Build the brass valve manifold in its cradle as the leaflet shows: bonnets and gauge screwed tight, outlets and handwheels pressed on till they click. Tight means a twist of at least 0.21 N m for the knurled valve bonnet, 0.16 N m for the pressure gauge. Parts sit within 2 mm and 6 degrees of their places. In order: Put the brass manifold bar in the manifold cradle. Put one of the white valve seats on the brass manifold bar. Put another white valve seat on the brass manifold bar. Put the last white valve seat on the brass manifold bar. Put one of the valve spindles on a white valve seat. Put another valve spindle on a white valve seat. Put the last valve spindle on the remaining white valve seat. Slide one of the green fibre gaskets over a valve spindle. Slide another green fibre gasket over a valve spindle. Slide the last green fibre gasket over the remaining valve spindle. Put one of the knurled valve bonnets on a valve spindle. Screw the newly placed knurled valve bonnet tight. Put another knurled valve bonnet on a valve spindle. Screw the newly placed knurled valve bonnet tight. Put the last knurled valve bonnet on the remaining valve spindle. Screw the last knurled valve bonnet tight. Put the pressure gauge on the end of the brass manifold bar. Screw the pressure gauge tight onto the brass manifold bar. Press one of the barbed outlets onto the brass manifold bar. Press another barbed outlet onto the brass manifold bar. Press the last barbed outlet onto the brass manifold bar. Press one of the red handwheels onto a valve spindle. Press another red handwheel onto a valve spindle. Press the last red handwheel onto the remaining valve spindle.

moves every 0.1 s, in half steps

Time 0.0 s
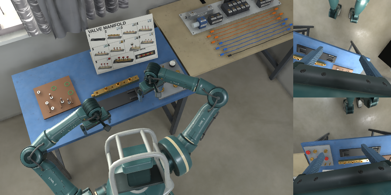C561 R519815428499600501416500446110e589763399 L458812380500600499416500446110e401782337

hold
B503498496
B512494485
B524488471
B536481458
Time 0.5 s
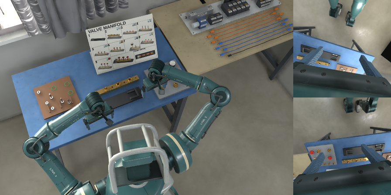C561 R526815434500600501413500451110e592763400 L462812390500600500413500451110e402782347

B545476447
B550472439
B553470435
B552470435
B550472437
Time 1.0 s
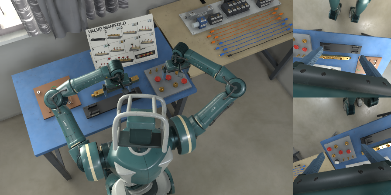C561 R555815459500600501404500473110e611763410 L482812431500600499404500473110e413782401

B545475444
B538479453
B528485466
B517492479
hold
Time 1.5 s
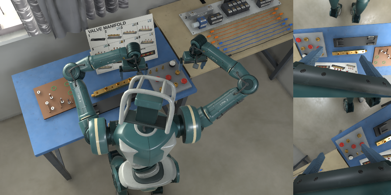C561 R574815470500600501401500486110e625763414 L499812452500600499401500486110e428782437

hold
hold
hold
hold
hold
hold
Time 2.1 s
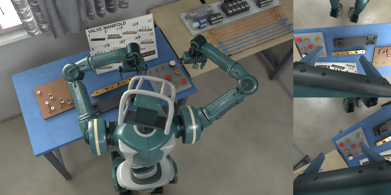C561 R574815469500600501401500486110e624763414 L498812451500600499401500486110e428782436

L495510506500490500460e491492492
L489524514500476500460e481484485
L477542522500456500460e472478477
L468558533500438500460e467492481
L462570541501426498465e468514489
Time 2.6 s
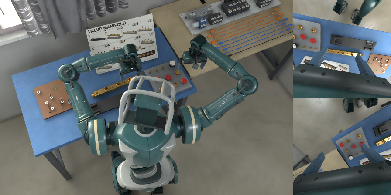C561 R574815469500600501401500486110e624763414 L493821456500600499410499456079e423779433

L459580544501420498500e468528495
L457582545500416500500e471532497
L457580545500416500500
L458580546501416498500
L459580544503418500500
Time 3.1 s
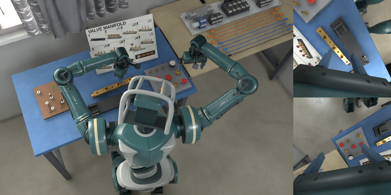C561 R574815469500600501401500486110e624763414 L482843468501600499468500405053e415787432

L461582543502420501500
L463582540500426500500
L468574533500438500500
L474566526500452500500
L482560519502464501500
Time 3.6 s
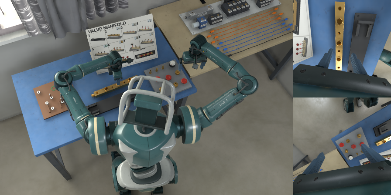C561 R574815469500600501401500486110e624763414 L473864478500600499530499405053e413797434

L486558514502472501500
L492548509501484498500
L496538505501492498500
L497520500
L500506500
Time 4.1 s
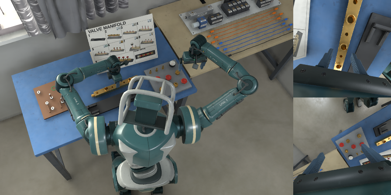C561 R574815469500600501401500486110e624763414 L471876480500600500544500410053e413803434

hold
hold
L501512498
L501526496
L500538497
L501544498
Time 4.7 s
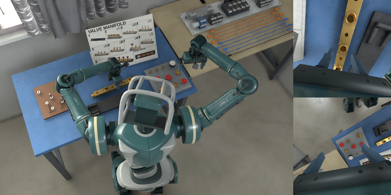C561 R574815469500600501401500486110e624763414 L471880480500600500544500410053e414805435

L500540500
L500532500
L500516500
hold
L500500500
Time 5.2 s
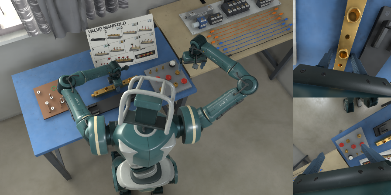C561 R574815469500600501401500486110e624763414 L471887480500600500544500410053e414809435

L500500500500500500460
L500500500500500500460
L500500500500500500460
L500500500500500500460
L500500500500500500466
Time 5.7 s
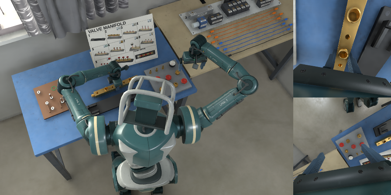C561 R574815469500600501401500486110e624763414 L471887480500600500544500410032e414809435

hold
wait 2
L500488500
L500472497
L499444492
L500418484
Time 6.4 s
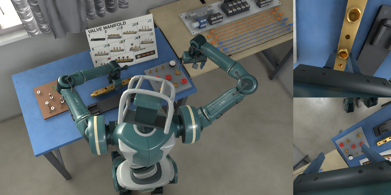C561 R573815470500600501401500486110e624763414 L470884479500600499544499410032e413807435

L499418466
L495424445
L493446433500502500500e464472468
L492470427e470480471
L492492424500502500500e470490471
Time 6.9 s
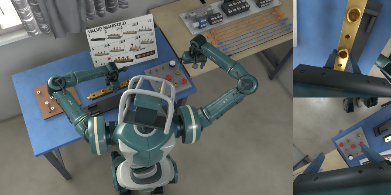C561 R573815469500600501401500486110e624763414 L469871464500600500543500410032e404799427

L491496431500502500500e473498473
L494500449e485498483
L498502468500502500500e496500492
L500498487500502500500e500500497
Le498500499
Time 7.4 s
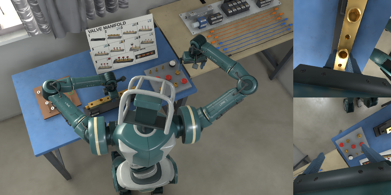C561 R574815469500600501401500486110e624763414 L467874452500600500541500409032e400800423

Le503492500
hold
hold
hold
hold
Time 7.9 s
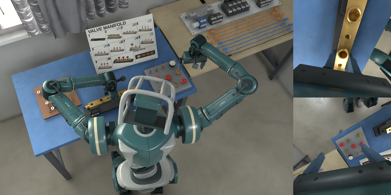C561 R573815469500600501401500486110e624763414 L467874452500600500542500409032e400800423

hold
L501488496
hold
L501486498
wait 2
L503496500503498497500
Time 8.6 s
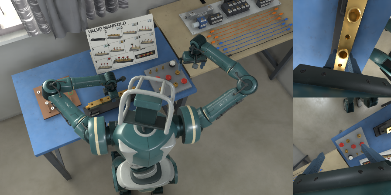C561 R573815469500600501401500486110e624763414 L467874452500600500542500409032e400800423

L506504499503496493500
L503510497503498493500
L501510498504500495500
L500510497501500496500
L498508499502500494500
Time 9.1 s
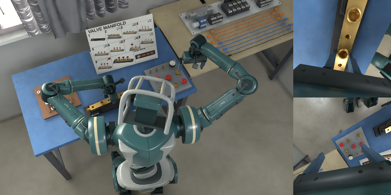C561 R573815469500600501401500486110e624763414 L468879452505600502543500410032e398804421

L497502497
L494496495
L495490493
L491490492
L492496494497498503500
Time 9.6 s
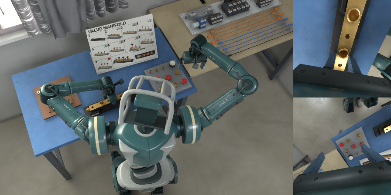C561 R574815469500600501401500486110e624763414 L467881452508600504543500410032e396805420

L492500494498498506500
L495502493497498507500
L495502493495500509500
L495502493494498508500
L495502493495498506500
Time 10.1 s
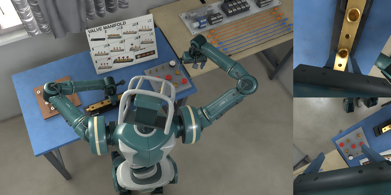C561 R574815469500600501401500486110e624763414 L467883452503600501542500409032e399806423

hold
L497498495498498506500
L497496495
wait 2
L498492496
L500500497497500503520
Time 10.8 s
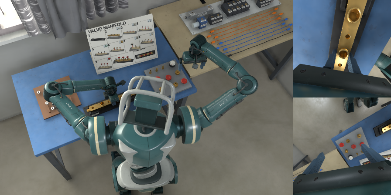C561 R574815469500600501401500486110e624763414 L467884452501600501543500410032e400806424

hold
hold
hold
L498498499
L500486497e498484499
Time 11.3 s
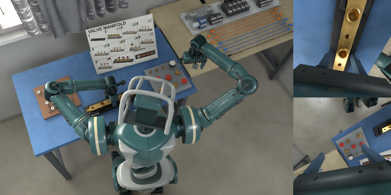C561 R574815469500600501401500486110e624763414 L467884452500600500543500410052e401806424

L498470499
L494450498
L484438497
L458446495
L432462489500498500478
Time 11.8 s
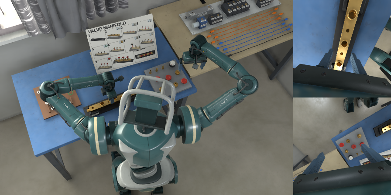C561 R574815469500600501401500486110e624763414 L463871451500600500543500409052e396799419

L413476487
L402484485
L397492484
L397496484
L396498486
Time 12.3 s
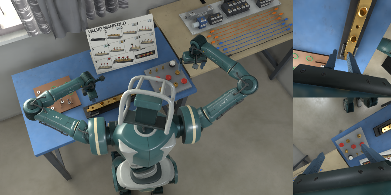C561 R574815469500600501401500486110e624763414 L436867447501600500543500410030e382802395

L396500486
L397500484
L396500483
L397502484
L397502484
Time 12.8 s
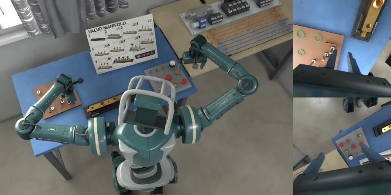C561 R574815469500600501401500486110e624763414 L408867443501600500543500410030e378807374

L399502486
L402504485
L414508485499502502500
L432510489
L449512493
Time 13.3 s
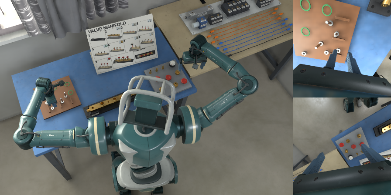C561 R574815469500600501401500486110e624763414 L383869440501600500542499409030e378809365

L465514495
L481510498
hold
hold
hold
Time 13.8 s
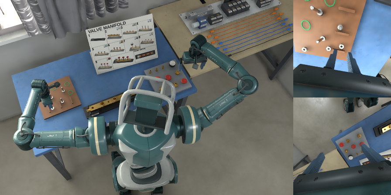C561 R574815469500600501401500486110e624763414 L379871439500600500542500409030e378810364

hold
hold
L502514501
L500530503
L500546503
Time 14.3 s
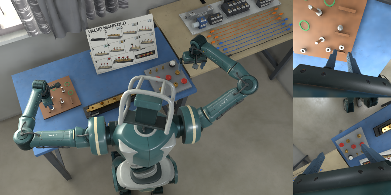C561 R574815469500600501401500486110e624763414 L379874440500600500543500409030e378810365

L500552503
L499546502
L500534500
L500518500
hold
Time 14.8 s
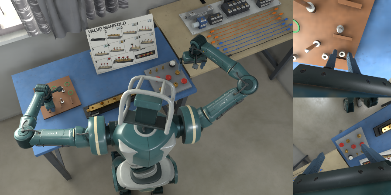C561 R574815469500600501401500486110e624763414 L379884440500600500543500410030e378810367

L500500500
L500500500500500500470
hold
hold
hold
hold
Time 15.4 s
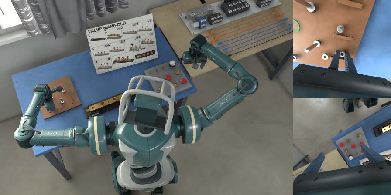C561 R574815469500600501401500486110e624763414 L379884440500600500543500410016e378810367

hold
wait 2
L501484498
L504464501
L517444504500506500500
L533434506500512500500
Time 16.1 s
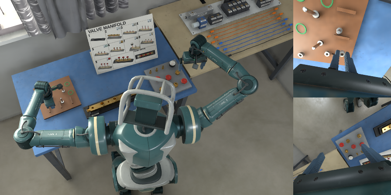C561 R574815469500600501401500486110e624763414 L381875441500600500540500408016e378810366

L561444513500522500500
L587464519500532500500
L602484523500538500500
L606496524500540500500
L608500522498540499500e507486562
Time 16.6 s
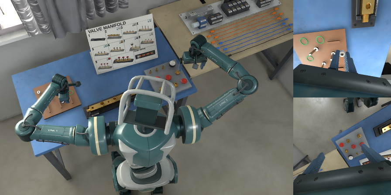C561 R574815469500600501401500486110e624763414 L406868446499600500508500400016e378808374

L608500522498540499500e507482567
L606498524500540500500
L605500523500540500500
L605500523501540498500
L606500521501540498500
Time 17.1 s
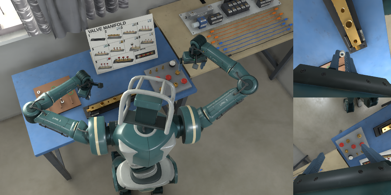C561 R574815469500600501401500486110e624763414 L436868452499600500471500404016e382805395

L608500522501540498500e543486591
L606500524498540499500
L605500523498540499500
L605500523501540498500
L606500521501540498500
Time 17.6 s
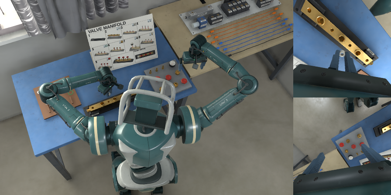C561 R574815469500600501401500486110e624763414 L465868457500600500437500423016e397803420

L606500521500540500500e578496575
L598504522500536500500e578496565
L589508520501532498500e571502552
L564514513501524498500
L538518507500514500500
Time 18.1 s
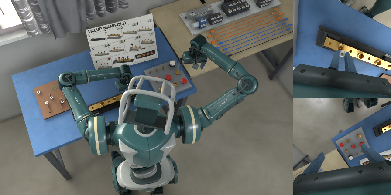C561 R574815469500600501401500486110e624763414 L488871462500600500417500444016e416803436

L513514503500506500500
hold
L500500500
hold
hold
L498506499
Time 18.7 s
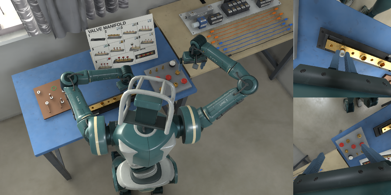C561 R574815469500600501401500486110e624763414 L489872462500600500416500445016e418804437

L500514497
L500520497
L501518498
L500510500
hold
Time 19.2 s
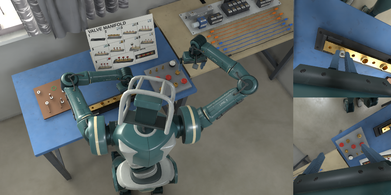C561 R574815469500600501401500486110e624763414 L488876462500600500416500445016e418806438

hold
hold
L500500500500500500515
L500500500500500500511
hold
hold
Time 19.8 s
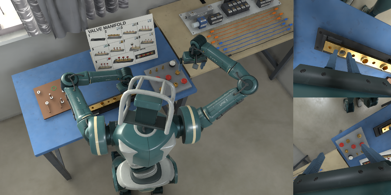C561 R574815469500600501401500486110e624763414 L488876462500600500416500445027e418806438

L497492500
L491478498
L470468496
L439466492
L413474490500500500503
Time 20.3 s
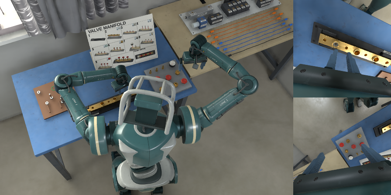C561 R574815469500600501401500486110e624763414 L479869461500600500416500445027e412803434

L399484488
L392492488
L390496486e429496422
L390498486
L390498486
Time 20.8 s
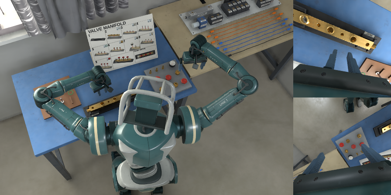C561 R574815469500600501401500486110e624763414 L449867457500600500416500445030e392803413

L389500488
L389502488
L390502486
L390500486
L389500488
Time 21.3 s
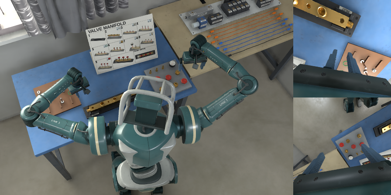C561 R574815469500600501401500486110e624763414 L419867454501600500416501445030e381806391

L389500488e486504440
L390500486e490500446
L390500486
L390502486
L390504486499502502500
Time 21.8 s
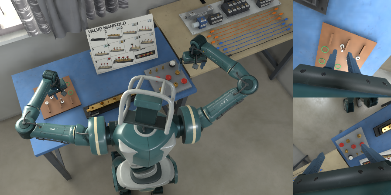C561 R574815469500600501401500486110e624763414 L389868451501600500416501445030e378807377

L399504488
L413506490
L434510493
L453516495
L471514497
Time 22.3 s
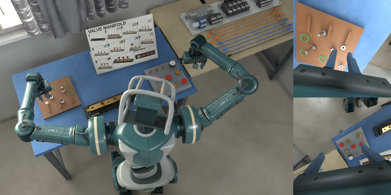C561 R574815469500600501401500486110e624763414 L370871449501600500416501446030e378808374

hold
hold
hold
L500500500
L500502500
L500514500
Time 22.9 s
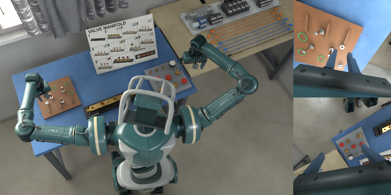C561 R574815469500600501401500486110e624763414 L369871449500600500416500446030e378808374

L500530500
L500544500
L500552500
L500546500
L500532500
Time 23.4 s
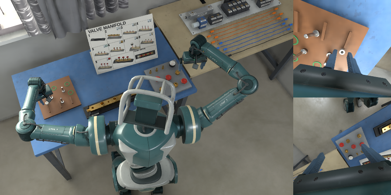C561 R574815469500600501401500486110e624763414 L369882449500600500416500446030e378810376

L500516500
L500506500
hold
L500500500500500500470
hold
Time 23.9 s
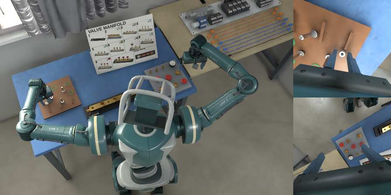C561 R574815469500600501401500486110e624763414 L369884449500600500416500446026e378810376

hold
hold
hold
hold
L500484500
L506468499
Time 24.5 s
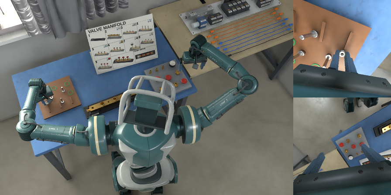C561 R574815469500600501401500486110e624763414 L369883449500600500416500446016e378810376

L520448501
L536436503
L556442504500502500500
L576454504500504500500
L590468506
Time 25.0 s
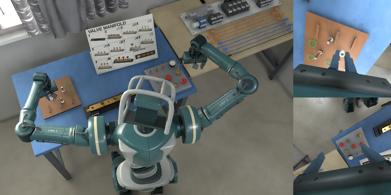C561 R574815469500600501401500486110e624763414 L381869449500600501415500447016e378809374

Re500502500 L597478506498504499500e502488520
L603488506498504499500e503484525
L605494507501504498500
L603500506501504498500
L603502506498504499500
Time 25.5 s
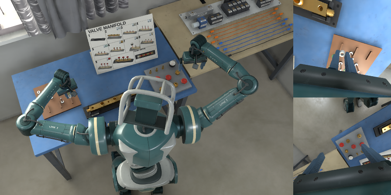C561 R574815469500600501401500486110e624763414 L409865451499600501413500450016e379806381

L606500505498504499500
L606500505501504498500
L603500506501506498500
L603500506e528486574
L605502507498504499500e534486579
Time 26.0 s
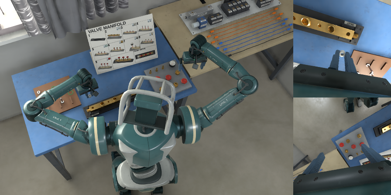C561 R574815469500600501401500486110e624763414 L438866452500600500411500454016e384803399

L603502506500504500500e540488578
L600506506501504498500
L593508505501504498500
L580514505500504497500
L564518503
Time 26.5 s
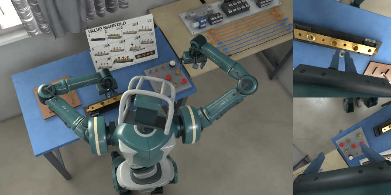C561 R574815469500600501401500486110e624763414 L464868453500600500410500457016e397802420

L544522502500502500500
L527524501
L512516502
hold
hold
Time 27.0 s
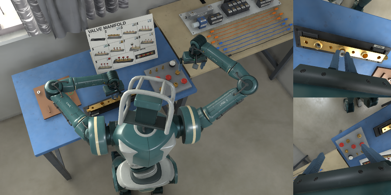C561 R574815469500600501401500486110e624763414 L470872454500600500409500458016e402804425

hold
hold
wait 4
L499508502
L499516502
L499520502
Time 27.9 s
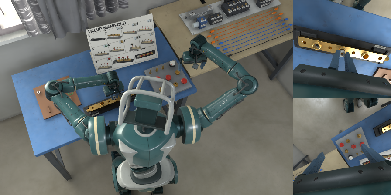C561 R574815469500600501401500486110e624763414 L470874454500600500409500458016e402805425

L500518500
L500512500
hold
hold
hold
L498498499500500500515
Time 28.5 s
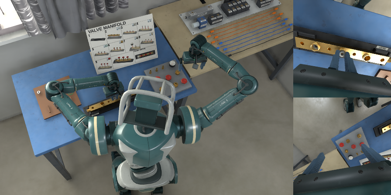C561 R574815469500600501401500486110e624763414 L470876454500600500409500458016e402807425

L498498499500500500511
L500500500
hold
L497492500
L492478501
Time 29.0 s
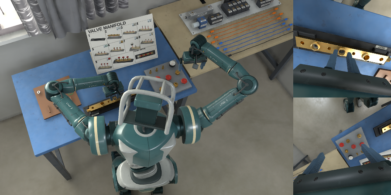C561 R574815469500600501401500486110e624763414 L469875454500600500409500458027e401806425

L473468504500494500500e481476479
L444466506500488500500
L417472508500484500503
L403482509500482500500
L393490512500480500500
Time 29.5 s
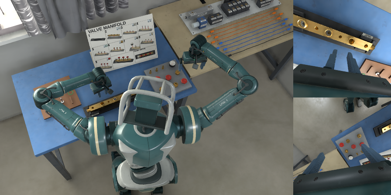C561 R574815469500600501401500486110e624763414 L450868456500600500416500446030e391803413

L390494512500478500500
L390498512500478500500
L392500511499478502500
L392500511499478502500e480500451
L393500512502480501500
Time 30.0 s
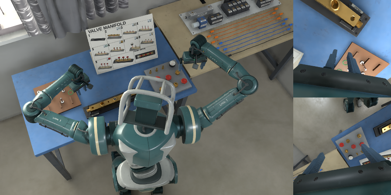C561 R574815469500600501401500486110e624763414 L420867459500600500429500430030e382805396

L393500512502480501500
L392502511499478502500
L390500512499478502500
L393500512500480500500
L393500512502480501500
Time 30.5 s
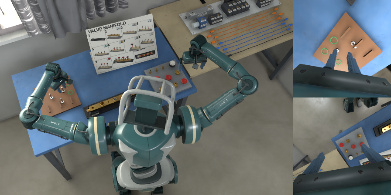C561 R574815469500600501401500486110e624763414 L391867463501600500444500417030e380806388

L392500511500478503500
L390502512499478502500e504496514
L393504512500480500500e507494521
L402504511502480501500
L416506509500484503500
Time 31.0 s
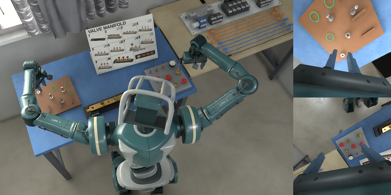C561 R574815469500600501401500486110e624763414 L362868466501600500461500408030e381806392

L436510510500488503500
L455516508500490503500
L473514504
hold
L499500502500500500500
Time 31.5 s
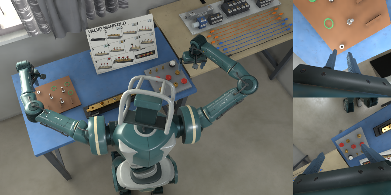C561 R574815469500600501401500486110e624763414 L354871467500600500466500406030e383808398

hold
hold
L500516500
L500532500
L502546501
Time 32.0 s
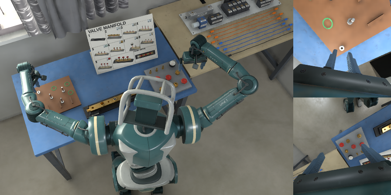C561 R574815469500600501401500486110e624763414 L354875467500600500466500406030e383809399

L502550501
L502544501
L500534500
L500518500
hold
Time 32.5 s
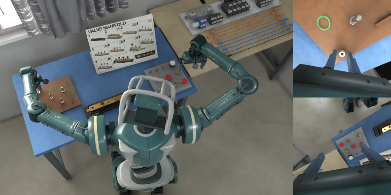C561 R574815469500600501401500486110e624763414 L354884467500600500467500406030e384813400

hold
L500500500500500500470
hold
hold
hold
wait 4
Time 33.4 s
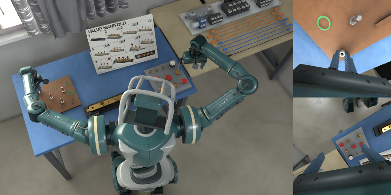C561 R574815469500600501401500486110e624763414 L354884467500600500467500406016e384813400

L500486500
L504468498
L518448497500504500500
L533436493500508500500
L556440488500510500500
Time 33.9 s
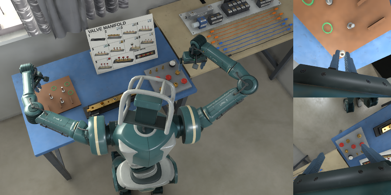C561 R574815469500600501401500486110e624763414 L358874467500600500464500407016e382809396

L574454485500514500500
L587468480498516499500
L596480479500518497500e492492468
L602490479500520497500e494492475
L604496479498520499500
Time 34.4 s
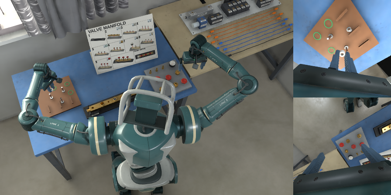C561 R574815469500600501401500486110e624763414 L381866461500600500450500414016e379806385

L603500477498520499500
L604500479500520497500
L603502480500520497500
L602502479498520499500
L603502477500520500500
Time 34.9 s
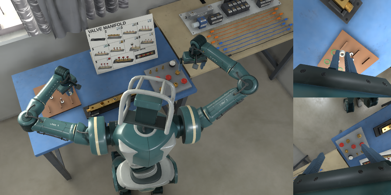C561 R574815469500600501401500486110e624763414 L409866455500600500434500425016e379806386

L603500477500520500500e509488530
L603502477500520497500
L602502479500518497500
L599506479498518499500
L592510481500518500500
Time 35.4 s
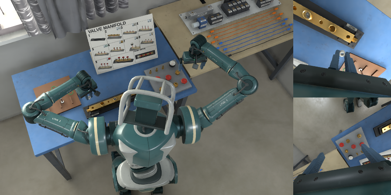C561 R574815469500600501401500486110e624763414 L437866449500600500422500438016e383804396

L579514484500516500500
L562518486500512497500
L543522491500508497500
L525524494
L512516497500502500500
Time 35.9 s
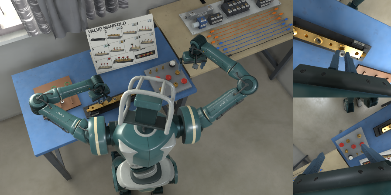C561 R574815469500600501401500486110e624763414 L452872445500600500416500446016e387805407

hold
hold
hold
L497508500
L497516500
L499518502
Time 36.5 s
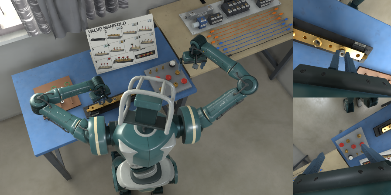C561 R574815469500600501401500486110e624763414 L452874445500600500416500446016e388806407

L499518502e502498504
Le502496501
hold
hold
hold
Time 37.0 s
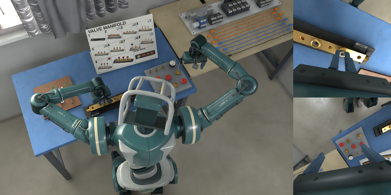C561 R574815469500600501401500486110e624764414 L452876445500600500416500446016e388806408

L500500500500500500515
L500502500500500500510
hold
hold
hold
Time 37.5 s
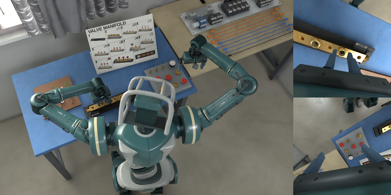C561 R574815469500600501401500486110e624764414 L452876445500600500416500446031e388806408

hold
hold
hold
L499496502
L496484502
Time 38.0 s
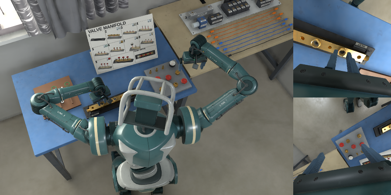C561 R574815469500600501401500486110e624764414 L452876446500600500416500446026e388806408

L489470504
L466464511499498502500
L440464524500496500497
L420472533500494500500
L407480536499494502500
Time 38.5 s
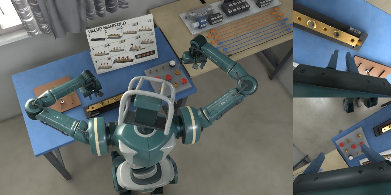C561 R574815469500600501401500486110e624764414 L437867451500600500417500444023e384804400

L403488538499494502500
L402496539500494500500
L400500538502494501500e493500479
L400500538502492501500e498496490
L402502539502492501500
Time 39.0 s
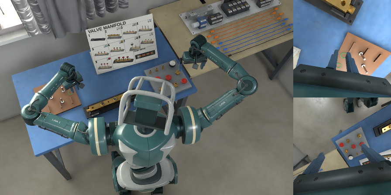C561 R574815469500600501401500486110e624764414 L410866462501600500421501438023e381805393

L405506539499494502500
L417508533499494502500
L433508526
L453512521502498501500
L468516515502498501500
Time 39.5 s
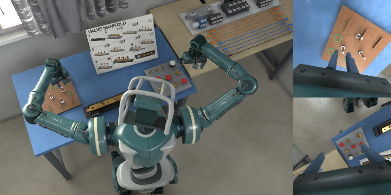C561 R574815469500600501401500486110e624764414 L392868470501600500424500435023e382806395

L484510507
L496502502
L500500500
hold
L500502500
L501508498
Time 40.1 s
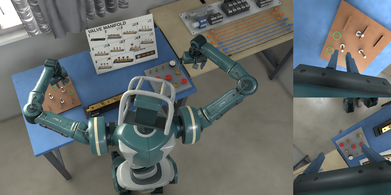C561 R574815469500600501401500486110e624764414 L390870470500600500424500435023e382806396

L500518497
L500528497
L498532499
L500528500
L500522500
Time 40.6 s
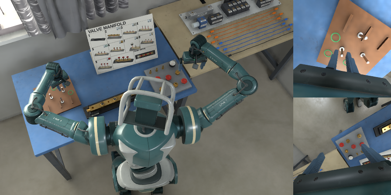C561 R574815469500600501401500486110e624764414 L390877470500600500424500435023e382809396

hold
L500502500
L500500500500500500477
hold
hold
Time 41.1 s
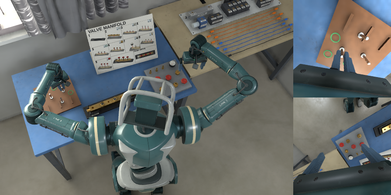C561 R574815469500600501401500486110e624764414 L390878470500600500424500435008e382809396

hold
hold
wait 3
L503484500
L507466501
L524450499500502500500
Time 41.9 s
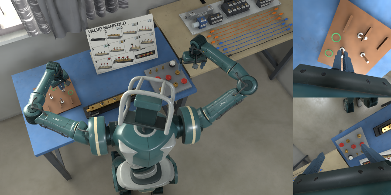C561 R574815469500600501401500486110e624764414 L391874470500600500424500435007e382808396

L547444496500504500500
L572450496500506500500e503478505
L589462494500506500500e507480516
L600476493500508500500e511484524
L606488493498508499500
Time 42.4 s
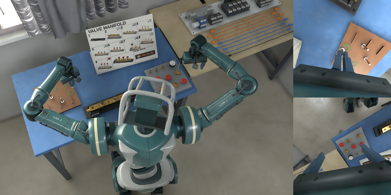C561 R574815469500600501401500486110e624764414 L411863469499600501420500439007e384803398

L606494493498508499500
L606498493498510499500
L606500493501510498500
L609500492501508498500
L609500492500508500500e536484554
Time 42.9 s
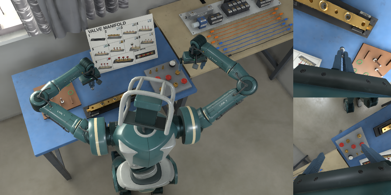C561 R574815469500600501401500486110e624764414 L440862466500600500416500446007e390802410

L607500494500508500500
L606500493500508497500
L606500493500508497500
L606502493500510500500
L603504493500508500500
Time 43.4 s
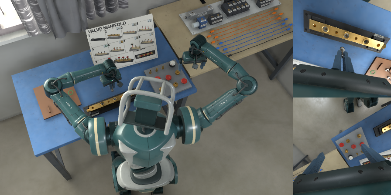C561 R574815469500600501401500486110e624764414 L469862464499600500412499453007e404799427

L589506494501506498500e561494546
L572508496501506498500
L552512496
L535514498498504499500
L518510499
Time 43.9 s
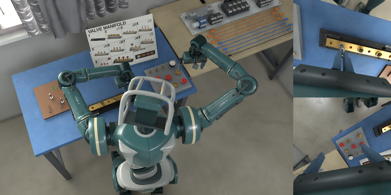C561 R574815469500600501401500486110e624764414 L487865463500600500409500457007e417799436

hold
hold
hold
L500510500
L498520499
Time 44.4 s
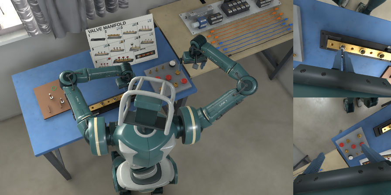C561 R574815469500600501401500486110e624764414 L488867462500600500409500458007e418800437

L498526499
L498524499
L500514500
L500504500502500501500
hold
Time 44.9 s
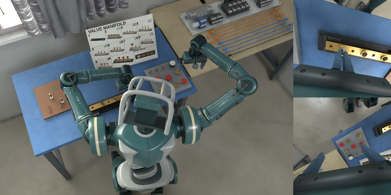C561 R574815469500600501401500486110e624764414 L488871462500600500409500458007e418802437

hold
L500500500500500500514
hold
hold
hold
L500498500
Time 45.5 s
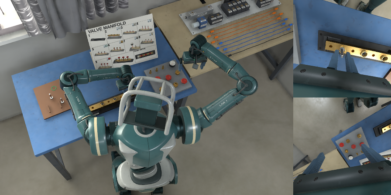C561 R574815469500600501401500486110e624764414 L488871462500600500409500458021e418802437

L500484500
L497466500
L488444498
L474432497500498500503
L444442493500496500500
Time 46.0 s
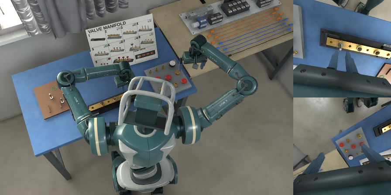C561 R574815469500600501401500486110e624764414 L485860462500600500410500457021e415797434

L415464491e432482448
L399482488498496499500
L395496487498496499500
L393500486499496502500
L393500486500494503500
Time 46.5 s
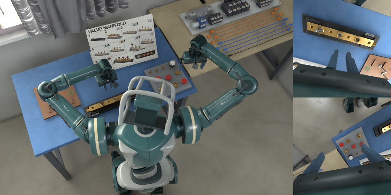C561 R574815469500600501401500486110e624764414 L459855459500600500411500454024e396797417

L392500488
L392502488499496502500e451508420
L392502488499494502500
L395500487
L395500487500496500500
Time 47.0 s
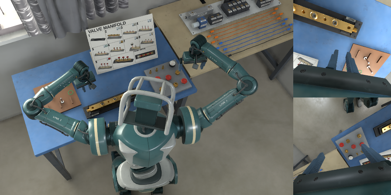C561 R574815469500600501401500486110e624764414 L429855456500600501413500450024e383801396

L392500488500494500500
L392500488499494502500
L395504487499496502500
L405516488499496502500
L416532489
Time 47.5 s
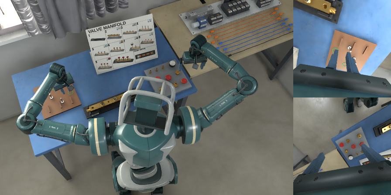C561 R574815469500600501401500486110e624764414 L401856453501600500415500447024e379806380

L441546494
L464552497502498501500
L484548497
L494540498
L497522500
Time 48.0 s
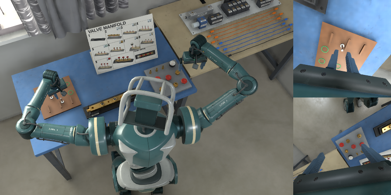C561 R574815469500600501401500486110e624764414 L392869451500600500416500446024e378809377

hold
hold
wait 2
L502508501
L502518501
L500528500
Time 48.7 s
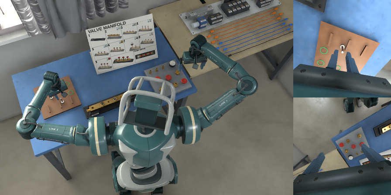C561 R574815469500600501401500486110e624764414 L392872452500600500416500445024e378809377

L501532498
L500528500
L500520500
L500510500
hold
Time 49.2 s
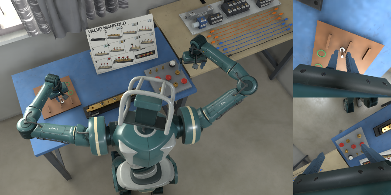C561 R574815469500600501401500486110e624764414 L392878452500600500416500445024e378810378

hold
L500500500500500500476
hold
hold
hold
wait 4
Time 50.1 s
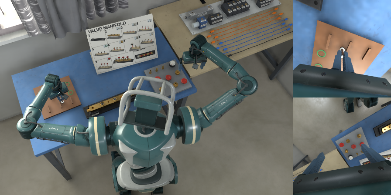C561 R574815469500600501401500486110e624764414 L392878452500600500416500445006e378810378

hold
hold
Re501500498 L503482500e500490500
L508464499
L527448501500502500500
L552444503
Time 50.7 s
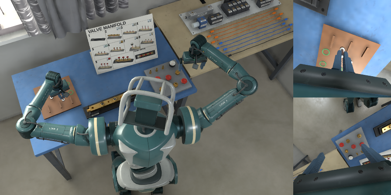C561 R574815469500600501401500486110e624764414 L396869452500600501416500446006e378808378

L579450504498504499500
L594464504498506499500
L604478504500506500500
L610488504500506500500e513480554
L612496505
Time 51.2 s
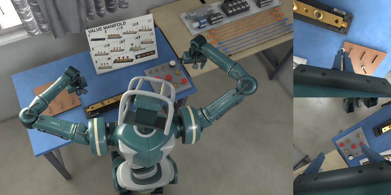C561 R574815469500600501401500486110e624764414 L423862452499600500413499450006e380805388

L610498504501506498500
L612500505500506497500
L612500505500506497500
L610504504500506500500
L607504504500506500500e555482582
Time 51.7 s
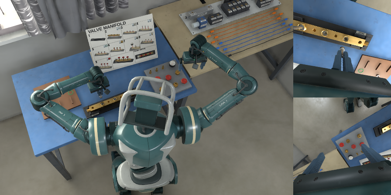C561 R574815469500600501401500486110e624764414 L453862453499600500411499455006e389801409

L596506502
L577508503501504498500
L557512502
L539514503
L520510501
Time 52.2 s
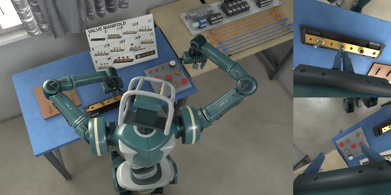C561 R574815469500600501401500486110e624764413 L470865454500600500410500457006e401800424

L506504499500502500500
hold
hold
L499510502
L497520500
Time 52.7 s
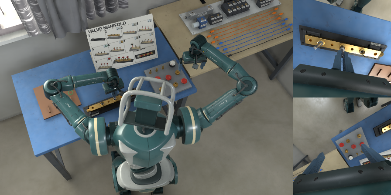C561 R574815469500600501401500486110e624764413 L470867454500600500409500458006e401801424

L497526500
L499524502
L500516500
hold
hold
L500500500500500500514
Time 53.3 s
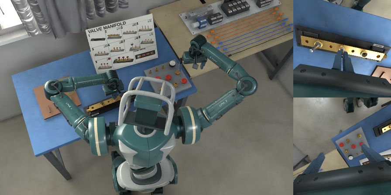C561 R574815469500600501401500486110e624764413 L470871454500600500409500458006e401803425

hold
hold
hold
L500496500
L500484500
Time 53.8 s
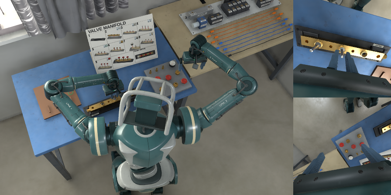C561 R574815469500600501401500486110e624764413 L470871454500600500409500458020e402803425

L497466500
L489446501500498500500
L474434500500496500503
L445444502500494500500e464476456
L415462504498490499500e452488438
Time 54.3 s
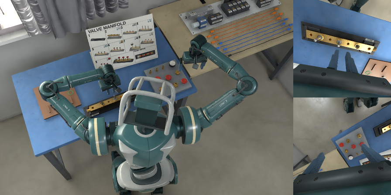C561 R574815469500600501401500486110e624764414 L464857454500600501410500456020e397797419

L399482504498488499500
L395496503500488500500
L394500505499486502500
L394502505499486502500
L392502503502486501500
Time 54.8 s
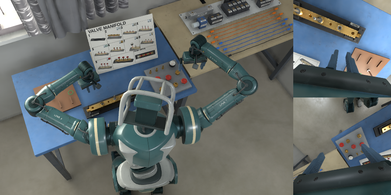C561 R574815469500600501401500486110e624764414 L435855456501600500416500445023e384801399

L392500503500488503500
L394500505499488502500e485504452
L394500505500486500500
L394498505500486500500
L392500503499488502500
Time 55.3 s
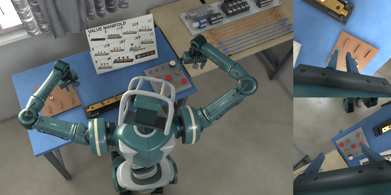C561 R574815469500600501401500486110e624764413 L406855457501600500424501435023e380804386

L394502505500488503500
L397504504500488503500
L404516505502488501500
L418530503500490500500
L442546502499492502500
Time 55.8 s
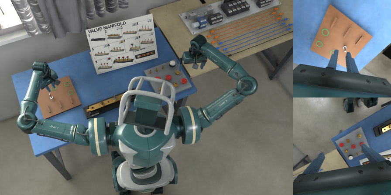C561 R574815469500600501401500486110e624764413 L379858458501600500431501427023e379806382

L465554502
L483548502
L494538501
L500522500
hold
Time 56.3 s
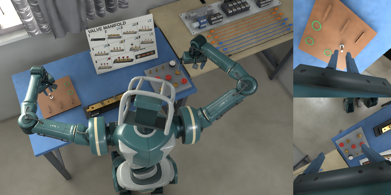C561 R574815469500600501401500486110e624764414 L374869458500600500433500426023e379809383

hold
hold
L500508500
L500518500
L500526500e502498504
L500530500
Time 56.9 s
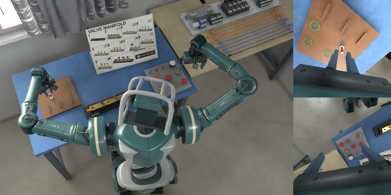C561 R574815469500600501401500486110e624764414 L374873458500600500433500426023e379809384

L499526502
L500522500
L500510500
hold
L500500500
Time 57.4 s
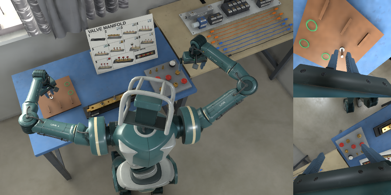C561 R574815469500600501401500486110e624764414 L374877458500600500433500426023e379809384

L500500500500500500477
hold
hold
hold
hold
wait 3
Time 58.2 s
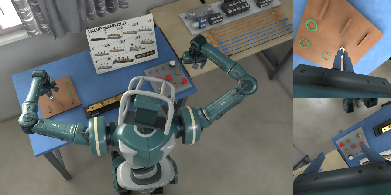C561 R574815469500600501401500486110e624764414 L374877458500600500433500426007e379809384

L503484500
L508464499
L528448497500504500500
L550442492500508500500
L576450489500510500500
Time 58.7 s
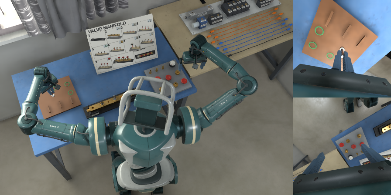C561 R574815469500600501401500486110e624764414 L380867457500600500431500428007e379808382

L594464485501512498500
L605478484500516497500
L609490482498516499500
L612496482498516499500e503490518
L612500482498516499500e504484524
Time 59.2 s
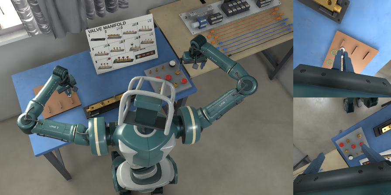C561 R574815469500600501401500486110e624764414 L408862453500600500421500438007e379806383

L611500484501516498500
L609500482501516498500
L609502482498518499500
L608504484498516499500
L595506487498514499500
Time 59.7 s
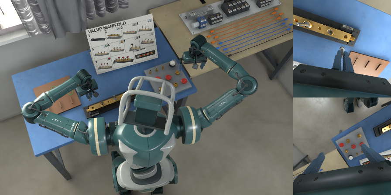C561 R574815469500600501401500486110e624764414 L438862448499600500413500451007e383803396

L578510489501512498500
L557514489501508498500e520490539
L539514493498506499500e515496530
L520508498e507500516
hold
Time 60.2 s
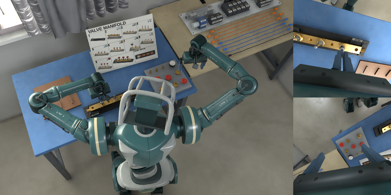C561 R574815469500600501401500486110e624764414 L452865445500600499409500458007e388802407

hold
hold
L500510500
L499522502
L499526502
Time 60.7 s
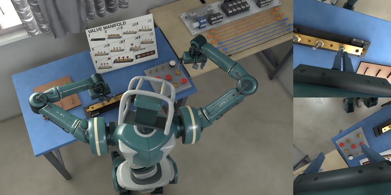C561 R574815469500600501401500486110e624764414 L452868445500600499409500458007e388803407

L500524500
L501514498503500500500
L500504500
L500500500500500500500
hold
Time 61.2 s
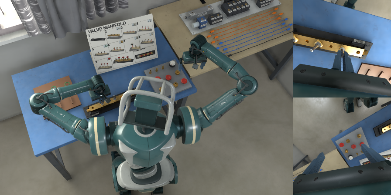C561 R574815469500600501401500486110e624764414 L452871445500600500409500458007e388805407

hold
L500500500500500500514
hold
hold
hold
L500498500
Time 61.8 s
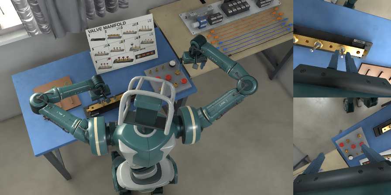C561 R574815469500600501401500486110e624764414 L452871445500600500409500458021e388805407

L500486500
L499470502
L491452505
L478444508500498500520
L453460521500496500500
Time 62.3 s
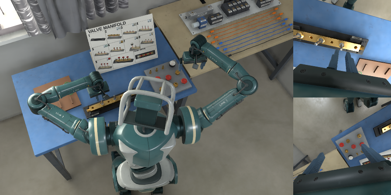C561 R574815469500600501401500486110e624764414 L450861446500600501410500457022e387802404

L428482532500494500500
L413496538499492502500
L409500540499492502500
L408500541500494500500e490504474
L408500541500494500500e492498478
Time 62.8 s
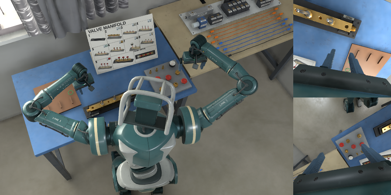C561 R574815469500600501401500486110e624764414 L427859457500600500412500452041e383803395

L408500541500492500500
L412502540500492503500
L421508534500494503500
L439516528502496501500
L458536520502496501500
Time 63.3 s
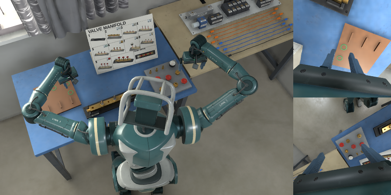C561 R574815469500600501401500486110e624764414 L405861467501600500415500447041e382804394

L474554513
L488562506
L493558502
L497548500
L500536500
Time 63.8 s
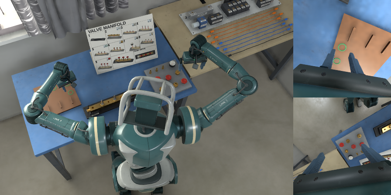C561 R574815469500600501401500486110e624764414 L401875468500600500416500446041e382809396

L500520500
hold
hold
hold
L500506500
L500516500
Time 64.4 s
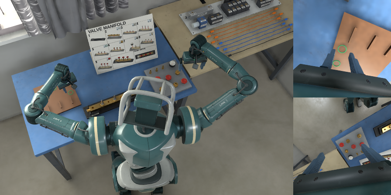C561 R574815469500600501401500486110e624764414 L401878468500600500416500446041e382809396

L500528500
L500532500
L501528498
L500520500e501500506
L500512500
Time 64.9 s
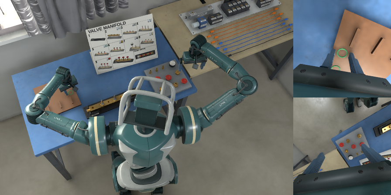C561 R574815469500600501401500486110e624764414 L402886468500600500416500446041e383811397

hold
L500500500
L500500500500500500460
hold
hold
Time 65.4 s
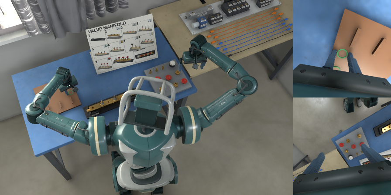C561 R574815469500600501401500486110e624764414 L402886468500600500416500446031e383811398

hold
hold
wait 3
L500484500
L500466500
L503442500
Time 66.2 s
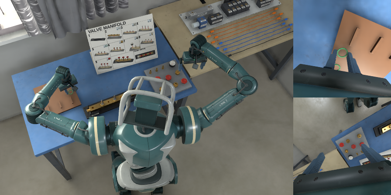C561 R574815469500600501401500486110e624764414 L402882468500600501416500446030e383810397

L506426499
L513416500
L521420499
L537442499498502499500
L555468498e507484516
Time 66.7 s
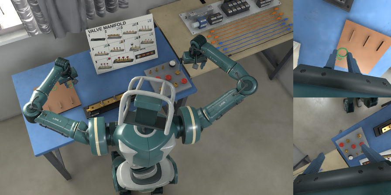C561 R574815469500600501401500486110e624764414 L407863468500600500416500446030e383805396

L578486496500504500500e511484524
L595496494500506500500
L603500496
L606502495500504500500
L605500494501506498500
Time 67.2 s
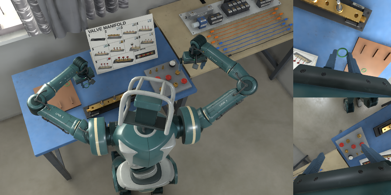C561 R574815469500600501401500486110e624764414 L432861467499600500414499449030e387802406

L605500494500506497500e533488552
L605500494498504499500e541486558
L606500495500504500500e546488560
L606500495501506498500
L605500494501506498500
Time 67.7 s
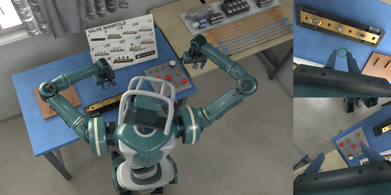C561 R574815469500600501401500486110e624764414 L461861465500600500411500454030e399799422

L605500494500504500500
L603502496498504499500
L591508496500504497500
L573518495501504498500e554500535
L542538498
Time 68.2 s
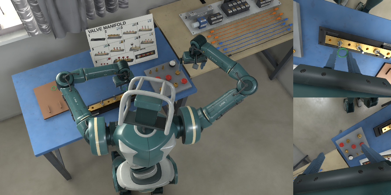C561 R574815469500600501401500486110e624764414 L486863463500600500410500457030e416799435

L516552500
L501552498
L497538500
L499520502
L500506500
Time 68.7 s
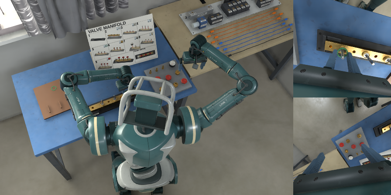C561 R574815469500600501401500486110e624764414 L488874463500600500410500457030e418804437

hold
hold
L500510500
L501520498500502500500
L501522498
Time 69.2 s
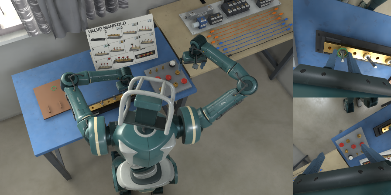C561 R574815469500600501401500486110e624764414 L488877463500600500409500458030e418806438

L500520500
L500516500
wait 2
L500506500
hold
L500502500
L500500500
hold
L500502500
L499504502
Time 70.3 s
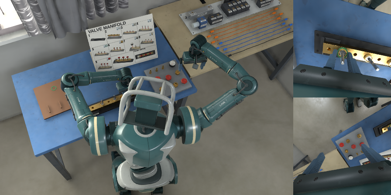C561 R574815469500600501401500486110e624764414 L488878463500600500409500458030e418807438

hold
hold
L497506500
hold
L498506499
L500506497
L501506498
hold
L503506500
L502506501
hold
hold
L500506500
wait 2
L500502500
L500500500
hold
L500502500
L499504502
L497504503
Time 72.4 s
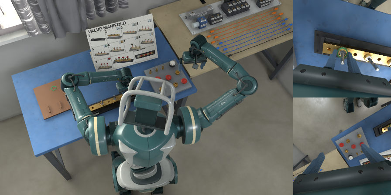C561 R574815469500600501401500486110e624764414 L488878463500600500409500458030e418807438

hold
L497506500
hold
L498506499
hold
L501506498
hold
L502506501
hold
L500506503
hold
L500506500
hold
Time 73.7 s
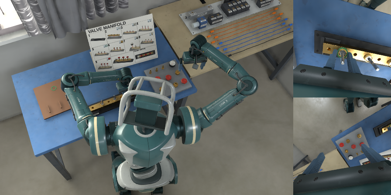C561 R574815469500600501401500486110e624764414 L488878463500600500409500458030e418807438

hold
L500502500
L500500500
hold
L500502500
L497504500
L496504499
L497506497
L500506497
hold
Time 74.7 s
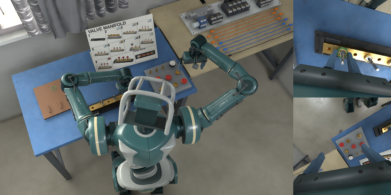C561 R574815469500600501401500486110e624764414 L488878463500600501409501458030e418807437

L504506498
L503506500
L503506503
L502506504
L501506506
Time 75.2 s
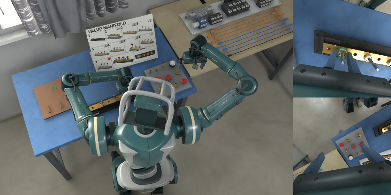C561 R574815469500600501401500486110e624764414 L488878463500600500409500458030e419807438

L499506504
L497506503
hold
L500506500
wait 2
L500504500
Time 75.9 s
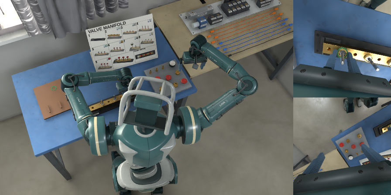C561 R574815469500600501401500486110e624764414 L488878463500600500409500458030e418807438

L500502500500500500515
L500502500500500500510
hold
hold
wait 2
L500498500507498503500
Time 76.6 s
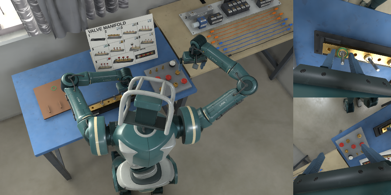C561 R574815469500600501401500486110e624764414 L488878463500600500409500458040e418807438

L500498500515494507500
L503500497518494509500
L503500497520494511500
L501498498521494512500e519478508
L501498498521494512500
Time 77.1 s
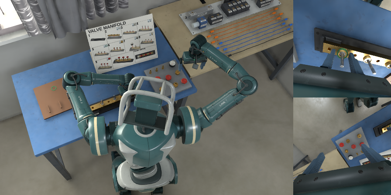C561 R574815469500600501401500486110e624764414 L488878463491598517412500453040e422803439

L503498497520494511500
L501500498515494510500
L500500500508496506500
L501500498503500503500
hold
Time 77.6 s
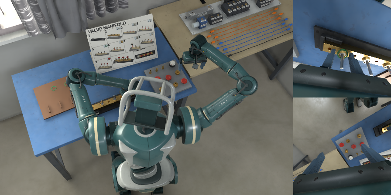C561 R574815469500600501401500486110e624764414 L489878462483595528413499450040e426801441

hold
L499500502500500500460
hold
hold
hold
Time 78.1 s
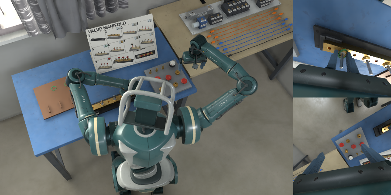C561 R573815469500600501401500486110e624764414 L488878462483594528413500450023e426801441

hold
hold
L501502498498500499500
L501500498493500497500
L501496498486500492500
L501492498482500488500
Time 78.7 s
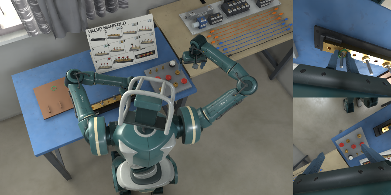C561 R574815469500600501401500486110e624764414 L488878462487597521414499450023e424802440

L501488498480500487500
L501486498480502487500
L501484498480502487500
L501484498482500488500
L501484498486500492500
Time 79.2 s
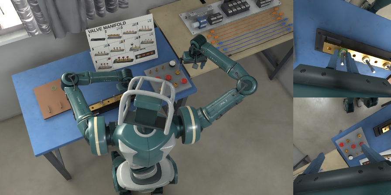C561 R573815469500600501401500486110e624764413 L488876462499600502414501450023e419805438

L500486500493500497500
hold
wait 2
L500494500
L500498500
L500500500
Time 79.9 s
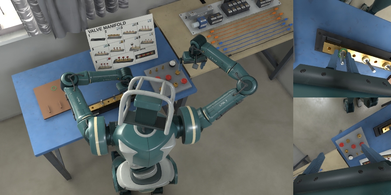C561 R574815469500600501401500486110e624764414 L488876462500600500414500450023e418806437

L500500500
L498502499
L498510496
hold
L497510497497500500530
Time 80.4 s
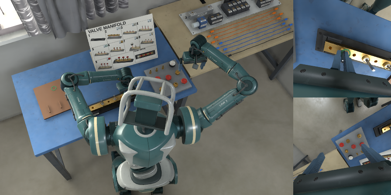C561 R574815469500600501401500486110e624764414 L489876462500600501413501450010e418806437

hold
hold
hold
hold
hold
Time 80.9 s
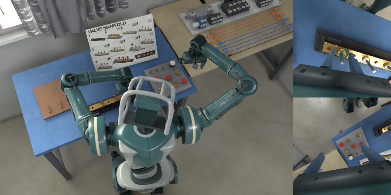C561 R574815469500600501401500486110e624764414 L488877462500600500413500450040e418806437

L501500498
hold
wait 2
L500496500500490500504
L500492500500478500500
L497492500500466500500
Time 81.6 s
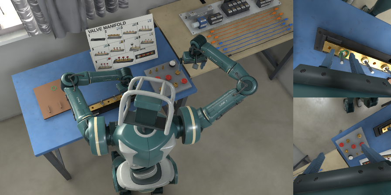C561 R574815469500600501401500486110e624764414 L488876462500600500418500443044e418806437

L497494500498456499500
L498496499498448496500
L498498499495442493500
L497500500495440491500e486498492
L497500500494438488500
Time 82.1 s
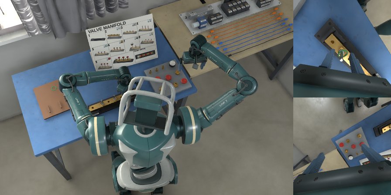C561 R574815469500600501401500486110e624764414 L488876462505600498455500411044e416806436

L497500497495438483500
L497500497496440479500
L498502499498442478500
L500502500499444476500
L500502500503450477500
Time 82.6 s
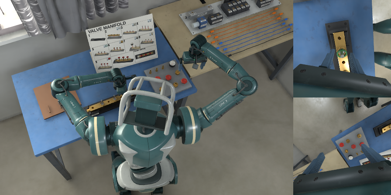C561 R574815469500600501401500486110e624764413 L487876462524597502510500401044e406810429

L498502499506456477500
L500502500505466478500
L500504500505474481500
L500506500507482485500
L500506500507488488500
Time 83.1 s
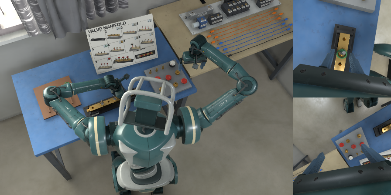C561 R574815469500600501401500486110e624764413 L487877462539590517540500408044e398814421

L500504500505494491500
L500504500502500494500
hold
hold
L500500500500500500500
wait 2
L500502500
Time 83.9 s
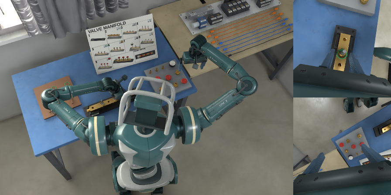C561 R574815469500600501401500486110e624764413 L487878462543588520542500409044e396816419

L500502500500500500460
L500502500500500500460
L500500500500500500462
hold
L500500500
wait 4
L500498500499500502500
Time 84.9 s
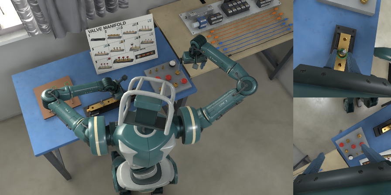C561 R574815469500600501401500486110e624764413 L487878462543588520542500409031e396816419

L500496500498500506500
L502494501496504512500
L502494501492512519500e525474530
L502494501491526524500
L502496501492540527500
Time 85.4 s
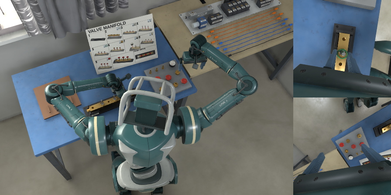C561 R574815469500600501401500486110e624764414 L487876462533594512532501405031e401811425

L502498501493556531500
L503496503498570532500
L503496503502580530500
L503500500504586527500
L502500501508590522500
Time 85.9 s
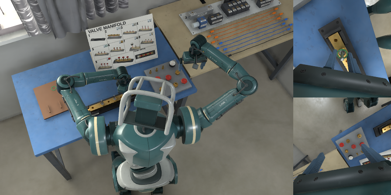C561 R574815469500600501401500486110e624764414 L488876462508600498466500406031e415807436

L502500501509590515500e527482514
L502500501505582507500
L502500501502570504500
L500500500500552500500
L500500500500536500500
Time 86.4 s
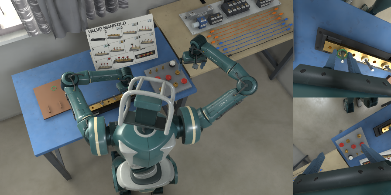C561 R574815469500600501401500486110e624764413 L488876462500600500413500450031e419805438

L500500500500518500500
hold
hold
L500502500500500500500
L501504498
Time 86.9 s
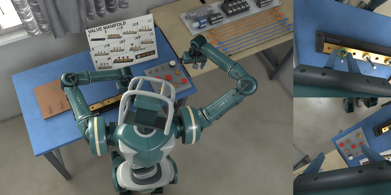C561 R574815469500600501401500486110e624764414 L488876462500600500409500458031e419805438

L501506498
L500506500
hold
hold
hold
L500504500
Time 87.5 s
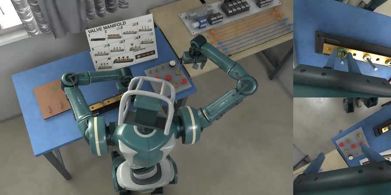C561 R574815469500600501401500486110e624764414 L488877462500600500409500458031e419806438

L500508500
L500510500
L500508500
hold
L500502500
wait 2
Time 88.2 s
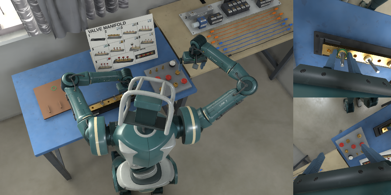C561 R574815469500600501401500486110e624764414 L488879462500600500409500458031e419807438

L500500500500500500515
L500500500500500500509
hold
hold
L500498500
L500484500
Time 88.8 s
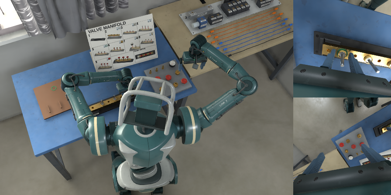C561 R574815469500600501401500486110e624764414 L488879462500600500409500458040e419807438

L500464500
L500442500
L497428500
L479436504500498500500
L456452511500496500500
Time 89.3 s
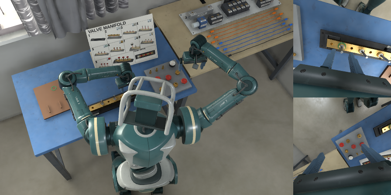C561 R574815469500600501401500486110e624764414 L486864463500600500410500457040e416800436

L429468515500494500500
L410480520500492500500
L398490521498492499500e439500451
L394496523499492502500e445500451
L394498523499492502500e450500450
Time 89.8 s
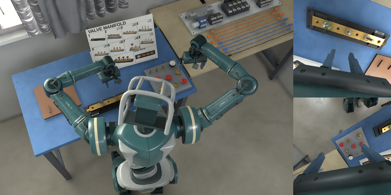C561 R574815469500600501401500486110e624764414 L462859468501600500413500451040e401798424

L394500523499492502500
L392500523500490500500
L392500523502490501500
L393500522500492503500
L394500523499492502500
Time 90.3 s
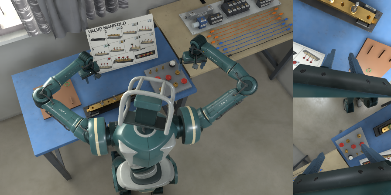C561 R574815469500600501401500486110e624764414 L433859475500600500417500444040e391801412

L394504523500490500500
L394508523502490501500
L398518521500492503500
L405526519499492502500e497506495
L422534517500494500500
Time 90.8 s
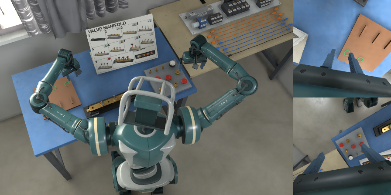C561 R574815469500600501401500486110e624764414 L405863481500600499422500437040e388804407

L442538515502496501500
L457548509502496501500
L469554506
L483550505
L493538502
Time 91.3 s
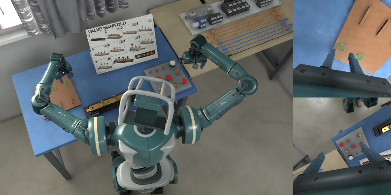C561 R574815469500600501401500486110e624764414 L394875483501600500424501435040e388809409

L497522500
hold
hold
hold
L502508501
L502516501
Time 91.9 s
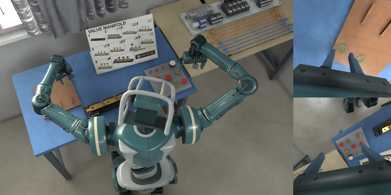C561 R574815469500600501401500486110e624764414 L394879483500600500424501435040e389810409

L503526500
L502532501
L500530500
L500522500
L500510500
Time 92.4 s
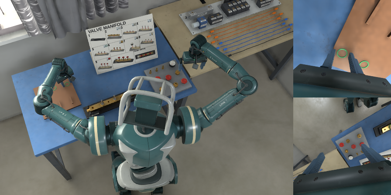C561 R574815469500600501401500486110e624764414 L394886484500600500424501435040e389813410

hold
L500500500499500502460
hold
hold
hold
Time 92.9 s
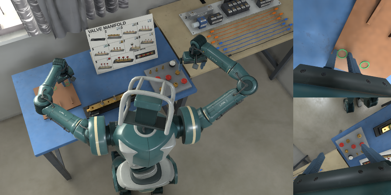C561 R574815469500600501401500486110e624764414 L394886484500600500424500435030e389813410

hold
hold
L501484498
L503466497
L511442496
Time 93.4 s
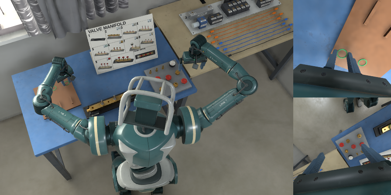C561 R574815469500600501401500486110e624764414 L395881483500600500424500435030e389812409

L522428495
L536426488498504499500
L552436480498506499500e494468485
L572448474500508500500
L586460466500508500500
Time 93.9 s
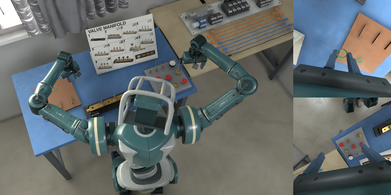C561 R574815469500600501401500486110e624764414 L409864478499600500421500439030e387804406

L594474463500510497500
L598486464500510497500
L601494463498510499500
L601500463498510499500
L600502462500510500500e517490527
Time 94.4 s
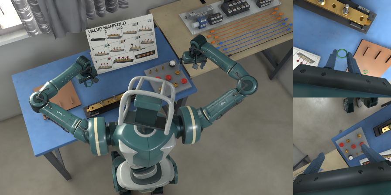C561 R574815469500600501401500486110e624764414 L436861467500600500415500447030e388802408

L600502462500510500500e522486533
L600500462498510499500e524488534
L598502464500510497500
L589506466500510497500
L578508470500508500500
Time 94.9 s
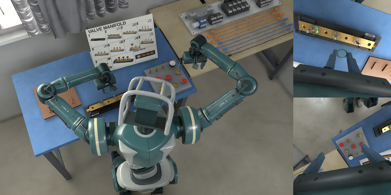C561 R574815469500600501401500486110e624764413 L461862457500600500411500455030e396800418

L564512474500506500500
L552518480498506499500
L529532490
L510546498
L500546500
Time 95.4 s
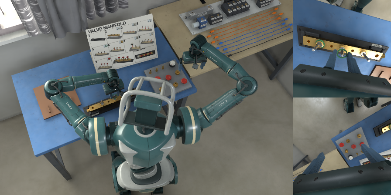C561 R574815469500600501401500486110e624764413 L471870454500600499409500458030e402803425

L500536500
L500520500
hold
hold
hold
L497506500
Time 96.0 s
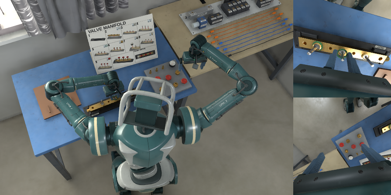C561 R574815469500600501401500486110e624764413 L470874454500600499409500458030e402805425

L497510500e500498500
L499512502
L499510502
L500510500
L500510500
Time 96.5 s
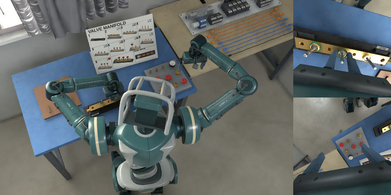C561 R574815469500600501401500486110e624764414 L470877454500600499409500458030e402806425

L500512500
L500512500
hold
L500502500
hold
hold
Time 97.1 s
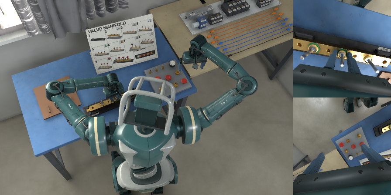C561 R574815469500600501401500486110e624764414 L470879454500600499409500458030e402807426

L500500500502500501514
L500500500502500501510
L500500500500500500500
hold
L500490500
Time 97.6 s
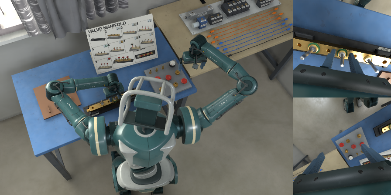C561 R574815469500600501401500486110e624764414 L470879454500600500409500458040e402807426

L500474500
L500454500
L500434500
L488430503500498500500
L467444507500494500500
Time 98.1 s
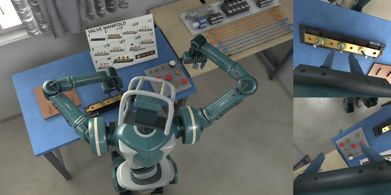C561 R574815469500600501401500486110e624764414 L468864454500600500410500457040e401801424

L442462512500490500500
L418476519500488500500e457492448
L403486522500484500500e455500441
L394494523500484500500e461508443
L392498523499484502500e464506443
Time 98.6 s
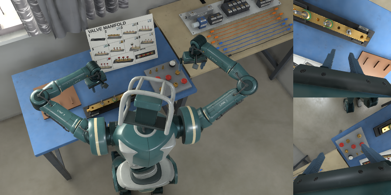C561 R574815469500600501401500486110e624764414 L444859460500600500416500445040e390800409

L393500522499482502500
L394500523500482500500
L393500525500484500500
L392500523500484503500
L394500523500482503500
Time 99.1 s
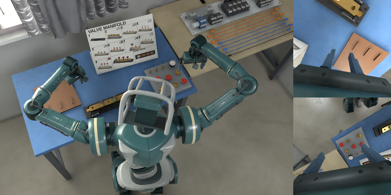C561 R574815469500600501401500486110e624764414 L414859466500600500426500432040e384803398

L394502523500482500500
L394504523500482500500
L394512523502484501500e500498500
L400522522500484503500e504498508
L413528520500486503500e504510514
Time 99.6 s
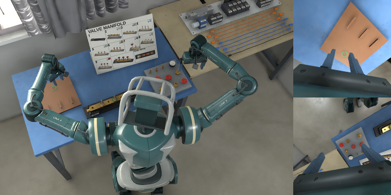C561 R574815469500600501401500486110e624764414 L386862473500600500438500421040e383804397

L431536516500490500500e505516517
L449544513502492501500e505516517
L464554510500494503500e506516515
L478554505
L489544504500498500500
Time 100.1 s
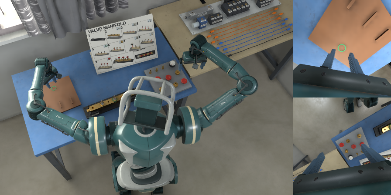C561 R574815469500600501401500486110e624764414 L375875475500600499443500418040e384808401

L496530502
L500514500
L500502500502500501500
L500500500
hold
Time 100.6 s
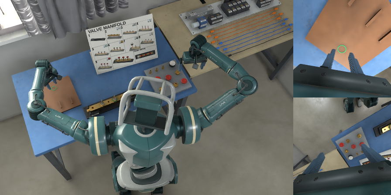C561 R574815469500600501401500486110e624764414 L375878475500600500443500418040e385810402

L500504500
L500512500
L500522500
L500530500
L500530500
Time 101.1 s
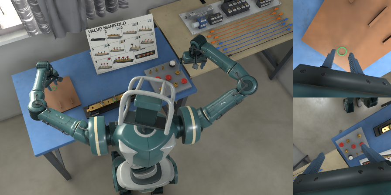C561 R574815469500600501401500486110e624764414 L375883475500600500443500418040e385811402

L500526500
L500516500
L500506500
hold
L500500500500500500460
hold
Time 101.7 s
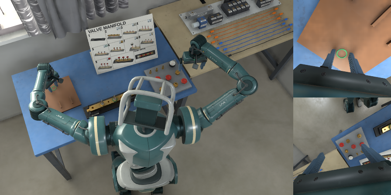C561 R574815469500600501401500486110e624764414 L375886475500600500443500418040e385813403

hold
hold
hold
hold
L502484501
L503466500
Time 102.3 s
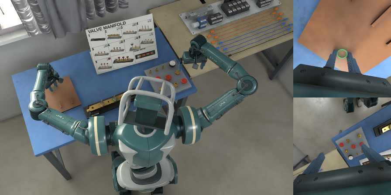C561 R574815469500600501401500486110e624764414 L375885476500600500443500418031e385812403

L511442496500502500500
L522426492500504500500
L537426486500506500500
L553436478498508499500
L572448474498510499500
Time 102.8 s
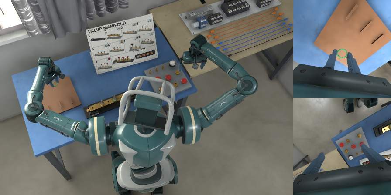C561 R574815469500600501401500486110e624764414 L383867472500600500440500420031e383807397

L587460468500512500500e491484473
L596476464500514500500e493488477
L600488462500516497500e497490488
L602496462497514497500
L602500462498514499500
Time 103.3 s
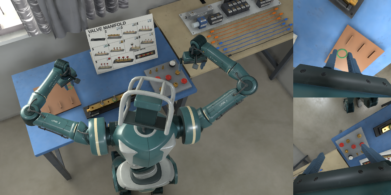C561 R574815469500600501401500486110e624764414 L408861462499600500430500429031e381804392

L602502462500516497500
L602502462500516497500
L602502462498514499500
L601504463498514499500
L592506466500514497500
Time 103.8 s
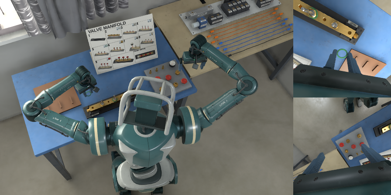C561 R574815469500600501401500486110e624764414 L436861452499600500421500439031e383803398

L581508470501512498500e518488538
L566512476500510500500
L552518480498508499500
L530532488
L509546495500502500500
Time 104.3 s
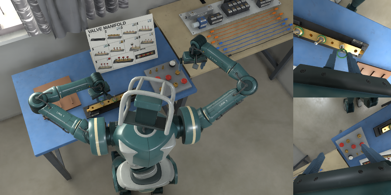C561 R574815469500600501401500486110e624764414 L452866445500600500416500446031e388802407

L500546500
L500536500
L500520500
hold
hold
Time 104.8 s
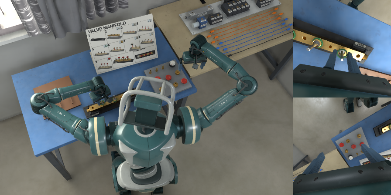C561 R574815469500600501401500486110e624764414 L452874445500600500416500446031e388806408

hold
L499506502
L499510502
L499512502
L500510500
L500510500
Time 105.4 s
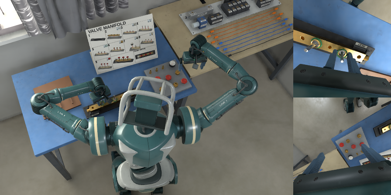C561 R574815469500600501401500486110e624764414 L452876446500600500416500446031e388807408

L500510500
L500512500
L500512500
hold
L500502500
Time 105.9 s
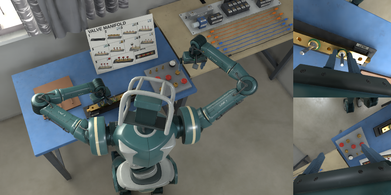C561 R574815469500600501401500486110e624764414 L452879446500600500416500446031e388808408

hold
hold
L500500500500500500514
L500500500500500500509
hold
hold
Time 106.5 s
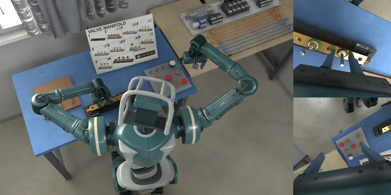C561 R574815469500600501401500486110e624764414 L452879445500600500416500446040e388808408

L500494500
L500484500
L500464500
L500442500
L500430500e499464492
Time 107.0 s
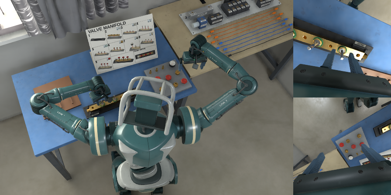C561 R574815469500600501401500486110e624764414 L452871446500600500416500446040e388805407

L500426500
L500436500
L500458500
L500478500
hold
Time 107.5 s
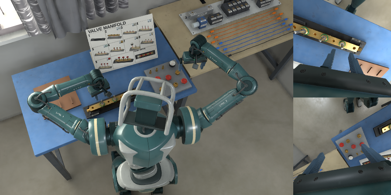C561 R574815469500600501401500486110e624764413 L452857445500600500416500446040e388799406

L502498501
hold
hold
B500499499
B500495496
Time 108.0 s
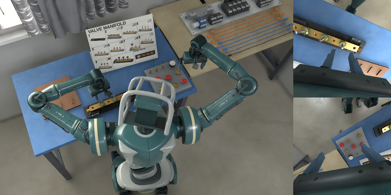C561 R574815469500600501401500486110e624764413 L452857446500600500415500447040e388799406

B500490491
B501484485
B501479481
B501474477
B502470474
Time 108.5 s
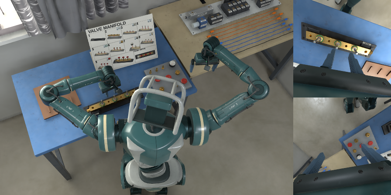C561 R592815466500600501400500493110e636764408 L469857452500600500412500452040e400799415

B502468471
B502466469
B501465468
B501464468
B502464468
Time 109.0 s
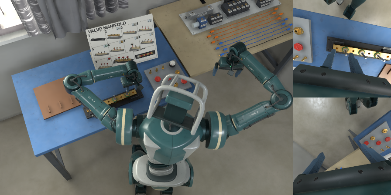C561 R622815459500600501400500505110e659764397 L498857459500600500407500463040e425799431

B502466469
B501468471
B501471474
B501475478
B501480481
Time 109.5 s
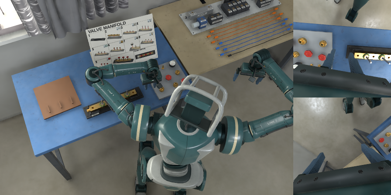C561 R647815451500600501401500515110e678764384 L524857463500600500404500473040e449799443

B501484485
B501489490
hold
hold
hold
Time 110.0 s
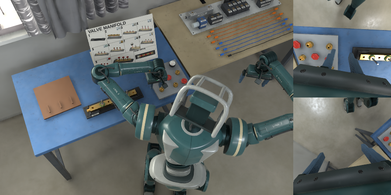C561 R652815448500600501401500517110e683764380 L529857464500600500403500475040e456799446

hold
hold
L512508510500498500503
L524518522
L538534536500496500500
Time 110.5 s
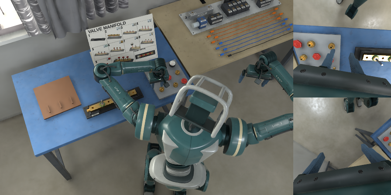C561 R652815448500600501401500517110e683764380 L533859467500600500403500474043e459799448

L547546543500492500500
L541554538
L529556528500496500500
L516548515
L508538506
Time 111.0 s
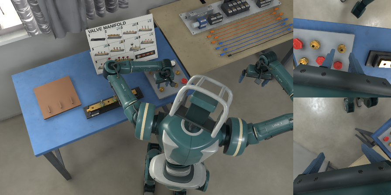C561 R653815448500600501401500517110e683764380 L542873474499600499405499470043e469805457

L503522503
L502506501501500498500
L500500500
hold
L498502499
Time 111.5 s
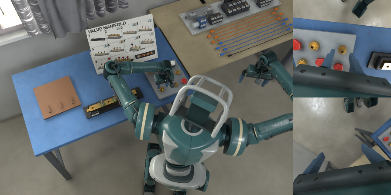C561 R652815448500600501401500517110e683764380 L542875475500600500405500470043e470806457

L497508500
L497518500
L499528502
L500532500e503510503
L500528500e503502503
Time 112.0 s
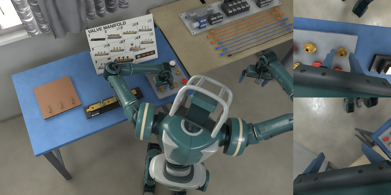C561 R653815448500600501401500517110e683764380 L541881475500600500405500470043e470808457

L500520500e502506501
L500510500e502504501
hold
hold
L500502500500500500460
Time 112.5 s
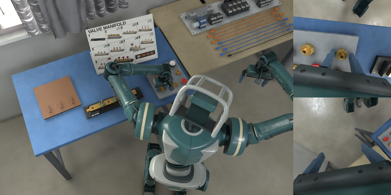C561 R653815448500600501401500517110e683764380 L541883475500600500405500470042e470809457

L500500500500500500460
L500500500500500500463
hold
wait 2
L500482500
L498462499
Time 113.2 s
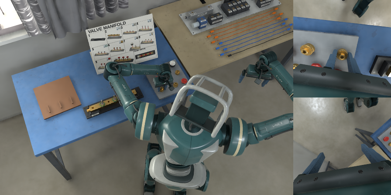C561 R652815448500600501401500517110e683764380 L541882475500600500405500470030e470808457

L488440496500498500500
L475426490
L457426486500498500500
L439438480500498500500
L419452473500496500500
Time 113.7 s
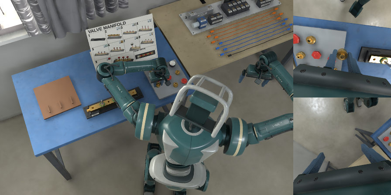C561 R653815448500600501401500517110e683764380 L532864472500600501405501468030e460802449

L407464469499496502500
L398478467499496502500
L395490465499496502500
L395498465499496502500
L394500466499496502500
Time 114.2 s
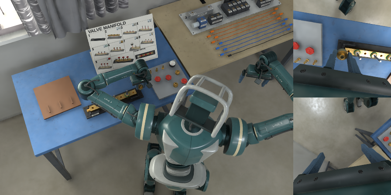C561 R652815448500600501401500517110e683764380 L505859463500600501406500465030e440806424

L394502466499496502500
L394502466499496502500
L395502465499496502500e480538387
L394502466500494500500e489540392
L394504466e501536403
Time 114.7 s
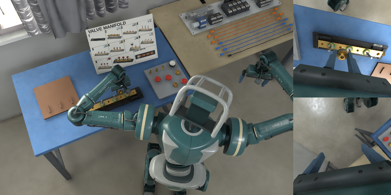C561 R653815448500600501401500517110e683764380 L476859454501600501408501461030e432816393

L397504466499496502500e506532413
L410506471499496502500
L426510477
L445514482499498502500
L463514488
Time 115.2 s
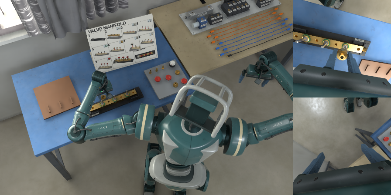C561 R652815448500600501401500517110e683764380 L454861446501600500409501458030e434821375

L481510495
hold
hold
hold
hold
L500502500500480500500
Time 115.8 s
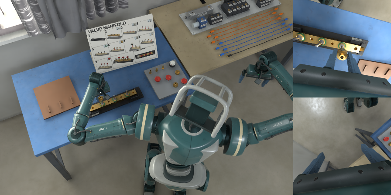C561 R652815448500600501401500517110e683764380 L452862446500600500409500458030e434821373

L502506501500458500500e500504500
L502512501500430500500
L502518501500404500500e500502497
L500520500500392500500e501506496
L500520500502388501500e503508497
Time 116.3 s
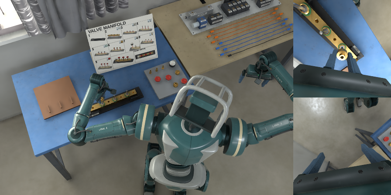C561 R653815448500600501401500517110e683764380 L452866446500600500459500409030e434822373

L500520500502388501500e503506497
L501520498501388498500e503506497
L500520500501388498500e501504496
L500520500500388500500e500502497
L501518498500398500500e501504498
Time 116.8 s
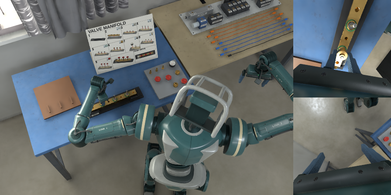C561 R653815448500600501401500517110e683764380 L452872446500600500560500420030e435823373

L500516500500414500500e501506498
L500518500500446500500
L500520500500478500500
L500514500500494500500
hold
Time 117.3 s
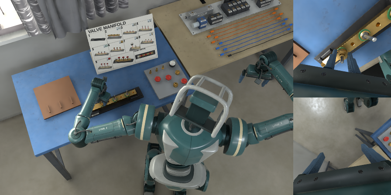C561 R653815448500600501401500517110e683764380 L452876446500600500588500452030e435824373

hold
hold
L500504500500536500500
L500504500500574500500e500498497
L500504500500596500500
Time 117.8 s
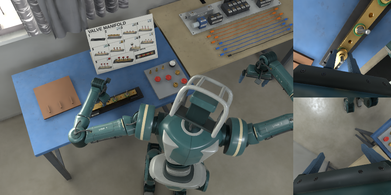C561 R653815448500600501401500517110e683764380 L452876446500600500566500425030e435823373

L500504500500608500500e500496497
L500504500500614500500
L500504500500616500500e500496500
L500504500500614500500
L500502500500614500500e500496500
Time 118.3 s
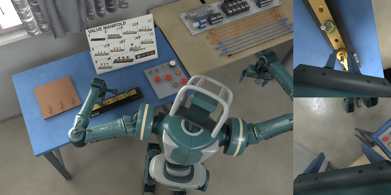C561 R653815448500600501401500517110e683764380 L452876446500600500469500405030e434821372

L500502500499616502500
L500502500499616502500e499496502
L500502500500614500500
L500502500499610502500e499494502
L500502500499594502500
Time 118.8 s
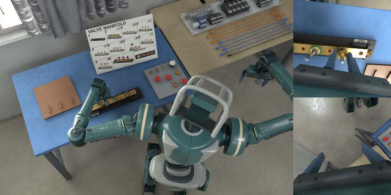C561 R653815448500600501401500517110e683764380 L452876446500600500402500479030e434820372

L500502500500570500500
L500502500500538500500
L500502500500514500500
Le502508501
hold
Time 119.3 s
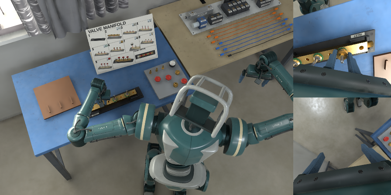C561 R653815448500600501401500517110e683764380 L452876446500600500400500503030e434819372

hold
L500502500500500500514
L500502500500500500510
hold
hold
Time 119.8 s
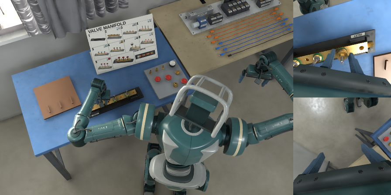C561 R653815448500600501401500517110e683764380 L452877446500600500400500503040e434820372

L500498500500494500500
L500498500500464500500
L500498500500430500500
L500500500500406500500e500504503
L500500500500392500500e502514501
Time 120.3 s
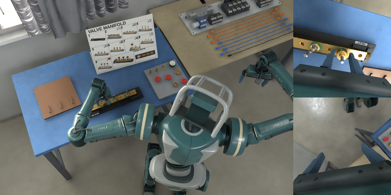C561 R653815448500600501401500517110e683764380 L452876446500600500414500449040e434820372

L500500500500386500500
L500500500500386500500e500504500
L500500500501386498500
L500500500501386498500e501506498
L500500500500386500500e502512501
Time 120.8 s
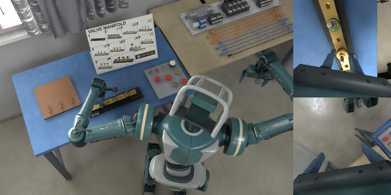C561 R653815448500600501401500517110e683764380 L452876446500600500504500400040e434821372

L500500500500386500500
L500500500501384498500e501504498
L500502500500386500500e500506497
L500500500500386500500e502510501
L500500500500386500500
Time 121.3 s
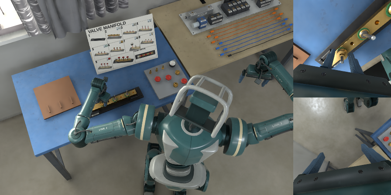C561 R652815448500600501401500517110e683764380 L452876446500600500590500457040e435824372

L500500500500386500500e501508498
L500500500500386500500
L500500500502386501500e503512500
L500500500500386500500
L502500501501386498500e502508501
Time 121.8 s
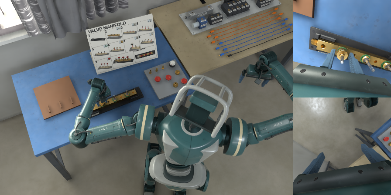C561 R653815448500600501401500517110e683764380 L452876446500600500580500559040e435826372

L502500501500386500500
L500500500500386500500e502508501
L500500500500386500500e503514500
L500500500500386500500
L500500500500386500500e501508498
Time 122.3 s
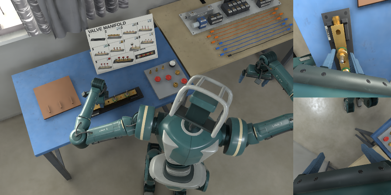C561 R652815448500600501401500517110e683764380 L452876446500600500486500599040e435828373

L500500500500386500500e503514500
L500500500500390500500
L500502500500408500500e501508498
L500500500500430500460
L500500500500462500500
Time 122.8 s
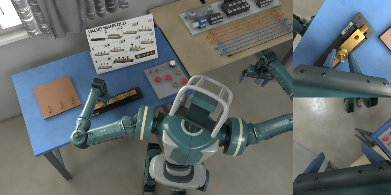C561 R653815448500600501401500517110e683764380 L452876446500600500417500556032e436830373

hold
hold
L501500498500506500500
L501500498500536500500e501502498
L500500500500570500500
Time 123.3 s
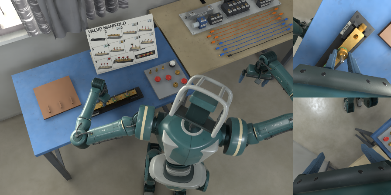C561 R652815449500600501401500517110e683764380 L452876446500600500427500569030e436830373

L500500500500594500500e498492499
L500500500500608500500
L500500500500612500500e498492499
L500500500500614500500
L500500500500614500500e498494499
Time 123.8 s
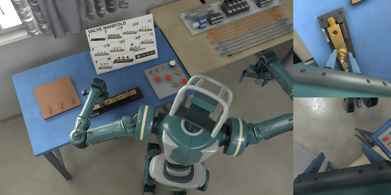C561 R652815448500600501401500517110e683764380 L452876446500600500521500598030e435827372

L500500500499614502500
L500500500499614502500e499496502
L500500500500614500500
L500500500500614500500e499492502
L500500500499614502500
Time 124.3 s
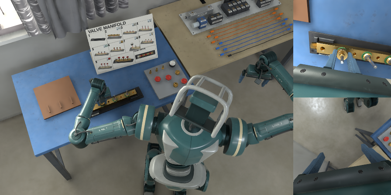C561 R652815448500600501401500517110e683764380 L452876446500600500596500528030e435825372

L500500500499614502500e499496502
L500500500499614502500
L500500500500614500500e498492499
L500500500500614500500
L502500501502614501500e500494500
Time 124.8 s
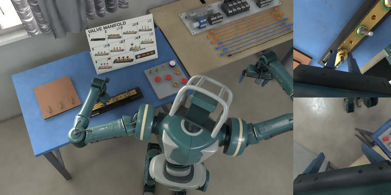C561 R652815448500600501401500517110e683764380 L452877446500600500570500429030e435823372

L502500501502614501500
L502500501500614500500e499494502
L500500500500614500500e500500500
L500500500500614500500
L500500500500614500500e500496500
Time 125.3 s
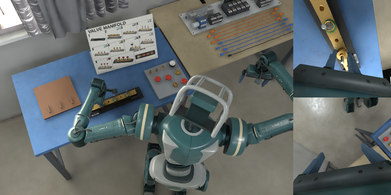C561 R652815448500600501401500517110e683764380 L452877446500600500471500404030e434821372

L500500500500614500500
L501500498500614500500e500496500
L501500498499614502500
L501500498499610502500e499496502
L501500498500592500500
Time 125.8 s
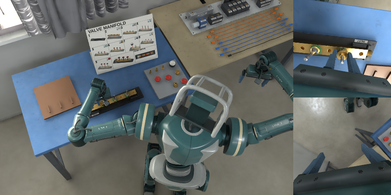C561 R652815448500600501401500517110e683764380 L452877446500600500403500477030e434820372

L500500500500568500500
L500500500499538502500
hold
L500500500500502500500
hold
hold
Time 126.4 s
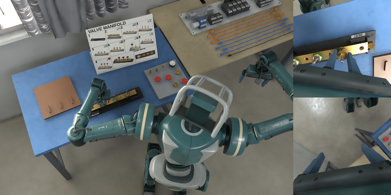C561 R653815448500600501401500517110e683764380 L452877446500600500400500501030e434819373

L500500500500500500515
L500500500500500500510
hold
hold
L500500500500494500500
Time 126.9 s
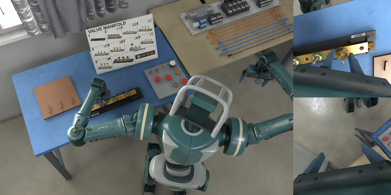C561 R653815448500600501401500517110e683764380 L452877446500600500400500500040e434819373

L500500500500464500500e501510498
L500500500500430500500
L500500500500406500500e500504500
L500500500500394500500
L500500500500388500500e501510498
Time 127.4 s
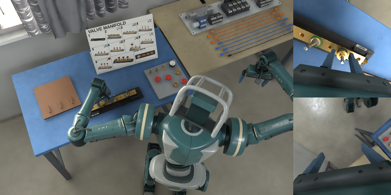C561 R653815448500600501401500517110e683764380 L452877446500600500428500431040e434820373

L500500500500386500500
L500500500502386501500e501508498
L500500500500386500500
L500500500501386498500e501506498
L500500500501386498500e503510497
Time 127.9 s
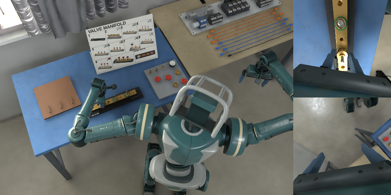C561 R653815448500600501401500517110e683764380 L452877446500600500527500404040e434822373

L501500498500386500500
L500500500500386500500e502508501
L500500500500388500500
L500500500500386500500e501510498
L500500500500386500500
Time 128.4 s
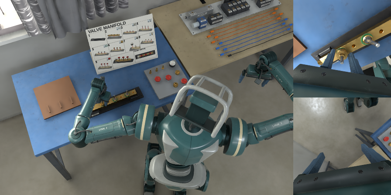C561 R653815448500600501401500517110e683764380 L452877446500600500598500478040e435824372

L500500500502386501500e503512500
L500500500500386500500
L500500500501386498500e503510500
L500500500500386500500
L500500500500388500500e502508501
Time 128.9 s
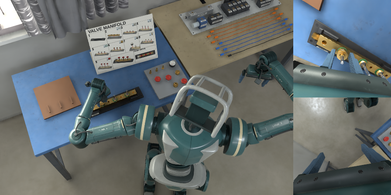C561 R652815448500600501401500517110e683764380 L452877446500600500566500575040e435826372

L502500501500388500500
L500500500500386500500e502510501
L500500500500386500500
L500500500500386500500e503512500
L500500500500388500500
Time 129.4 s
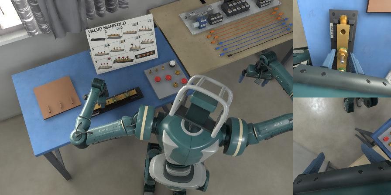C561 R652815448500600501401500517110e683764380 L452877446500600500466500594040e436828372

L500500500500390500500e503514500
L500500500500408500500
L500500500501432498460
L500500500500462500500
L500500500500486500500
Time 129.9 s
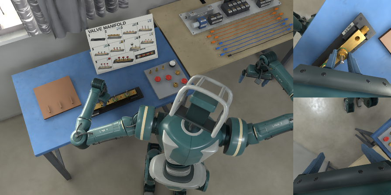C561 R652815448500600501401500517110e683764380 L452877446500600500416500555030e436830372

hold
L502500501500506500500
L502500501500536500500e500502500
L502500501500570500500
L500500500500596500500e498494499
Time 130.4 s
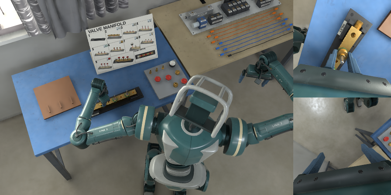C561 R652815448500600501401500517110e683764380 L452877446500600500441500580030e436829373

L500500500500608500500
L500500500500614500500e498492499
L502500501500614500500
L500500500500614500500e499492502
L500500500500614500500
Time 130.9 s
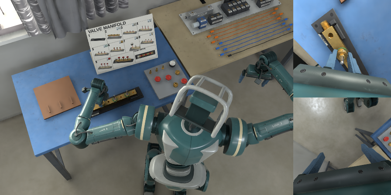C561 R652815448500600501401500517110e683764380 L452877446500600500542500591030e435827372

L500500500499614502500e499496502
L500500500499614502500
L500500500500614500500e499492502
L500500500499614502500
L500500500499614502500e499496502
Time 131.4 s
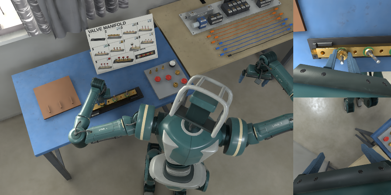C561 R652815448500600501401500517110e683764380 L452877446500600500600500506030e435824372

L500500500500614500500
L500500500500614500500e498494499
L500500500500614500500
L500500500500614500500e498492499
L500500500500612500500e500496500
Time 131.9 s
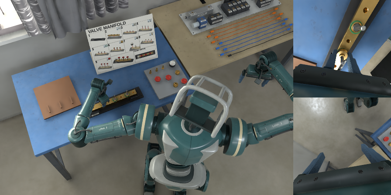C561 R652815448500600501401500517110e683764380 L452877446500600500553500415030e434822372

L500500500500614500500
L500500500500614503500e500496500
L500500500500614503500
L500500500500614500500e500498500
L500500500500614500500
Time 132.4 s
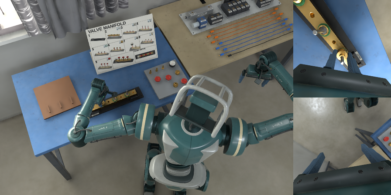C561 R653815448500600501401500517110e683764380 L452877446500600500451500413030e434821372

L500500500500614500500e500496500
L500500500500614500500
L500500500499610502500e499496502
L500500500499592502500
L500500500499570502500
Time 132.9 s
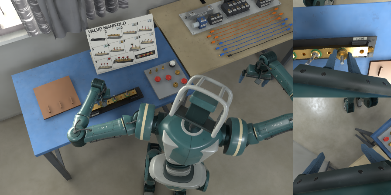C561 R652815448500600501401500517110e683764380 L452877446500600500400500490030e434820372

L500500500499538502500
hold
L500500500500502500500
hold
hold
L500500500500500500515
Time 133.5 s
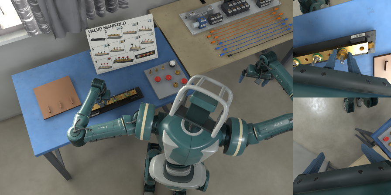C561 R653815448500600501401500517110e683764380 L452877446500600500400500501030e434819372

L500500500500500500510
hold
hold
L500500500500494500500
L500500500500464500500e502510501
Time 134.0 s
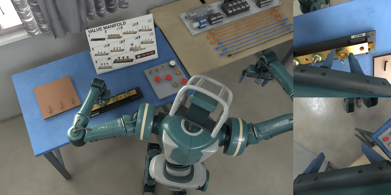C561 R653815448500600501401500517110e683764380 L452877446500600500400500500040e434819372

L500500500500430500500
L500500500500406500500
L500500500500392500500e500504500
L500500500500388500500
L500500500500386500500e501512498
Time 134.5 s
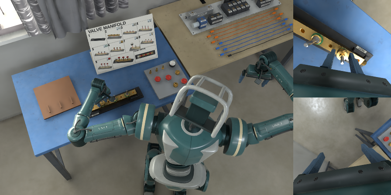C561 R653815448500600501401500517110e683764380 L452877446500600500436500424040e434820373

L500500500500386500500
L500500500501386498500e503510497
L500500500503386500500
L500500500500386500500e500504497
L500500500500388500500e500506500
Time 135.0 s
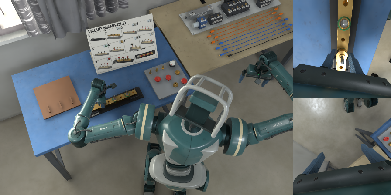C561 R653815448500600501401500517110e683764380 L452877446500600500537500407040e434822372

L500500500500386500500
L500500500500386500500e501510498
L500500500500386500500
L500500500500386500500e501510498
L500500500500386500500
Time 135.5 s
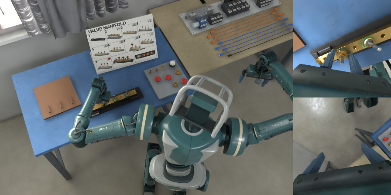C561 R652815448500600501401500517110e683764380 L452877446500600500599500488040e435824372

L500500500501386498500e503510500
L502500501501386498500
L500500500500386500500e501508498
L500500500500388500500e503512500
L500500500500388500500
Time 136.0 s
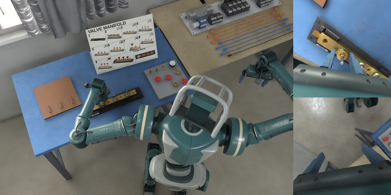C561 R653815448500600501401500517110e683764380 L452877446500600500558500582040e435827372

L500500500500386500500e502508501
L500500500500386500500e503514503
L500500500500386500500
L500500500500386500500e502508501
L502500501500390500500
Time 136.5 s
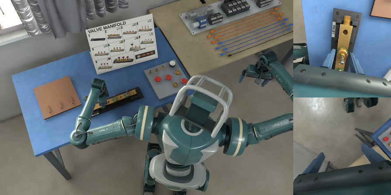C561 R653815448500600501401500517110e683764380 L452877446500600500455500590040e436829372

L500500500500408500500e503512500
L500500500500432500460
L500500500501462498500
hold
hold
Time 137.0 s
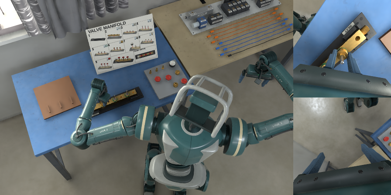C561 R653815448500600501401500517110e683764380 L452877446500600500416500555030e436830372

L501500498500506500500
L501500498500536500500
L501500498499570502500e499496502
L500500500499594502500
L500500500499608502500e497492500
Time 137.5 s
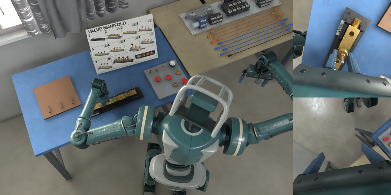C561 R652815448500600501401500517110e683764380 L452877446500600500449500586030e436829372

L500500500500612500500
L500500500500612500500e498492499
L500500500500614500500
L500500500499614502500e497492500
L500500500499612502500
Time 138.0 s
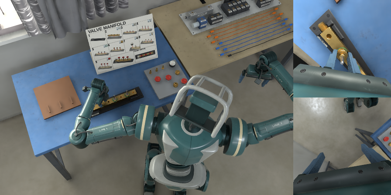C561 R653815448500600501401500517110e683764380 L452877446500600500550500587030e435826372

L500500500499614502500e499494502
L500500500499614502500
L500500500500612500500e499492502
L500500500500612500500e499494502
L500500500499614502500e499496502
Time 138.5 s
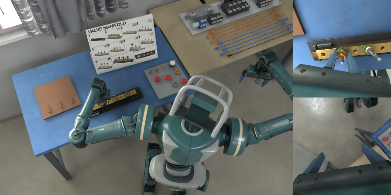C561 R653815448500600501401500517110e683764380 L452877446500600500600500498030e435824372

L500500500499614502500
L502500501500612500500e499492502
L502500501500612500500
L502500501500612500500e499494502
L502500501500612500500
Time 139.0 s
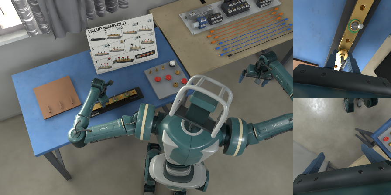C561 R652815448500600501401500517110e683764380 L452877446500600500547500412030e434822372

L500500500500612500500e500498500
L500500500500614500500
L500500500500614500500e500498500
L501500498500614500500
L501500498500610500500e500496500
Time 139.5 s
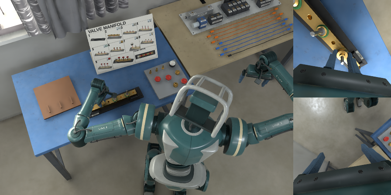C561 R652815448500600501401500517110e683764380 L452877446500600500445500416030e434820372

L501500498499596502500
L500500500502580501500
L500500500500558500500e500500500
L500500500499538502500
L499500502500520500500
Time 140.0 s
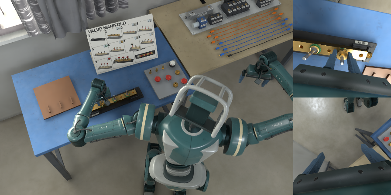C561 R653815448500600501401500517110e683764380 L452877446500600500406500466031e434820372

hold
L500500500
hold
L500500500500504500500
L500500500500516500500
L500500500500528500500
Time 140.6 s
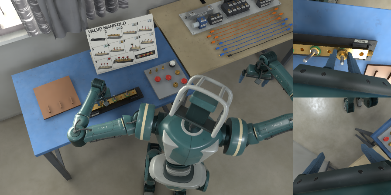C561 R653815448500600501401500517110e683764380 L452877446500600500404500473030e434819372

L500500500500522500500
hold
hold
L500500500500518500500
L500500500500530500500e500502500
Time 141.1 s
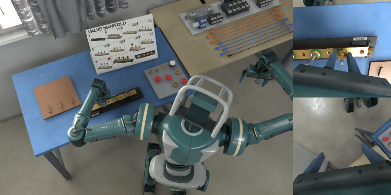C561 R652815448500600501401500517110e683764380 L452877446500600500401500488030e434819372

L500500500500522500500
hold
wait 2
L500500500500504500514
L500500500500504500510
hold
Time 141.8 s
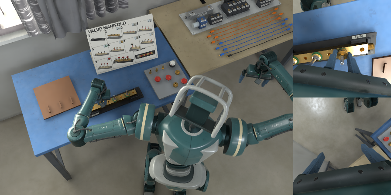C561 R653815448500600501401500517110e683765380 L452877446500600500400500496029e434819372

hold
hold
hold
L500490500
L500474500
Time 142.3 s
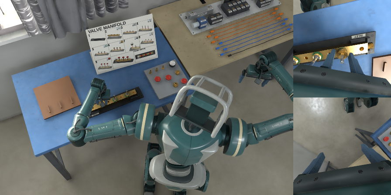C561 R652815448500600501401500517110e683765380 L452876446500600500400500498039e434819372

L500454500
L500436500e501506506
L516434505
L544448515
L571466523499502502503
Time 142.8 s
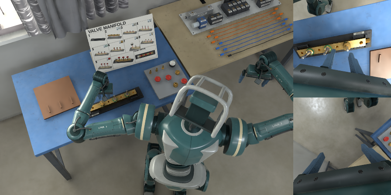C561 R652815448500600501401500517110e683764380 L458861448500600500400500498040e433819376

L590480531
L601490534500502500500
L604494537
L606498537500504497500
L606500537
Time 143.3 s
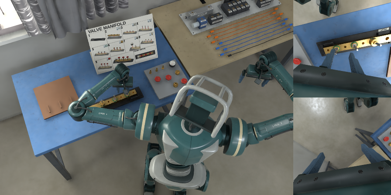C561 R652815448500600501401500517110e683764380 L486859457500600500400500501042e432812401

L606500537501502498500
L606500537501502498500e541472615
L606500537501504498500e549470611
L605498538e563468607
L604500537500502500500
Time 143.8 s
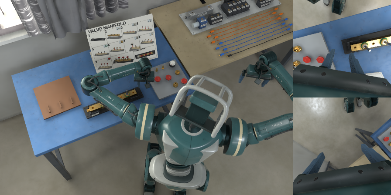C561 R652815448500600501401500517110e683764380 L515859467499600500400499503042e445804433

L604498537500504500500
L606500537
L606502537501502498500
L604506537501504498500
L604514537
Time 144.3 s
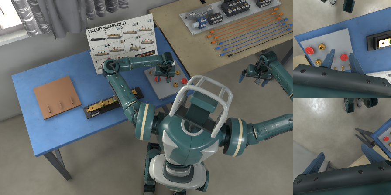C561 R653815448500600501401500517110e683765380 L544860477499600500400499506042e469801456

L595522535501502498500
L577528528501502498500e578506534
L561538523
L545548518501502498500
L528552513
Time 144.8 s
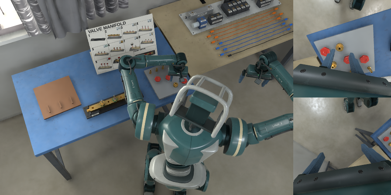C561 R653815448500600501401500517110e683764380 L562870483499600500400500507042e489804465

L514544508
L505532504
hold
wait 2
L500500500
hold
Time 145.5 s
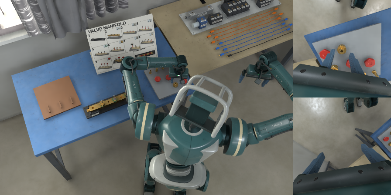C561 R653815448500600501401500517110e683764380 L564875483500600500400500507042e491808466

L501508498
L501518498500502500500
L500528500
L500530500
L500528500
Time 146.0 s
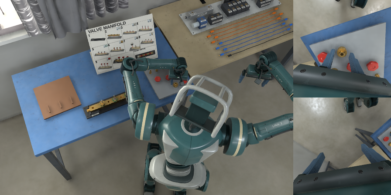C561 R652815448500600501401500517110e683764380 L564880483500600500400500508042e492810466

L500520500
L500512500
hold
hold
L500500500500500500460
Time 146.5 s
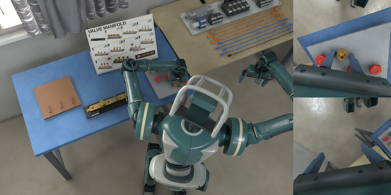C561 R653815448500600501401500517110e683764380 L564883483500600500400500508042e492812466

L500500500500500500460
L500500500500500500461
hold
hold
hold
L498484499
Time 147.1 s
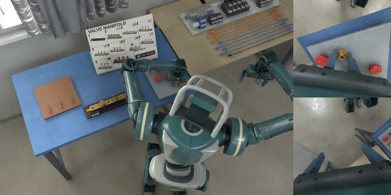C561 R653815448500600501401500517110e683764380 L564883483500600500400500508030e492812466

L497466497
L490444497500498500500
L481428495500496500500
L465428490500494500500
L447438483500492500500
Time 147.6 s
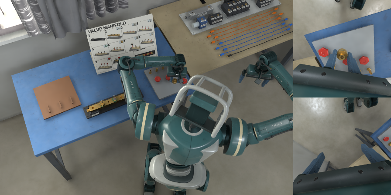C561 R653815448500600501401500517110e683764380 L559868482500600500400500505030e486805464

L428450478500488500500e430470469
L414462472498486499500
L406474471497484500500
L403486468499484502500
L403494468499484502500
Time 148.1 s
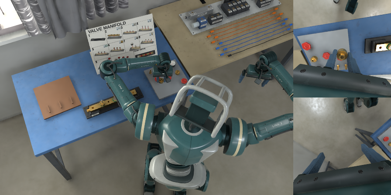C561 R652815448500600501401500517110e683764380 L536859475501600500400501492030e463801452

L401500470499486502500
L401500470500486500500
L401500470500484500500
L401500470499484502500
L401500470499484502500
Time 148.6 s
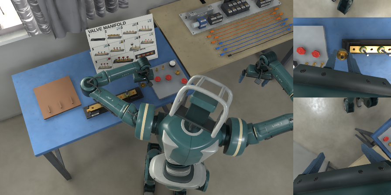C561 R652815448500600501401500517110e683764380 L509859466501600500402501478030e442806429

L401500470499484502500
L400502468499484502500
L403504468499484502500
L407504469500486500500
L420506475502488501500e491524418
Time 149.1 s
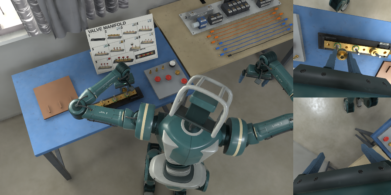C561 R652815448500600501401500517110e683764380 L482860458501600500407501464030e432812401

L434510480500488503500e494520437
L450512486499492502500e500514459
L466514491499496502500e500510472
L484510495500498500500
hold
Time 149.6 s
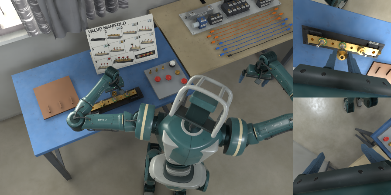C561 R652815448500600501401500517110e683764380 L470863454500600500409500458030e432816390

hold
hold
hold
L500502500500484500500
L500506500500466500500
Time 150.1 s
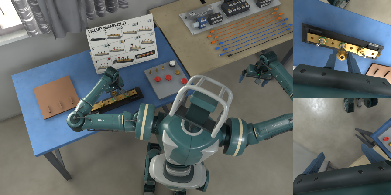C561 R652815448500600501401500517110e683764380 L470863454500600500413500450030e432816389

L500512500500440500500
L500518500500418500500
L500520500500406500500
L500520500500400500500e500506497
L500520500501398498500
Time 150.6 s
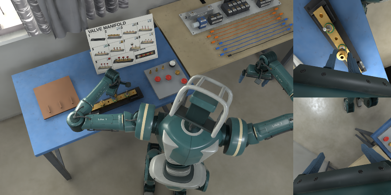C561 R653815448500600501401500517110e683764380 L470868454500600500477500403030e432816389

L500520500501398498500
L500520500500398500500
L500520500500402500500
L500518500500414500500e500502500
L500518500500430500500e500506500
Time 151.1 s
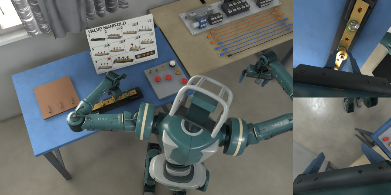C561 R652815448500600501401500517110e683764380 L470874454500600500560500420030e432815389

L500518500500458500500
L500518500500484500500
L500512500
hold
hold
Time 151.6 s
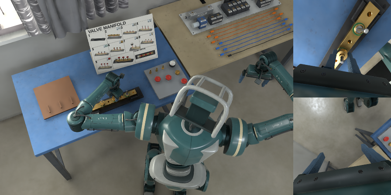C561 R653815448500600501401500517110e683764380 L470876454500600499570500429030e432815390

L500504500502536501500
L500504500502572501500
L500504500500596500500
L500504500500610500500e501504498
L500504500500614500500
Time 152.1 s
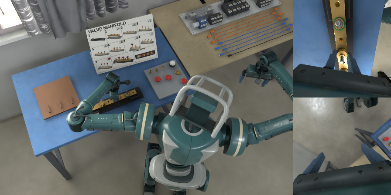C561 R653815448500600501401500517110e683764380 L470876454500600500501500400030e432815390

L500504500500614500500
L500504500499616502500
L500504500499616502500e500502500
L500502500500616500500
L499502502500616500500
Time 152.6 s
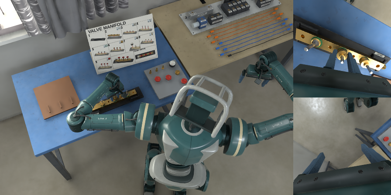C561 R653815448500600501401500517110e683764380 L470876454500600500413500450030e432815389

L499502502499614502500
L499502502499610502500e500502503
L499502502499594502500
L500502500502570501500
L500502500502540501500
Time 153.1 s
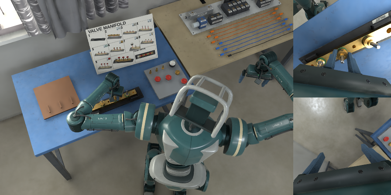C561 R653815448500600501401500517110e683764380 L470876454500600501404500530030e432815389

hold
hold
L500502500499502502515
L500502500499502502510
hold
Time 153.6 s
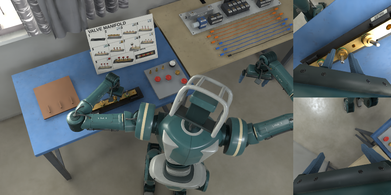C561 R653815448500600501401500517110e683764380 L470877454500600500406500533040e432814390

L500500500500500500500
L500500500500494500500
L500498500500464500500
L500498500500430500500
L500500500500406500500e500506497
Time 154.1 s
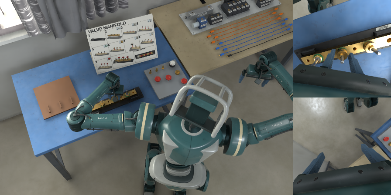C561 R653815448500600501401500517110e683764380 L470876454500600500400500497040e432814390

L500500500501392498500
L500500500501386498500
L500500500500386500500
L502500501500386500500e500502503
L502500501500386500500
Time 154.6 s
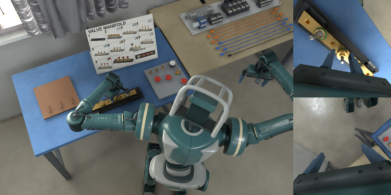C561 R653815448500600501401500517110e683764380 L470876454500600500454500411040e432815390

L500500500501386498500
L500500500501386498500e501502498
L500500500500386500500
L500500500500386500500e500504500
L500500500500386500500
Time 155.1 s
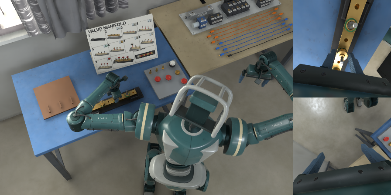C561 R653815448500600501401500517110e683764380 L470876454500600500556500417040e432815390

L500500500501384498500
L500500500501384498500e501506496
L500500500500386500500
L500500500500386500500
L500500500500386500500
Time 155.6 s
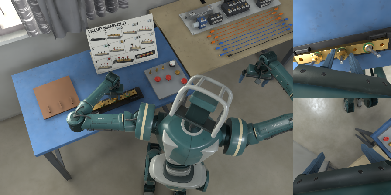C561 R653815448500600501401500517110e683764380 L470876454500600500599500511040e432815390

L500500500500386500500e500502500
L500500500500386500500
L500500500500386500500
L500500500500386500500e500506497
L500500500501386498500
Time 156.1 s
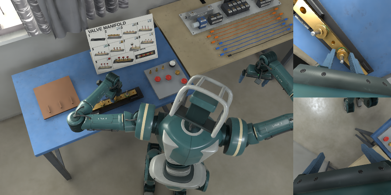C561 R653815448500600501401500517110e683764380 L470876454500600500537500593040e432816390

L500500500501386498500
L500500500500386500500
L500500500500390500500e502504504
L500500500500408500500
L500500500500432500460
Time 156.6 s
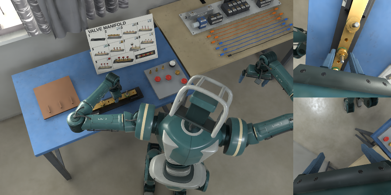C561 R652815448500600501401500517110e683764380 L470876454500600500445500583040e432816389

L500500500500462500500
hold
hold
L500500500500506500500
L500500500500536500500
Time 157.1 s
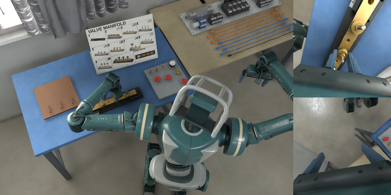C561 R653815448500600501401500517110e683764380 L470876454500600500440500580030e432816389

L500500500500570500500
L500500500500594500500e502502501
L500500500500608500500
L500500500499612502500
L500500500499614502500e500500503
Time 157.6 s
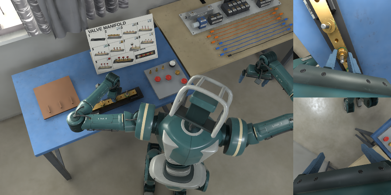C561 R653815448500600501401500517110e683764380 L470876454500600500530500596030e432816389

L500500500500614500500
L500500500500614500500
L500500500499614502500e500500503
L500500500499614502500
L500500500499614502500
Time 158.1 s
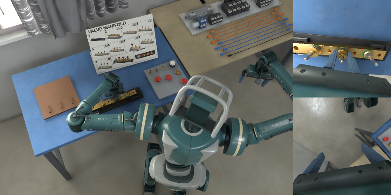C561 R652815448500600501401500517110e683764380 L470876454500600500598500519030e432816389

L500500500499614502500e500500503
L500500500500614500500
L500500500500614500500
L502500501502614501500e502502501
L502500501500614500500
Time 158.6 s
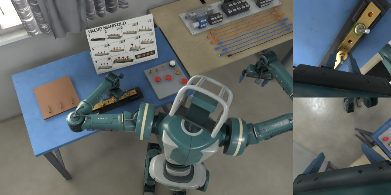C561 R652815448500600501401500517110e683764380 L470876454500600500564500423030e432815389

L502500501500614500500
L500500500502614501500
L500500500500614500500e502502501
L500500500500614500500
L502500501502614501500
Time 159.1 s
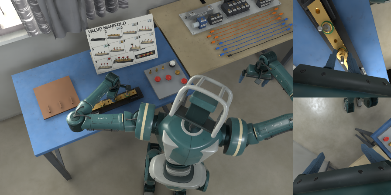C561 R652815448500600501401500517110e683764380 L470877454500600500462500407030e432815389

L500500500499614502500e500500503
L500500500500614500500
L500500500500614500500
L500500500499614502500e500500503
L500500500499610502500
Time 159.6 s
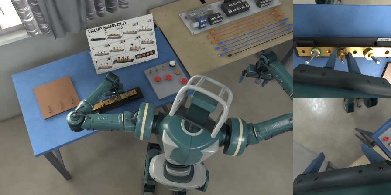C561 R652815448500600501401500517110e683764380 L470877454500600500401500489030e432815390

L500500500500592500500
L500500500500570500500
L500500500500538503500
hold
L500500500500502500500
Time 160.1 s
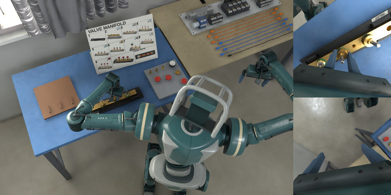C561 R652815448500600501401500517110e683764380 L470877454500600500405500531030e432814390

hold
hold
L500500500500500500515
L500500500500500500510
hold
hold
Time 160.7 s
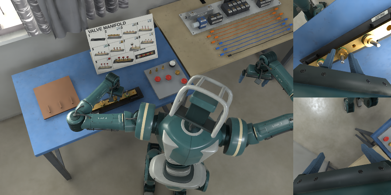C561 R653815448500600501401500517110e683764380 L470877454500600500405500531040e432814390

L500500500500494500500
L500500500500464500500
L500500500500430500500e502504501
L500500500500406500500
L500500500500392500500
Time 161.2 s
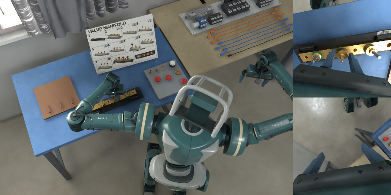C561 R652815448500600501401500517110e683764380 L470877454500600500401500485040e432814390

L500500500500386500500e500508497
L500500500501386498500
L500500500501386498500
L500500500500386500500
L500500500500386500500
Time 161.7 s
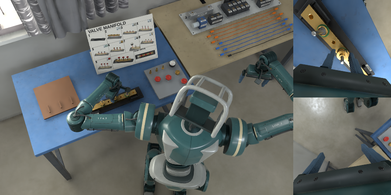C561 R652815448500600501401500517110e683764380 L470877454500600500466500406040e432815390

L500500500501386498500e501506496
L500500500501386498500
L500500500500386500500
L500502500500386500500
L502500501500388500500e500506500
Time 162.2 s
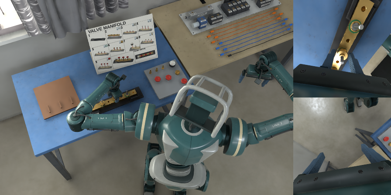C561 R653815448500600501401500517110e683764380 L470877454500600500567500425040e432815390

L500500500500386500500
L500500500501386498500
L500500500501386498500
L500500500500386500500e500502500
L500500500500386500500
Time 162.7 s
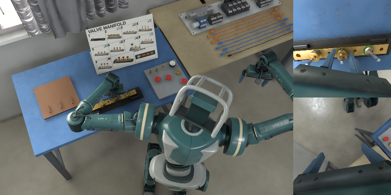C561 R653815448500600501401500517110e683764380 L470877454500600500597500523040e432815389

L500500500500388500500
L501500498500388500500e502506501
L500500500500386500500
L500500500501386498500
L500500500500386500500
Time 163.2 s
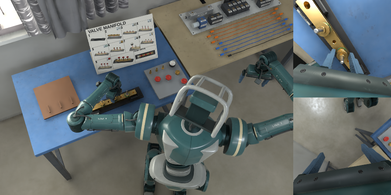C561 R652815448500600501401500517110e683764380 L470877454500600500526500596040e432816389

L500500500500386500500e502504504
L502500501500390500500
L500500500501408498500
L500500500501432498460
L500500500500462500500
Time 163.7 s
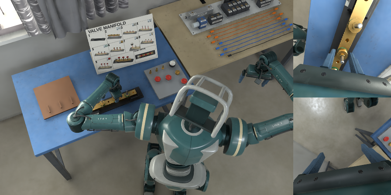C561 R653815448500600501401500517110e683764380 L470877454500600500440500580038e432816389

L500500500
L500500500500498500500
L500500500500506500500
L500500500500536500500e502506501
L500500500500570500500
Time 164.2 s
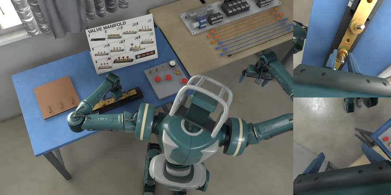C561 R653815448500600501401500517110e683764380 L470877454500600500445500583030e432816389

L500500500500594500500
L500500500499608502500
L500500500499612502500e500502503
L500500500500614500500
L500500500500614500500
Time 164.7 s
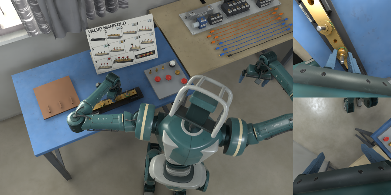C561 R652815448500600501401500517110e683764380 L470877454500600500539500592030e432816389

L500500500499614502500
L500500500500614500500e502500501
L500500500500614500500
L500500500500614500500
L500500500500614500500e502502501
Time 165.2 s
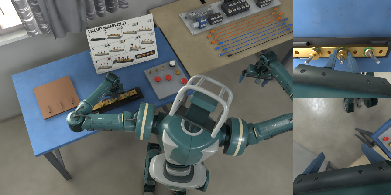C561 R652815448500600501401500517110e683764380 L470877454500600500600500509030e432815389

L500500500499614502500
L502500501499614502500
L502500501500614500500e500502500
L502500501502614501500
L502500501500614500500
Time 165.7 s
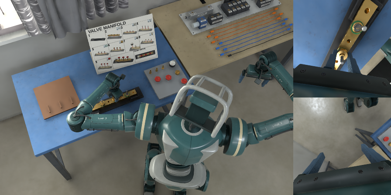C561 R652815448500600501401500517110e683764380 L470877454500600500556500417030e432815390

L500500500500614500500
L500500500500614500500e501506498
L500500500500614500500
L500500500500614500500
L500500500500614500500
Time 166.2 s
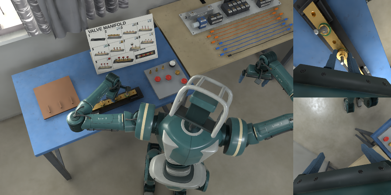C561 R652815448500600501401500517110e683764380 L470877454500600500453500412029e432815390

L500500500500614500500
L500500500499614502500e500504500
L500500500500614503500
L499500502502610501500
L500500500499592502500
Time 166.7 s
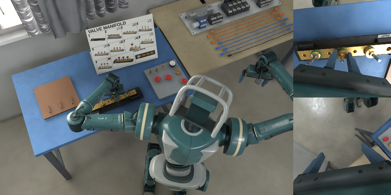C561 R652815448500600501401500517110e683764380 L470877454500600500400500498029e432815389

L500500500499570502500
L500500500500538500500
L500500500500512500500
hold
hold
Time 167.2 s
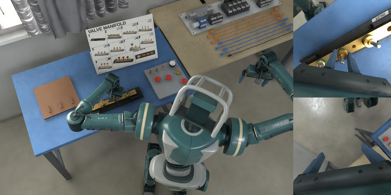C561 R652815448500600501401500517110e683764380 L470877454500600500405500530029e432814390

L502500501500500500514
L502500501500500500511
L500500500
hold
L500500500500480500500
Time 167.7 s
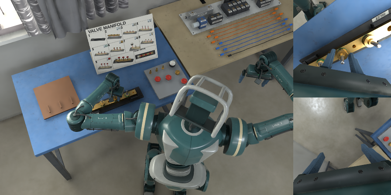C561 R653815448500600501401500517110e683764380 L470877454500600500404500528040e432814390

L500500500500446500500e501510498
L500500500500418500500
L500500500500398500500
L500500500500390500500
L500500500500386500500
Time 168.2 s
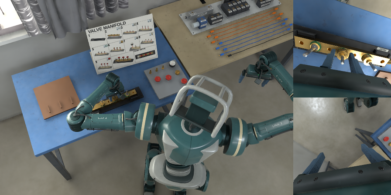C561 R653815448500600501401500517110e683764380 L470877454500600500416500446040e432814390

L500500500500386500500e500502500
L500500500501386498500
L500500500501386498500
L500500500500386500500e500508497
L500500500500386500500
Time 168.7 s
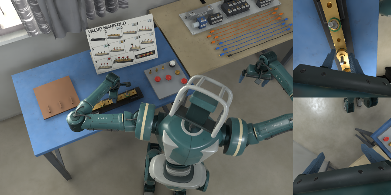C561 R653815448500600501401500517110e683764380 L470877454500600500508500400040e432815390

L500500500501386498500
L500500500501388498500
L500500500500388500500
L500500500500386500500e502506501
L500500500500386500500
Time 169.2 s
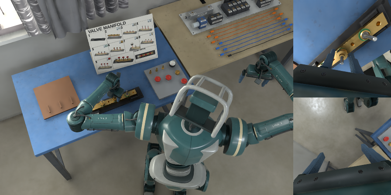C561 R653815448500600501401500517110e683764380 L470877454500600500591500460040e432815390

L500500500500386500500
L500500500500386500500
L500500500501386498500e501502498
L500500500501386498500
L500500500500386500500e500504500
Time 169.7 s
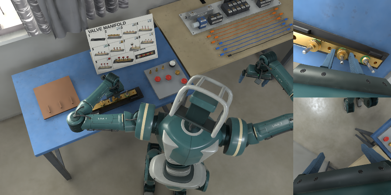C561 R652815448500600501401500517110e683764380 L470877454500600500579500561040e432815389

L500500500500386500500
L502500501500386500500
L500500500500386500500e500502500
L500500500500388500500
L500500500501388498500
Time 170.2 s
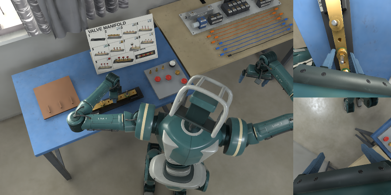C561 R652815448500600501401500517110e683764380 L470877454500600500484500599040e432816390

L500500500501398498500e503508500
L500500500500418500500
L500500500500446500460
L500500500500476500500
L500500500
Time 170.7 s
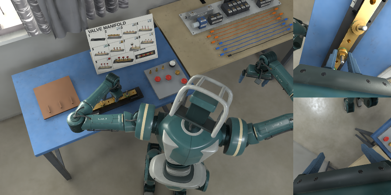C561 R653815448500600501401500517110e683764380 L470877454500600500436500577030e432817389

hold
L500500500500520500500
L500500500500554500500
L500500500500584500500
L500500500499602502500e500502503
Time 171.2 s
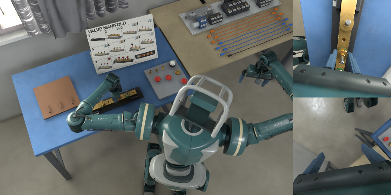C561 R653815448500600501401500517110e683764380 L470877454500600500477500597029e432816389

L500500500499610502500
L500500500499612502500
L500500500499612502500
L500500500499614502500e500504500
L500500500499612502500
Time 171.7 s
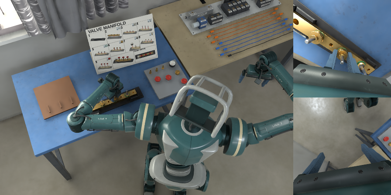C561 R652815448500600501401500517110e683764380 L470877454500600500574500568029e432816389

L500500500499612502500
L500500500499612502500
L500500500499614502500e500500503
L500500500499614502500
L500500500502612501500
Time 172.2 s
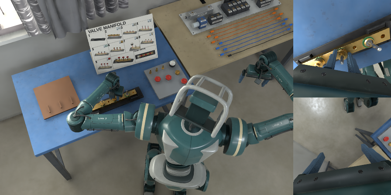C561 R652815448500600501401500517110e683764380 L470877454500600500595499469029e432816390

L502500501502612501500
L502500501500612503500e500502503
L502500501500614503500
L502500501500614500500
L502500501500612500500e500498500
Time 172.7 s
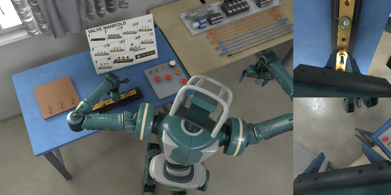C561 R652815448500600501401500517110e683764380 L470877454500600500519500402029e432815390

L502500501500614500500
L500500500500614500500
L500500500500612500500e501504498
L500500500500612500500
L500500500499612502500
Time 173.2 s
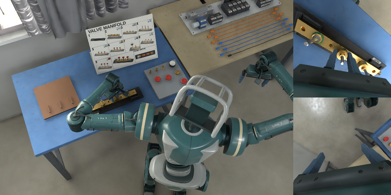C561 R652815448500600501401500517110e683764380 L470877454500600500423500436029e432815389

L500500500499606502500
L500500500499592502500e500504500
L500500500499570502500
L500500500500548500500
L500500500500526500500
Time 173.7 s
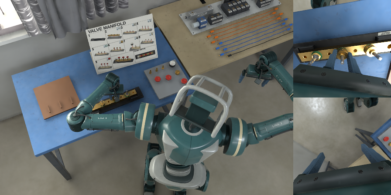C561 R653815448500600501401500517110e683764380 L470877454500600500400500495031e432815390

hold
L500500500500504500500
hold
hold
L500500500500516500500
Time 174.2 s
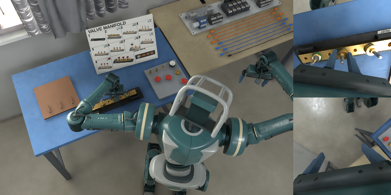C561 R653815448500600501401500517110e683764380 L470877454500600500400500499030e432815390

L500500500500530500500
L500500500500524500500
hold
hold
L500500500500516500500
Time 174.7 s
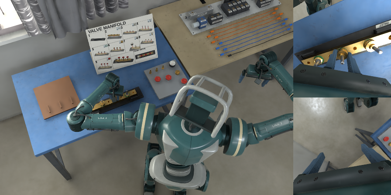C561 R653815448500600501401500517110e683764380 L470877454500600500401500514030e432814390

L500500500500528500500
L500500500500524500500
hold
hold
L500500500502504501514
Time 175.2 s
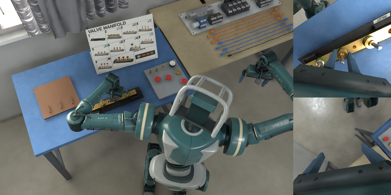C561 R653815448500600501401500517110e683764380 L470877454501600500403501526030e432814390

L500500500502502501510
L500500500500502500500
hold
L500498500
L500484500
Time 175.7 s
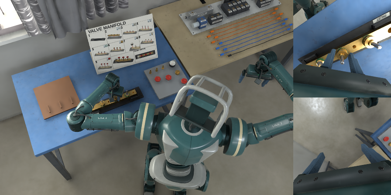C561 R652815448500600501401500517110e683764380 L470877454500600500404500527040e432814390

L500466500
L500446500
L504434501499500502503
L526444513499498502500
L550466527500494500500
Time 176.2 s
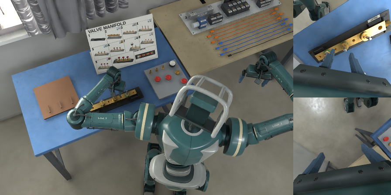C561 R652815448500600501401500517110e683764380 L474863456500600500403500526043e432814392

L570486541500492500500
L585496548500492500500
L594500549500492500500
L595500551500492497500e536476608
L594500552500492497500e546476606
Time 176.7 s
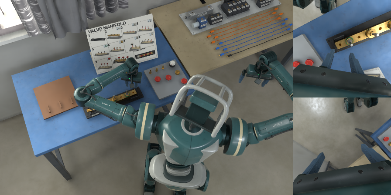C561 R652815449500600501401500517110e683764380 L498862469500600500402500518043e437809419

L592500551500490500500e552478601
L594500549500490500500e559482593
L594500549501492498500e565484585
L592500551503492500500e574484580
L592498551501492498500
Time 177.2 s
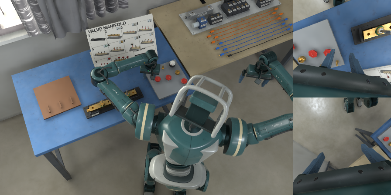C561 R652815448500600501401500517110e683764380 L524862483499600500400499510043e455803445

L592498551501492498500
L594500549501490498500
L592500551501490498500
L592500551500492500500
L592500551502492501500
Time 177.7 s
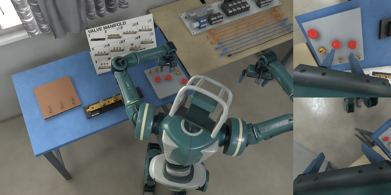C561 R652815448500600501401500517110e683765380 L549862496500600499400500501043e480802461

L591502550503492500500
L582508545501492498500
L567518538501494498500
L543538527
L522552515503498500500
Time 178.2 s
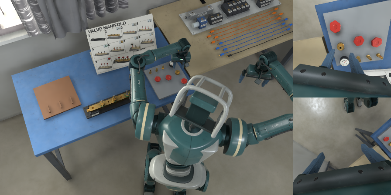C561 R653815448500600501401500517110e683765380 L567868506500600500400500495043e502806467

L508552506
L503540503500500500500
L500522503
hold
hold
hold
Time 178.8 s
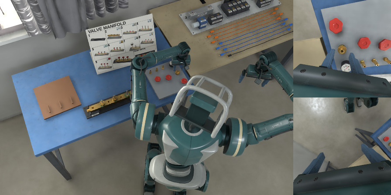C561 R652815448500600501401500517110e683765380 L568875507500600500400500495043e504810468

L500508500
L500520500
L500530500
L500532500
L500528500
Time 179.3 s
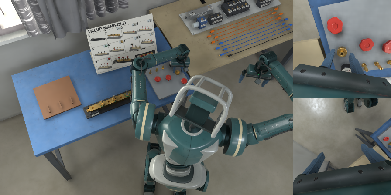C561 R653815448500600501401500517110e683765380 L568880507500600500400500495043e505813468

L500522500
L500512500
hold
hold
L500500500500500500460
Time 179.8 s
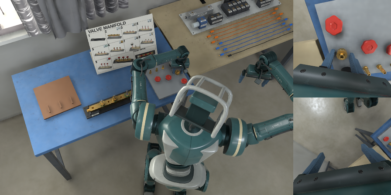C561 R653815448500600501401500517110e683765380 L568883507500600500400500495042e505815468

L500500500500500500460
L500500500500500500462
hold
hold
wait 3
L498484499
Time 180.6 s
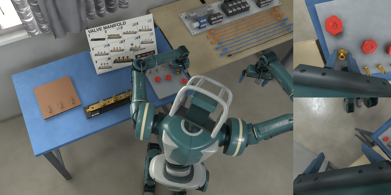C561 R653815448500600501401500517110e683765380 L568883507500600500400500495030e505815468

L497466497e492472501
L489442494500498500500e481462498
L480426489500496500500
L464426481500494500500
L448434472500492500500
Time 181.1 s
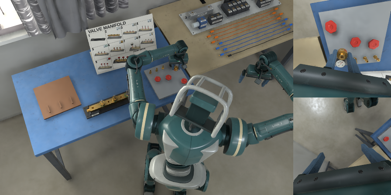C561 R653815448500600501401500517110e683764380 L562866503500600501400500491030e498805467

L430450459498490499500
L415464452497490500500
L409478450499488502500
L408488449500486500500
L406496448498486499500
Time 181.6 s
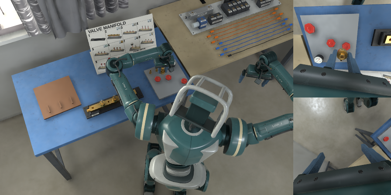C561 R653815448500600501401500517110e683764380 L539859490500600501402501480030e473801458

L404498447497488500500
L404500447499488502500e418502437
L404502447499486502500e419502428
L404502447499486502500
L406502448500488500500
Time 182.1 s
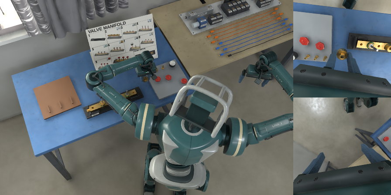C561 R652815448500600501401500517110e683764380 L513859476500600501405500469030e450803439

L406504448498488499500
L408506449497486500500
L420506456499488502500
L435508466499492502500
L452512474499494502500
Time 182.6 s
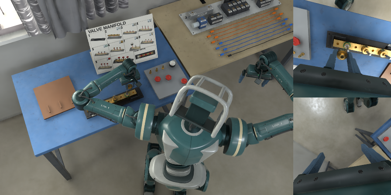C561 R652815448500600501401500517110e683764380 L491860464500600500409500459030e436809415

L468516482
L483510492500498500500
L495504496500498500500
hold
L500500500
L500500500500498500500
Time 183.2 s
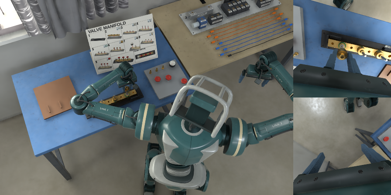C561 R653815448500600501401500517110e683764380 L488862463500600500409500458030e434811410

L500504500500484500500
L500508500500464500500
L500514500500436500500
L502520501500412500500
L502524501501400498500
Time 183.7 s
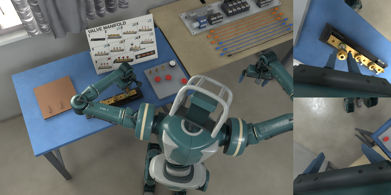C561 R652815448500600501401500517110e683764380 L488866463500600500438500422030e434811410

L500524500501394498500
L498524499500394500500
L500524500500396500500
L500524500500406500500
L500522500501422498500
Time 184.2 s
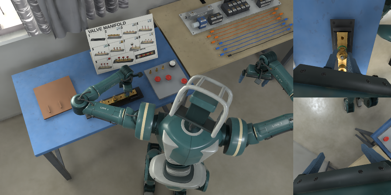C561 R653815448500600501401500517110e683764380 L488872463500600500528500404030e434811410

L501520498501452498500
L501520498500480500500
L500512500
hold
hold
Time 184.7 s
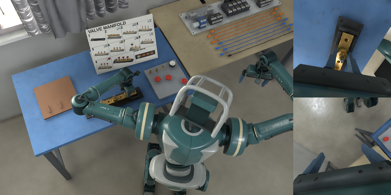C561 R653815448500600501401500517110e683764380 L488876463500600500549500413030e434812410

L500502500500536500500
L500502500500574500500
L500502500500596500500
L500502500499608502500
L500502500499614502500
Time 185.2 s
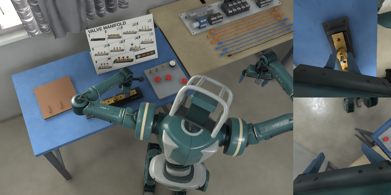C561 R653815448500600501401500517110e683764380 L488876463500600500486500401029e434812411

L500502500500616500500
L500502500500616500500
L500502500499616502500
L500502500499614502500
L500502500499614502500
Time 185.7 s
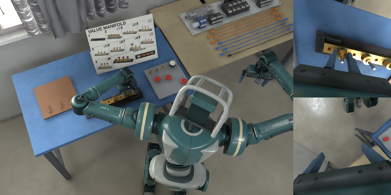C561 R652815448500600501401500517110e683764380 L488876463500600500406500465029e434812410

L500502500500616500500
L500502500500612500500
L500502500500594503500
L500502500500570503500
L500502500500540500500
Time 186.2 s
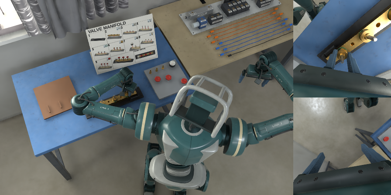C561 R652815448500600501401500517110e683764380 L488876463500600500414500551029e434812410

hold
hold
hold
L500502500500500500514
L500502500500500500510
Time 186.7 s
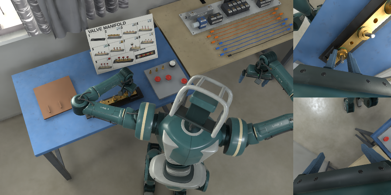C561 R653815448500600501401500517110e683764380 L488876463500600500417500556035e434812410

hold
hold
L500498500500482500500
L500498500500448500500
L500498500500416500500
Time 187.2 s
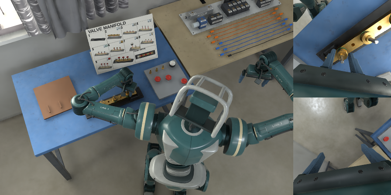C561 R653815448500600501401500517110e683764380 L488876462500600500406500533039e434812410

L500500500500396500500
L500500500500388500500
L500500500501386498500
L500500500501386498500
L500500500500386500500
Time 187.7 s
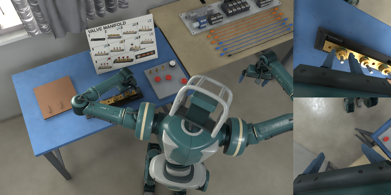C561 R652815448500600501401500517110e683764380 L488876462500600500425500434039e434812410

L500500500500386500500
L500500500501386498500
L500500500501386498500
L500500500500386500500
L500500500500386500500
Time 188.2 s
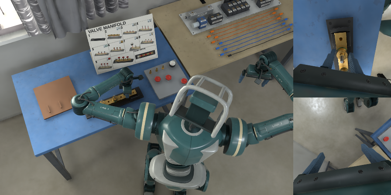C561 R653815448500600501401500517110e683764380 L488876462500600500523500403039e434812410

L500500500501386498500
L500500500501386498500
L500500500500386500500
L500500500500386500500
L500500500501386498500
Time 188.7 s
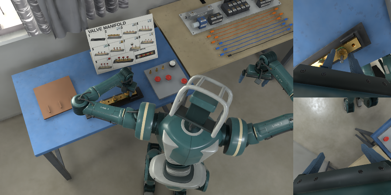C561 R653815448500600501401500517110e683764380 L488876462500600500596500474039e434813410

L500500500501386498500
L500500500500386500500
L500500500500386500500
L502500501500386500500
L500500500500386500500
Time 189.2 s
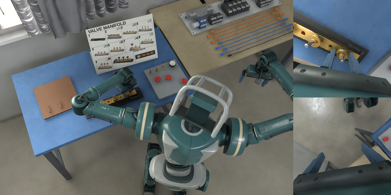C561 R653815448500600501401500517110e683764380 L489876463500600500569500572039e434813410

L500500500501384498500
L500500500501384498500
L500500500500386500500
L500500500500398500500
L500500500500418500500
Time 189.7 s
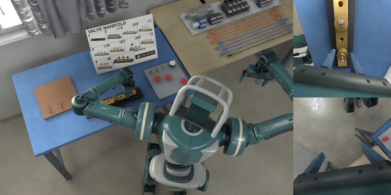C561 R653815448500600501401500517110e683764380 L488876463500600500474500597039e434813410

L500500500500446500460
L500500500500476500500
hold
hold
L500500500500520500500
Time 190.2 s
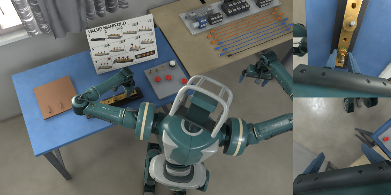C561 R653815448500600501401500517110e683764380 L488876463500600500460500592030e434813411

L500500500500554500500
L500502500500584500500
L500502500500602500500
L500502500499610502500
L500502500499614502500
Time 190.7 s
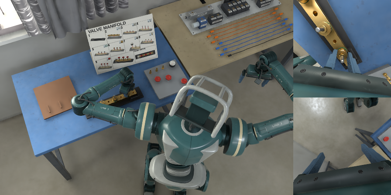C561 R653815448500600501401500517110e683764380 L488876463500600500544500590030e434813410

L500502500499614502500
L500500500500614500500
L500500500499614502500
L500500500499614502500
L500500500499614502500
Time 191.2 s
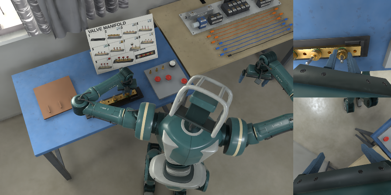C561 R652815448500600501401500517110e683764380 L488876463500600500600500504029e434813410

L500500500500614500500
L500500500500614500500
L500500500499614502500
L500500500499614502500
L500500500500614500500
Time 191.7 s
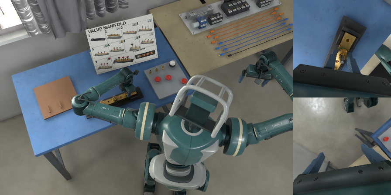C561 R652815448500600501401500517110e683764380 L488876463500600500551500414029e434813411

L500500500500614500500
L500500500500614500500
L500500500500614500500
L500500500500614503500e499498502
L500500500500614503500
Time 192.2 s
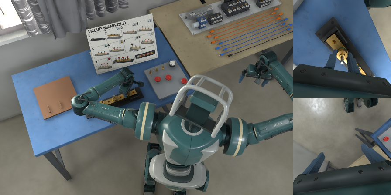C561 R652815448500600501401500517110e683764380 L488877463500600500449500414029e434813410

L500500500500614500500
L500500500499614502500
L500500500499614502500
L500500500499614502500
L500500500499614502500
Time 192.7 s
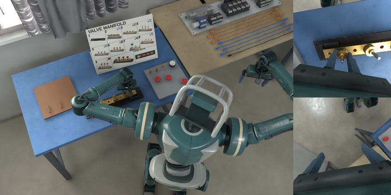C561 R652815448500600501401500517110e683764380 L488877462501600500400501504029e434813410

L500500500499602502500
L500500500499582502500
L500500500499554502500
L500500500502524501500
hold
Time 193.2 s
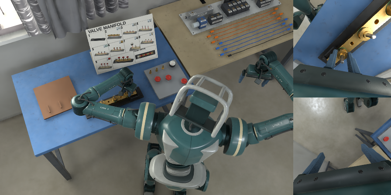C561 R652815448500600501401500517110e683764380 L488877462501600500416501554029e434813410

hold
L500500500500500500515
L500500500500500500510
hold
hold
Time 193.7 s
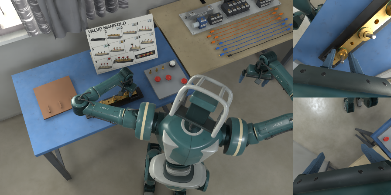C561 R653815448500600501401500517110e683764380 L488877462501600500416501554039e434813410

L500500500500494500500
L500500500500464500500
L500500500500430500500
L500500500500406500500
L500500500500394500500
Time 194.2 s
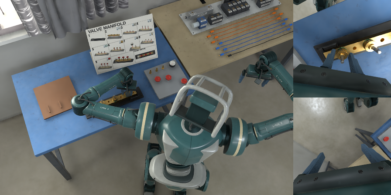C561 R653815448500600501401500517110e683764380 L488877463500600500400500501039e434813410

L500500500500388500500
L500500500503386500500
L500500500503386500500
L500500500501386498500
L500500500500386497500
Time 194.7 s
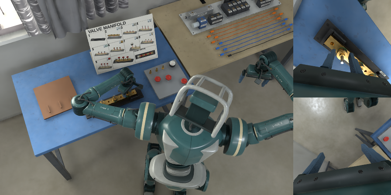C561 R653815448500600501401500517110e683764380 L488877463500600501451500413039e434813410

L500500500501386498500
L500500500500386500500
L500500500500388500500
L500500500501388498500
L498500499501386498500
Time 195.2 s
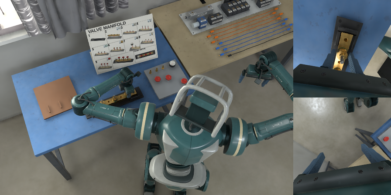C561 R653815448500600501401500517110e683764380 L488877463500600500554500416039e434813410

L498500499500386500500
L500500500500386500500
L502500501501386498500
L500500500501386498500
L500500500500386500500
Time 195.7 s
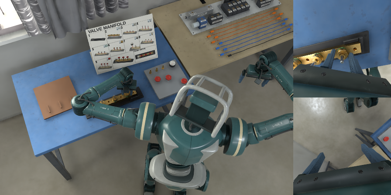C561 R653815448500600501401500517110e683764380 L488877462500600500600500507039e434813410

L500500500500386500500
L500500500500386500500
L500500500500386500500
L500500500501388498500
L500500500503386500500
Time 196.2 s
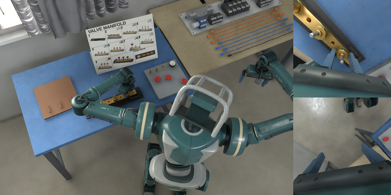C561 R653815448500600501401500517110e683764380 L488877462500600500541500591039e434814410

L500500500500386500500
L500500500500390500500
L500500500500408500500
L500500500501432498460
L500500500500462500500
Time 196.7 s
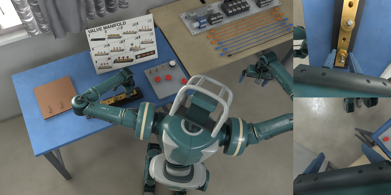C561 R653815448500600501401500517110e683764380 L488877463500600500460500592032e434814410

hold
hold
L500502500500506500500
L500502500500536500500
L500502500500570500500
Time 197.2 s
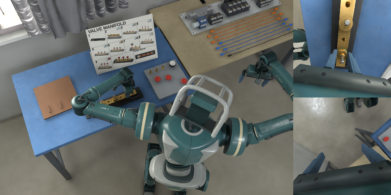C561 R653815448500600501401500517110e683764380 L488877462500600500476500597030e434814410

L500502500500594500500
L500502500499608502500
L500502500499614502500
L500502500497614500500
L500502500497614500500
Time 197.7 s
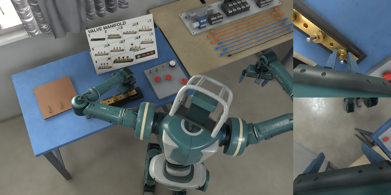C561 R653815448500600501401500517110e683764380 L488877463500600500570500571030e434814410

L500502500499614502500
L500502500499614502500
L500502500499612502500
L498502499499614502500
L498500499500614500500
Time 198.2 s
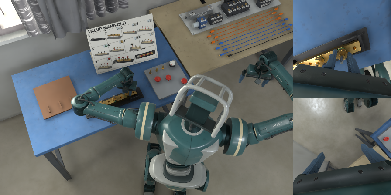C561 R653815448500600501401500517110e683764380 L489877463500600500596500472030e434814411

L498500499499614502500
L498500499499614502500
L498500499499614502500
L498500499500614500500
L498500499500614500500
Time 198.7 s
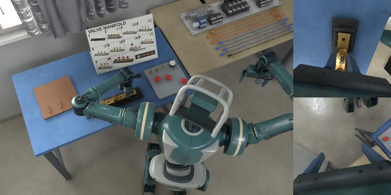C561 R653815448500600501401500517110e683764380 L489877463500600500521500402029e434814410

L498500499499614502500
L498500499500614503500
L500500500499614502500
L500500500499614502500
L500500500499614502500
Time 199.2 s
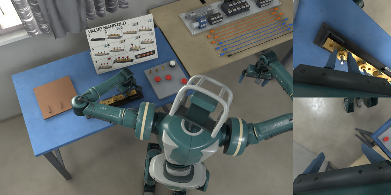C561 R652815448500600501401500517110e683764380 L489877462500600501424501435029e434814410

L500500500499614502500
L500500500499612502500
L500500500499614502500
L500500500499610502500
L500500500500592503500
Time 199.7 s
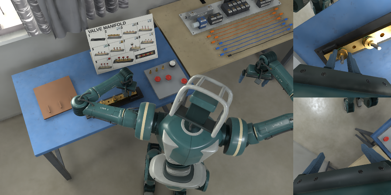C561 R652815448500600501401500517110e683764380 L488877462501600500405501532029e434814410

L500500500500570503500
L500500500500540500500
hold
hold
hold
L500500500500500500514
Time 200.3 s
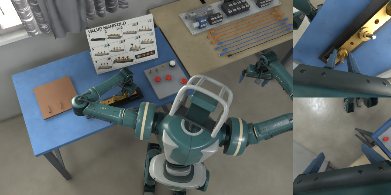C561 R653815448500600501401500517110e683764380 L488877462501600500416501554029e434814410

L500500500500500500510
hold
hold
L500500500500480500500
L500500500500446500500
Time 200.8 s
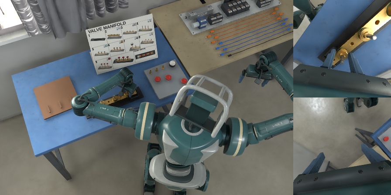C561 R653815448500600501401500517110e683764380 L488877462501600500413501549039e434814410

L500500500500416500500
L500500500502398501500
L500500500503390500500
L500500500501386498500
L500500500501386498500
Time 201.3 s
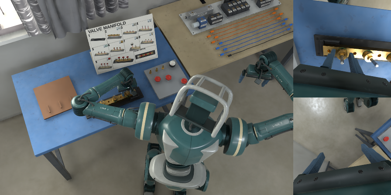C561 R653815448500600501401500517110e683764380 L488877462500600501409500459039e434814410

L500502500501386498500
L500500500501386498500
L499500502501386498500
L500500500501386498500
L500500500500386500500
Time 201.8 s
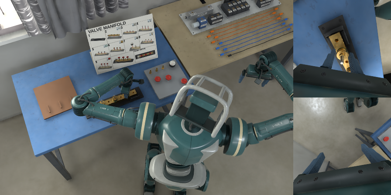C561 R652815448500600501401500517110e683764380 L488877462500600501493501400039e434814410

L500500500500386500500
L500500500501386498500
L500500500501386498500
L500500500501386498500
L500500500500386500500
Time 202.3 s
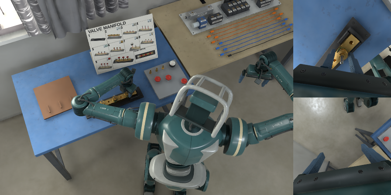C561 R653815448500600501401500517110e683764380 L488877462500600500584500446039e434814410

L500500500500386500500
L500500500501386498500
L500500500503386500500
L500500500500388500500
L500500500500388500500
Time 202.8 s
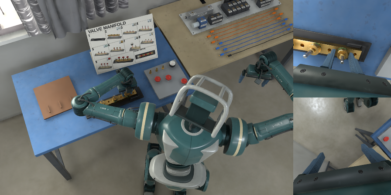C561 R653815448500600501401500517110e683764380 L488877462500600500587500549039e434815410

L500500500501386498500
L501500498501386498500
L500500500500386500500
L500500500500386500500
L500500500501398498500
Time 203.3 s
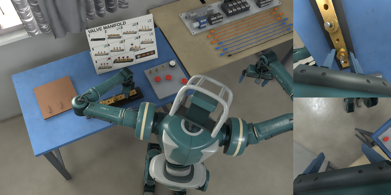C561 R653815448500600501401500517110e683764380 L488877462500600499499501600039e434815410

L500500500501418498500
L500500500500448500460
L500500500500476500500
hold
hold
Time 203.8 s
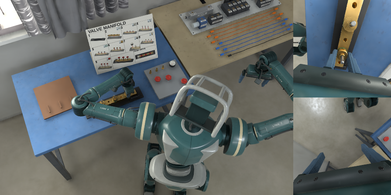C561 R653815448500600501401500517110e683764380 L488877462501600500457500590030e434814410

hold
hold
L500500500499520502500
L500500500499554502500
L500500500500584500500
L500500500500602500500
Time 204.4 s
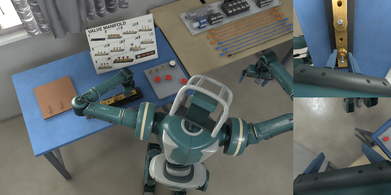C561 R653815448500600501401500517110e683764380 L488877462500600500493500600030e434815410

L500500500499608502500
L500500500499612502500
L500500500499614502500
L500500500499612502500
L500500500499612502500
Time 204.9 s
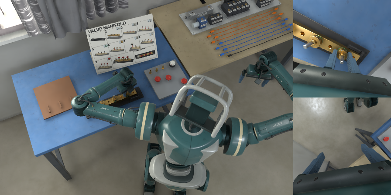C561 R652815448500600501401500517110e683764380 L488877462500600500583500556030e434815410

L500500500499612502500
L500500500499612502500
L500500500499614502500
L500500500499614502500
L500500500500612503500
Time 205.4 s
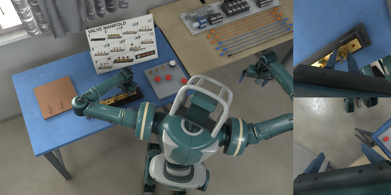C561 R652815448500600501401500517110e683764380 L488877462500600500589500455029e434815410

L500500500500614503500
L500500500500614500500
L500500500500612500500
L500500500499612502500
L500500500499612502500
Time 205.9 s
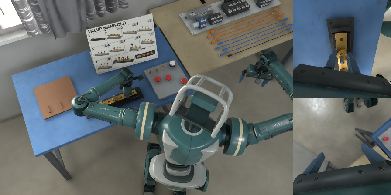C561 R652815448500600501401500517110e683764380 L488877462500600500504500400029e434815410

L500500500499614502500
L500500500499612502500
L500500500499612502500
L500500500499614502500
L500500500499614502500
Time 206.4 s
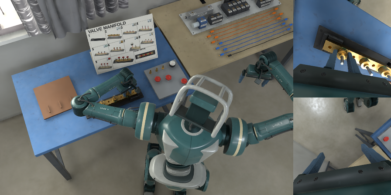C561 R652815448500600501401500517110e683764380 L488877462501600501415501448029e434814410

L500500500499606502500
L500500500499592502500
L500500500499570502500
L500500500499546502500
L500500500500526500500
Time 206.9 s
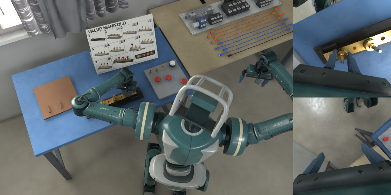C561 R652815448500600501401500517110e683764380 L488877462501600500402501518030e434815410

hold
hold
L500500500500504500514
L500500500500504500510
hold
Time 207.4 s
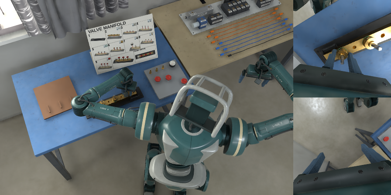C561 R653815448500600501401500517110e683764380 L488877463501600500403501523039e434815410

hold
L500498500
L500484500
L500464500
L500448500
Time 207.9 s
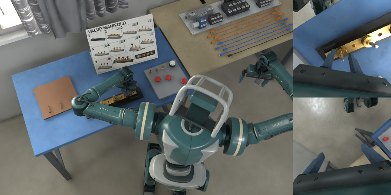C561 R652815448500600501401500517110e683764380 L488873463501600500403501524040e434814410

L502442501500498500500
L509454508500486500500
L517472514500474500500
L523486519500464500500
L530492524500456500514
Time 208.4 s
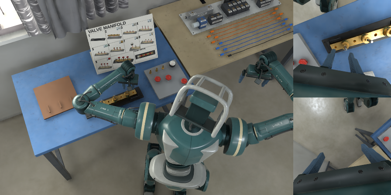C561 R652815448500600501401500517110e683764380 L492863465501600501400501506040e436818415

L541494533500442500500
L552496541500426500500e542550572
L556498548500416500500e544522573
L558500549501412498500e543502568
L559500548501412498500e541490564
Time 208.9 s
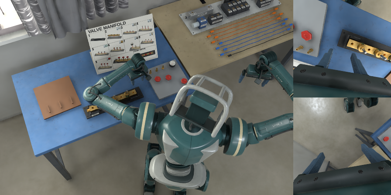C561 R653815448500600501401500517110e683764380 L505862476500600500419500441054e447828433

L561500549501410498500e547488563
L561500549501410498500e548484559
L559500548501410498500e547482553
L558500549503410500500e554492551
L560500550501410498500e556490548
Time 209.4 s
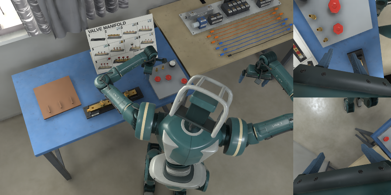C561 R652815448500600501401500517110e683764380 L522862490499600500491500400054e461824449

L561500549501412498500e559490545
L561500549503412500500e560492540
L561500549503410500500e565500537
L558500549501410498500
L558500549501410498500
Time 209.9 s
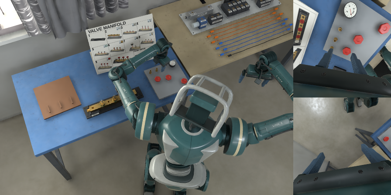C561 R653815448500600501401500517110e683764380 L538862503499600499568500427054e478823460

L558502549503412500500
L559504548503412500500
L559508548501414498500
L550514540501426498500
L538518533503440500500
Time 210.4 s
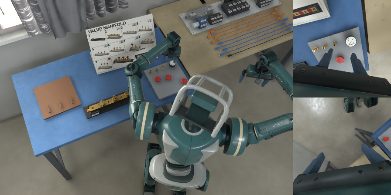C561 R653815448500600501401500517110e683764380 L554864515500600499600500498054e499822466

L532524528503452500500
L525528523501460498500
L517534514500474500500
L511534509502486501500
L505522504
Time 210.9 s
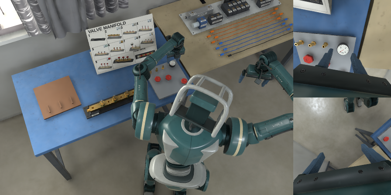C561 R653815448500600501401500517110e683764380 L560872520499600499596501530054e509824467

L502508501501498498500
hold
hold
L499508502
L497516503
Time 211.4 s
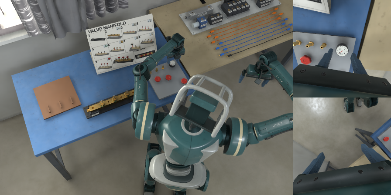C561 R653815448500600501401500517110e683764380 L560873521500600500595500531054e508825466

L499526502
L500530500
L500528500500502500500
L500520500
L500510500
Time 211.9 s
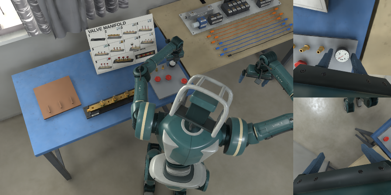C561 R653815448500600501401500517110e683764380 L560880521500600500595500530054e509828466

hold
L500500500
L500500500500500500460
L500500500500500500460
L500500500500500500460
L500500500500500500460
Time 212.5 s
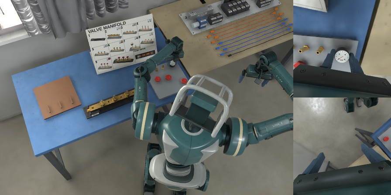C561 R653815448500600501401500517110e683764380 L560881521500600500595500530041e509828466

L500500500500500500490
L500500500500500500490
L500500500500500500490
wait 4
L500484500
L498464499
L495440496
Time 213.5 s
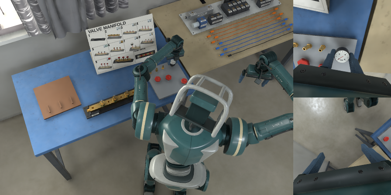C561 R653815448500600501401500517110e683764380 L560875521500600500596500530040e508827466

L486426492
L474422482
L461430472
L443444462
L428456452e403470484
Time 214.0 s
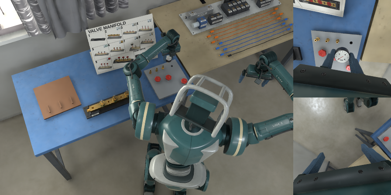C561 R653815448500600501401500517110e683764380 L549857514500600501596500529040e496821466

L419470445e390464474
L412482440e395472465
L411492439e400486456
L411500439e402492447
L411504439e407500441
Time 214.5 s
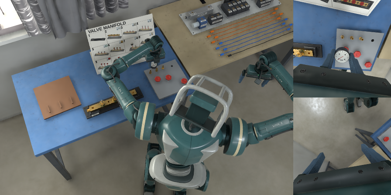C561 R653815448500600501401500517110e684764380 L525854498500600501596500530040e468814456

L411500439e418504437
L411500439e421504429
L409502440e423496420
L411502439
L412500440
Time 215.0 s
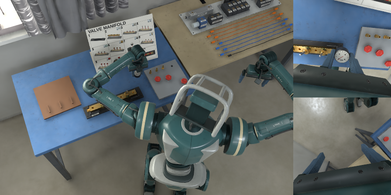C561 R653815449500600501401500517110e684763380 L501854481500600500596500530040e446814435

L411500439
L411500439
L409500440
L411500442e468484393
L411498442e477484392
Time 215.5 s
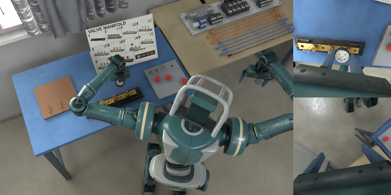C561 R652815448500600501401500517110e684764380 L476854465500600500596500530040e433809407

L412498440
L412500440
L412504440
L412510440
L415516442e515490414
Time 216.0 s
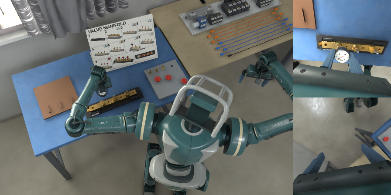C561 R653815448500600501401500517110e683764380 L452855449500600500596500530040e433803378

L428522450
L442530461
L455540469499500502500
L465546477
L478544485
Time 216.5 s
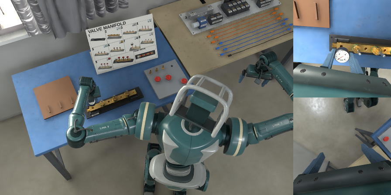C561 R652815448500600501401500517110e683764380 L439866440500600500596500530040e436802365

L492536494
L498520499
hold
hold
L500498500
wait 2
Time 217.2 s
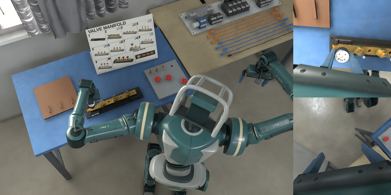C561 R652815448500600501401500517110e683764380 L438869439500600500595500530040e436801365

L502510501
L502520504
L500524503e497508510
L500522500e499506502
L500512500e499504504
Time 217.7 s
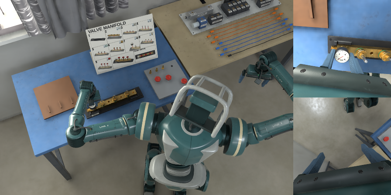C561 R653815448500600501401500517110e683764380 L439874440500600500595500530040e436802366

hold
hold
hold
L499502502500532500500
L499502502500568500500
L500502500499590502500e500504497
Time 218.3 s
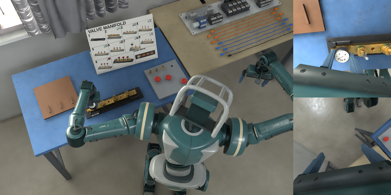C561 R653815448500600501401500517110e683764380 L439874440500600500600500506040e436802366

L500502500499600502500
L500502500499604502500
L500502500499606502500e499502504
L500502500499606502500
L500502500499604502500
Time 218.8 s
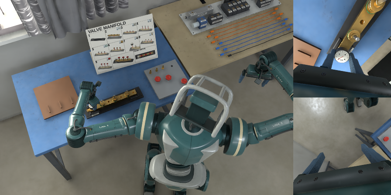C561 R653815448500600501401500517110e683764380 L439874440500600500562500421040e436802366

L500502500499604502500e500502500
L500502500499604502500
L500502500499606502500e500504497
L498502499499606502500
L497502500499606502500
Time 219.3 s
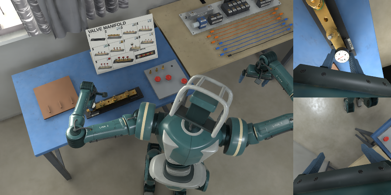C561 R653815448500600501401500517110e683764380 L439874440500600500468500405040e436803366

L497502500499604502500e500502497
L497500500499604502500
L497500500499602502500
L499500502499584502500e499500504
L499500502499562502500
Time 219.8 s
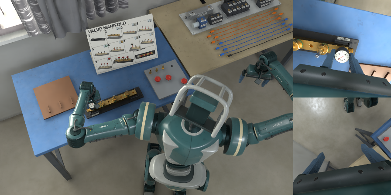C561 R653815448500600501401500517110e683764380 L439874439501600500405501468040e436803366

L499500502499536502500
hold
hold
L499500502499500502514
L499500502499500502511
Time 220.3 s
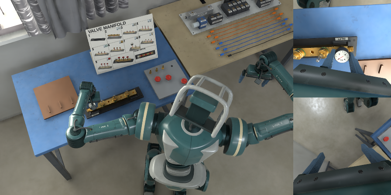C561 R653815448500600501401500517110e683764380 L439874440501600500401501484041e436802366

hold
hold
L501500498500494500500
L500500500500464500500
L500500500502430501500e501504496
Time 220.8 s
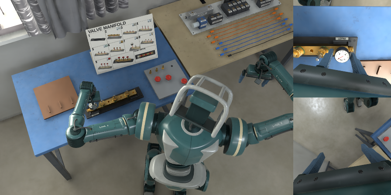C561 R653815448500600501401500517110e683764380 L439874440500600500404500473051e436802366

L499500502502408501500
L500500500501396498500
L500500500501390498500e500500500
L500500500500388500500
L500500500500388500500e499502502
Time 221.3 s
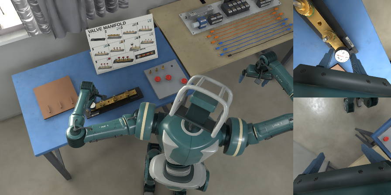C561 R652815448500600501401500517110e683764380 L438874440500600500468500405051e436802366

L500500500500388500500
L500500500503388500500e501502496
L500500500503388500500
L500500500500388500500
L500500500500390500500e499500504
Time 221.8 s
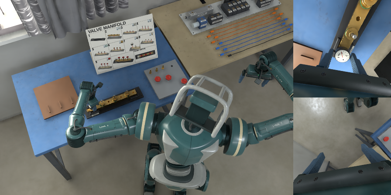C561 R653815448500600501401500517110e683764380 L438874440500600500567500425051e436802366

L500500500501390498500
L500500500501388498500e500504500
L500500500500388500500
L500500500502390501500
L500500500502388501500e501500496
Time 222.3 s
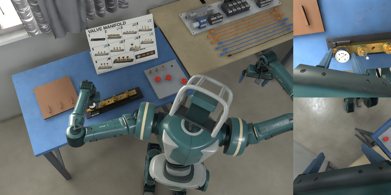C561 R652815448500600501401500517110e683764380 L438874440500600500598500521051e436802366

L500500500500388500500
L500500500501390498500
L500500500500390500500e499504502
L500500500500388500500
L500500500502388501500
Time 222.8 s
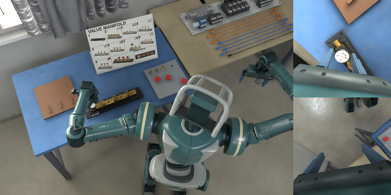C561 R652815448500600501401500517110e683764380 L438874440500600500530500595051e436802366

L500500500500390500500e500500500
L500500500501388498500
L500500500501388498500
L500500500500392500500e500498500
L500500500500410500500
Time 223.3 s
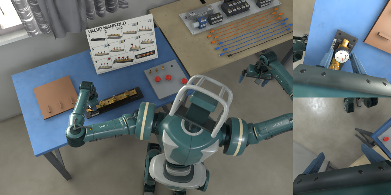C561 R653815448500600501401500517110e683764380 L438874440500600500433500574051e436801366

L500500500500432500460
L500500500500464500460
L502500501500488500460
L499500502502498501460
L499500502500506500490
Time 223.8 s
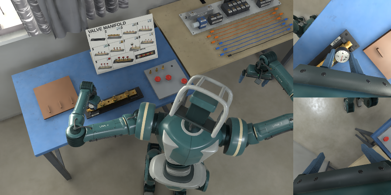C561 R652815448500600501401500517110e683764380 L439874440500600500413500549041e436801366

L499500502500536500490e499508502
L499500502502568501490
L499500502500592500500
L500500500499606502500e500504500
L500500500500610500500
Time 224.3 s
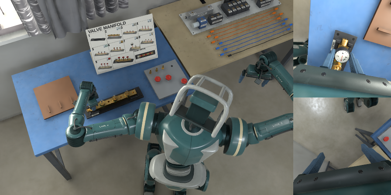C561 R653815448500600501401500517110e683764380 L438874440500600500460500592041e436802366

L500500500500610500500
L500500500499610502500e500502497
L500500500499610502500
L500500500499610502500
L500500500499610502500e499502504
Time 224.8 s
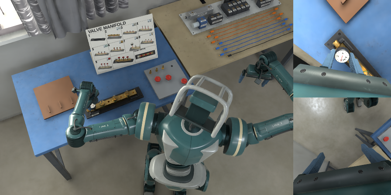C561 R652815448500600501401500517110e683764380 L438874440500600500559500581041e436802366

L500500500499610502500
L500500500499610502500e500502497
L500500500499610502500
L498500499499610502500e500502497
L498500499499610502500
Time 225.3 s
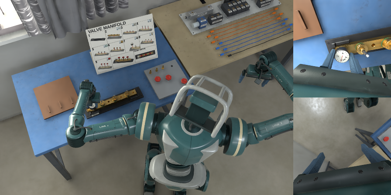C561 R653815448500600501401500517110e683764380 L439874440501600500600499490041e436802366

L498500499500610503500e500500503
L498500499500610503500
L498500499500610503500e500502503
L497500500500610503500
L497500500500610503500e500502500
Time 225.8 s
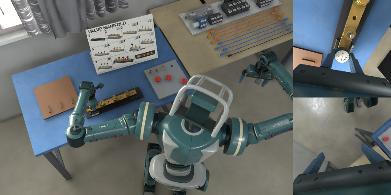C561 R653815448500600501401500517110e683764380 L439874440501600500542499409041e436802366

L497500500500610503500
L497500500500610503500e500504500
L497500500500610503500
L497500500502608501500
L499500502502610501500e501502496
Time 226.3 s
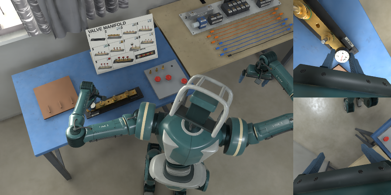C561 R653815448500600501401500517110e683764380 L439875440501600500444500417041e436802366

L499500502502608501500
L499500502500588500500
L499500502500566500500e500500500
L499500502502536501500
L499500502502512501500
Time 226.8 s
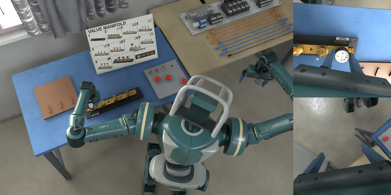C561 R653815448500600501401500517110e683764380 L439875440500600500403500475041e436803366

hold
hold
L499500502500500500514
L499500502500500500510
hold
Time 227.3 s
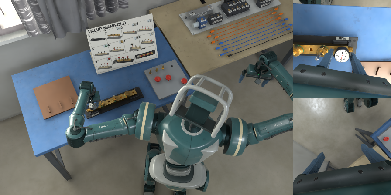C561 R652815448500600501401500517110e683764380 L438875440500600500403500476051e436803366

hold
L501500498502480501500
L500500500502448501500
L500500500500420500500e500504497
L500500500500402500500
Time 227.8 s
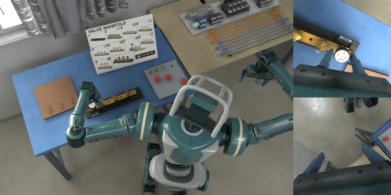C561 R653815448500600501401500517110e683764380 L438875440500600500423500436051e436803366

L500500500501394498500
L500500500501390498500e500500500
L500500500500390500500
L500500500500390500500e499500502
L500500500501390498500
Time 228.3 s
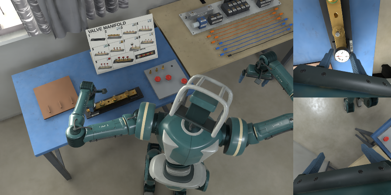C561 R652815449500600501401500517110e683764380 L438874440500600500515500401051e436802366

L500500500503390500500e501502498
L500500500502392501500
L500500500500390500500e500502497
L500500500501390498500
L500500500500390500500e499502502
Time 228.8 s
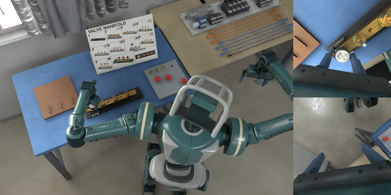C561 R652815448500600501401500517110e683764380 L438875440500600500593500463051e436802366

L500500500500390500500
L502500501502390501500
L500500500500390500500e500498500
L500500500501390498500
L500500500503390500500e501504496
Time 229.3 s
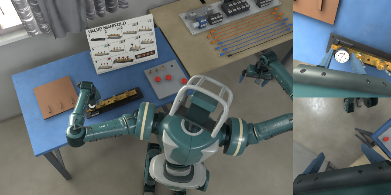C561 R653815448500600501401500517110e683764380 L438875440500600500579500561051e436802366

L500500500500392500500
L500500500500392500500
L500500500500390500500e500502497
L500500500500390500500
L500500500500390500500
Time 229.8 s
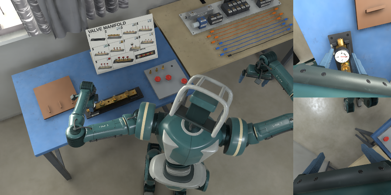C561 R652815448500600501401500517110e683764380 L438875440500600500488500599051e436802366

L500500500500390500500e500500500
L500500500503390500500
L500500500503402500500
L500500500500422500500e500502497
L500500500500450500460
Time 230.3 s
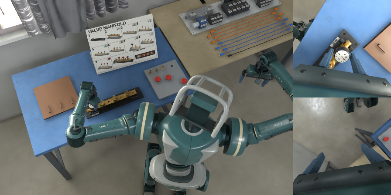C561 R653815448500600501401500517110e683764380 L438875440500600500416500555051e436802366

L500500500500478500460
L500500500500494500460
L499500502500500500490
L499500502500520500490
L500500500500552500490
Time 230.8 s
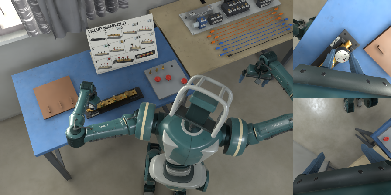C561 R653815448500600501401500517110e683764380 L439875440500600500420500559041e436802366

L500500500500580500500e500502500
L500500500499598502500
L500500500499606502500e499502504
L500500500497610500500
L500500500499610502500e500500500
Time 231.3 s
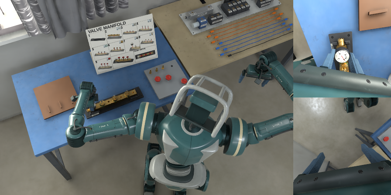C561 R652815448500600501401500517110e683764380 L439875440500600500501500600041e436802366

L500500500499610502500
L500500500499610502500e499504504
L500500500499612502500
L500500500499610502500e499502504
L500500500497610503500
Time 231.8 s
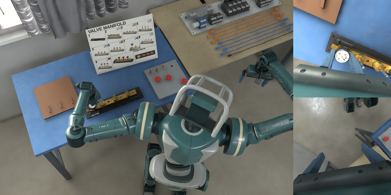C561 R652815448500600501401500517110e683764380 L439875440501600501587499550041e436802366

L500500500497610503500e499504502
L500500500497610503500
L498500499499610502500
L498500499500610503500e501498498
L498500499500610503500
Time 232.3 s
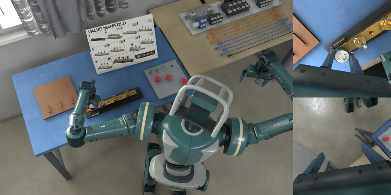C561 R653815448500600501401500517110e683764380 L439875440501600500587499450041e436802366

L500500500500610503500e500504500
L499500502500610503500
L497500500500610503500e500502500
L497500500500610503500
L497500500500610503500e500502500
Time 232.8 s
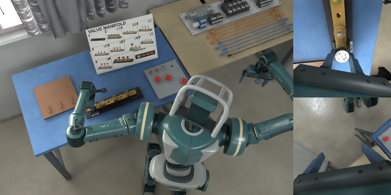C561 R653815448500600501401500517110e683764380 L439875440501600500501500400041e436802366

L499500502500610503500
L499500502502610501500e501502496
L499500502500610500500
L499500502500610500500e500502500
L499500502500600500500
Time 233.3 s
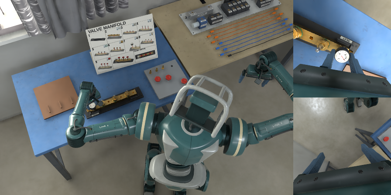C561 R653815448500600501401500517110e683764380 L439875440500600500415500447041e436803366

L499500502500580500500
L499500502500550500500
L499500502500522500500e500506497
hold
hold
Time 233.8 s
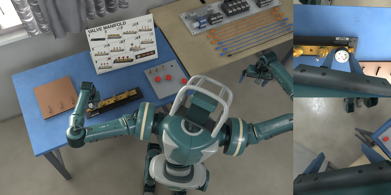C561 R653815448500600501401500517110e683764380 L439875440501600500403500477041e436803366

hold
L499500502500500500514
L499500502500500500510
L500500500
hold
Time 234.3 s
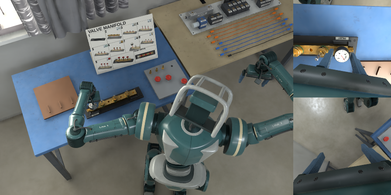C561 R652815448500600501401500517110e683764380 L438875440500600500403500477051e436803366

L501500498500480500500
L500500500500448500500
L500500500500418500500e500500497
L500500500502400501500
L500500500502394501500
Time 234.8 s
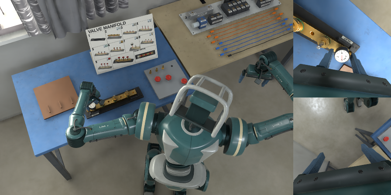C561 R652815448500600501401500517110e683764380 L438875440500600500437500422051e436802366

L500500500500392500500e500502497
L500500500501390498500
L500500500501390498500
L500500500500390500500e499502502
L500500500500390500500
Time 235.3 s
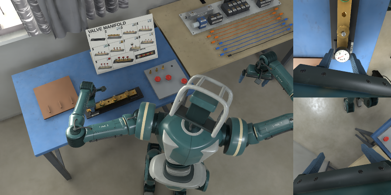C561 R653815448500600501401500517110e683764380 L438875440500600500535500406051e436802366

L500500500503390500500
L500500500502390501500e501500496
L502500501500390500500
L502500501501390498500
L500500500501390498500e500504497
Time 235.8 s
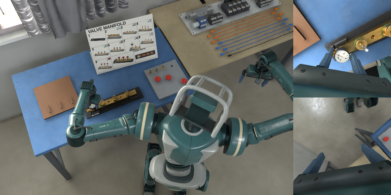C561 R652815448500600501401500517110e683764380 L439875440500600500598500483051e436802366

L498500499500390500500
L500500500500390500500
L500500500500392500500e500500500
L500500500502392501500
L500500500502390501500
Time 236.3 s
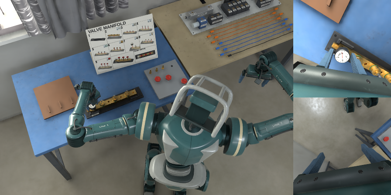C561 R652815448500600501401500517110e683764380 L438875440500600500565500576051e436802366

L500500500500390500500e500502497
L500500500501390498500
L500500500501390498500
L500500500500390500500e500500497
L500500500500390500500
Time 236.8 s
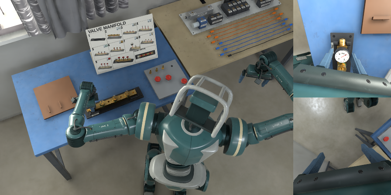C561 R653815448500600501401500517110e683764380 L438875440500600500468500595051e436802366

L500500500500390500500
L500500500500402500500e500500497
L500500500500422500500
L500500500500448500460
L500500500500478500460
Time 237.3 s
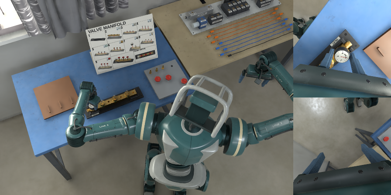C561 R652815448500600501401500517110e683764380 L438875440500600500413500550043e436802366

L502500501500496500460
L499500502500500500490
L499500502500518500490
L500500500500552500490
L500500500500580500500e500504500
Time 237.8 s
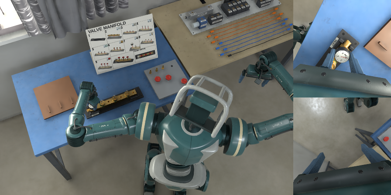C561 R653815448500600501401500517110e683764380 L438875440500600500429500570041e436801367

L500500500500598500500
L500500500500606500500e500504500
L500500500500608500500
L500500500500608500500e500504500
L500500500499610502500
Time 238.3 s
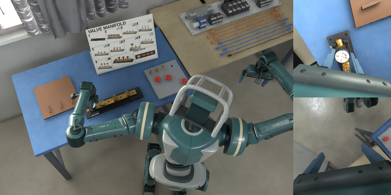C561 R653815448500600501401500517110e683764380 L438875440500600500520500598041e436802366

L500500500499610502500e500500500
L500500500499608502500
L500500500499608502500e500504497
L500500500499608502500
L500500500499608502500
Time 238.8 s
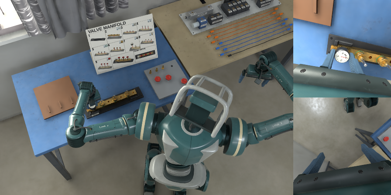C561 R652815448500600501401500517110e683764380 L439875440501600500594499534041e436802366

L500500500499610502500e499500504
L498500499497610503500
L498500499500610503500e500502503
L498500499500608503500
L498500499500608503500e500502503
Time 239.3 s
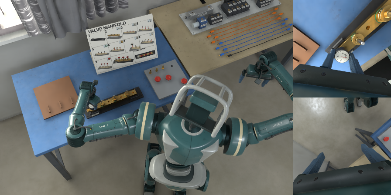C561 R653815448500600501401500517110e683764380 L439875440501600500577499437041e436802366

L498500499500608503500
L498500499500608503500e501500496
L497500500500610503500
L497500500500608503500e500504500
L497500500502608501500
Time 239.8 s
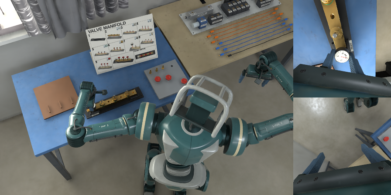C561 R653815448500600501401500517110e683764380 L439875440501600500486500401041e436802366

L497500500502610501500e501502496
L497500500502602501500
L500500500500588500500
L501500498499570502500e500500500
L501500498499548502500
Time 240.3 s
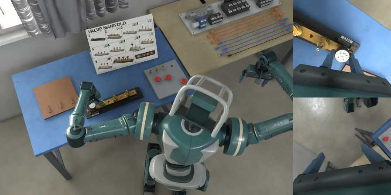C561 R653815448500600501401500517110e683764380 L438875440500600501421500439041e436802366

L501500498500526500500
L500500500498512499500
hold
hold
L500500500500506500515
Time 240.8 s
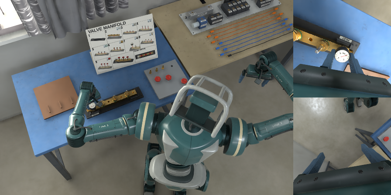C561 R653815448500600501401500517110e683764380 L438875440500600500417500444040e436802366

L500500500500506500511
hold
hold
L500498500500500500500
L500484500
L502466501
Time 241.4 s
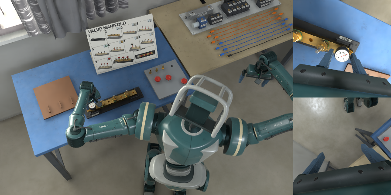C561 R652815448500600501401500517110e683764380 L438874440500600500416500446051e436802366

L508446506e501500496
L522434515500500500473e497506510
L545444536e488508534
L567464554e483506563
L578484563e480514579
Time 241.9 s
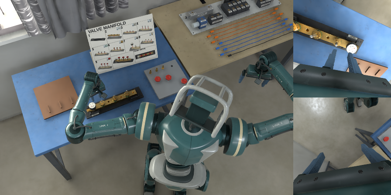C561 R653815448500600501401500517110e683764380 L448860447500600500416500446029e434803373

L584496565
L586500566
L584502565
L584500568
L584500565
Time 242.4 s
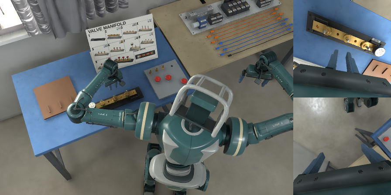C561 R653815448500600501401500517110e684764380 L471859465500600500416500446024e432808400

L584500565
L586500566
L586500566
L583500566
L583500566
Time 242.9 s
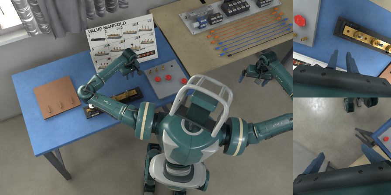C561 R652815448500600501401500517110e683764380 L494859482500600499416499446024e442814429

L584500565
L584500565
L582502563
L578514560
L567528554
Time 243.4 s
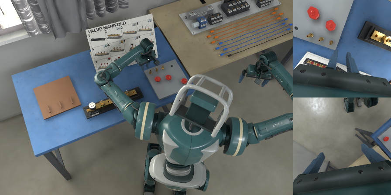C561 R653815448500600501401500517110e683764380 L517860500500600499416499446024e461818451

L547544538503502500500
L528552523
L512550510
L503538505
L500522503
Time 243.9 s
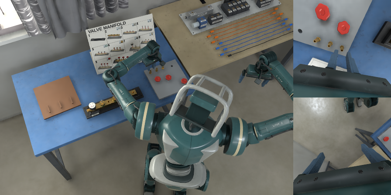C561 R652815448500600501401500517110e683764380 L524872506500600500416500447024e469822455

hold
hold
hold
L498510499
L498520499
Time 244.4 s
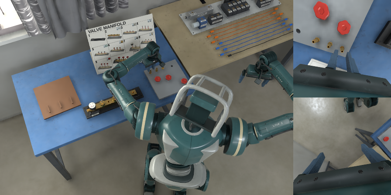C561 R653815448500600501401500517110e684764380 L524874506500600500415500447024e468823455

L498528499
L500530500
L502526501
L500520500
L500512500
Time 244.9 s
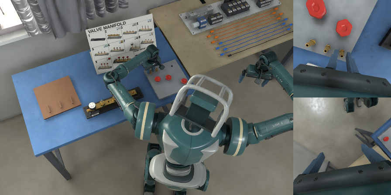C561 R653815448500600501401500517110e684764380 L524881506500600500416500447024e469826455

L500504500
hold
L500500500500500500476
hold
hold
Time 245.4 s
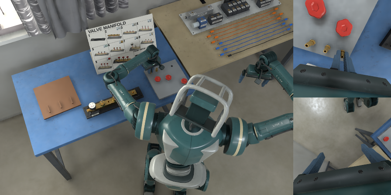C561 R653815448500600501401500517110e684764380 L524881506500600500416500446010e469826454

hold
hold
hold
L500482500e497486503
L500460500
L498436499
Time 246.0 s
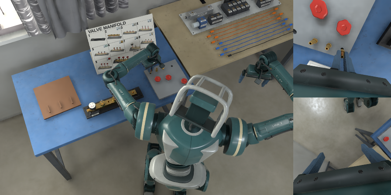C561 R653815448500600501401500517110e683764380 L524876506500600500415500447010e468824455

L497420495
L490414490
L481418482
L462446467
L446476452
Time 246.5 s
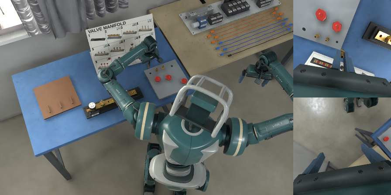C561 R653815448500600501401500517110e683764380 L518857500500600501415500447010e463816452

L431494439
L421500432
L418500427
L416500425
L416500425
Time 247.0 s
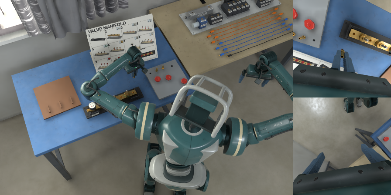C561 R652815448500600501401500517110e683764380 L496856481500600501415500447010e444815432

L418500427
L416502425
L415500427
L418500427
L419500428
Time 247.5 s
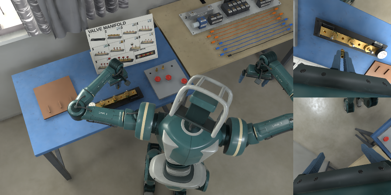C561 R652815448500600501401500517110e683764380 L473857461500600501415501447010e432809401

L423508433
L434518442e504484411
L459538462497500500500e504494444
L483554483e502498478
L494554495
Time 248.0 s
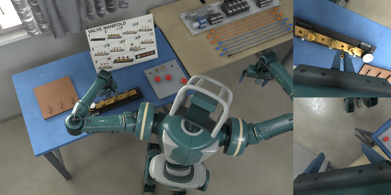C561 R653815448500600501401500517110e683764380 L461866450500600500415500447010e432805381

L497540500
L500522500
hold
hold
hold
L500508500
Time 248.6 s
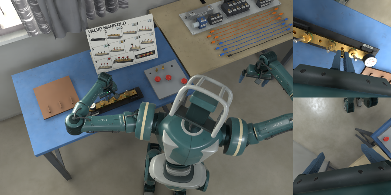C561 R653815448500600501401500517110e683764380 L461870450500600500415500447010e432804381

L500518500
L500524500
L501526498
L501524498
L500520500
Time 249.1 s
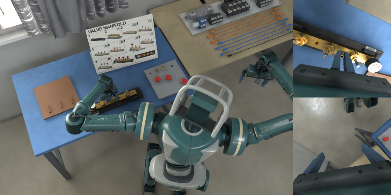C561 R653815448500600501401500517110e683764380 L461876450500600500416500446010e432804382

L500512500
hold
hold
L500504500
L500500500
L500498500
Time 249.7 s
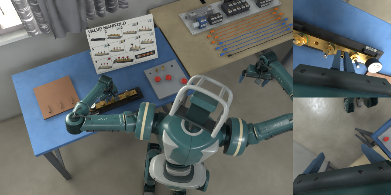C561 R653815448500600501401500517110e683764380 L461876450500600500416500446010e432804382

L500496500
hold
L500494500
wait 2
L500494500500502500515
L500494500500500500509
L501498498500500500500
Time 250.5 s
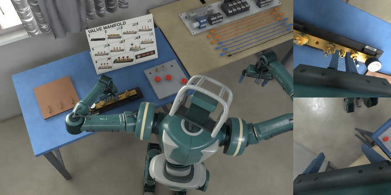C561 R653815448500600501401500517110e683764380 L461875450500600500415500447019e432804382

hold
L500492500
L500476500
L503454503
L509432508
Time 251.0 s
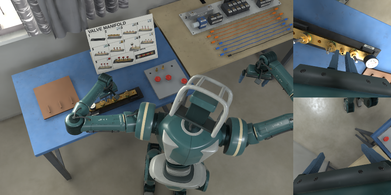C561 R652815448500600501401500517110e683764380 L462870450500600500415500447019e432804381

L525434520500500500505
L547458538500502500500
L566482555498504499500
L577496567498504499500
L585502570500504500500
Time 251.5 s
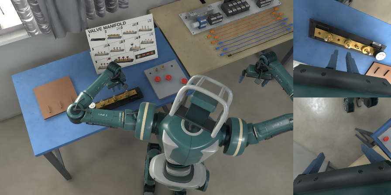C561 R652815448500600501401500517110e683764380 L475860462500600500414500449024e432808400

L585502570500504500500
L585500570500504500500e536526616
L585500570500504500500e546516612
L585500570503504500500
L585500570503504500500
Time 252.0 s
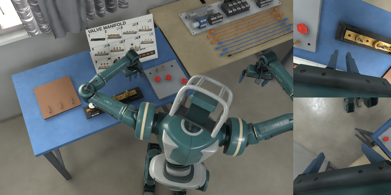C561 R653815448500600501401500517110e683764380 L499860481500600500412500452024e443815431

L585500570500504500500
L585500570500504500500
L583500569503504500500
L583500569503504500500
L579504568501506498500
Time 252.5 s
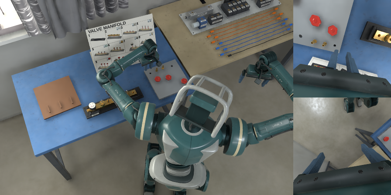C561 R652815448500600501401500517110e683764380 L522860500500600500411500455024e464817453

L569510561
L553526545
L532548528502502501500
L514556514
L503550505
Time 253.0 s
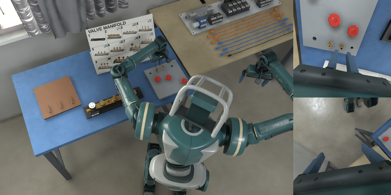C561 R653815448500600501401500517110e683764380 L535869510499600500409499458024e478820461

L499534502501500498500
hold
L500502500
hold
hold
L500508500
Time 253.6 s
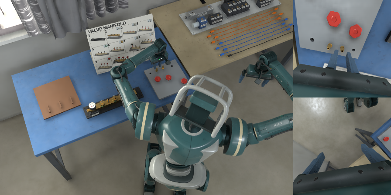C561 R653815448500600501401500517110e683764380 L535873511500600500409500458024e478822460

L500518500
L500528500
L500530500
L500528500
L500522500
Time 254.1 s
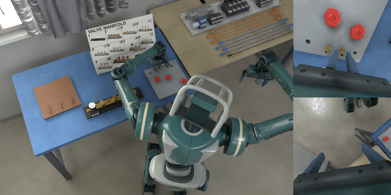C561 R652815448500600501401500517110e683764380 L535880510500600500409500458024e478825460

hold
hold
L500500500500500500476
hold
hold
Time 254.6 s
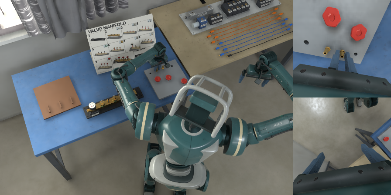C561 R653815448500600501401500517110e683764380 L535881511500600500409500458012e478825460

hold
hold
hold
L500484500
L500466500
L498442499
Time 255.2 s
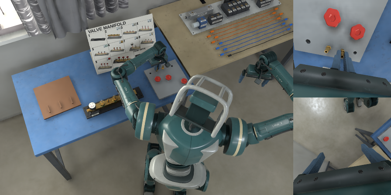C561 R652815448500600501401500517110e683764380 L535878511500600500409500458010e478824460

L497424497
L492416494
L486420486
L473442473
L458468459
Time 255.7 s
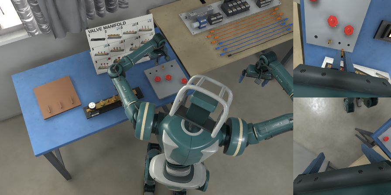C561 R653815448500600501401500517110e683764380 L531858507500600500409500458010e474816459

L441488445
L430496434
L427500428
L425502427
L424502429
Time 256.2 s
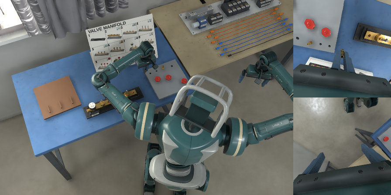C561 R653815448500600501401500517110e683764380 L513856490500600501409500458010e454816444

L422500427
L424500426
L424500426
L424502426
L425502430
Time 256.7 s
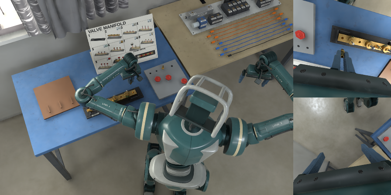C561 R653815448500600501401500517110e683764380 L491856470500600501409500458010e437812418

L435510437
L444522448
L465540467
L486554486
L497550497
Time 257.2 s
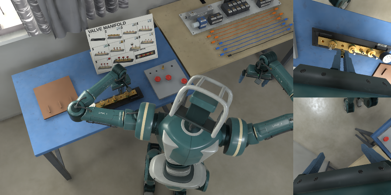C561 R652815448500600501401500517110e683764380 L480865458500600500409500458010e432808399

L499538502
L500520500
L500506500
hold
hold
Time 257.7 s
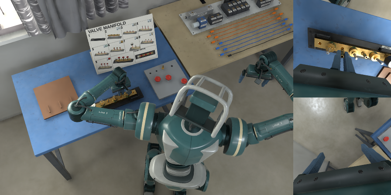C561 R653815448500600501401500517110e683764380 L479870458500600500409500458010e432808400

L500508500
L500518500
L498524499
L500524500
L500524500
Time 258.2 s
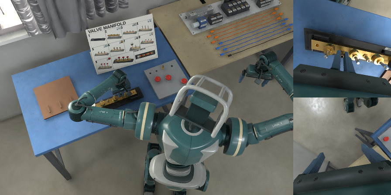C561 R652815448500600501401500517110e683764380 L479875458500600500409500458010e432809400

L500520500
L500512500
hold
hold
L500504500
L500500500
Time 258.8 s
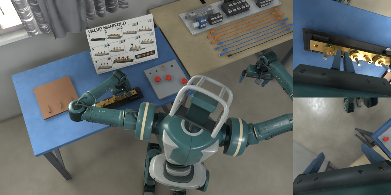C561 R653815448500600501401500517110e683764380 L479876458500600500409500458010e432809400

L500498500
L500496500
hold
L500494500
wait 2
L500494500500500500514
L500494500500500500509
hold
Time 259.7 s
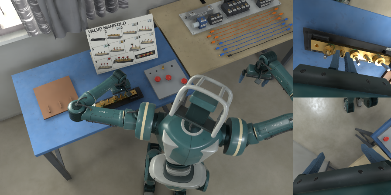C561 R653815448500600501401500517110e683764380 L479875459500600501409500457019e432808400

hold
L500494500
L500480500
L503458503
L508436506
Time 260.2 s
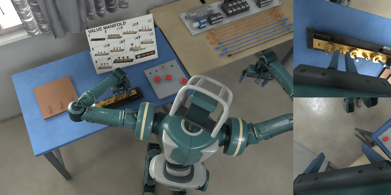C561 R652815448500600501401500517110e683764380 L480870459500600500409500458019e432808400

L520438516500500500505
L539458534
L557478551
L571492562e530522603
L577498567e542516608
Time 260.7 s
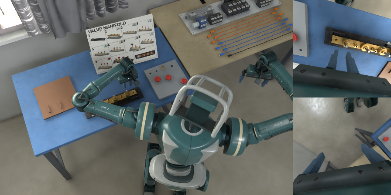C561 R652815448500600501401500517110e683764380 L492860469500600500409500458024e437813417

L576500568
L576502568
L579500568
L579500568
L577500567
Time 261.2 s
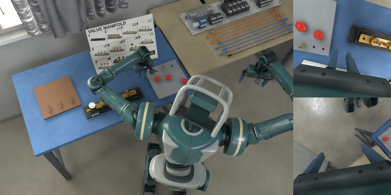C561 R652815448500600501401500517110e683764380 L513860488500600500409500458024e453817443

L576500568
L576500568
L576502568
L577502567
L572504563
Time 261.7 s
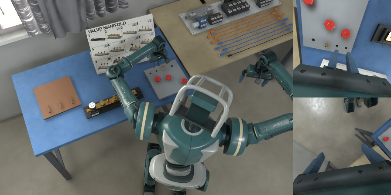C561 R652815448500600501401500517110e683764380 L534860506500600499409499458024e476817460

L561514554
L542532541
L524548524
L511554512
L503546505
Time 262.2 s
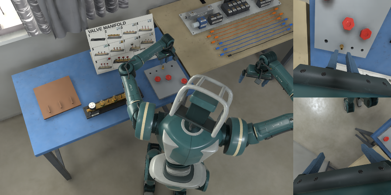C561 R652815448500600501401500517110e683764380 L545869515500600500409500458024e489820465

L499530502
hold
hold
hold
L500508500
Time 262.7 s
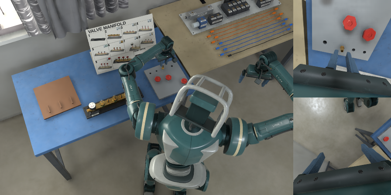C561 R653815448500600501401500517110e683764380 L545873515500600500409500458024e489822464

L500518500
L500528500
L500532500
L500528500
L500520500
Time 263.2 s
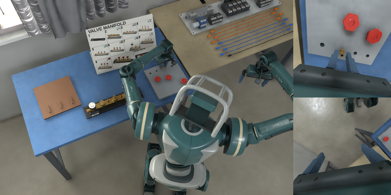C561 R653815448500600501401500517110e683764380 L545880515500600500409500458024e489825464

L500510500
hold
hold
L500500500500500500476
hold
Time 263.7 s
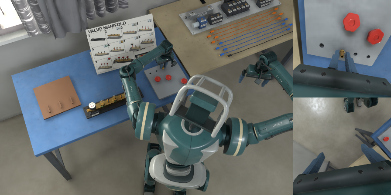C561 R653815448500600501401500517110e683764380 L545881515500600500409500458014e489825464

hold
hold
hold
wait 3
L500484500
L498464499
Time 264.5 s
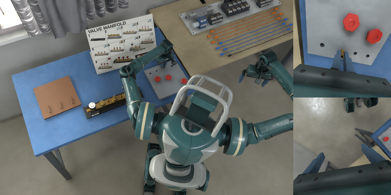C561 R652815449500600501401500517110e683764380 L545879515500600500409500458010e489825464

L492440491
L482428481
L466430465
L450444450
L437462434
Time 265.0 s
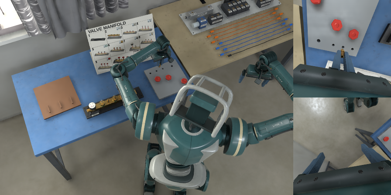C561 R653815448500600501401500517110e683764380 L536862506500600501409501458010e479818461

L429474425
L424486422
L423494420
L423500420
L424502422
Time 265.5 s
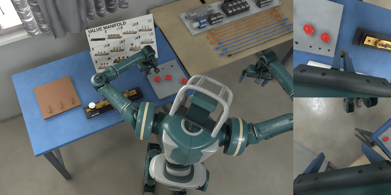C561 R652815448500600501401500517110e683764380 L515859485500600501409501458010e455817445

L426504423
L429508425
L439510436
L452514448
L468524467
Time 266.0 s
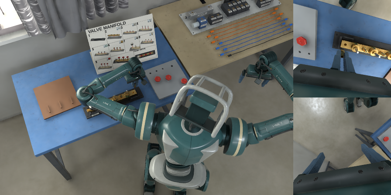C561 R652815448500600501401500517110e683764380 L499862468500600501409500458010e439814424

L484534482
L492538494
L498534499
L500522500
hold
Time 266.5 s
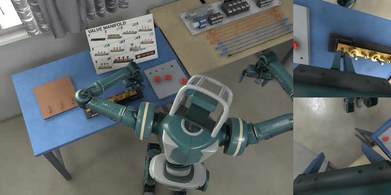C561 R652815448500600501401500517110e683764380 L498870467500600500409500458010e438815420

hold
hold
L500508500
L500518500
L500524500
L500524500
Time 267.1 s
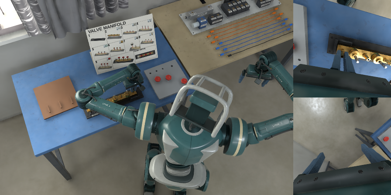C561 R652815448500600501401500517110e683764380 L497874467500600500409500458010e438816420

L500522500
L500520500
L500512500
hold
hold
L500504500
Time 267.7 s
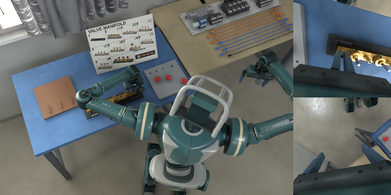C561 R653815448500600501401500517110e683764380 L497876467500600501409500458010e438816420

L500500500
L500498500
L500496500
hold
L500494500
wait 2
L500494500500500500514
L500494500500500500509
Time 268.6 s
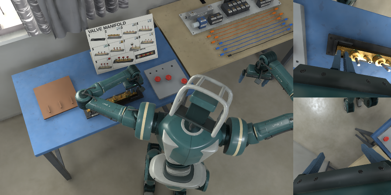C561 R652815449500600501401500517110e683764380 L497876467500600501409500458013e438816420

hold
hold
L500494500
L500480500
L506464502500502500500
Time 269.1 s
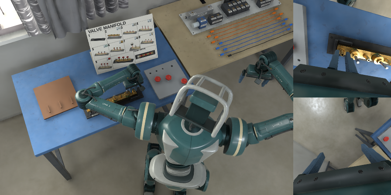C561 R652815448500600501401500517110e683764380 L497873467500600500409500458019e438816420

L512450507
L532452521498506499531e517498539
L554472538497510500500e536504570
L571490549499514502500e552512585
L580500554500516500500e562516586
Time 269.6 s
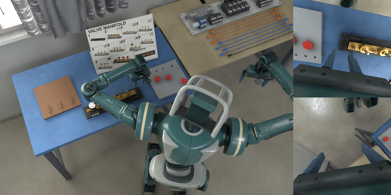C561 R653815448500600501401500517110e683764380 L509864474500600500406500465040e445817434

L581502555500516500500e569514581
L580500557502514501500e569508573
L580502554503514500500
L574504552501514498500
L559518542501512498500
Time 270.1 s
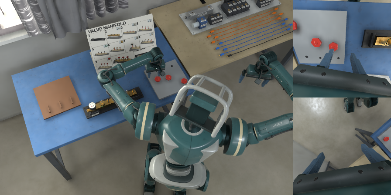C561 R653815448500600501401500517110e683764380 L530864489500600500402500478050e465819453

L538538526501508498500
L520546513500504500500
L508540506
L503526503
L500512500
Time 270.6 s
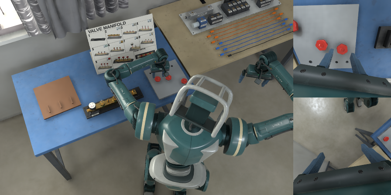C561 R652815448500600501401500517110e683764380 L536874493500600499402500482050e470823456

L500502500
hold
hold
L500508500
L498518499
L498526499
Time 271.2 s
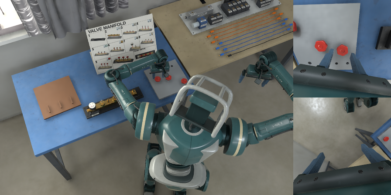C561 R653815448500600501401500517110e683764380 L536876493500600500402500482050e470824456

L498532499
L500530500
L500520500
L500510500
hold
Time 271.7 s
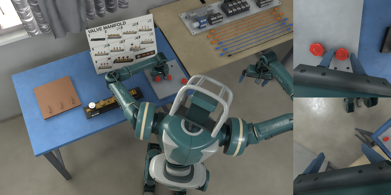C561 R653815448500600501401500517110e683764380 L536882493500600500402500482050e470827455

hold
L500500500500500500460
L500500500500500500460
L500500500500500500460
L500500500500500500490
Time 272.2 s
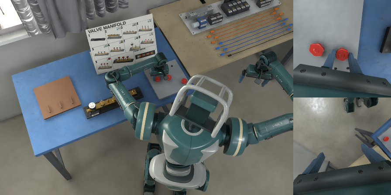C561 R653815448500600501401500517110e683764380 L536882493500600500402500482036e470827455

L500500500500500500490
L500500500500500500490
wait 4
L500486500
L498468499
L491446495
L482430491500498500500
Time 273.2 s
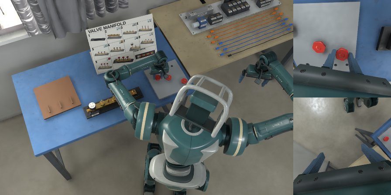C561 R653815448500600501401500517110e683764380 L535876492500600500402500482036e469824455

L468428482500494500500
L454436474500492500500
L439450464500492500500
L424460457500490500500
L415472452500488500500
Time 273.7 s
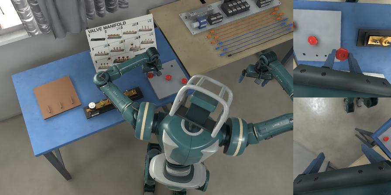C561 R653815448500600501401500517110e683764380 L521860484500600501403501475036e456817446

L415484450497488500500
L413494448497488500500
L410500449499488502500
L410500449499486502500
L410500449500486500500
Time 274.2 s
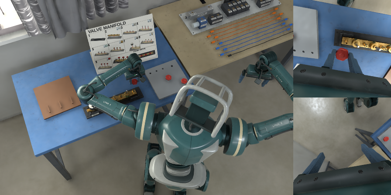C561 R652815448500600501401500517110e683764380 L497858471500600500407500463036e439813423

L412500450500488500500
L410500449499488502500
L410500449499488502500
L412502450498488499500e488482393
L412502450500488500500e499486399
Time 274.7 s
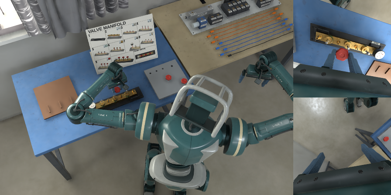C561 R653815448500600501401500517110e683764380 L472858457500600500412500453036e432807393

L415504452500488500500e505484407
L427506457499490502500
L441508465499490502500
L458512476
L471514485500496500500
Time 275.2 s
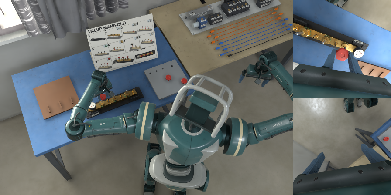C561 R653815448500600501401500517110e683764380 L454860447500600500416500445036e434803374

L483510492
hold
hold
hold
hold
L502508501
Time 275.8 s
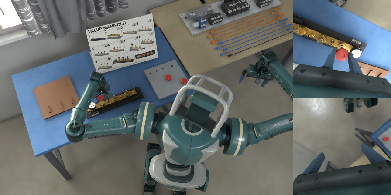C561 R653815448500600501401500517110e683764380 L452861446500600500417500444036e434803372

L503516503
L502520501500498500500
L502520501
L500518500
L500516500
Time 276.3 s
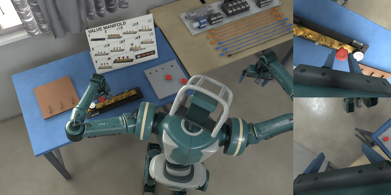C561 R652815448500600501401500517110e683764380 L452866446500600500418500443036e434803373

L500510500
hold
hold
L501504498
L501498498
L502496501
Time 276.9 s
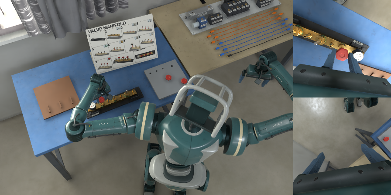C561 R652815448500600501401500517110e683764380 L452866446500600500418500443036e434802373

L502494501
L501494498
L501494498
L502494501
hold
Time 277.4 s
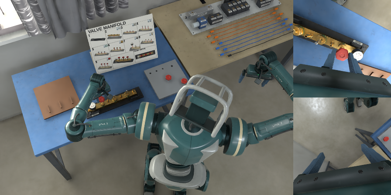C561 R652815448500600501401500517110e683764380 L452865446500600500418500443036e434802373

hold
hold
L501502498
L501508498500500500514
L501508498500500500511
hold
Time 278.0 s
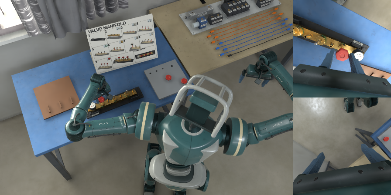C561 R653815448500600501401500517110e683764380 L453866446500600500418500443049e434802373

hold
L500498500
L499484502
L505470504500500500503
L526466513500502500500e495510519
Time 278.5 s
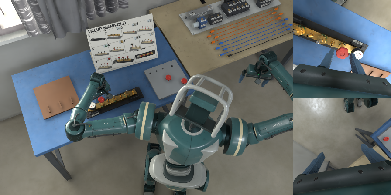C561 R652815448500600501401500517110e683764380 L453863446500600500418500443049e434802373

L553474527e489516542
L576486540500502500500
L591496547500504500500
L598500550500504500500
L598500550
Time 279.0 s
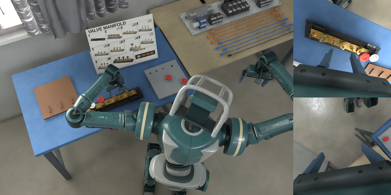C561 R653815448500600501401500517110e683764380 L473859456500600500416500446050e432807394

L599500549501504498500
L599500549
L598500550500504500500
L598502550500504500500
L600500552501504498500e557514607
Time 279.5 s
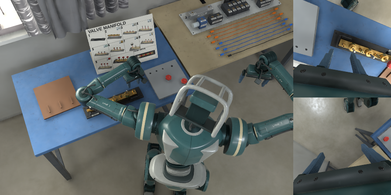C561 R652815448500600501401500517110e683764380 L501859470499600500414499449050e440815426

L598500550501504498500e568510601
L599498549500504500500e570512592
L599502549500504500500
L598500550501504498500
L598500550501504498500
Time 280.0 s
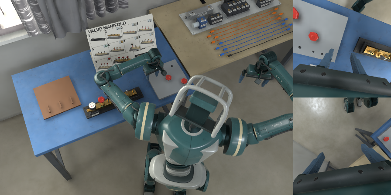C561 R653815448500600501401500517110e683764380 L528859483500600500412499452050e461817451

L596500549
L592502548501504498500
L578514540
L557530531
L535548520503502500500
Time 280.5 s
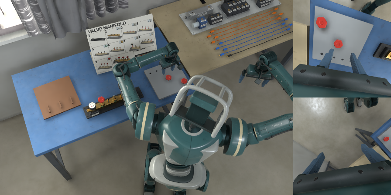C561 R653815448500600501401500517110e683764380 L551862495500600499411500454050e483819463

L517560511
L507554503
L502542501500500500500
L500524500
hold
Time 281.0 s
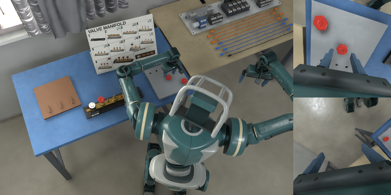C561 R653815448500600501401500517110e683764380 L553874496500600500411500455050e485824463

hold
hold
L499506502
L499516502
L497526500
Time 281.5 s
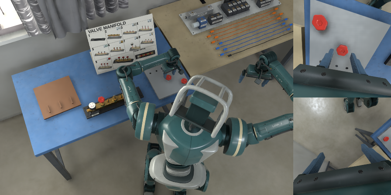C561 R653815448500600501401500517110e683764380 L553877496500600500411500455050e485825463

L498532499
L500528500
L500520500
L500512500
hold
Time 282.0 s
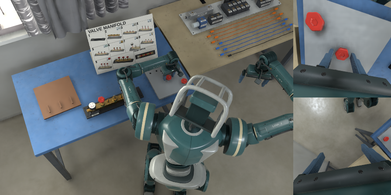C561 R653815448500600501401500517110e683764380 L553882496500600500411500454050e485827462

L500500500
L500500500500500500460
L500500500500500500460
L500500500500500500460
L500500500500500500463
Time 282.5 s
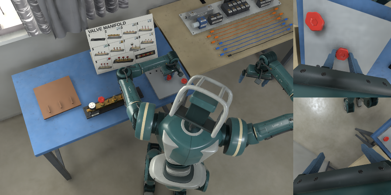C561 R653815448500600501401500517110e683764380 L553882496500600500411500454036e485827462

hold
hold
L498482499
L497464497
L489442494
L478426490
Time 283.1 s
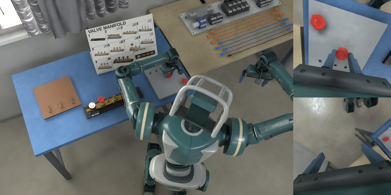C561 R653815448500600501401500517110e683764380 L551873495500600501411500455036e484824462

L461426482
L446436472
L428450462498502499500
L414464457
L407478453
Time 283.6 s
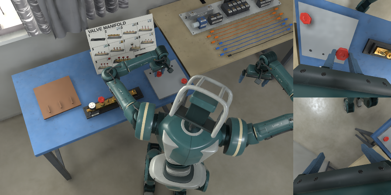C561 R652815448500600501401500517110e683764380 L533859486501600501410501455036e468818455

L404488451
L402496450
L402500450499502502500
L402502450
L402502450
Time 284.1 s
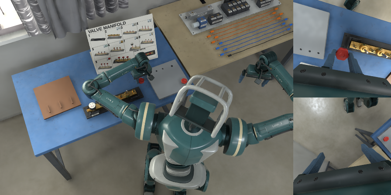C561 R653815448500600501401500517110e683764380 L506858473500600501410501456036e445816434

L402502450
L404502451
L404502451
L407504453499502502500
L419506458
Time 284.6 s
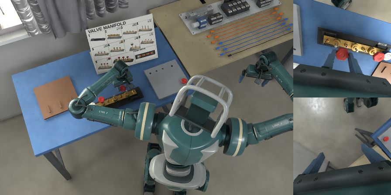C561 R652815448500600501401500517110e683764380 L480858460500600500410500457036e433810404

L434508465
L452512474
L467514484
L482510493
L494504498
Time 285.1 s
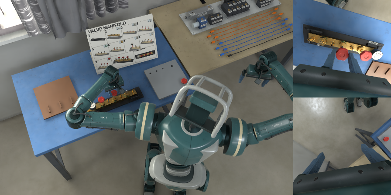C561 R652815448500600501401500517110e683764380 L470861455500600500410500457036e432806390

hold
hold
L500506500
L500514500
L500520497
L500520497
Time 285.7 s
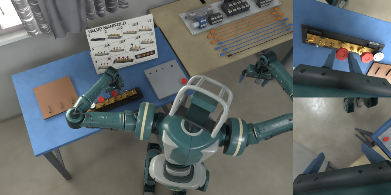C561 R652815448500600501401500517110e683764380 L470864454500600500410500457036e432805389

L500520500
L500518500
hold
hold
hold
L500504500
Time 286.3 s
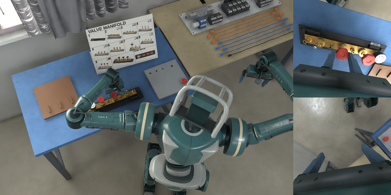C561 R653815448500600501401500517110e683764380 L470866454500600501410500457036e432805389

L500498500
L500494500
L500492500
L500494500
L500496500
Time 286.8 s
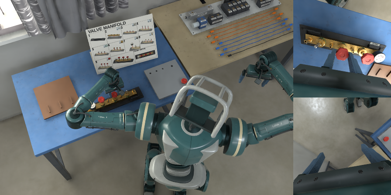C561 R653815448500600501401500517110e683764380 L470865454500600500410500457036e432805389

L500496500
L500496500
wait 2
L500500500
L500506500500500500515
L500506500500500500511
L500504500
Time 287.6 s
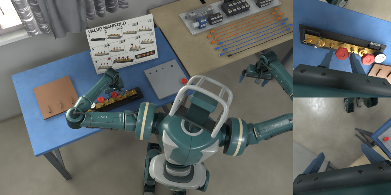C561 R652815448500600501401500517110e683764380 L470866454500600500410500457047e432805389

hold
L501498498
L501484498
L506470502500500500503
L530468511500498500500
L556474519500496500500
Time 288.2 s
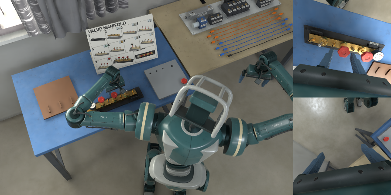C561 R652815448500600501401500517110e683764380 L473861455500600500410500456050e432806392

L580486528500492500500
L598496535500490500500
L606500537498490499500e526530621
L605502535498490499500e539524618
L605502535501490498500e549520611
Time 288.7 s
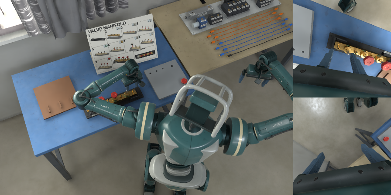C561 R652815449500600501401500517110e683764380 L499859464500600499414500449050e438813420

L605500535501492498500e562518608
L605500535501492498500e571516603
L605500535500490500500e579516597
L605500535500490500500e584510588
L605500535501490498500
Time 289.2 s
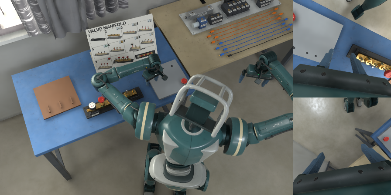C561 R653815449500600501401500517110e683764380 L527859473500600499419499441050e458817448

L604500537501490498500
L605500535501492498500
L603500534501492498500
L604500537501490498500
L604500537501490498500
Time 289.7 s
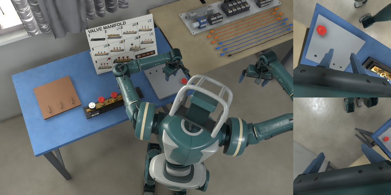C561 R652815448500600501401500517110e683764380 L556859483500600499425499434050e485818463

L601502534501492498500
L584514529503492500500
L564528523
L539546516501498498500
L518558509
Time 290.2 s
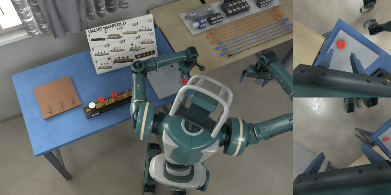C561 R653815448500600501401500517110e683764380 L577865489500600500429500430050e505819467

L506556505
L502542501
L500524500
hold
hold
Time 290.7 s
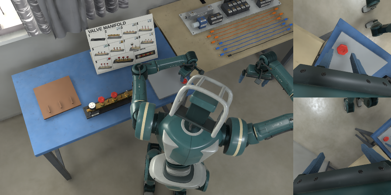C561 R653815448500600501401500517110e683764380 L578874490500600500429500430050e506824467

hold
L499508502
L497518500
L498528499
L498532499
L500528500
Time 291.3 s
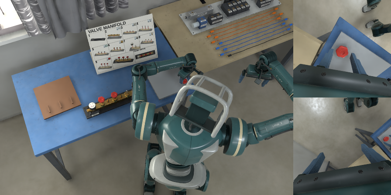C561 R652815448500600501401500517110e683764380 L577879490500600500429500430050e505826466

L500522500
L500512500
hold
hold
L500498500500500500460
L500500500500498500460
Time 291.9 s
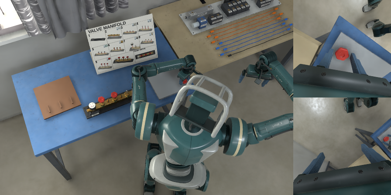C561 R653815448500600501401500517110e683764380 L577882490500600500429500430050e505828466

L500500500500498500460
L500500500500500500460
hold
hold
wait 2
L500484500
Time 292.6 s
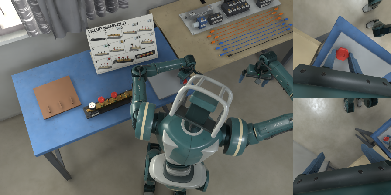C561 R653815448500600501401500517110e683764380 L577882490500600500429500429036e505828466

L498464499
L488440496
L476426491500502500500
L457426486500504500500
L438438481499506502500
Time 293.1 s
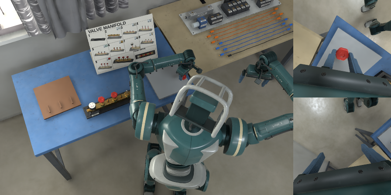C561 R653815448500600501401500517110e683764380 L572867488500600501428501431036e499820467

L422452476497508500500
L407464472497510500500
L399478470499510502500
L395490467499510502500
L395498465499508502500
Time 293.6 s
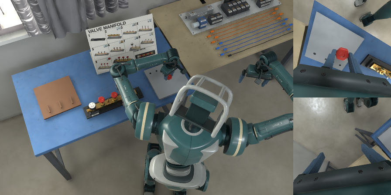C561 R652815448500600501401500517110e683764380 L547858481500600501422501437036e475817460

L394502466499510502500
L395502467499510502500
L395500467497510500500
L394502466499510502500
L394502466499510502500
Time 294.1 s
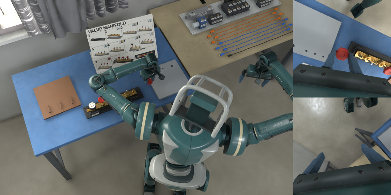C561 R653815448500600501401500517110e683764380 L518858472500600501417501444036e450816441

L395502467499510502500
L399504470499510502500
L412506473500508500500
L429510477500506500500
L447512483499504502500
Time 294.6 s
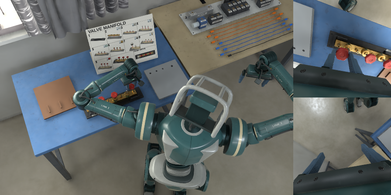C561 R652815448500600501401500517110e683764380 L493859464501600501413501451036e436812415

L465514490
L481510495500502500500
hold
hold
hold
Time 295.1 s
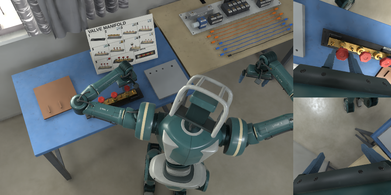C561 R653815448500600501401500517110e683764380 L488861463500600500412500453036e434811410

hold
L500508500
L501516498
L501520498
L500520500
L500518500
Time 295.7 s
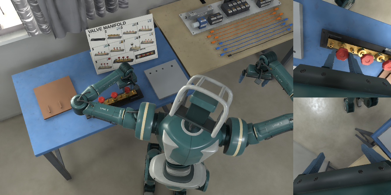C561 R653815448500600501401500517110e683764380 L488865463500600500412500453036e434811410

L500516500
L500510500
hold
hold
L500504500
L500498500
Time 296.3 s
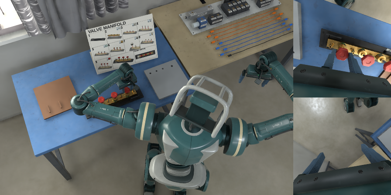C561 R653815448500600501401500517110e683764380 L488866463500600500412500453036e434811410

L502496501
L502494501
L500494500
L500494500
L500494500
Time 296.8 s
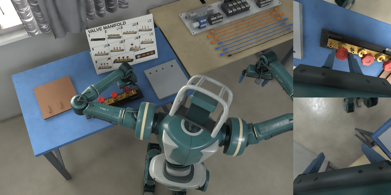C561 R652815448500600501401500517110e683764380 L488865463500600500412500453036e434811410

hold
hold
L500502500
L500506500500500500514
L500508500500500500511
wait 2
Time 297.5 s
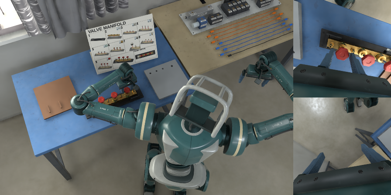C561 R652815448500600501401500517110e683764380 L488866463500600500412500453047e434811410

L501498498
L500488500
L500472500
L500448500
L500426500
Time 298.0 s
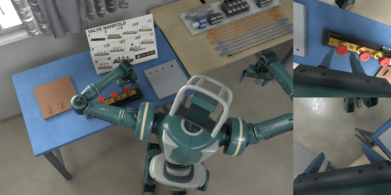C561 R652815448500600501401500517110e683764380 L488858463500600500412500453047e434811410

L500418500
L500422500
L500440500
L502462501
L502484501
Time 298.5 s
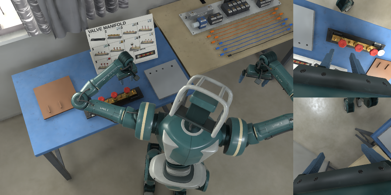C561 R653815448500600501401500517110e683764380 L488841463500600500412500453047e435810414

L500496500
hold
hold
hold
hold
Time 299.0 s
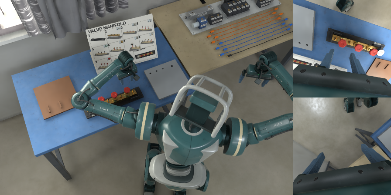C561 R653815448500600501401500517110e683764380 L488841463500600500412500453047e435810414

hold
hold
hold
hold
hold
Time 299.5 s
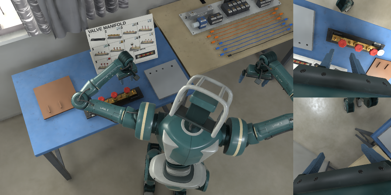C561 R653815448500600501401500517110e683764380 L488841463500600500412500453047e435810414

done
